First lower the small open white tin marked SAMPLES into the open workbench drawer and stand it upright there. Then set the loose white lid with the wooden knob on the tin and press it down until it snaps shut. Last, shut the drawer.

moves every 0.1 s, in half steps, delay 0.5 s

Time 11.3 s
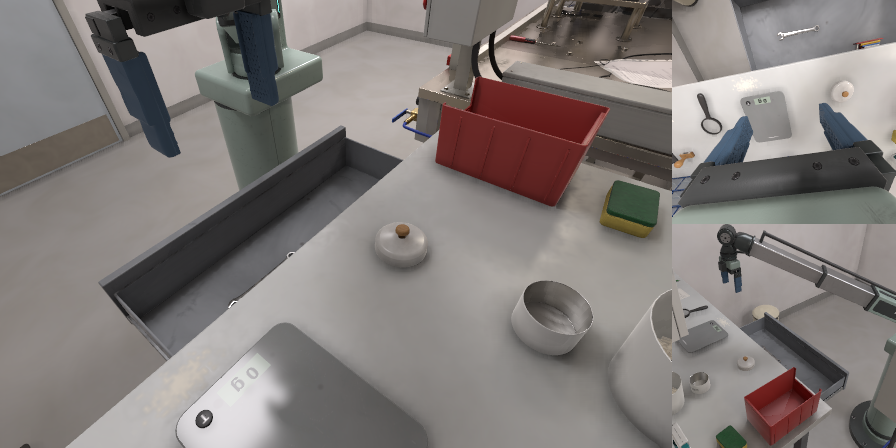C543 R472536322499600499563501577094e468489345

hold
R504502500
R511504498
R524508498
R537512497
R554518494
R567522492
R580524491
R580526491
R581528493
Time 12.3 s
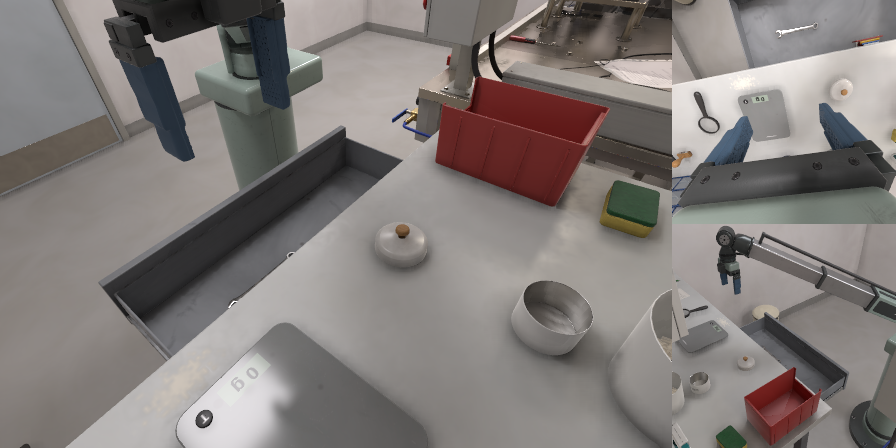C543 R476537322499600499563501577094e470490345

R581530493
R581530493
R576528491
R578528492
R580530491
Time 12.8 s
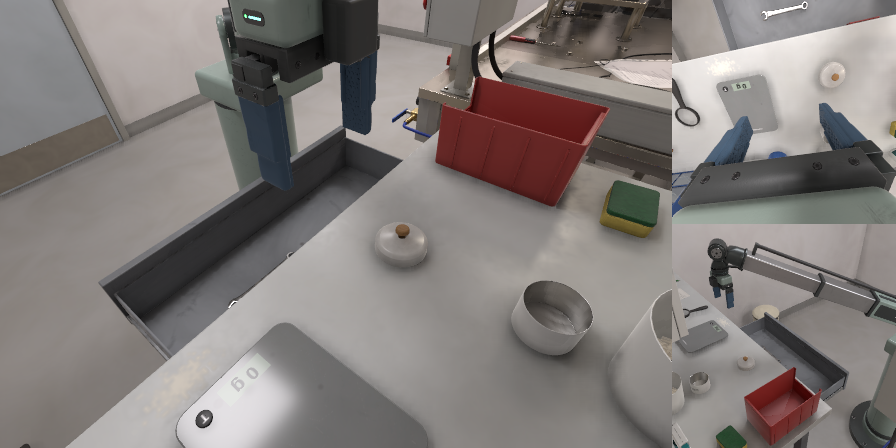C543 R497545319499600499563501577094e491497342

R578528495
R579528496
R580528495
R578528492
R578526492
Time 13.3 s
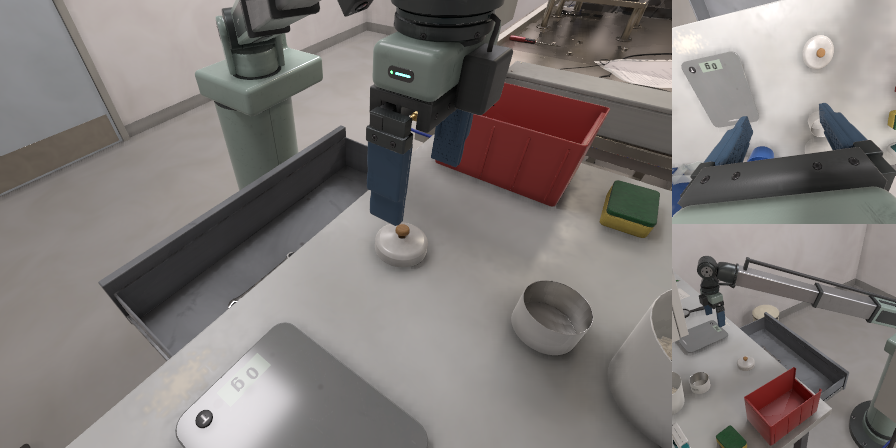C543 R517552317499600499563501577094e507503340

R577528490
R573536490
R567550489
R551560492
R535572493
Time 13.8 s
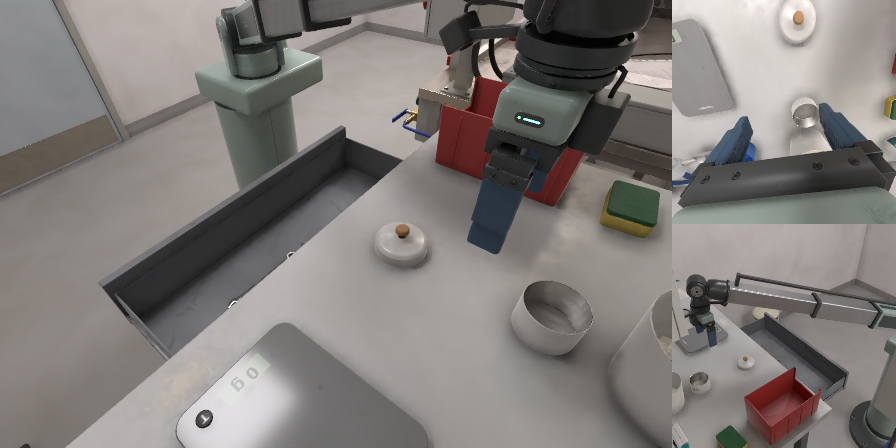C543 R539560315499600499563501577094e527510338

R522570494
R514554496
R509542499
R504526500
R503516498
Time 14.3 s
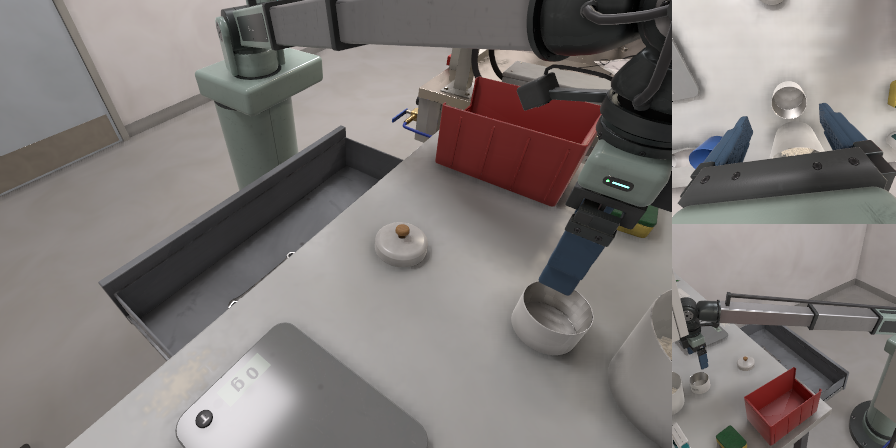C543 R557573313499600499563501577094e545520335

hold
hold
hold
R500504500
R498508501
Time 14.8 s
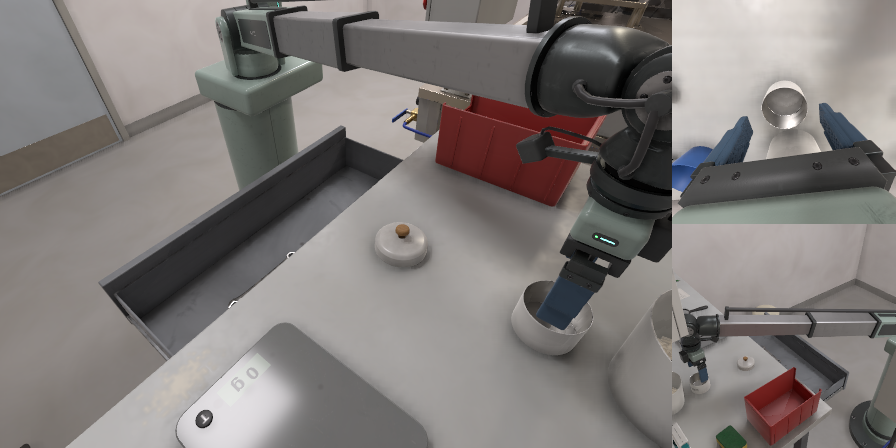C543 R560585312499600499563501577094e548533334

R498516501
R501522502
R503532501
R502536499
R502542499
R500542500
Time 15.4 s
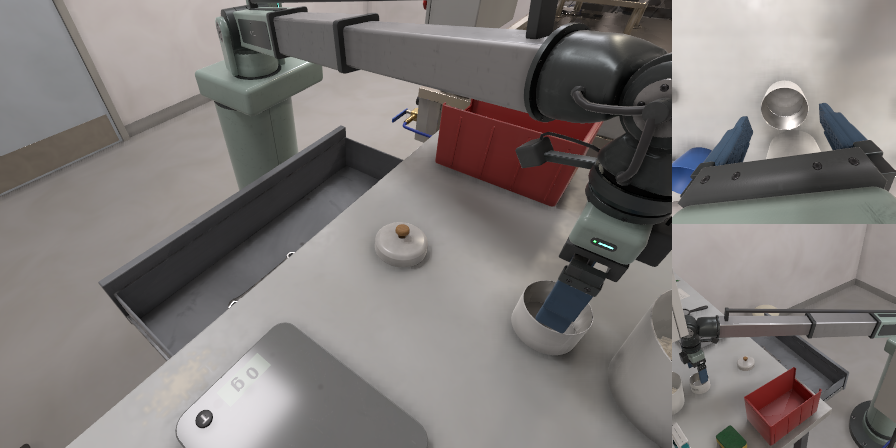C543 R560587312499600499563501577094e548535334

R500534500
R502526499
R503516501
R503510501
R500504500
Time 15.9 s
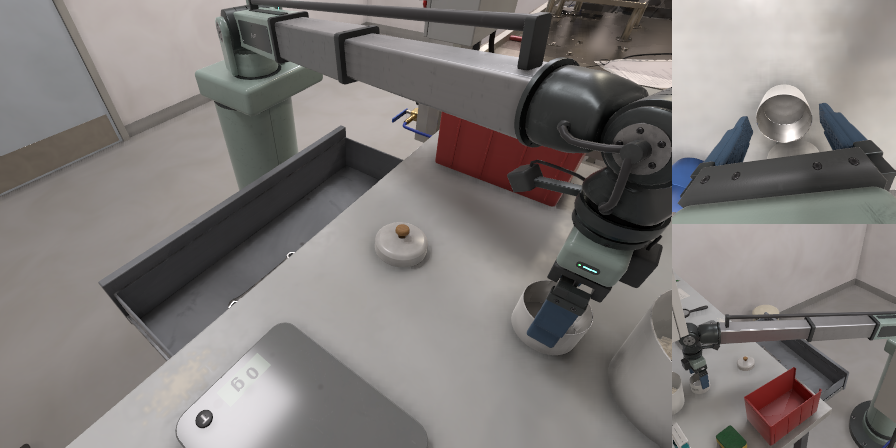C543 R560596312499600499563501577094e548543334

R500502500500500500496
hold
R500500500500500500496
hold
R500500500500500500496
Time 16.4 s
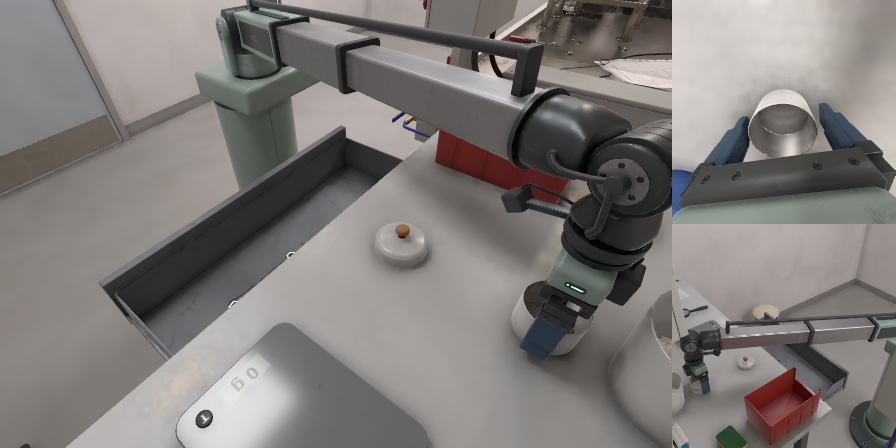C543 R560602312499600499563501577094e549549334

hold
R500500500500500500496
hold
R500500500500500500496
hold
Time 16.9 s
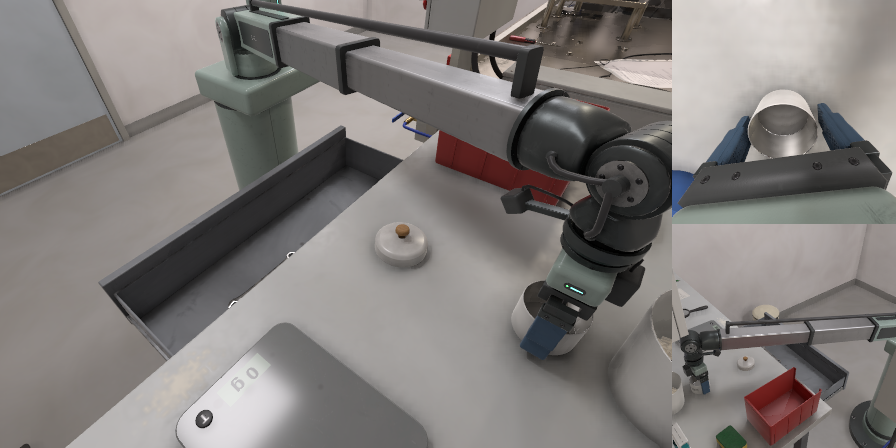C543 R560602312499600499563501577090e549549334

R500502500500500500496
hold
R500502500500500500496
hold
R500502500500500500496
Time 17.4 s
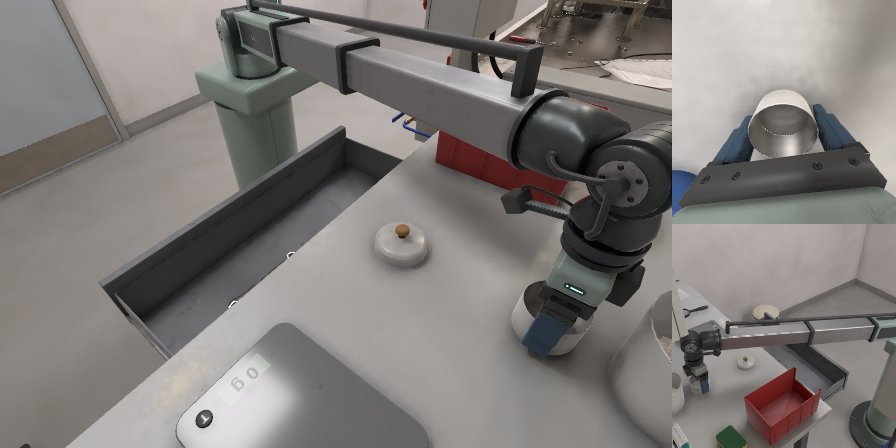C543 R560602312499600499563501577079e549549334

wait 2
R500494500
R500484500
R499466503
R498452504
R492432509500500500505
R482426517
R466438533
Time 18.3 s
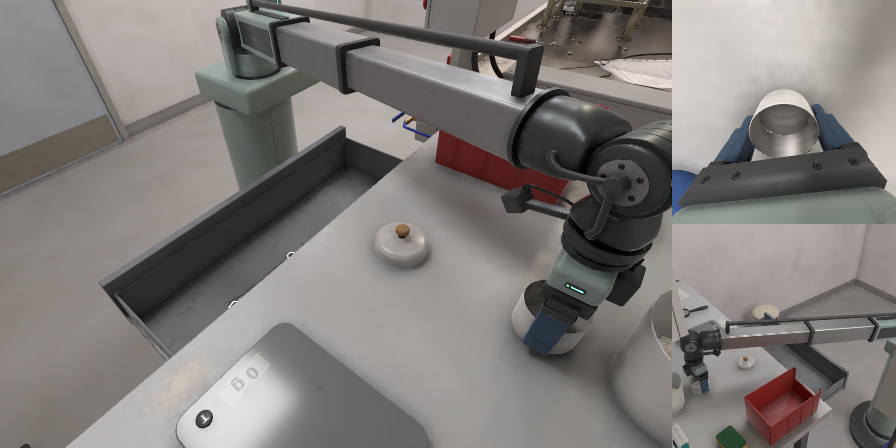C543 R560601312499600499563501577076e549548334

R450458549
R445480557
R442488563
R442498568
R444500567
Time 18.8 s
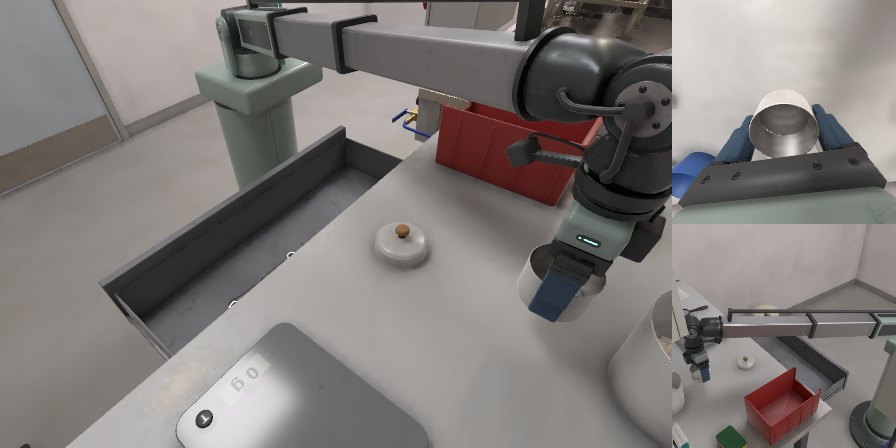C543 R557586315499600499563501577076e547535336

R444500567
R443498565
R441500566
R442500568
R442500568
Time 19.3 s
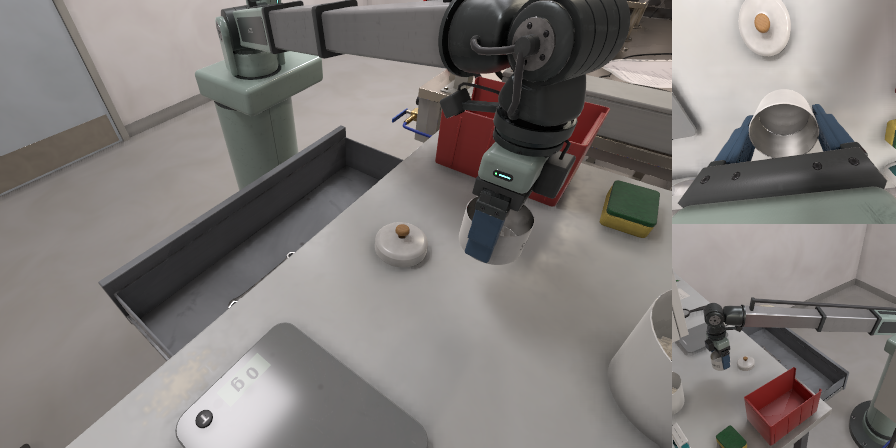C543 R542582332499600499563501577076e533530352

R445498564
R445496564
R446498563
R442500563500500500500
R442500563
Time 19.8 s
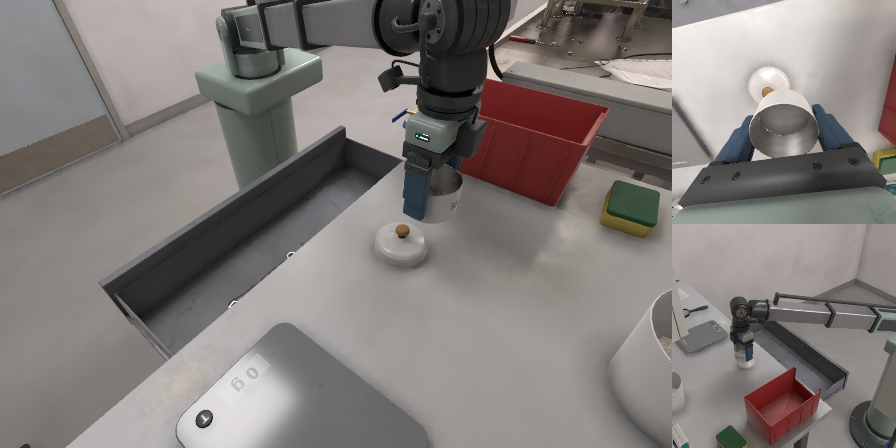C543 R526582350499600499563501577076e517531371

R443500565
R443500565
R443500565
R446502566
R445506564
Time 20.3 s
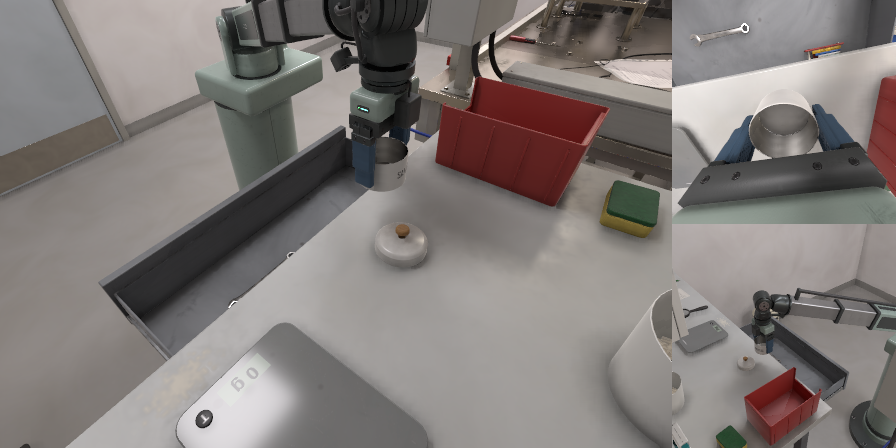C543 R509582370500600499563501577076e500532393

R443510561
R448530553
R460550543
R473570529
R487580514
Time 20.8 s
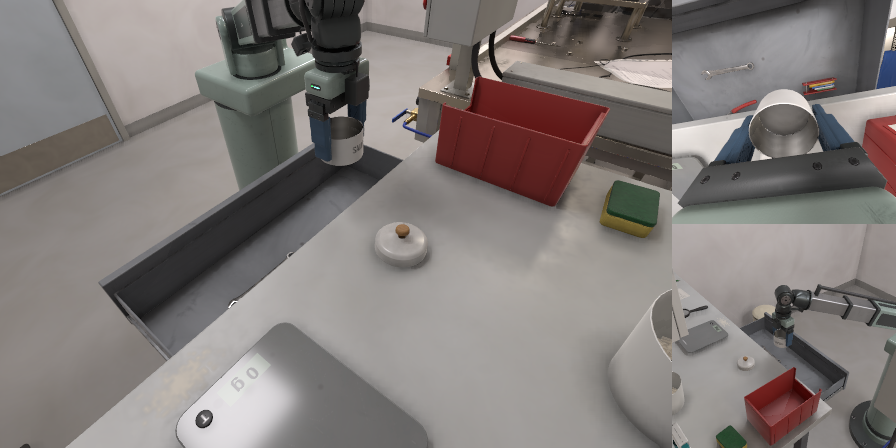C543 R495582386500600499563501577076e488533407

R494586506
R499582503
R501582502
R500580500
R500568500
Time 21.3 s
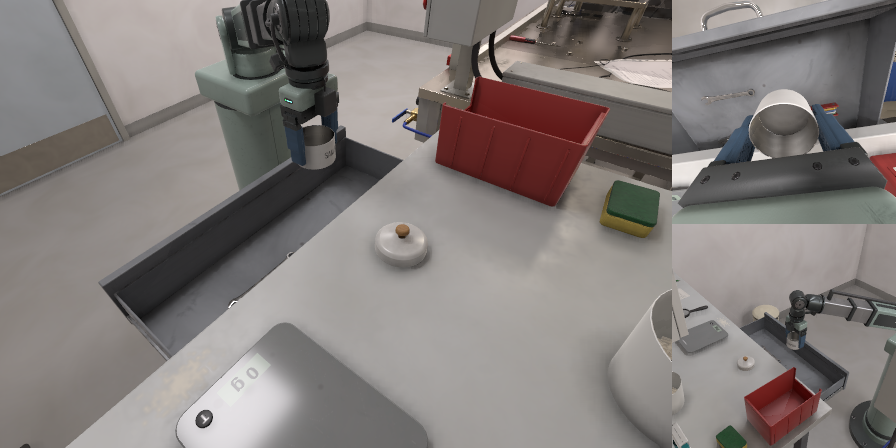C543 R484595398499600499563501577076e477543421

R499554498
R499536498
R500520500
R500508500
hold
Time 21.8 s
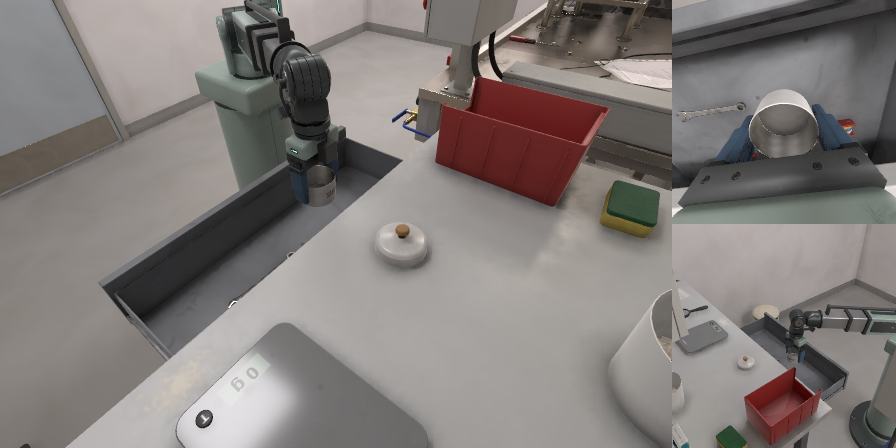C543 R484618398499600499563501577076e476563422

hold
hold
R500502500
R500506500
R500510500
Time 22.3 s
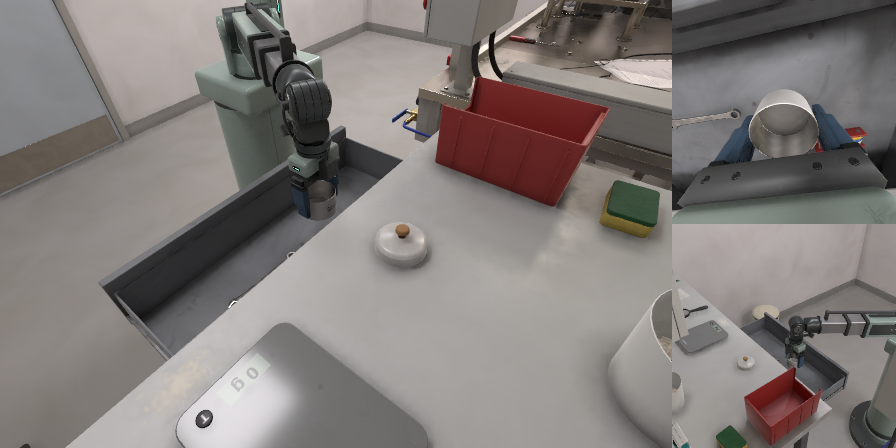C543 R484626398499600499563501577076e476571422

R502512499
R502512499
R501510502
R499510503
R500510500
R500510500
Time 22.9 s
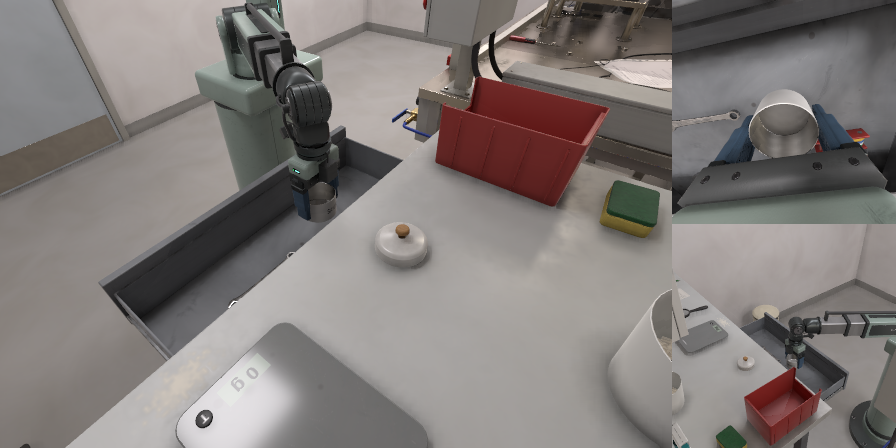C543 R484627398499600499563501577076e476572422

R500510500
R500510500
R500510500
R500510500
R500510500
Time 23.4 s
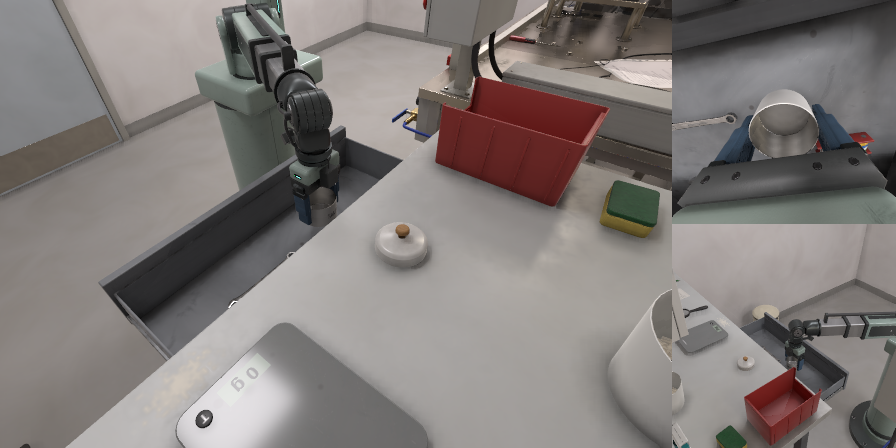C543 R484630398499600499563501577076e476575422

R500510500
R500512500
R500512500
R500510500
R500510500
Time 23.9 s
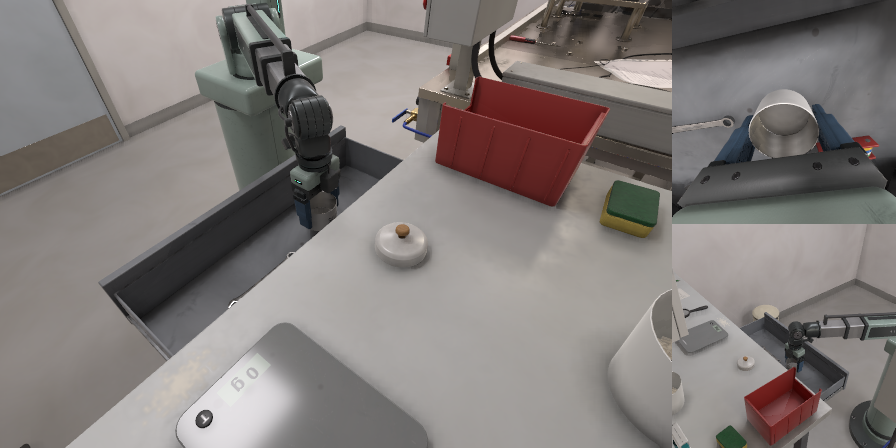C543 R484633398499600499563501577076e476577422

R500510500
R500510500
R500508500
R500506500
R500506500
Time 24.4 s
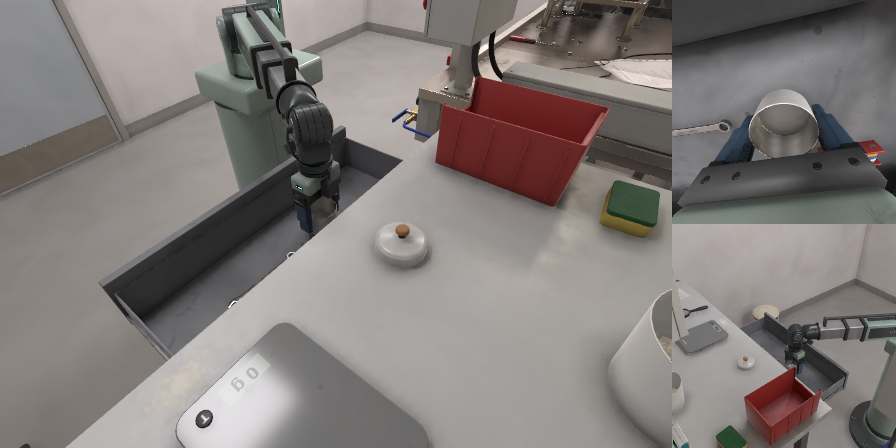C543 R484637398499600499563501577076e476580422

R500506500
R500504500
R502502499
R500502500
R500502500
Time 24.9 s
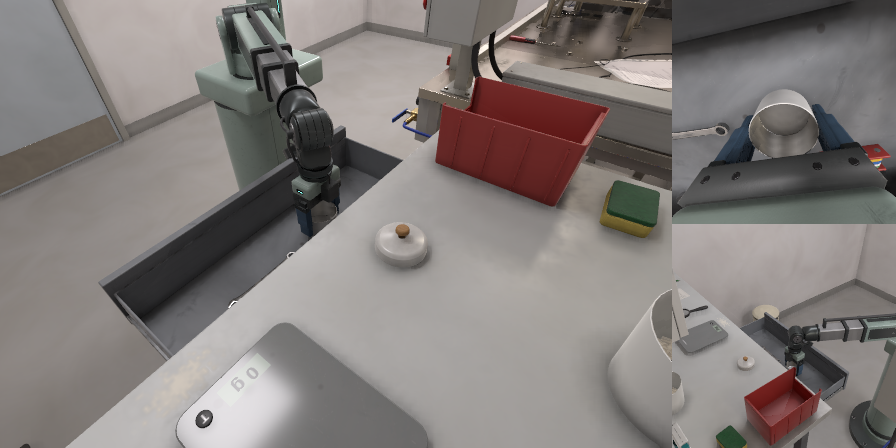C543 R484639398499600499563501577076e476582422

R500502500
R500500500
hold
hold
hold
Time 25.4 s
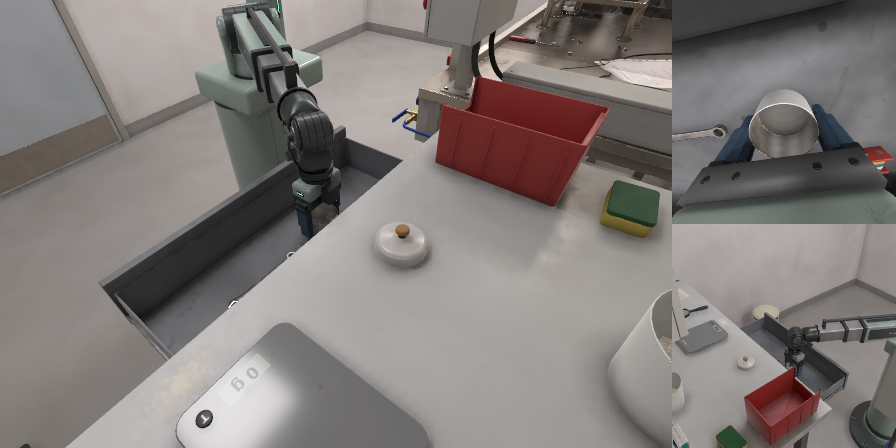C543 R484640398499600499563501577076e476583422

hold
hold
R500500500500500500518
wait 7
R500492500
R501482502
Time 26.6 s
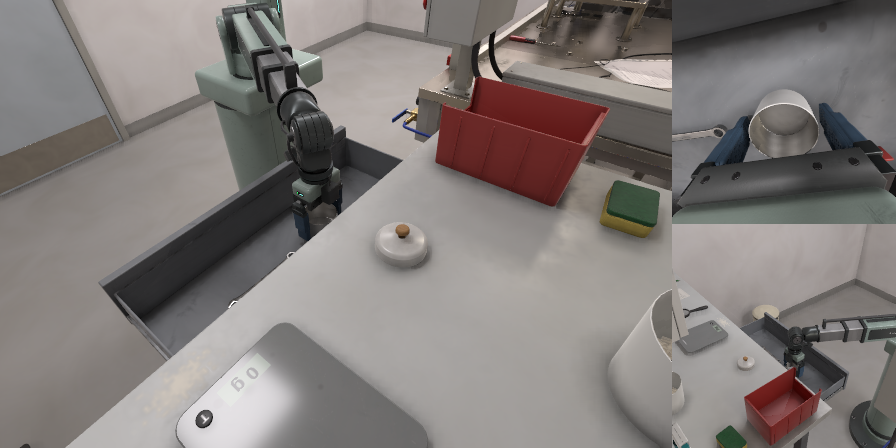C543 R484640398499600499563501577094e476583422

R501468502
R503454501
R502436499
R500420500
R502412499
R503412501500500500496
R502414499
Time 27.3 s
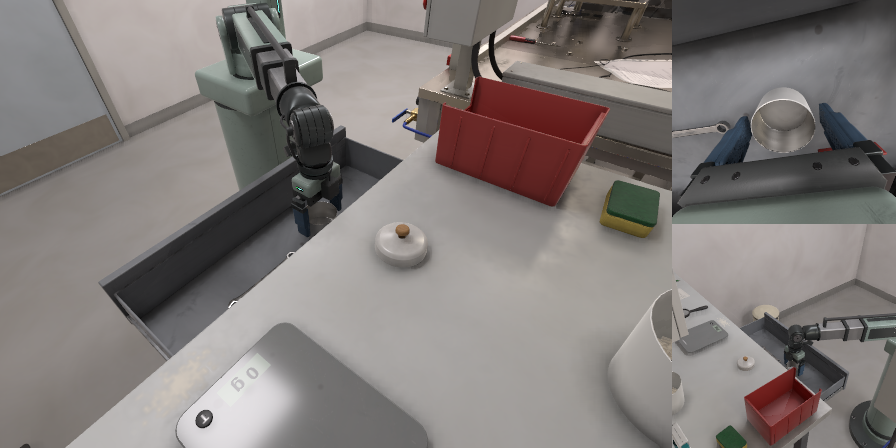C543 R484636398499600499563501577094e476580422

R500412500500500500496
R499410498
R500416496500500500496
R508420486
R517426474500500500496
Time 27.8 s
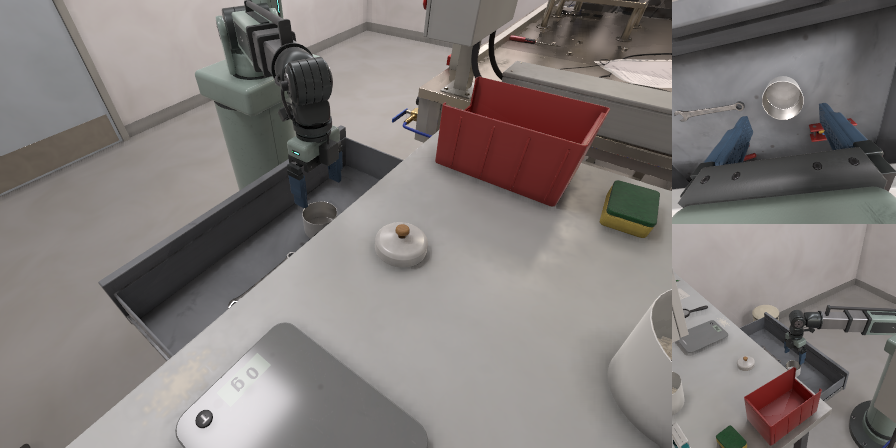C543 R485615398499600499563501577094e476562422

R528438456
R536456442500500500496
R546474435
R549490433502500499496
R551498432
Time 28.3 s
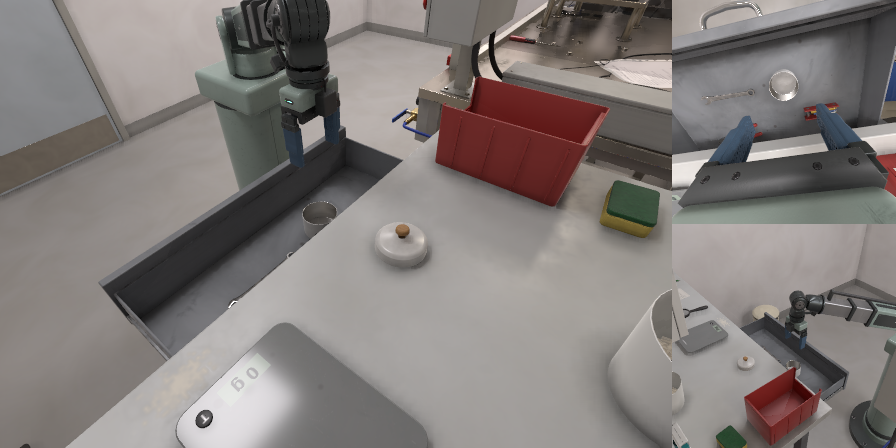C543 R485591397499600498563502577087e477541420

R551502429500500500496
R550502430
R550502430498500501496
R550502427
R549502428499500498496
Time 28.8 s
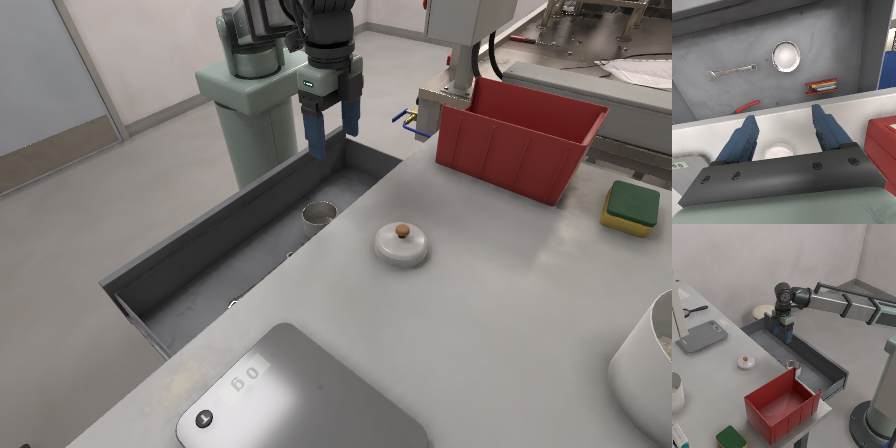C543 R496580382500600499563501577075e487531404

R550506430
R550514434500500500496
R536528454
R518538476500500500496
R507532492
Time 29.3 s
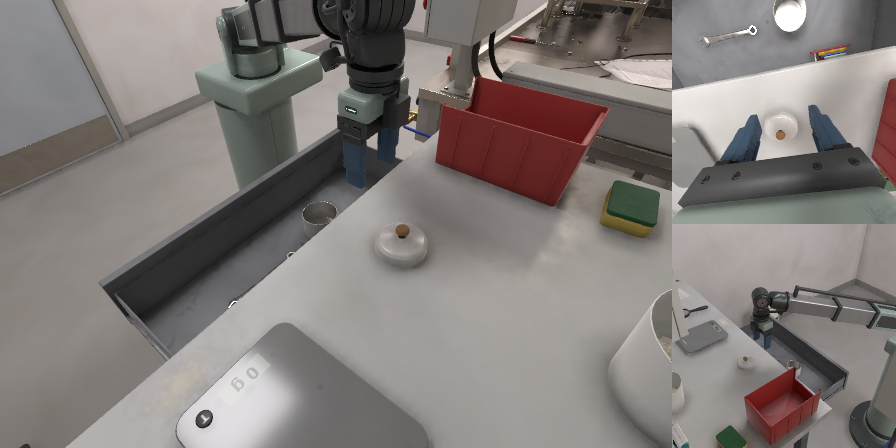C543 R510581362499600499563502577067e501531384

R501520497499500498495
R498510501
hold
R500500500
hold
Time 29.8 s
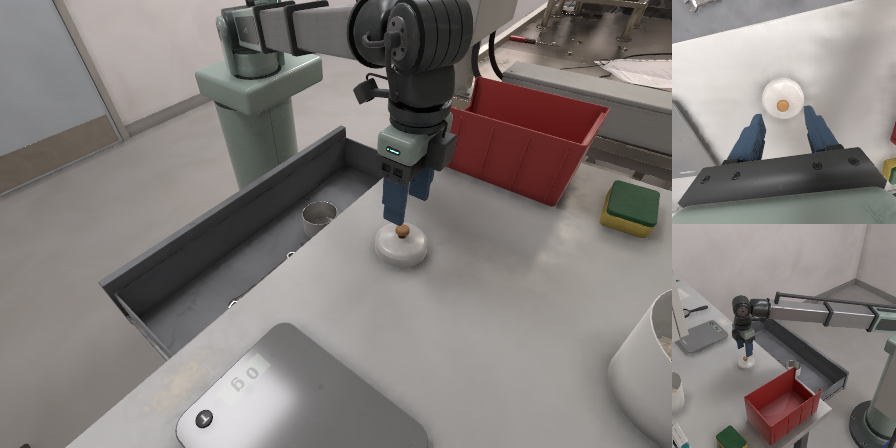C543 R520586348499600499563501577055e511535370

hold
R500504500
R500510500
R498522501
R498530501
R500532500
R499530498501500502500
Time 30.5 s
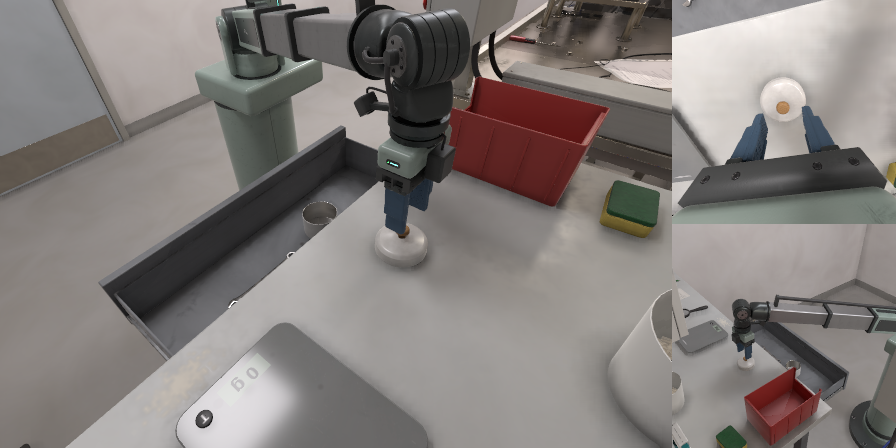C543 R520589347500600499563501577050e510538370

R499524498
R500512500
R498504501
R500502500500500500491
hold
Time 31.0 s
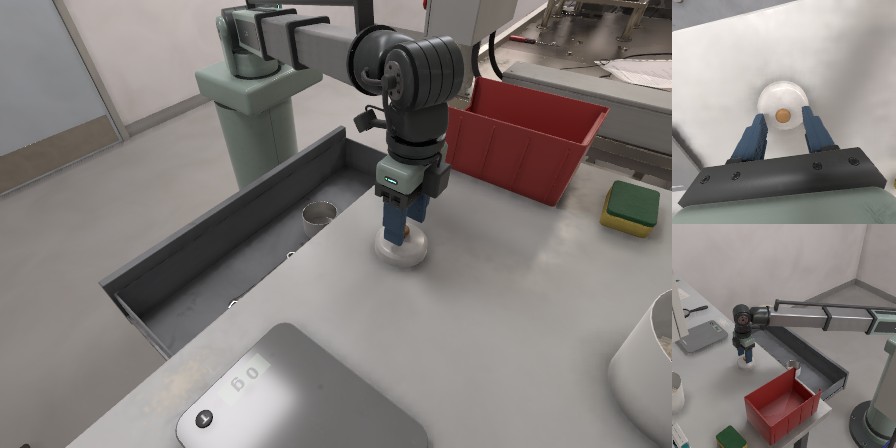C543 R520596347500600499563501577050e510543370

hold
hold
R500500500500500500491
R500500500500500500491
R500500500500500500491
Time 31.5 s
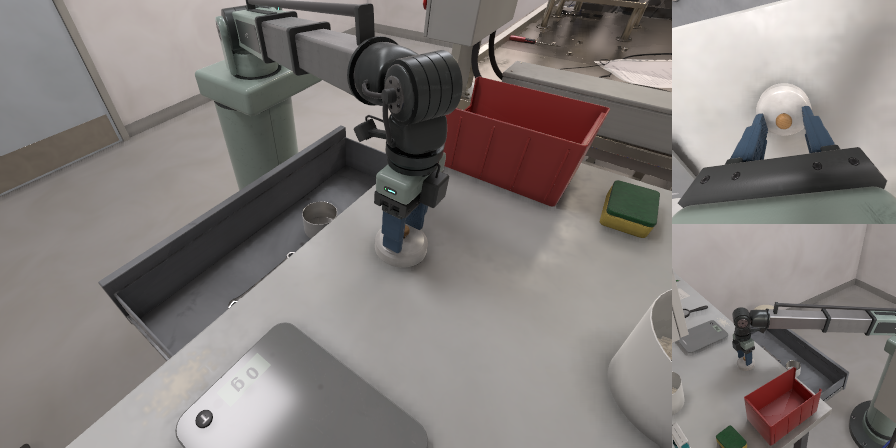C543 R520599347499600499563501577050e510546370

R500500500500500500491
R498500501500500500491
R498500501500500500491
R500500500
hold
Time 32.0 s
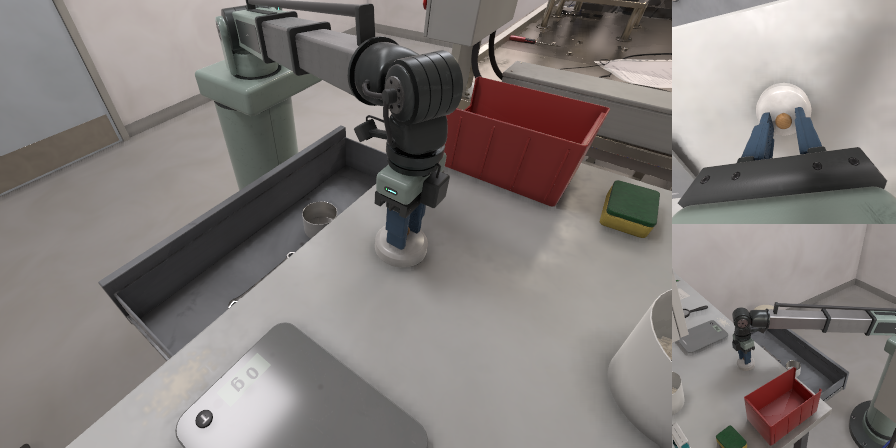C543 R520599347499600499563501577028e510546370

R500500500500500500491
hold
hold
R500492500
R501484502
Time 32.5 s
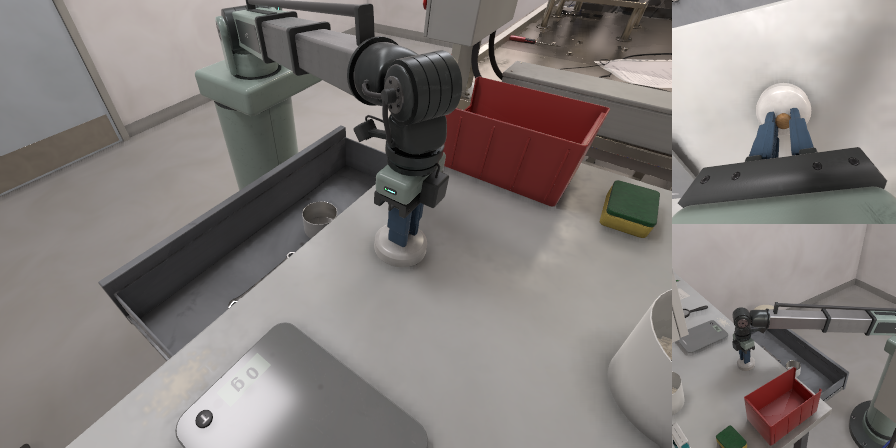C543 R520599347499600499563501577019e510547370

R499472503
R495460507
R482456524
R469458543
R460472555
R454490561
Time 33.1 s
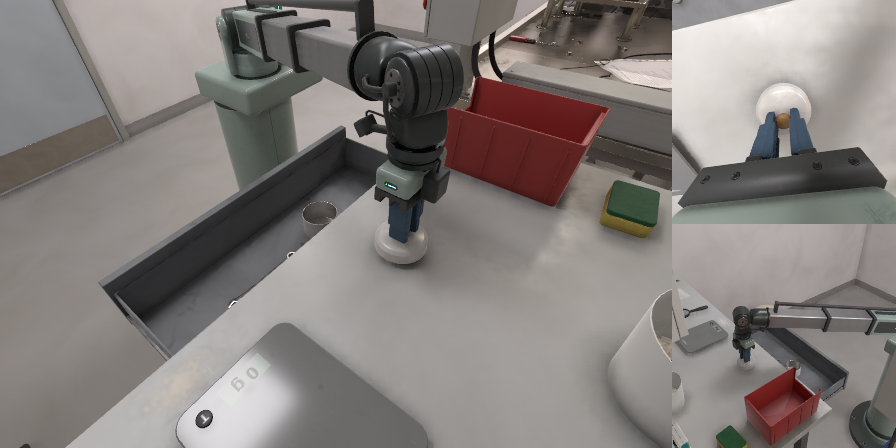C543 R520596348499600499563501577019e510545370

R453498564
R454498565
R454500565
R453502564
R453502564
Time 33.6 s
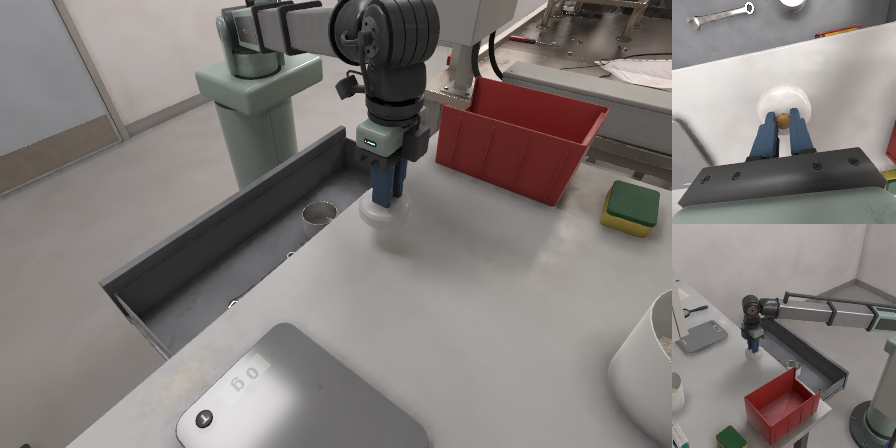C543 R513587357499600499563501577019e505536378

R453502564
R456502564
R456502564
R457510562
R458524556
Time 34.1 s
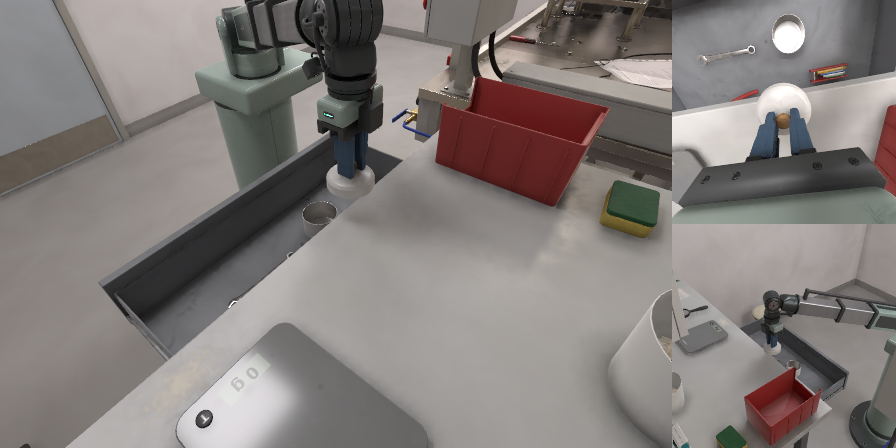C543 R500587375499600499564501577019e492537396

R468544544
R482560529
R490570515
R496576505
R500578500
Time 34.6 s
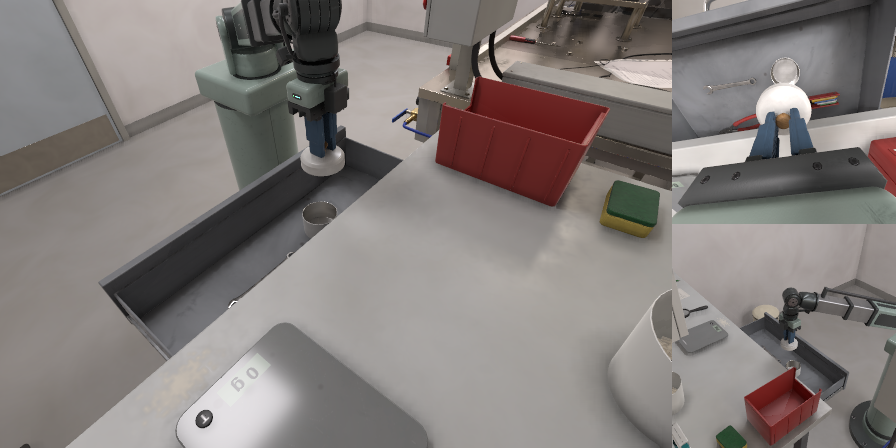C543 R488589393499600499563501577019e481538414

R502574499
R502562499
R502548499
R502532499
R500520500
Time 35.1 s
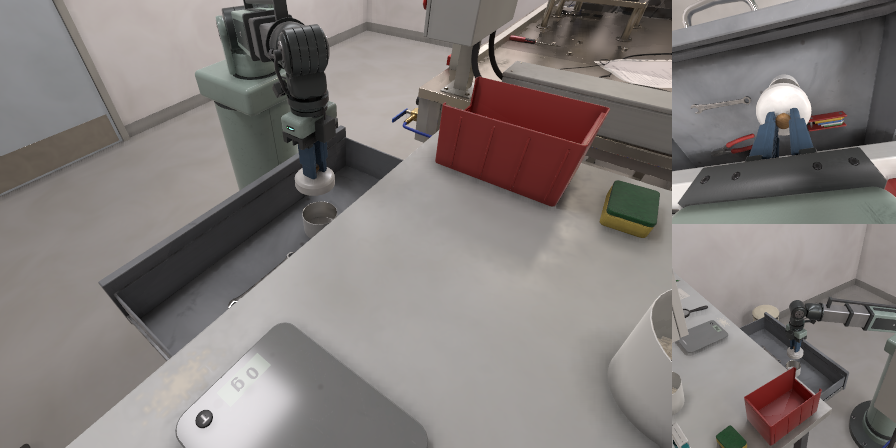C543 R484607398499600499563501577019e476553421

hold
hold
hold
R500502500
R500504500
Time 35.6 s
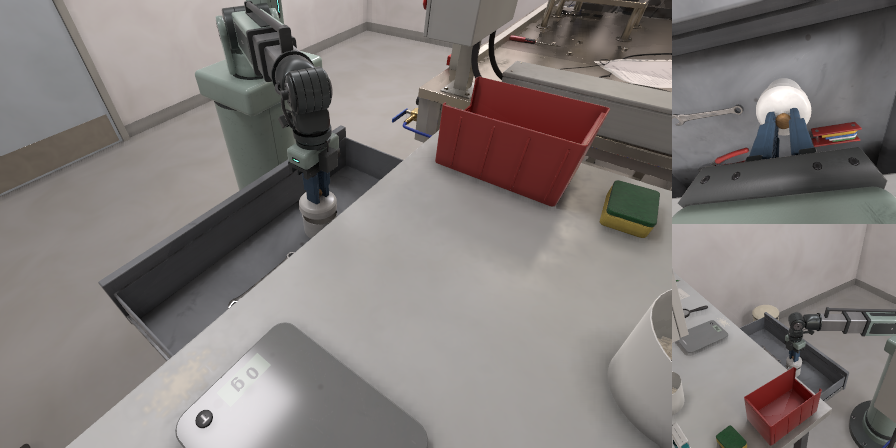C543 R484621398499600499563501577019e476567422

R500504500
R500504500
R500504500
R500504500
hold
R500504500
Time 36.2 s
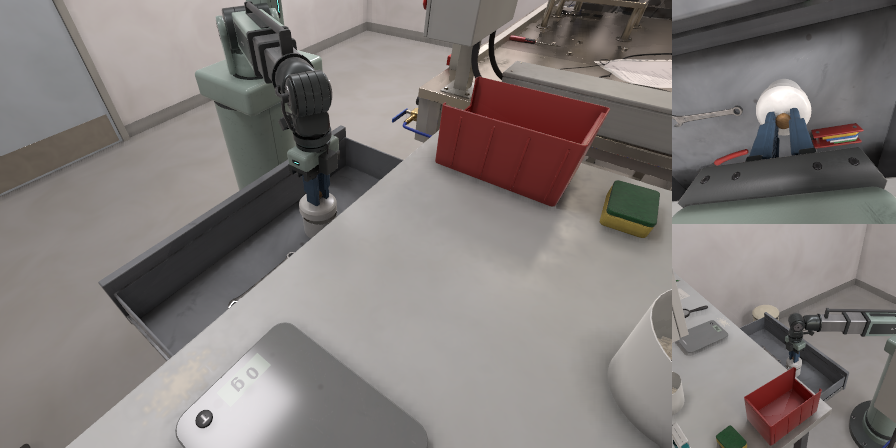C543 R484622398499600499563501577019e476568422

hold
R501502502
R501502502
R500504500
hold
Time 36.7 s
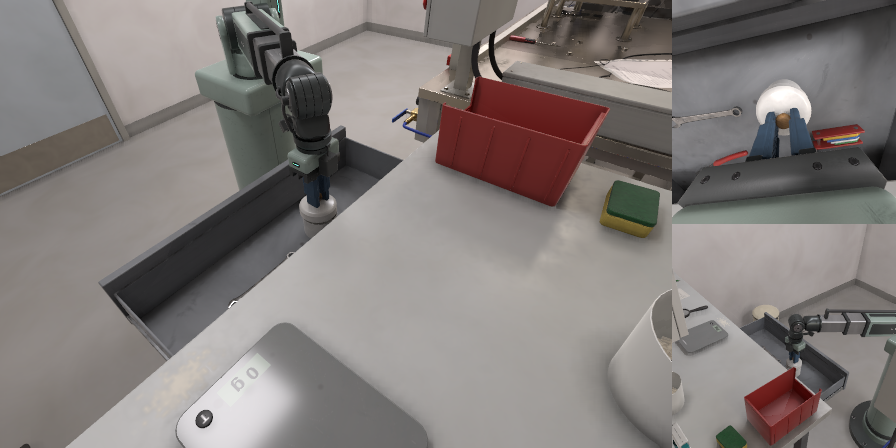C543 R484623398499600499563501577019e476569422

R500502500
R500502500
R500504500
hold
R500504500
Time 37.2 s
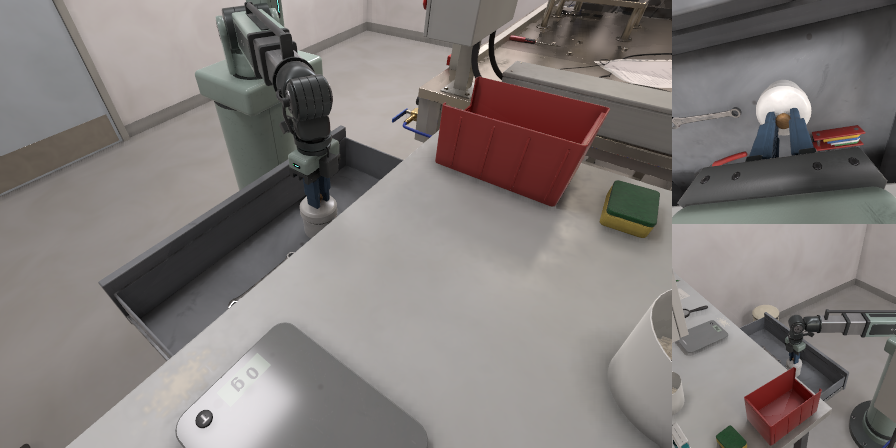C543 R484624398499600499563501577019e476570422

R500506500
R500500500
hold
hold
hold
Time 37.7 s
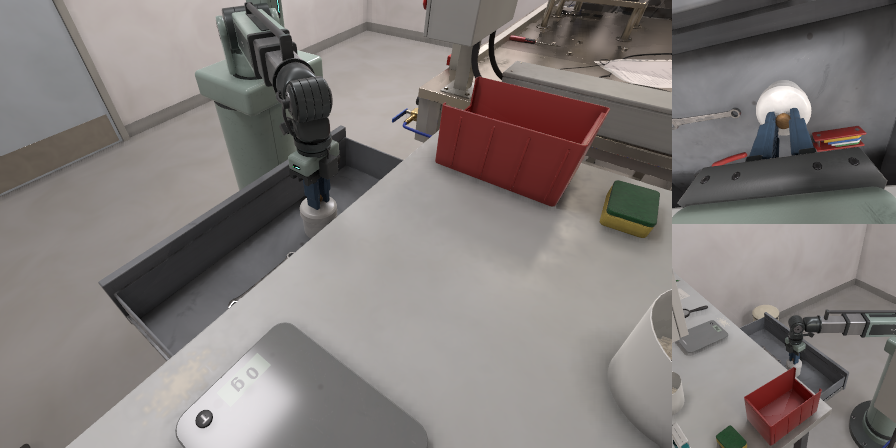C543 R484625398499600499563501577019e476570422

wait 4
R501500497
hold
R502502499
R500504500
hold
R500502500
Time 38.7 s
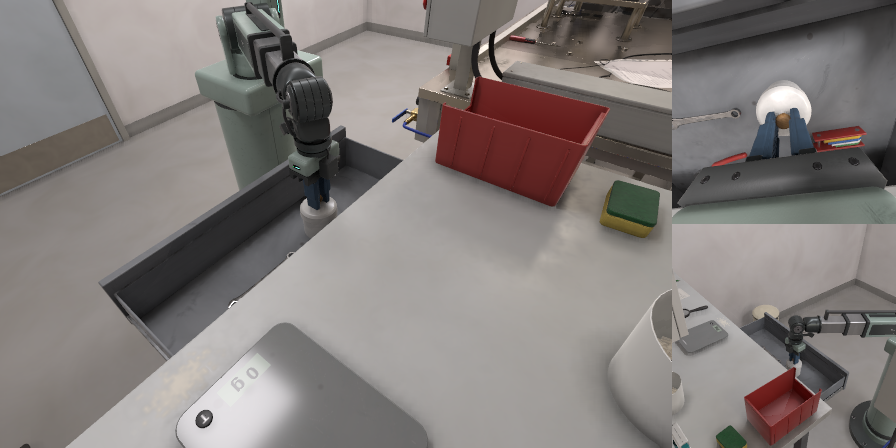C543 R484625398499600499563501577019e476570422

hold
R500502500
R500504500
hold
R500502500
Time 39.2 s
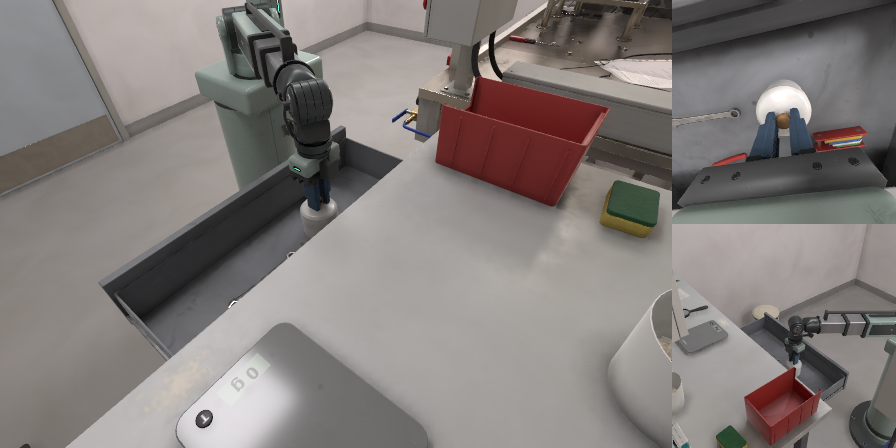C543 R484625398499600499563501577019e476571421

R500502500
R500502500
R500502500
R500504500
hold
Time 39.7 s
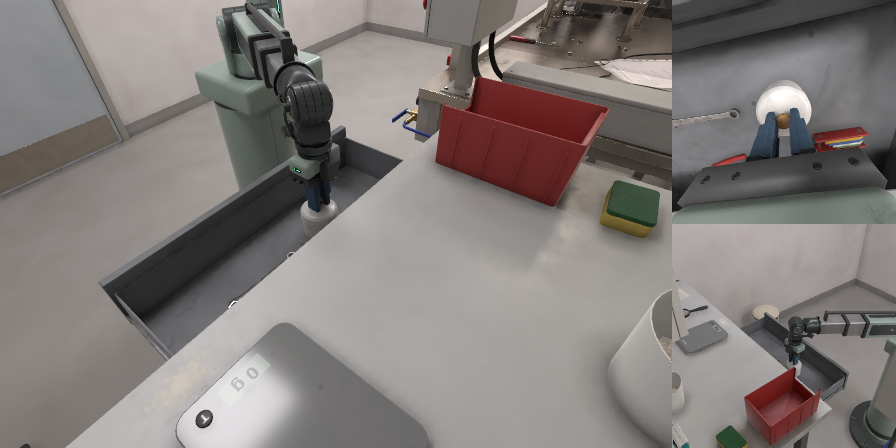C543 R484626398499600499563501577019e476571421

R500502500
R500504500
hold
R500502500
R500502500
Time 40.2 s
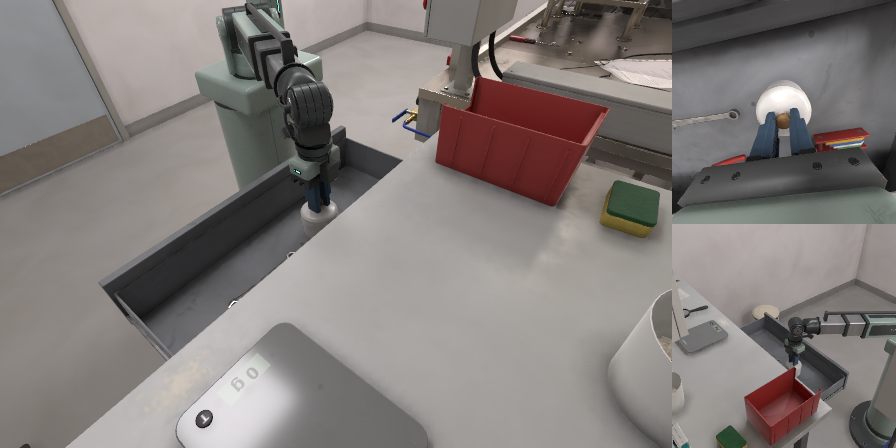C543 R484627398499600499563501577019e476572421

R500502500
R500502500
hold
R500504500
hold
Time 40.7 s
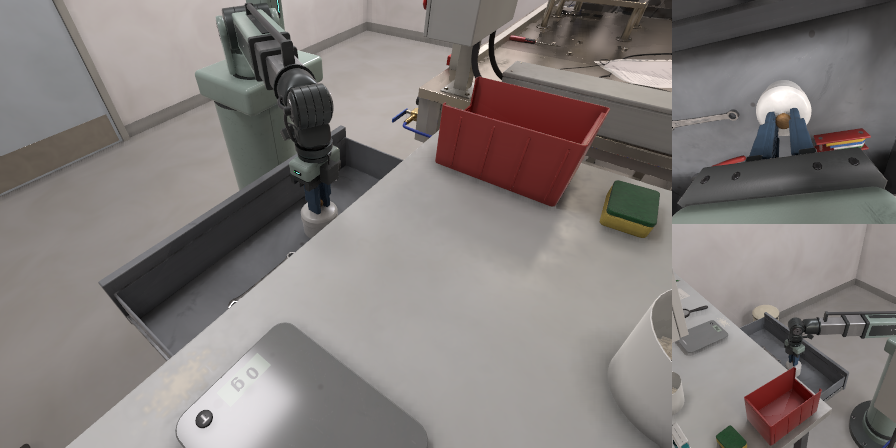C543 R484628398499600499563501577019e476572421

R500504500
R500504500
R500506500
hold
R500508500
R500510500
hold
R500512500
R500514500
hold
R500516500
hold
R500518500
hold
R500520500
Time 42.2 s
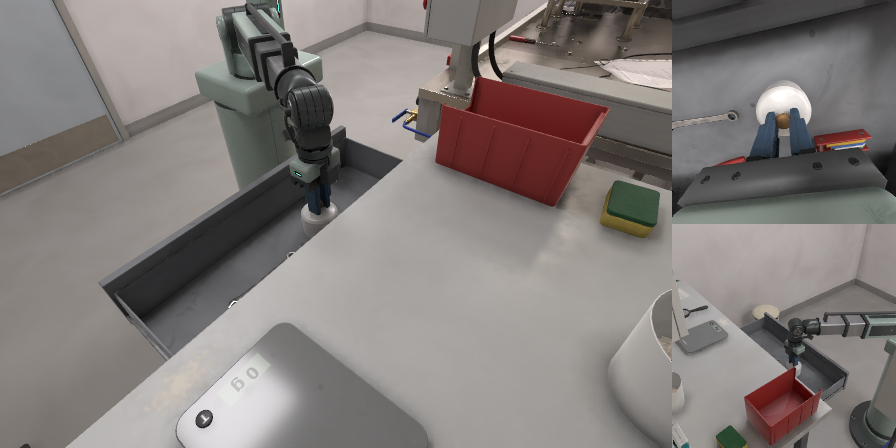C543 R484628398499600499563501577019e476573421

R500522500
hold
R500500500
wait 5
R500498500
R498496501
R498492501
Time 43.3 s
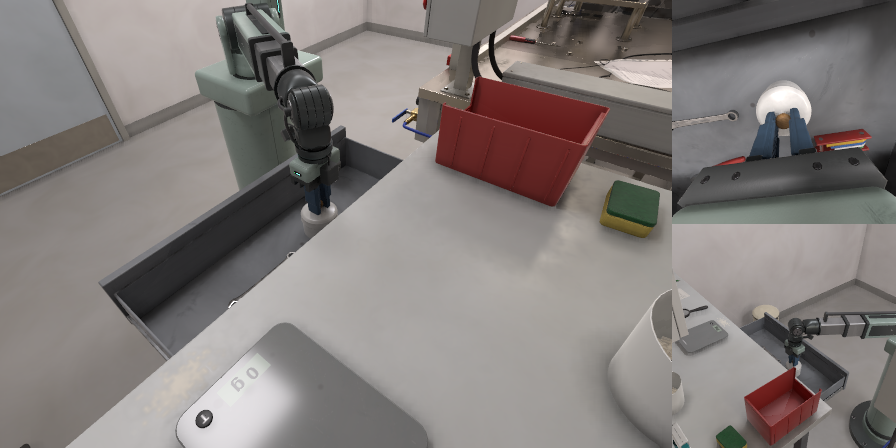C543 R484628398499600499563501577019e476573421

R500494500
R500496500
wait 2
R500494500
R500490500
R500488500
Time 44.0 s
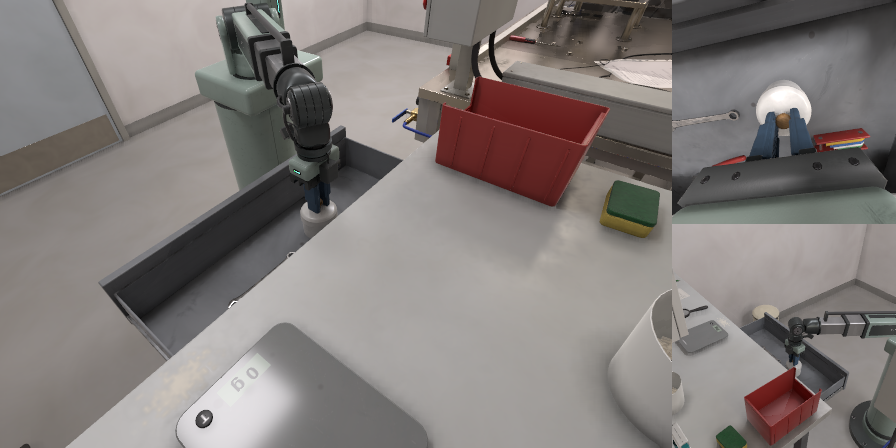C543 R484627398499600499563501577019e476572422

R500488500
R500486500
R500486500501500502500
R500488500
R500492500
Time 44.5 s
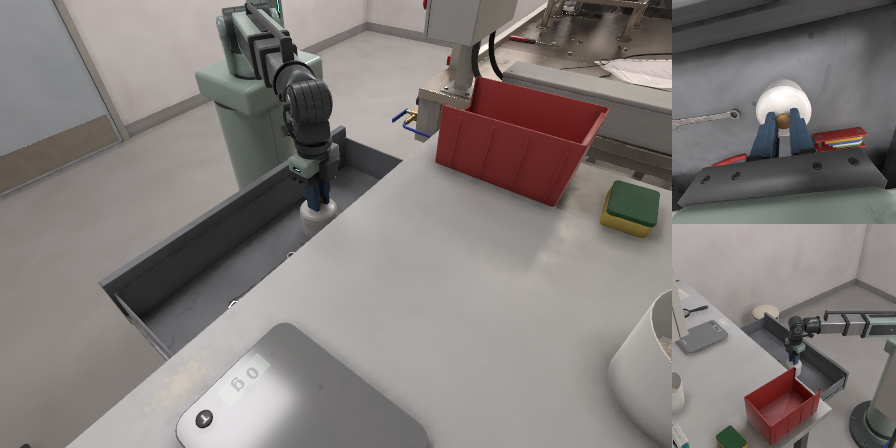C543 R484625398499600499563501577019e476570422

R500496500
hold
hold
hold
R500502500
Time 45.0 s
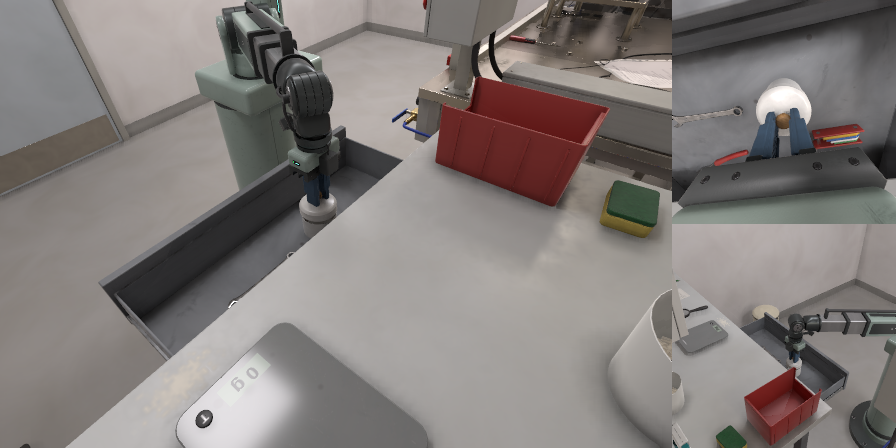C543 R484622398498600500563501577019e476568421

R502506499
R502508499
R500508500
R500508500
R500508500
R500506500
R498504501
R500504500
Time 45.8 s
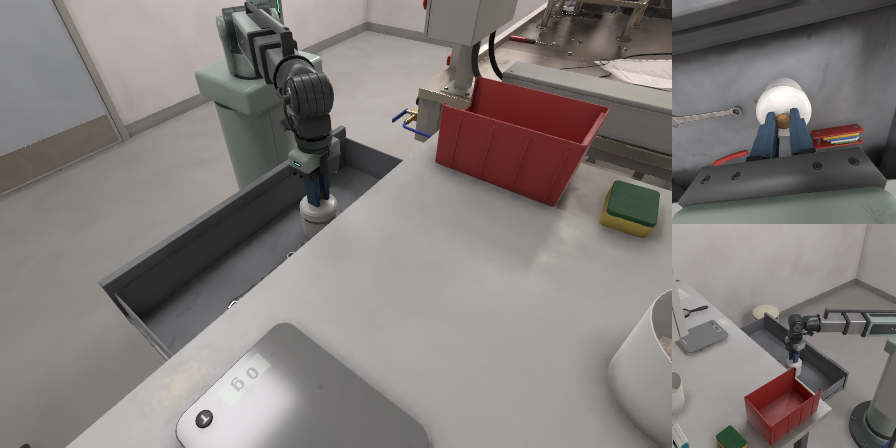C543 R484623398498600500563501577019e477568421

R500504500
R500504500
hold
R500502500
R500502500
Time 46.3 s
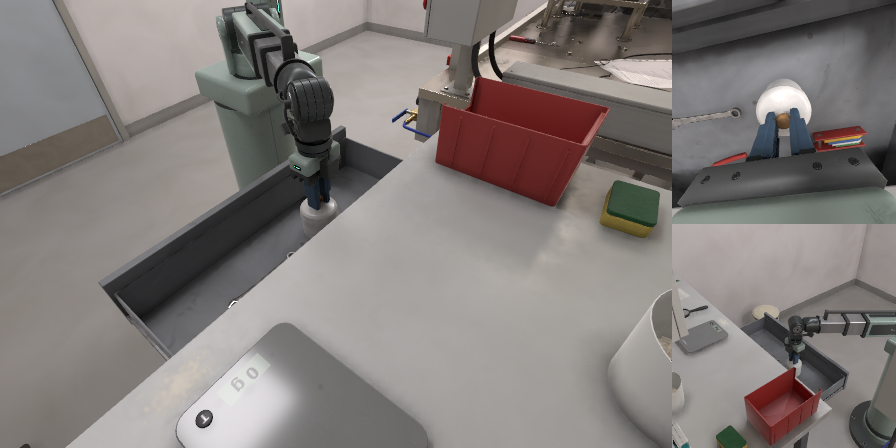C543 R484625398498600500563501577019e476570421

R500504500
hold
R500502500
R500504500
R500504500
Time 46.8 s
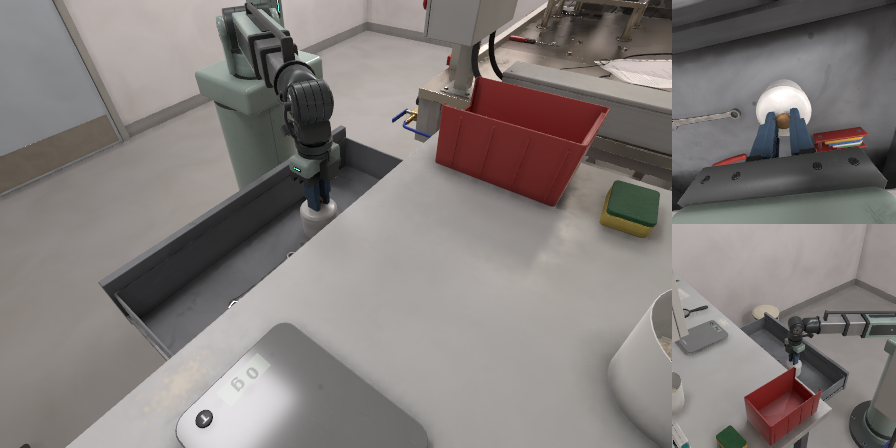C543 R484626398498600500563501577019e476571421

R500504500
R500504500
R500504500
hold
R500504500
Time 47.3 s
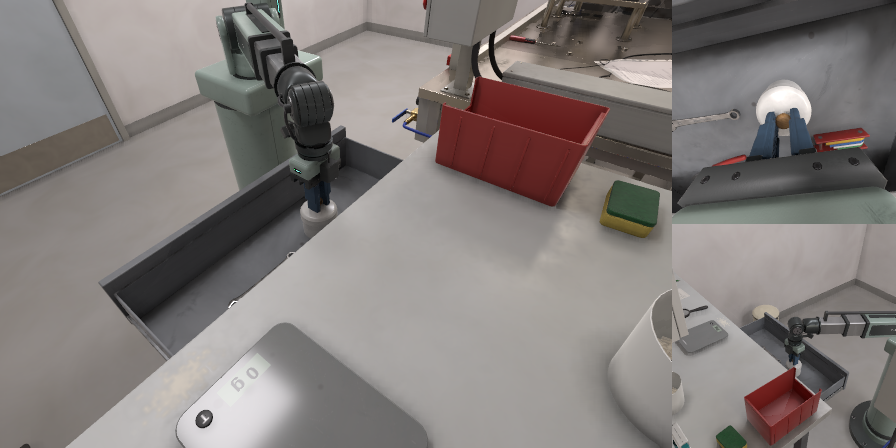C543 R484627398498600500563501577019e476572421

hold
R502504499
hold
R500506500
R500506500
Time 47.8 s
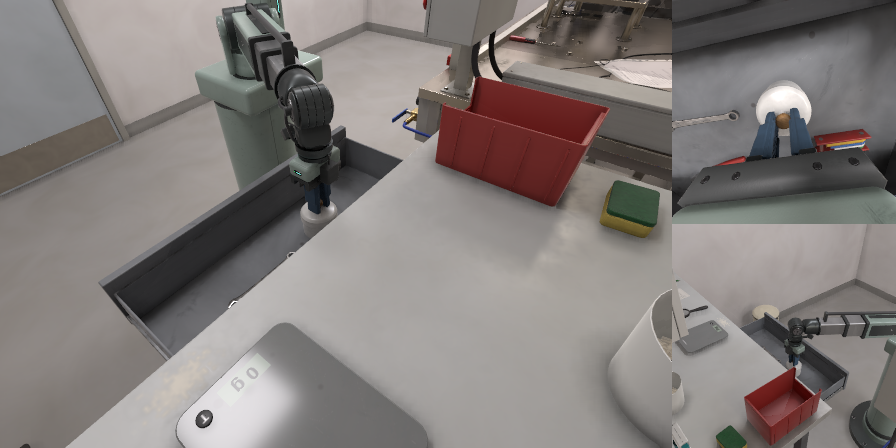C543 R484628398498600500563501577019e476573421

R500508500
R500510500
hold
R500512500
R500514500
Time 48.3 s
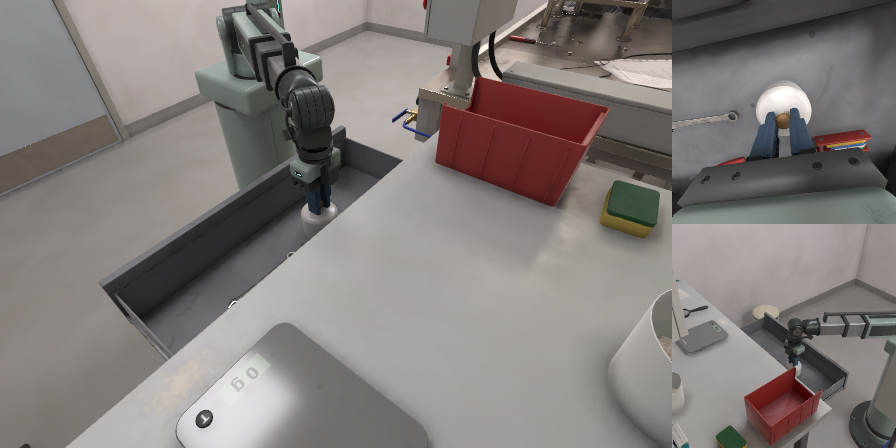C543 R484628398498600500563501577019e477573421

hold
R500516500
R500518500
hold
R500520500
R500522500
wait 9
R500524500
R498526501
hold
R499528503
hold
R498530501
hold
hold
hold
hold
hold
hold
hold
R500526500
R500522500
R500520500
R500516500
R500510500
R498508501
R498504501
hold
R498502501
R500500500
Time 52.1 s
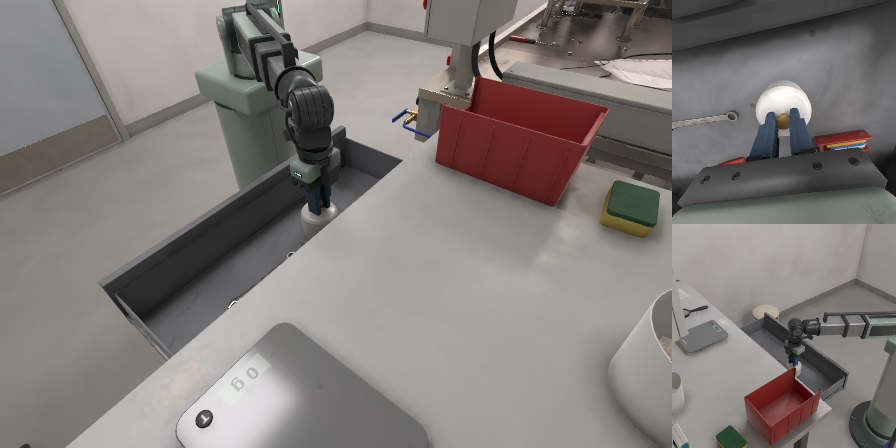C543 R484628398499600499563501577019e477573421

R500498500
R500496500
R500494500
R500496500
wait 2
R500496500
R500490500
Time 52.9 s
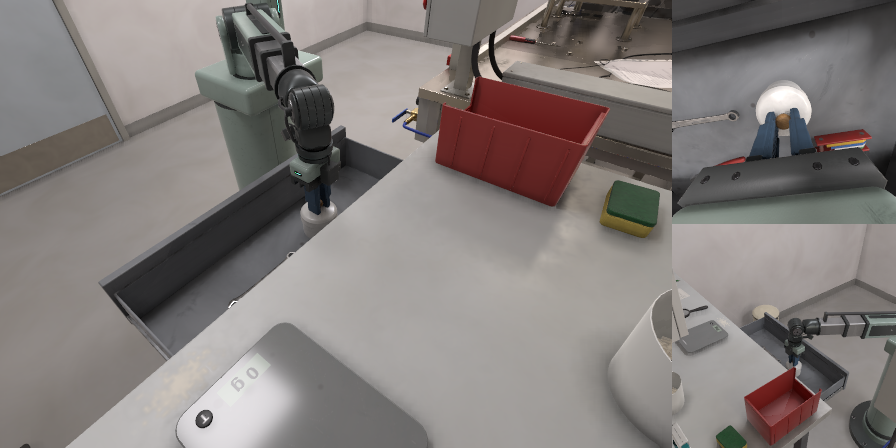C543 R484628398498600500563501577019e477573421

R500488500
R500488500
R502486499
R500486500
R500488500
R498492501
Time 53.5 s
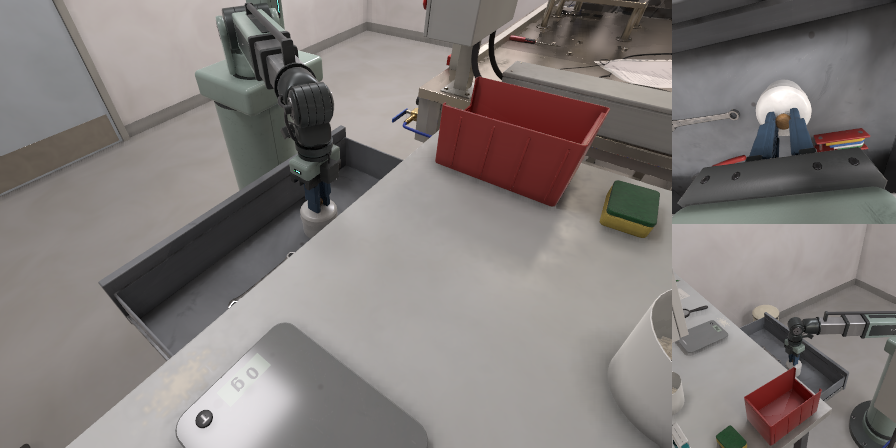C543 R484626398498600500563501577019e477572421

R500496500
hold
hold
hold
hold
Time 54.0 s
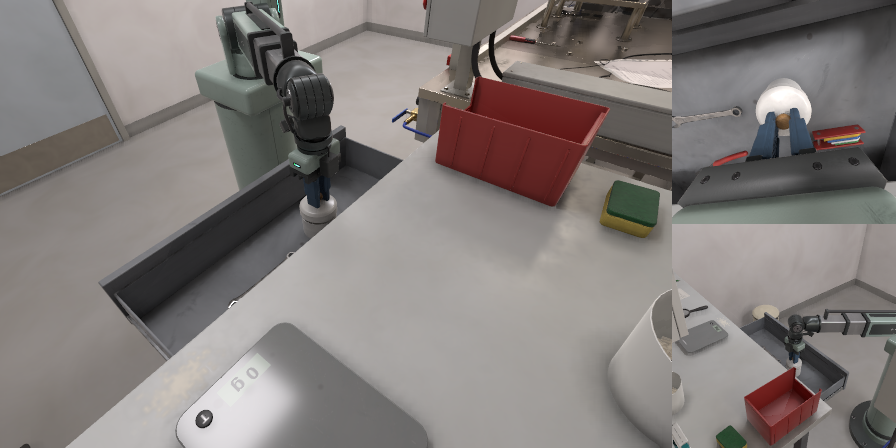C543 R484623398498600500563501577019e477568421

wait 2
R500502500
R501506502
R501508502
R500508500
hold
R500504500
hold
R500502500
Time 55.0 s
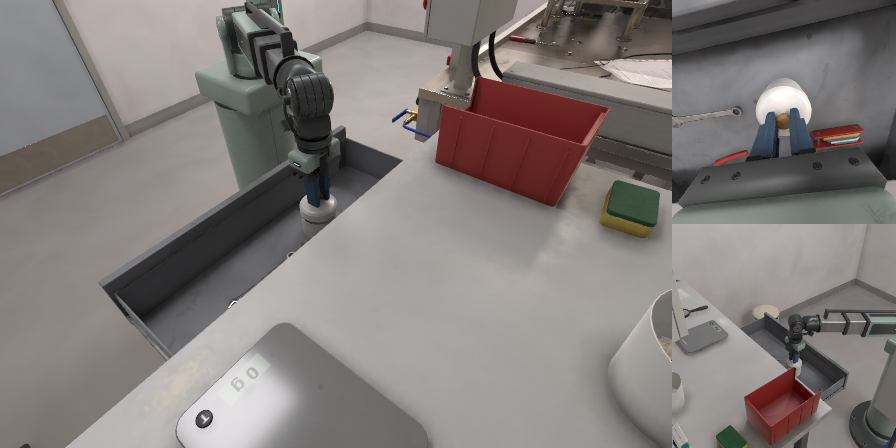C543 R484623398498600500563501577019e477569421

R500502500
R500504500
R500504500
R500504500
hold
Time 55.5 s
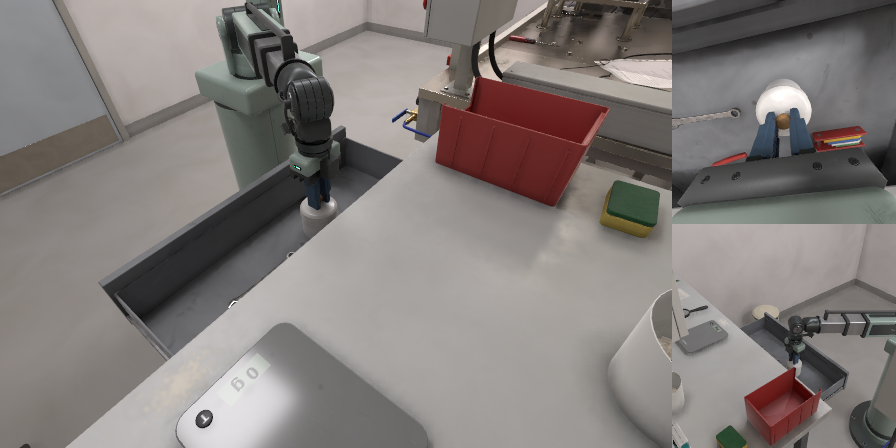C543 R484625398498600500563501577019e477570421

R500502500
R500504500
R500504500
R500504500
hold
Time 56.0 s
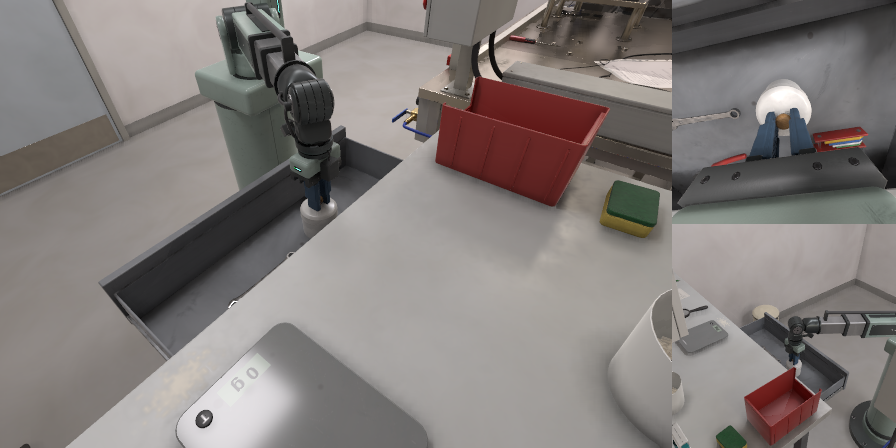C543 R484626398498600500563501577019e477571421

R500504500
hold
R500504500
hold
R500502500
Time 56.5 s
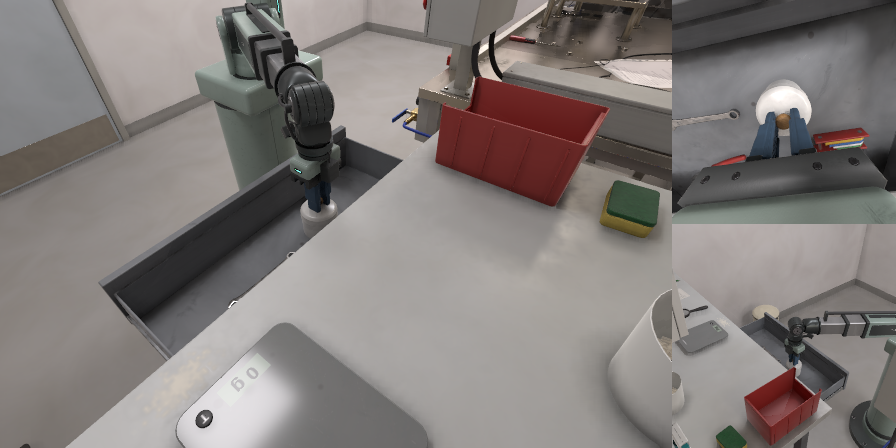C543 R484627398498600500563501577019e477572421

R500502500
R500504500
hold
R500502500
R500504500
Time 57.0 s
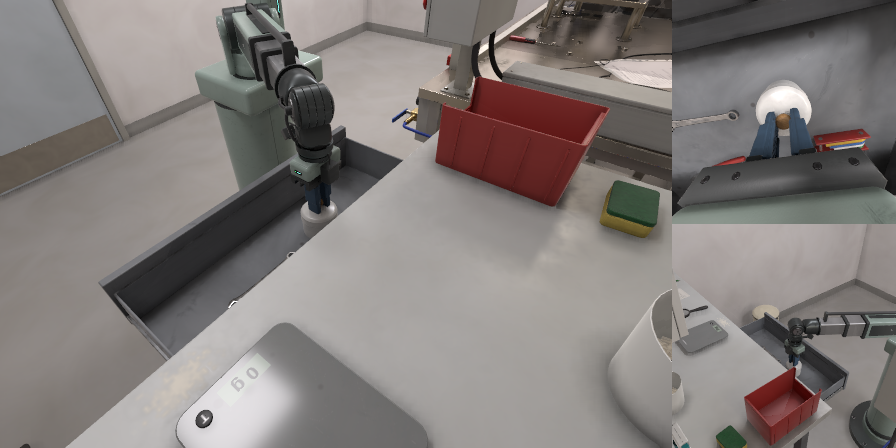C543 R484627398498600500563501577019e477572421

hold
R500506500
hold
R499506498
R499508498
hold
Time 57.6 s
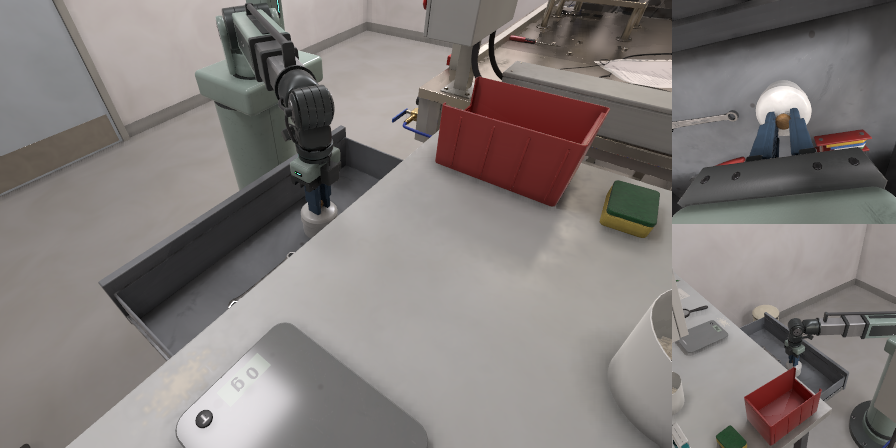C543 R484628398498600499563501577019e477573421

R500510500
R500512500
R500514500
R499514498
R499516498
R499518498
R499520498
R499522498
hold
R500500500
hold
R500502500
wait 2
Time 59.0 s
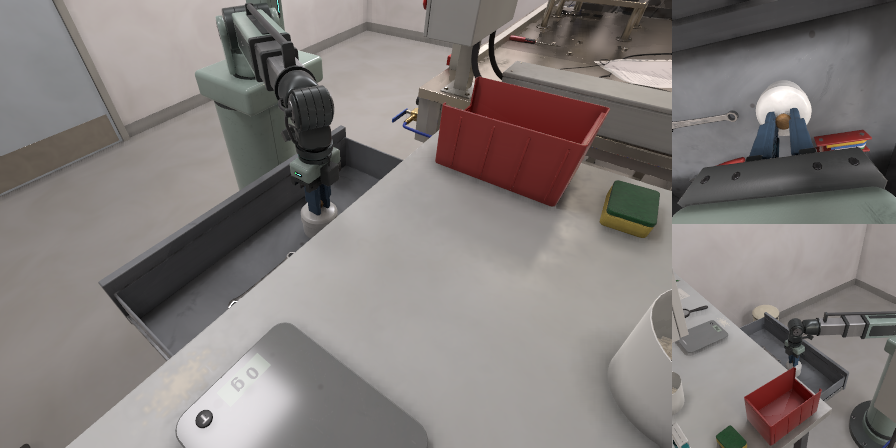C543 R484628398498600500563501577019e477573421

hold
R500504500
R500508500
R500510500
R500512500
R500514500
R500516500
R500518500
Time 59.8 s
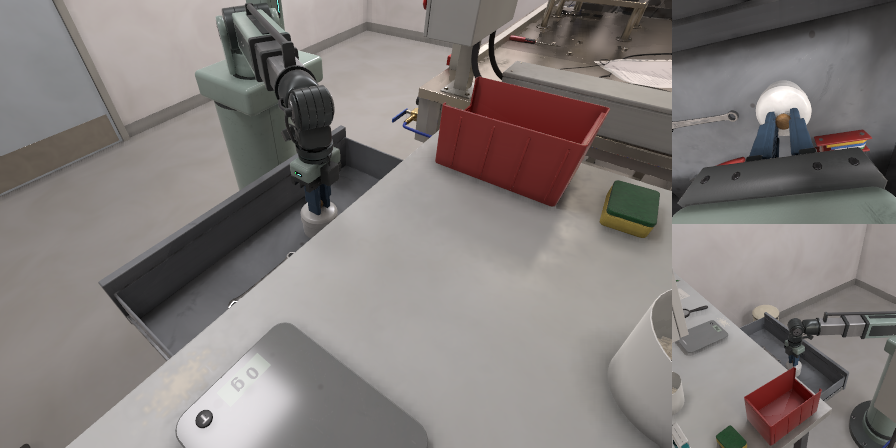C543 R484628398498600500563501577019e477573421

R500520500
R500524500
R500526500
hold
hold
hold
hold
hold
hold
hold
hold
hold
R500522500
R500520500
R500518500
R498514501
R498510501
R500508500
R500506500
R500504500
R500502500
hold
R500500500
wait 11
R500498500
hold
hold
hold
hold
hold
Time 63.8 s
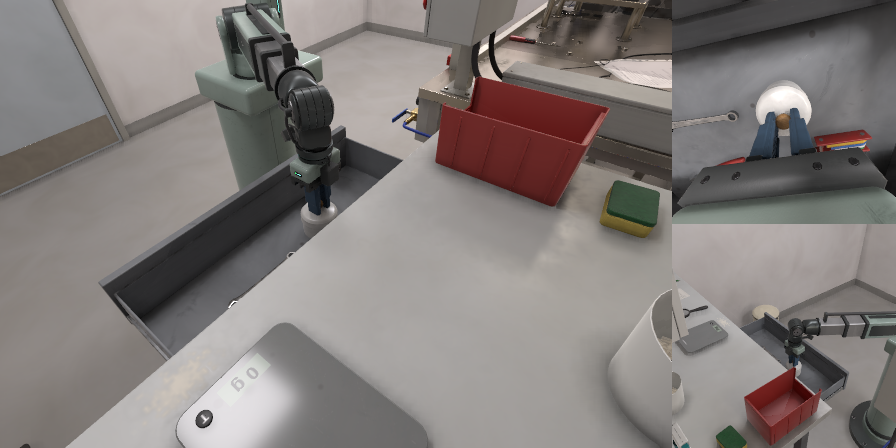C543 R484628398498600499563501577019e476573421

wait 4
R500498500
R500492500
R500488500
R501486502
R503484501
R502482499
R500486500
R500490500
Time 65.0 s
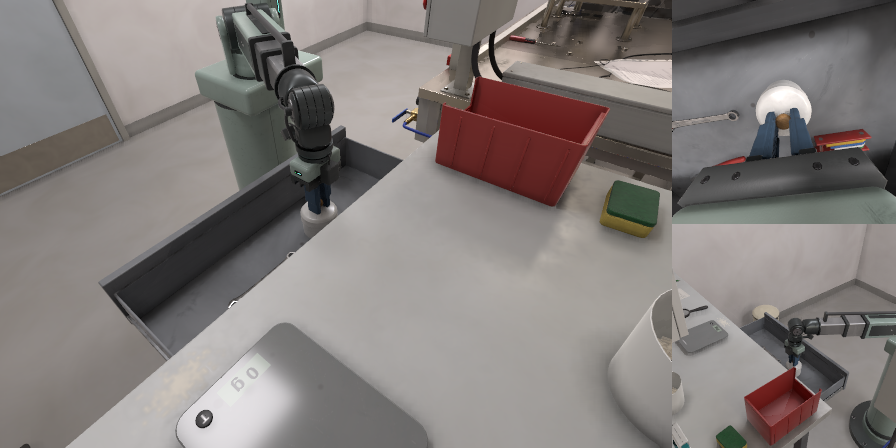C543 R484627398498600500563501577019e477572421

hold
hold
hold
R498504501
R498506501
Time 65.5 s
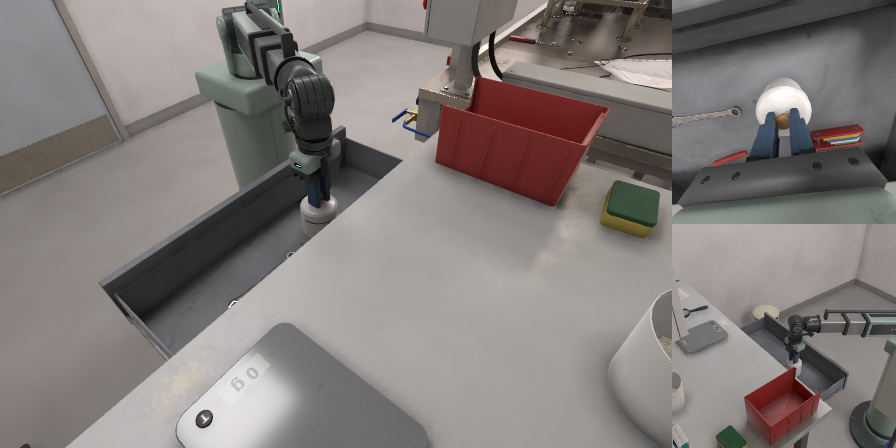C543 R485623398498600500563501577019e477569421

R500508500
R499508498
R499506498
R500504500
R500504500
R500504500
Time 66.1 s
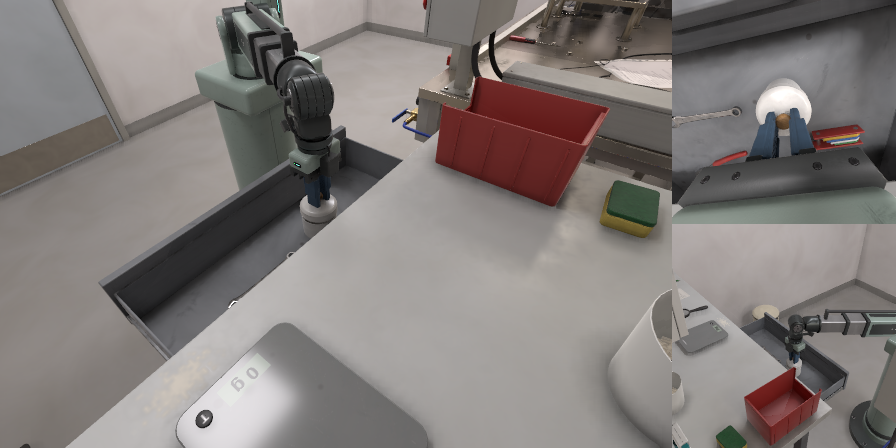C543 R484623398498600500563501577019e477569421

R500504500
R500504500
R500504500
hold
R501504502
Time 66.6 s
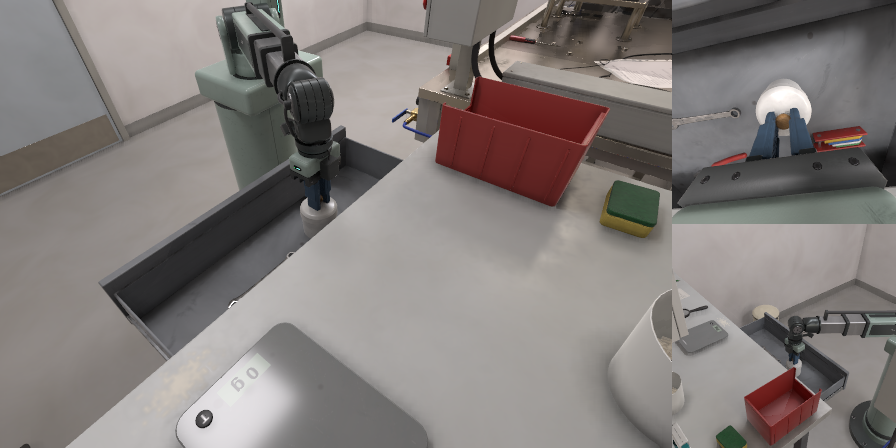C543 R484625398498600500563501577019e477570421

R501504502
R500504500
R500504500
R500504500
R500504500
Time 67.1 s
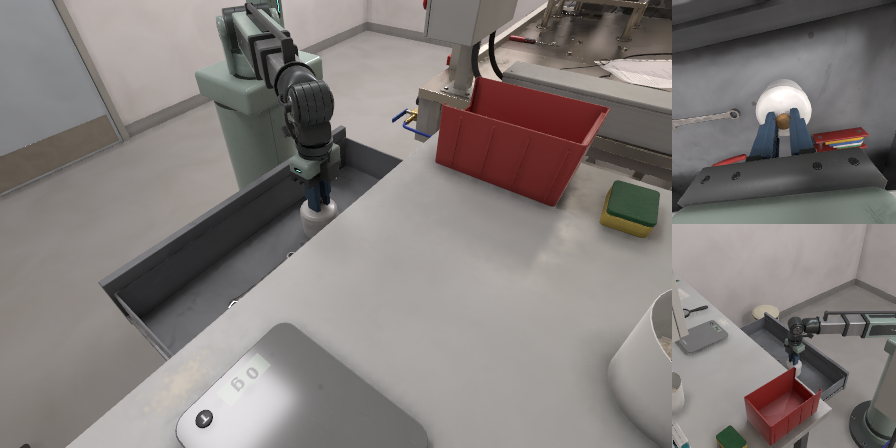C543 R484626398498600500563501577019e477571421

R498506501
R498506501
R500504500
R502504499
R500506500
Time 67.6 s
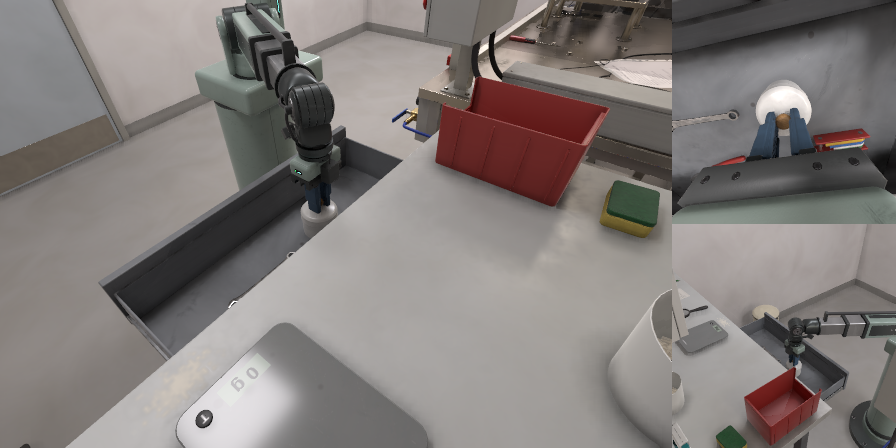C543 R484627398498600500563501577019e477572421

R500508500
R500508500
R500510500
R500512500
R500514500
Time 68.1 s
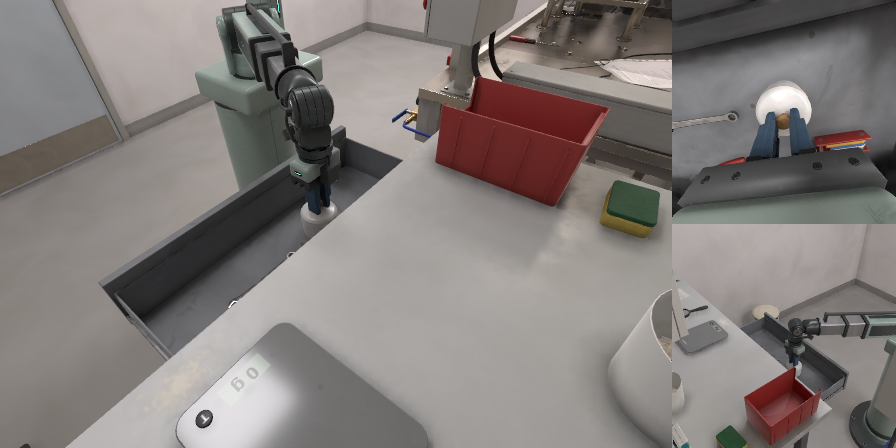C543 R484628398498600500563501577019e477573421

hold
R499516498
R499518498
R499522498
R499524498
R500526500
R500528500
hold
R499530498
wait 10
R500526500
R500522500
R500520500
R500516500
R500512500
R500510500
R500508500
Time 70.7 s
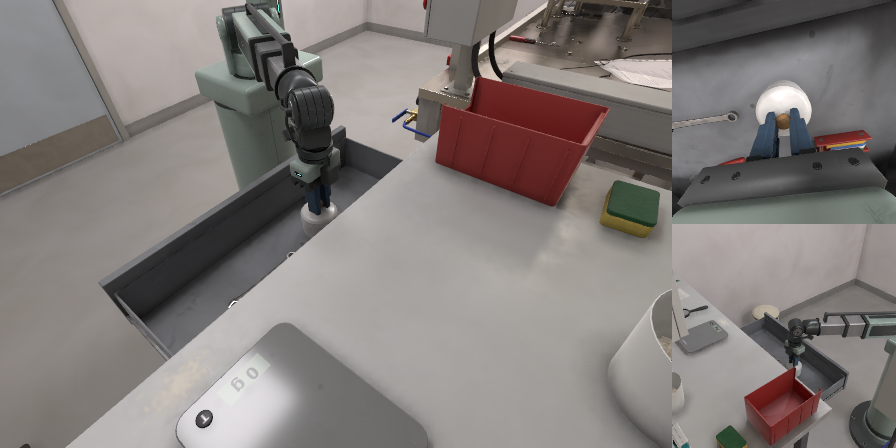C543 R484628398498600499563501577019e477573421

R500506500
R502504499
R502504499501500502527
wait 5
R500504500
hold
hold
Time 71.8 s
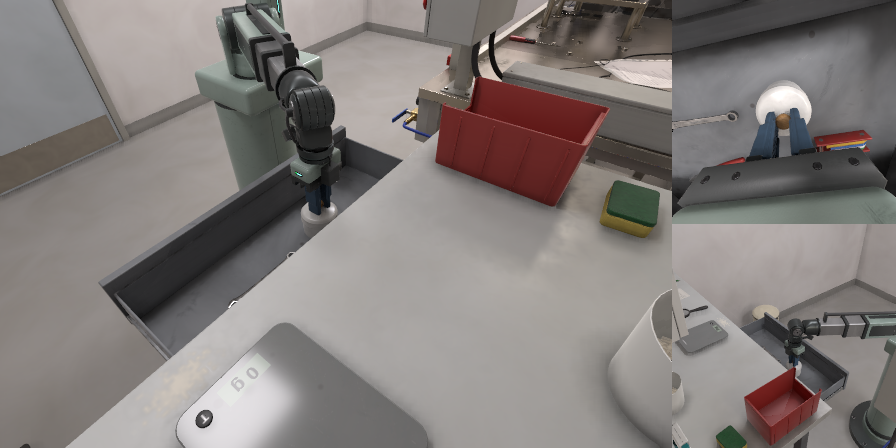C543 R484628398498600500563502577021e477573421

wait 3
R500502500
R500500500
hold
R501498502
R503496505
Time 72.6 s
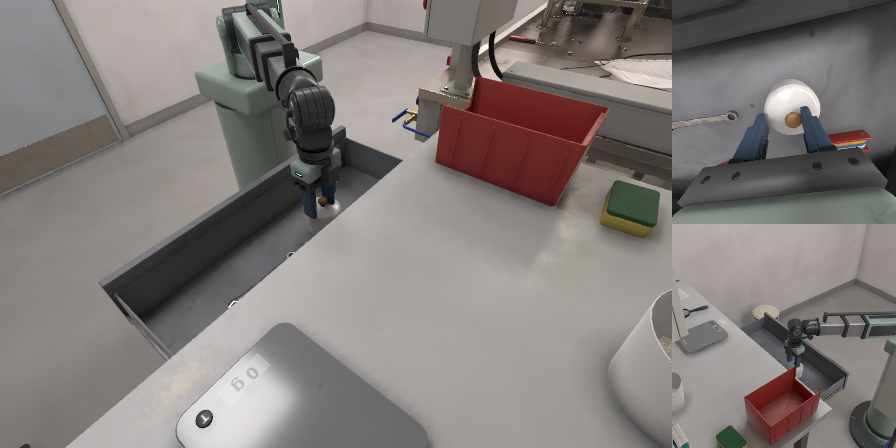C543 R484628398498600500563501577046e477573421

R506494506
R506490506
R504484507
R502472508
R501458506
R502446503
R501442502
R500450500
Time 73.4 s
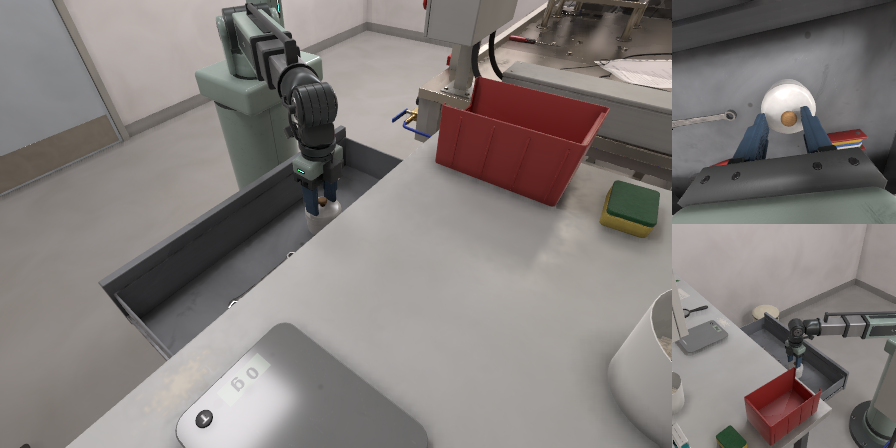C543 R486627399498600500563502577046e478572422

R498462501
R500480500
hold
hold
hold
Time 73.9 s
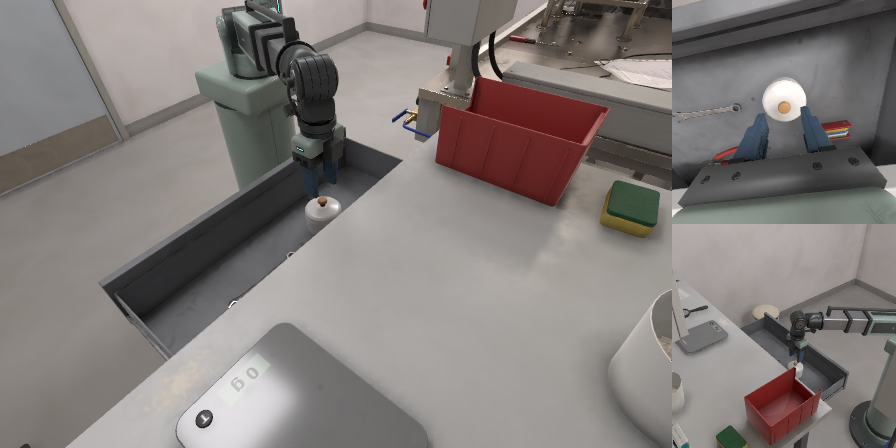C543 R486614400498600500563502577046e478560423

R492500502499500498491
R484500504
R473498509498500497500
R460496511495500496491
R443496517494500494491
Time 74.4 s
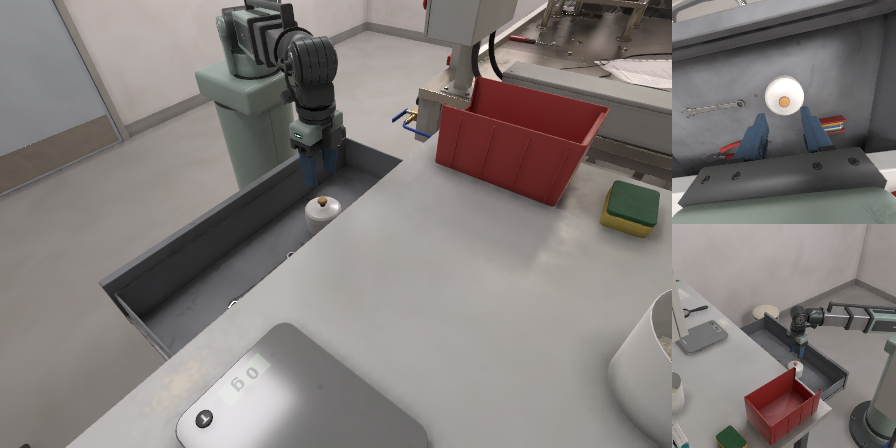C543 R486610400498600500563502577046e478557423

R429496520493500492491
R425496522493498492491
R424494525494498494491
R423494523494500494491
R424496521493500492494
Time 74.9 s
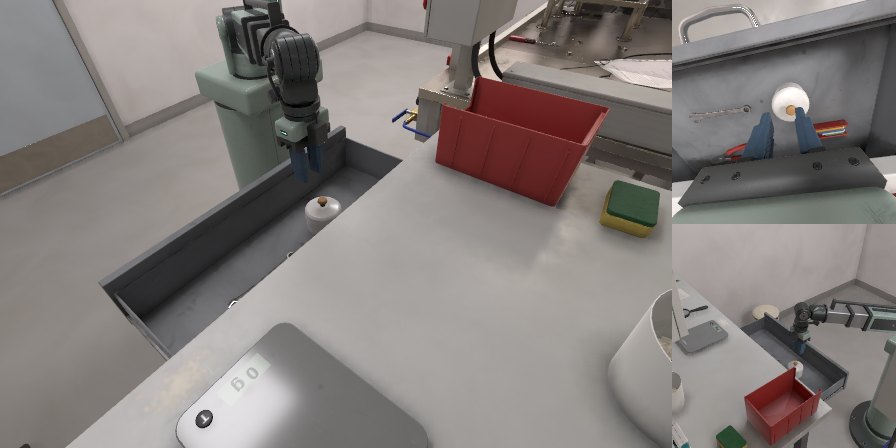C543 R479609403501600497564502577028e472557426

R425496522493500492496
R423496523493500492497
R423496523493500492500
R424500521494500494500
R432518518494500494500
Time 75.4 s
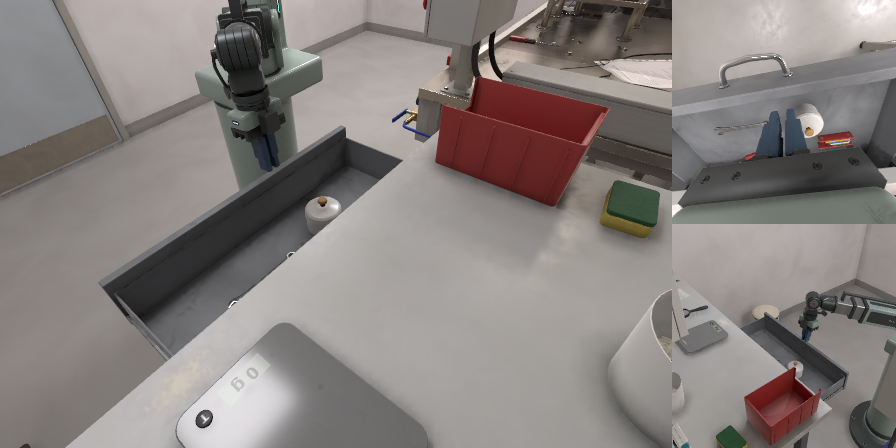C543 R456608409509599491563502578006e446557439

R444540516495500491500
R467560510493500492500
R486574504494500494500
R497580499494500494500
R502578496494500494500
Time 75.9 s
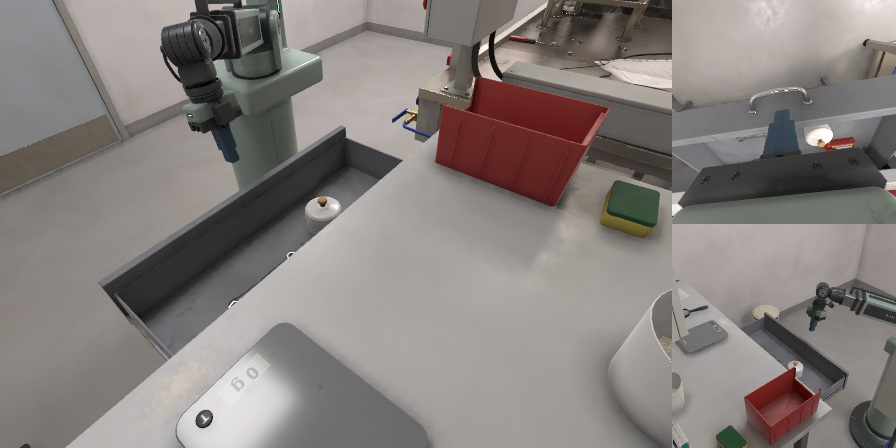C543 R437608415515598485563502578000e430557447

R503566498494500494500
R502552499495500496500
R500534500498500497500
R502520499
R500508500
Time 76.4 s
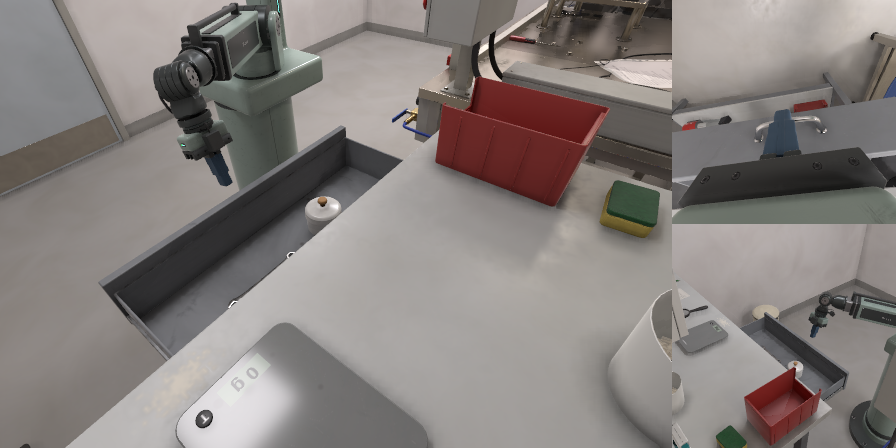C543 R431628416523595480563501578000e420576453

R500502500
hold
hold
R502500496
R506500494
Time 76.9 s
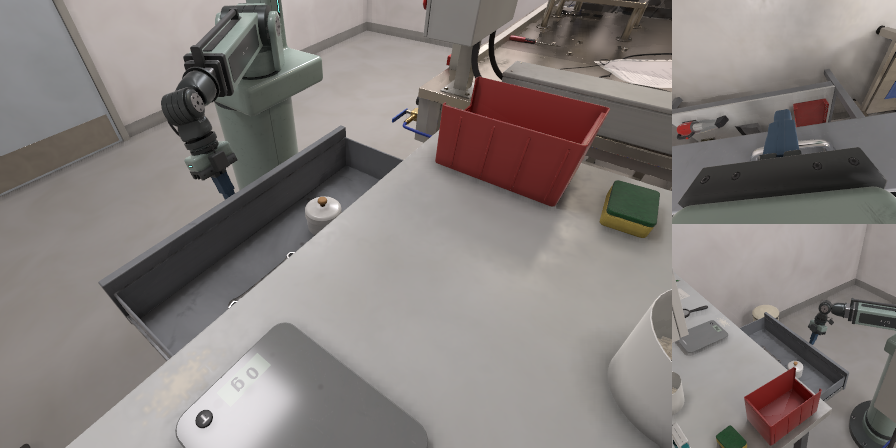C543 R431637416526594478563501578000e419583454

R509500492
R509500492
R508500491
R509500492
R508500493
R506500494
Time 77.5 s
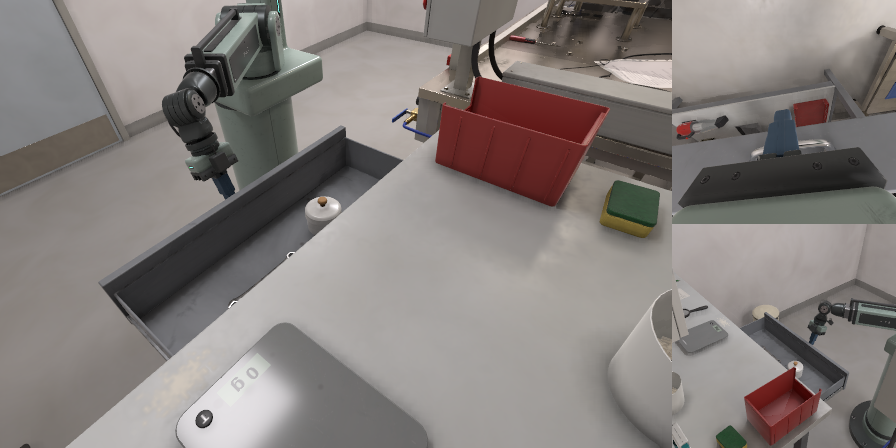C543 R432637415526594478563501578000e420584452

R506500494
R508500493
R509500492
R511500491
R515500489496500498500
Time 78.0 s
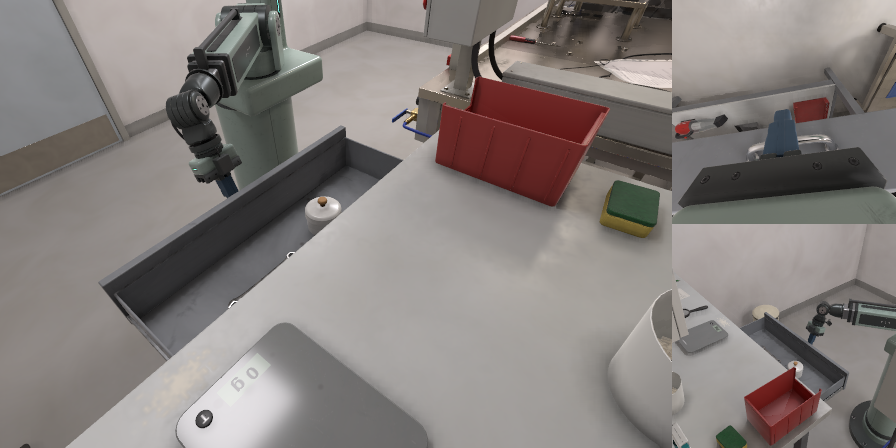C543 R434637413526594478563501578000e421584451

R515500487
R517500486497500495500
R520500482497500495500
R523500480494500494500
R525500479494500494500
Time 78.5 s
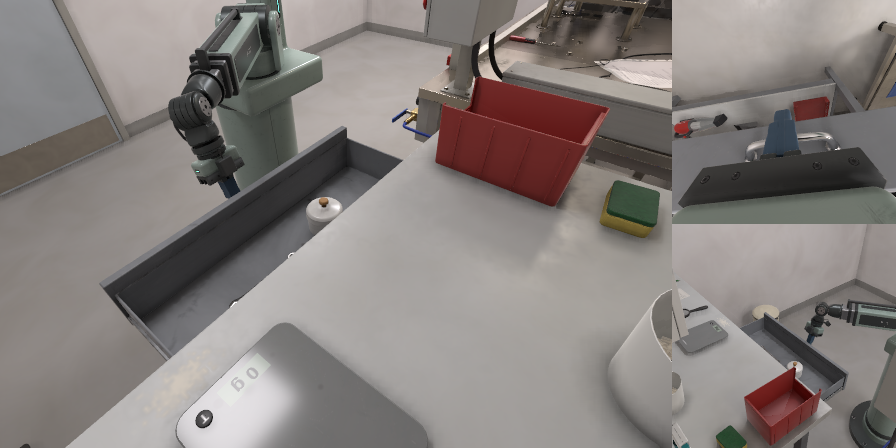C543 R437637411526594477563501577000e423584449

R526502481496500493500
R527502480496500493500
R526500481495500496500
R525500479495500496500
R525500479496500493500
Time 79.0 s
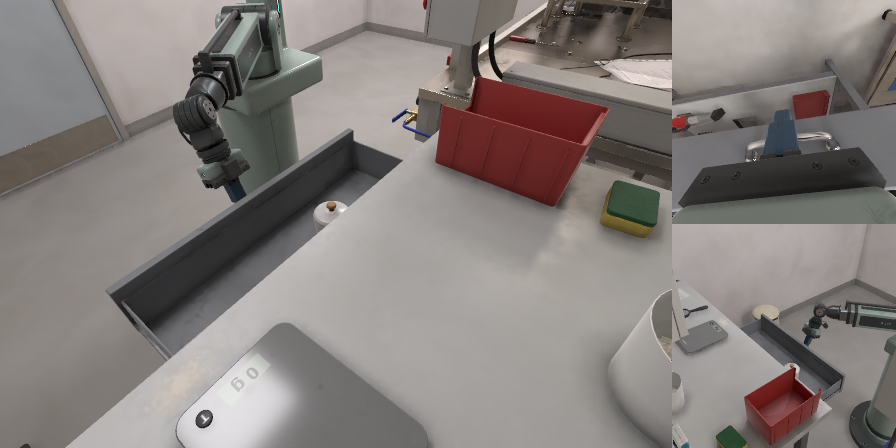C543 R441637408529592474563502577000e425585447

R527500480496500493500
R526500481495500496500
R526500481495500496500
R525500479496500493500
R526500478496500493500
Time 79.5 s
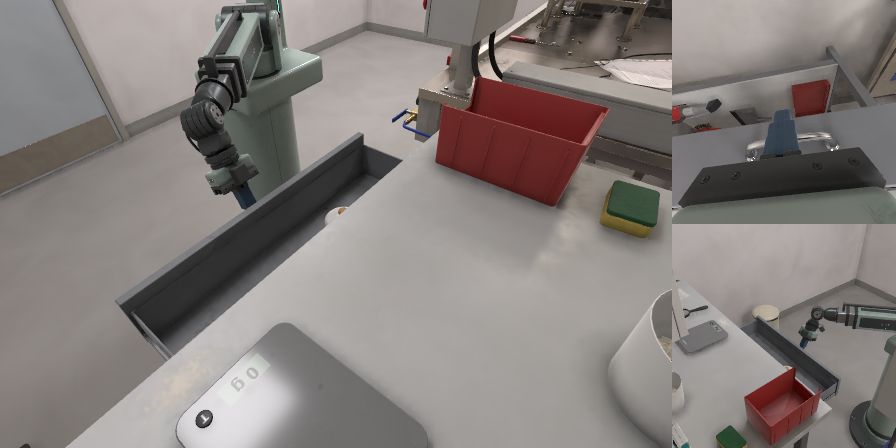C543 R447638402534589470563502577000e428586444

R525500479495500496500
R526500478494500494500
R526500481494500494500
R524500482497500495500
R524500482497500495500
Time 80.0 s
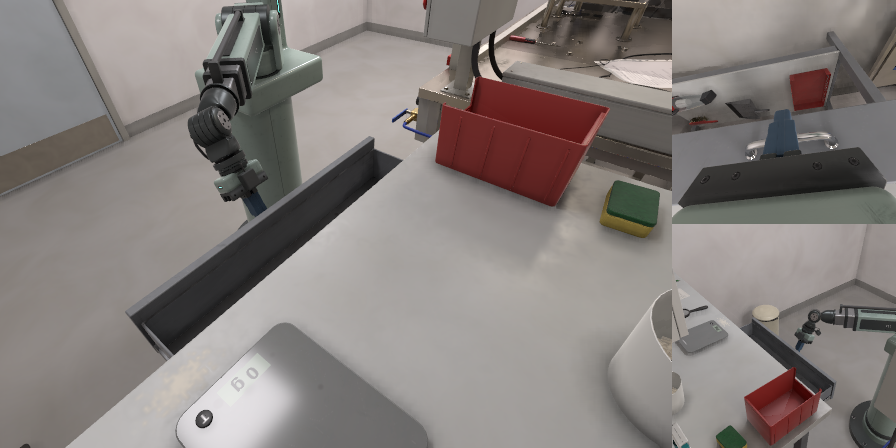C543 R454638397539586467564501577000e432588441

R526500481494500494500
R526502481494498494500
R526500481497498495500
R525500479497500495500
R525500479494500494500
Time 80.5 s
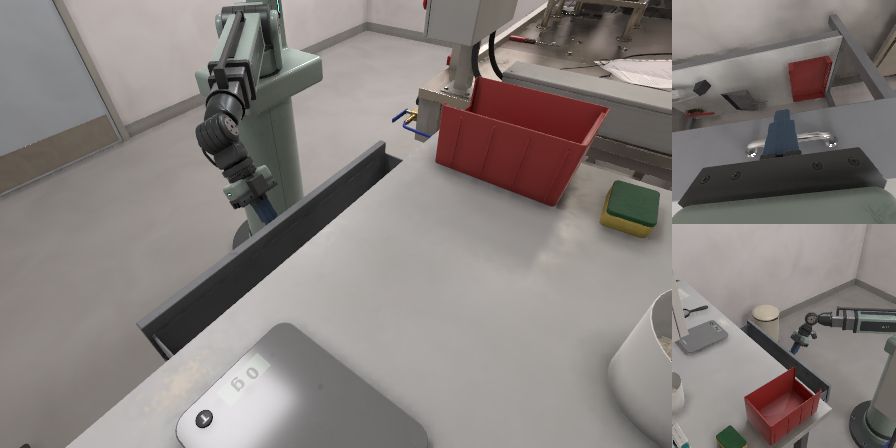C543 R461638392543583463564501577000e435590437

R525500479494500494500
R526498481495500496500
R526500481495500496500
R526500481496500493500
R526498481496500493500
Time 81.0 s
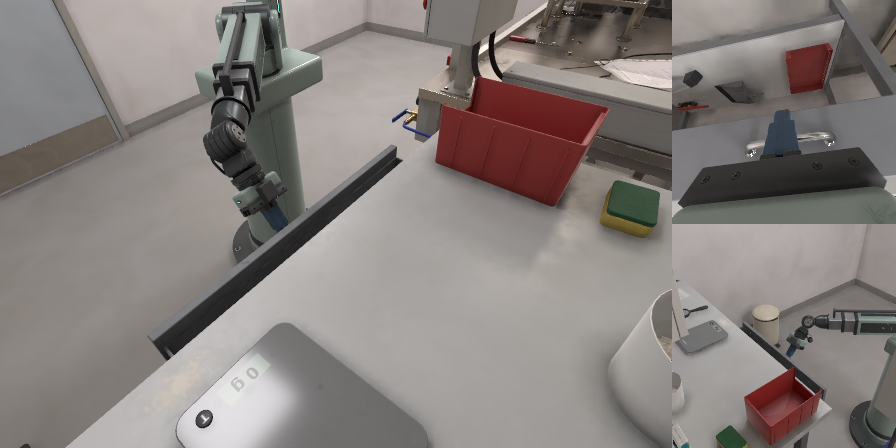C543 R467638386547579460563501577000e439592433

R526498478495500496500
R523498480495500496500
R518498483497500495500
R515498487498500497500
R512498489
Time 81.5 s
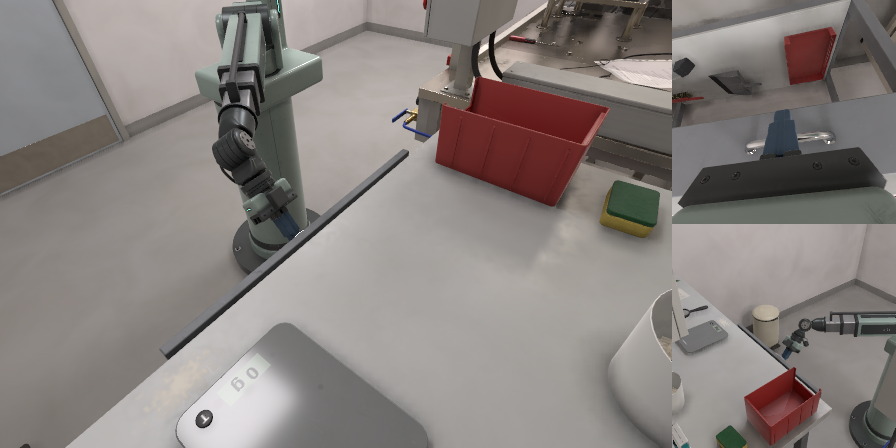C543 R474638381551574457564501577000e442594430

hold
R501498497
hold
hold
R502500496
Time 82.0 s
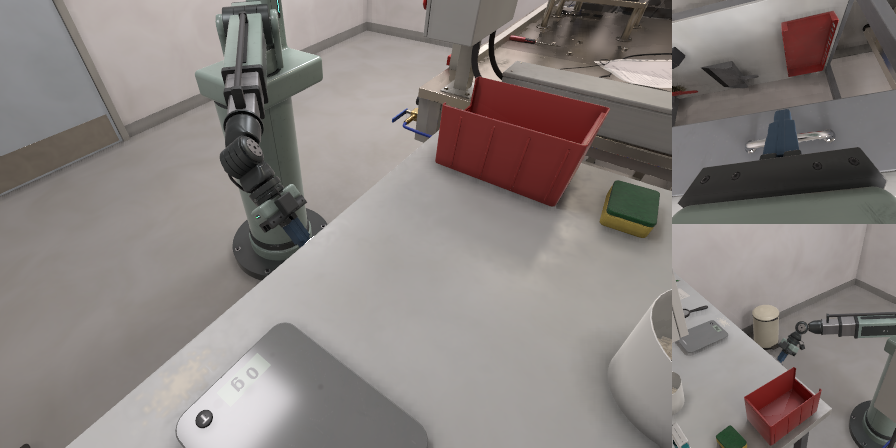C543 R480638376554571454564501577000e446596426

R505498493
R507498492
R507498492
R507498492
R508498491
R508498491
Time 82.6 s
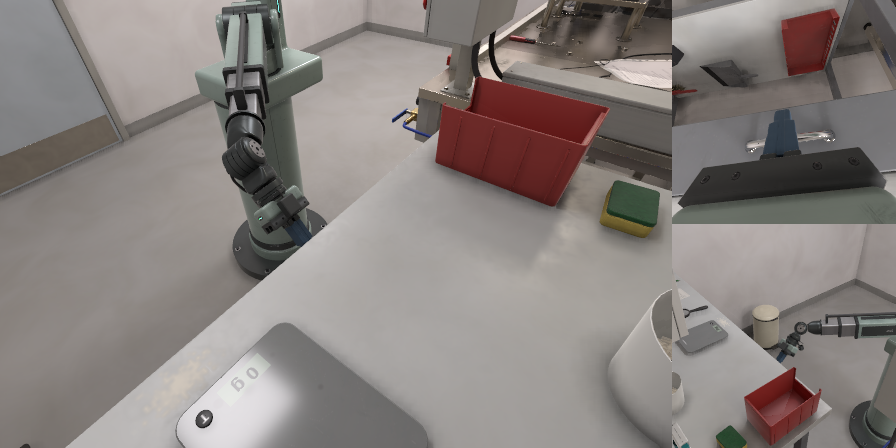C543 R481638375554571454564501577000e447596426

R508498491
R508498491
R508498491
R508498491
R507498492
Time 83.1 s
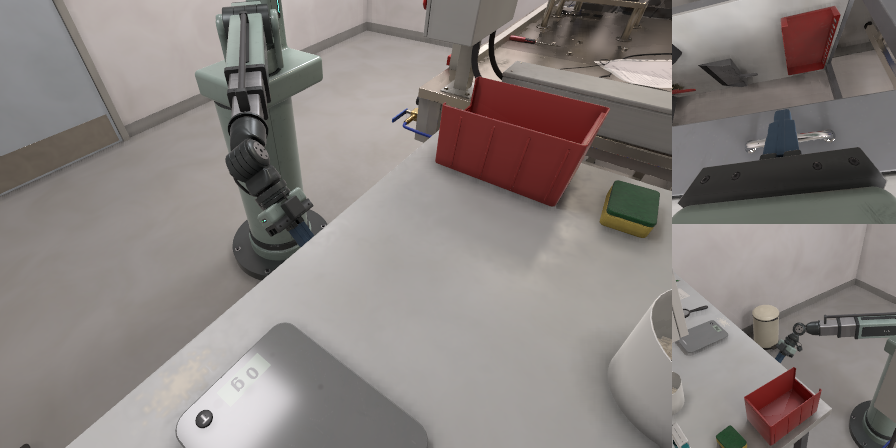C543 R483638373554571454564501577000e449596423

R507498492
R507498492
R508498491
R508498491
R508498491
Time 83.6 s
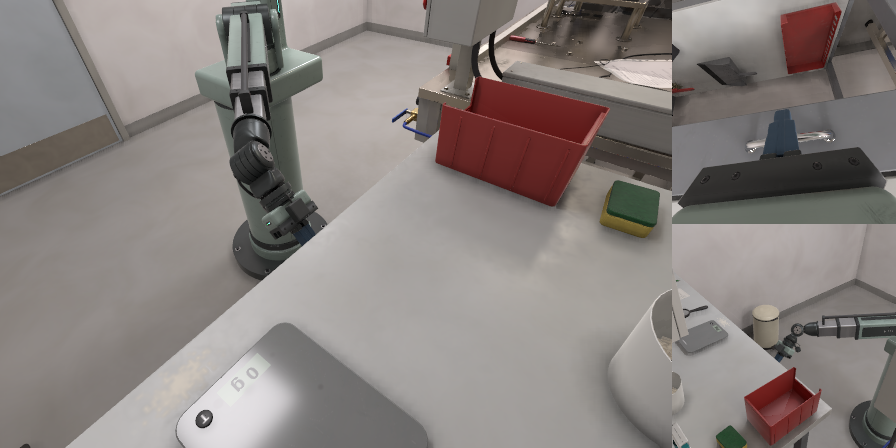C543 R485638371554571454564501577000e450596422

R508498491
R508500491
R508500491
R508498491
R508498491
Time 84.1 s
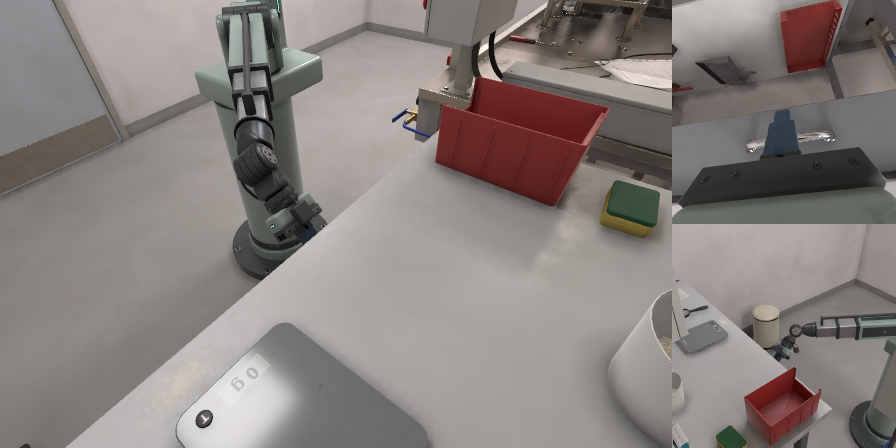C543 R488638370554571454564501577000e452596420

R508498491
R508498491
R508498491
R508498491
R507498492
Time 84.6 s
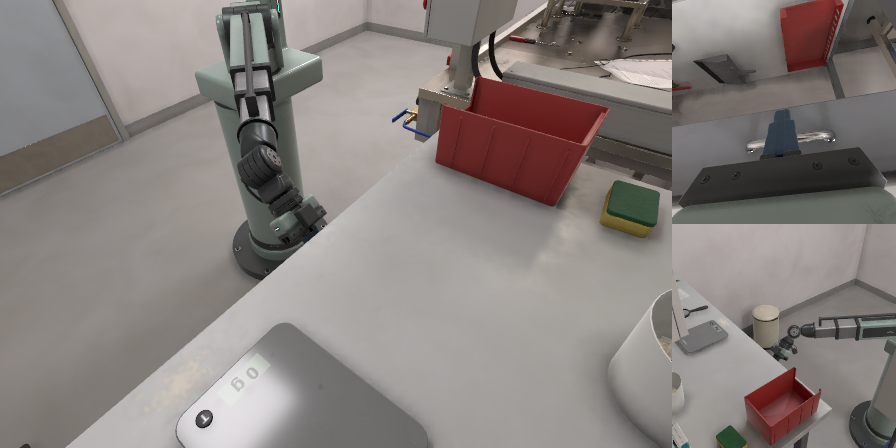C543 R490638368554571454564501577000e454596418

R504498495
R502498496
hold
R503500498
hold
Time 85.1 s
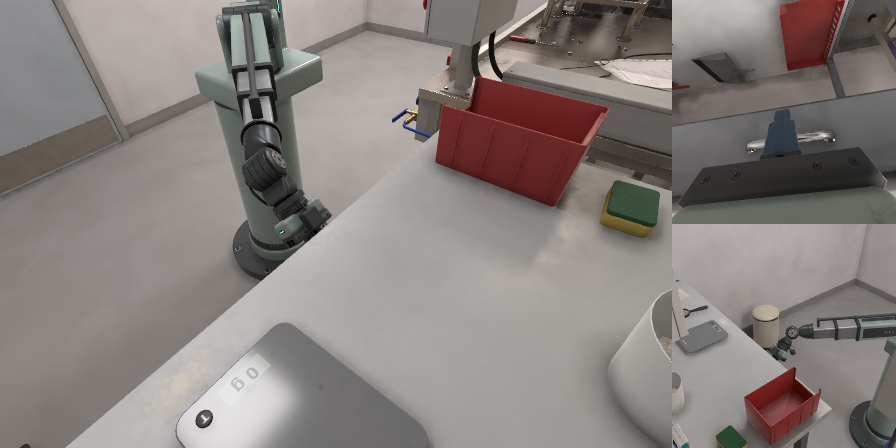C543 R492638366554571454564501577000e456596416

R503500498
R503500498
R502500496
R502500496
R503500498
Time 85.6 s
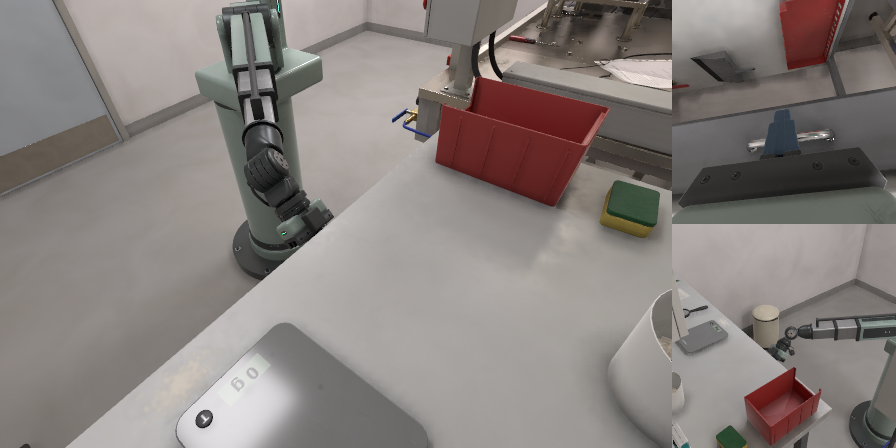C543 R493638365554571454564501577000e457596415

R503500498
R505500497
R505500497
R503500498
R503500498
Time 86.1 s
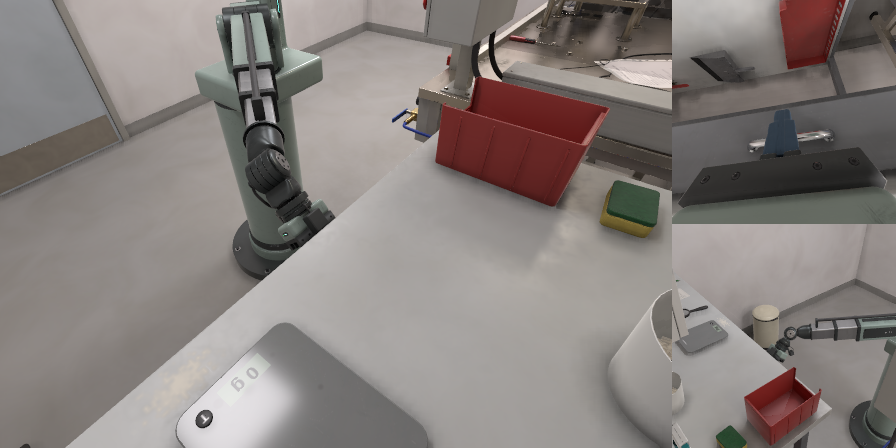C543 R494638364554571454564501577000e458596414

R505500497
R507500496
R506500494
R508500493
hold
R500500500
hold
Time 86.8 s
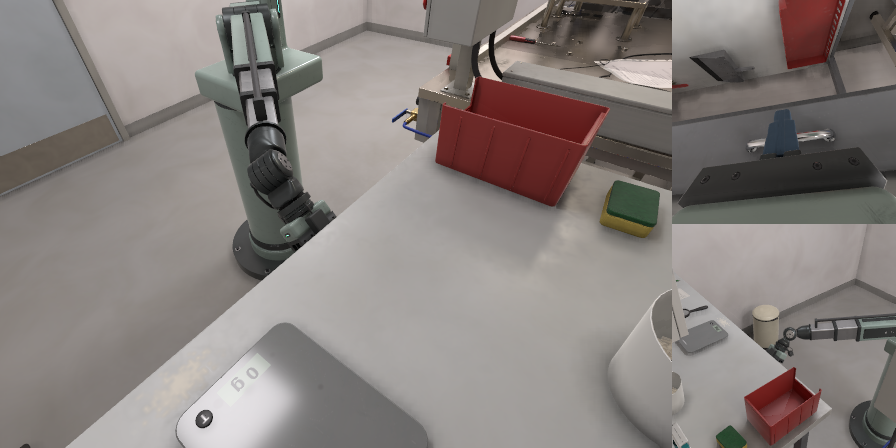C543 R495638363554571454564501577000e459596413

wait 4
R495500503
R491500508501500502500
R481502515502500503500
R472502523506500506540
R461502532508500509540
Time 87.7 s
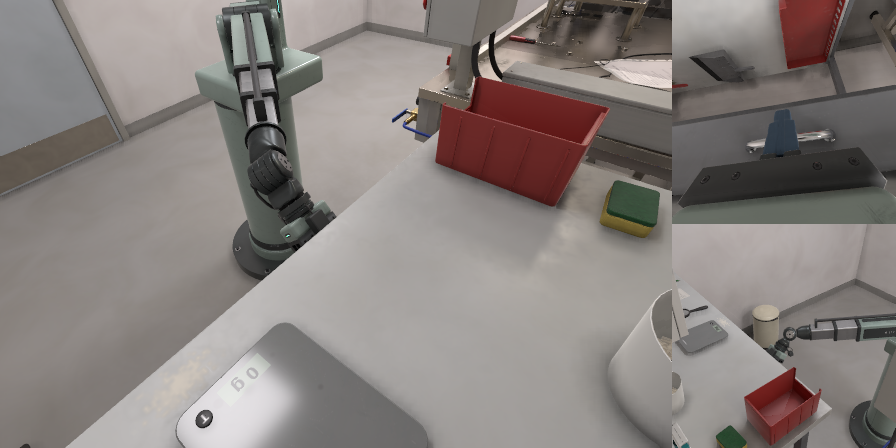C543 R495638363554571454564501577000e459596413

R455502538509500511540
R453498539509500511540
R453490539509500511540
R456478537509500511540
R460468535509500511540
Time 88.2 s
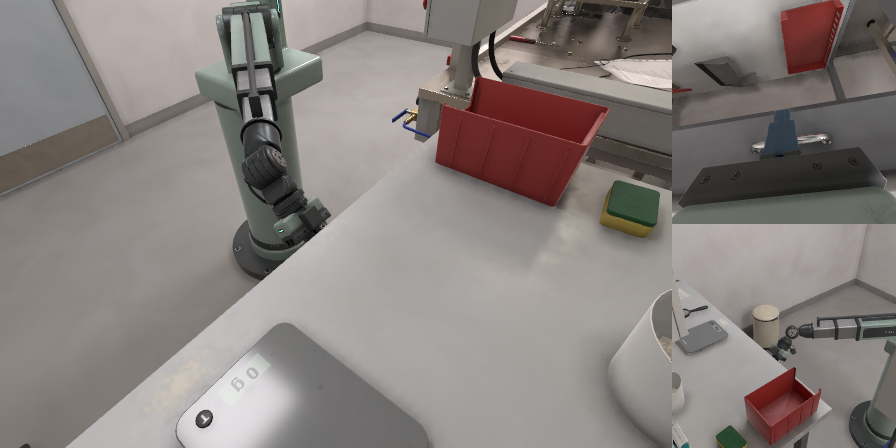C543 R490639367551574456564501577000e457595416

R466460529509502511540
R470452524509502511540
R474448522510500510540
R474448519509500508540
R479458516507500508536
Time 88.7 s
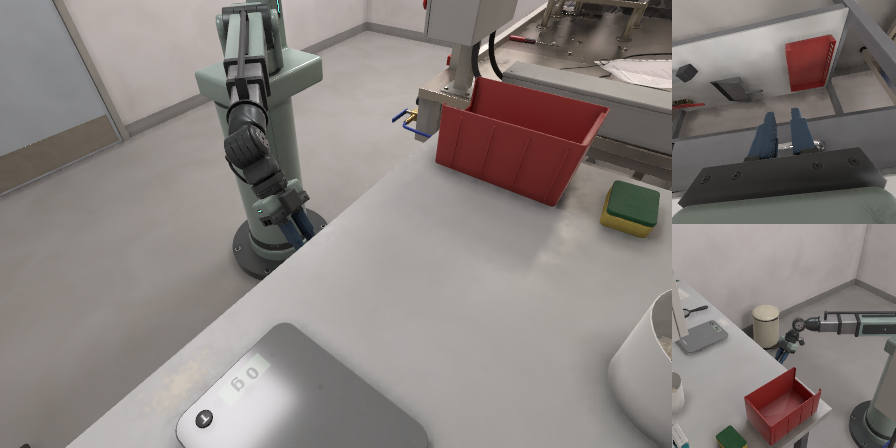C543 R478635378543582463563502577026e450589423

R483466514505500509500
R489480509503500505500
R494486506504500502500
hold
hold
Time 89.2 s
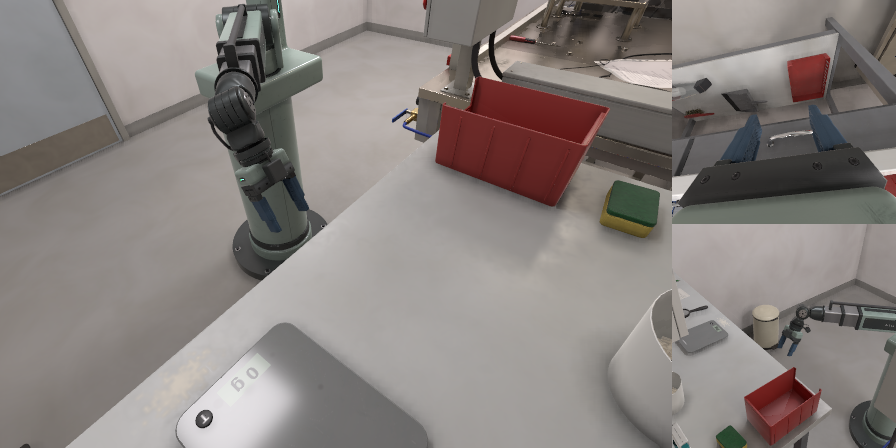C543 R470622384535589469564501577071e447575426

hold
R499500498
hold
R500500500
hold
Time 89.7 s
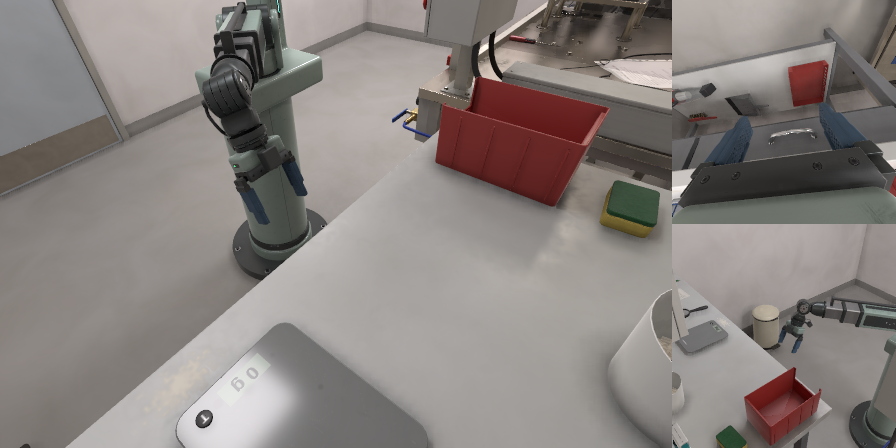C543 R468617386532591472564501577094e446568426

hold
hold
hold
hold
hold
hold
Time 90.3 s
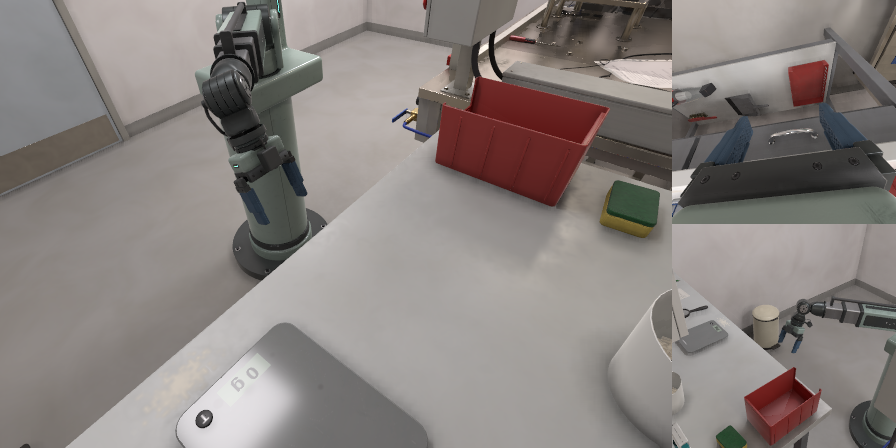C543 R468617386532591472564501577094e446569426

hold
hold
hold
hold
hold
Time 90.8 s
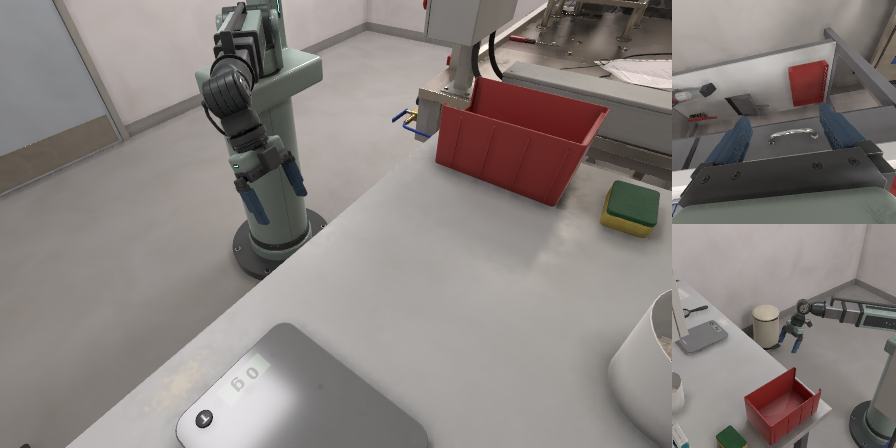C543 R468617386532591472564501577094e446569426

done
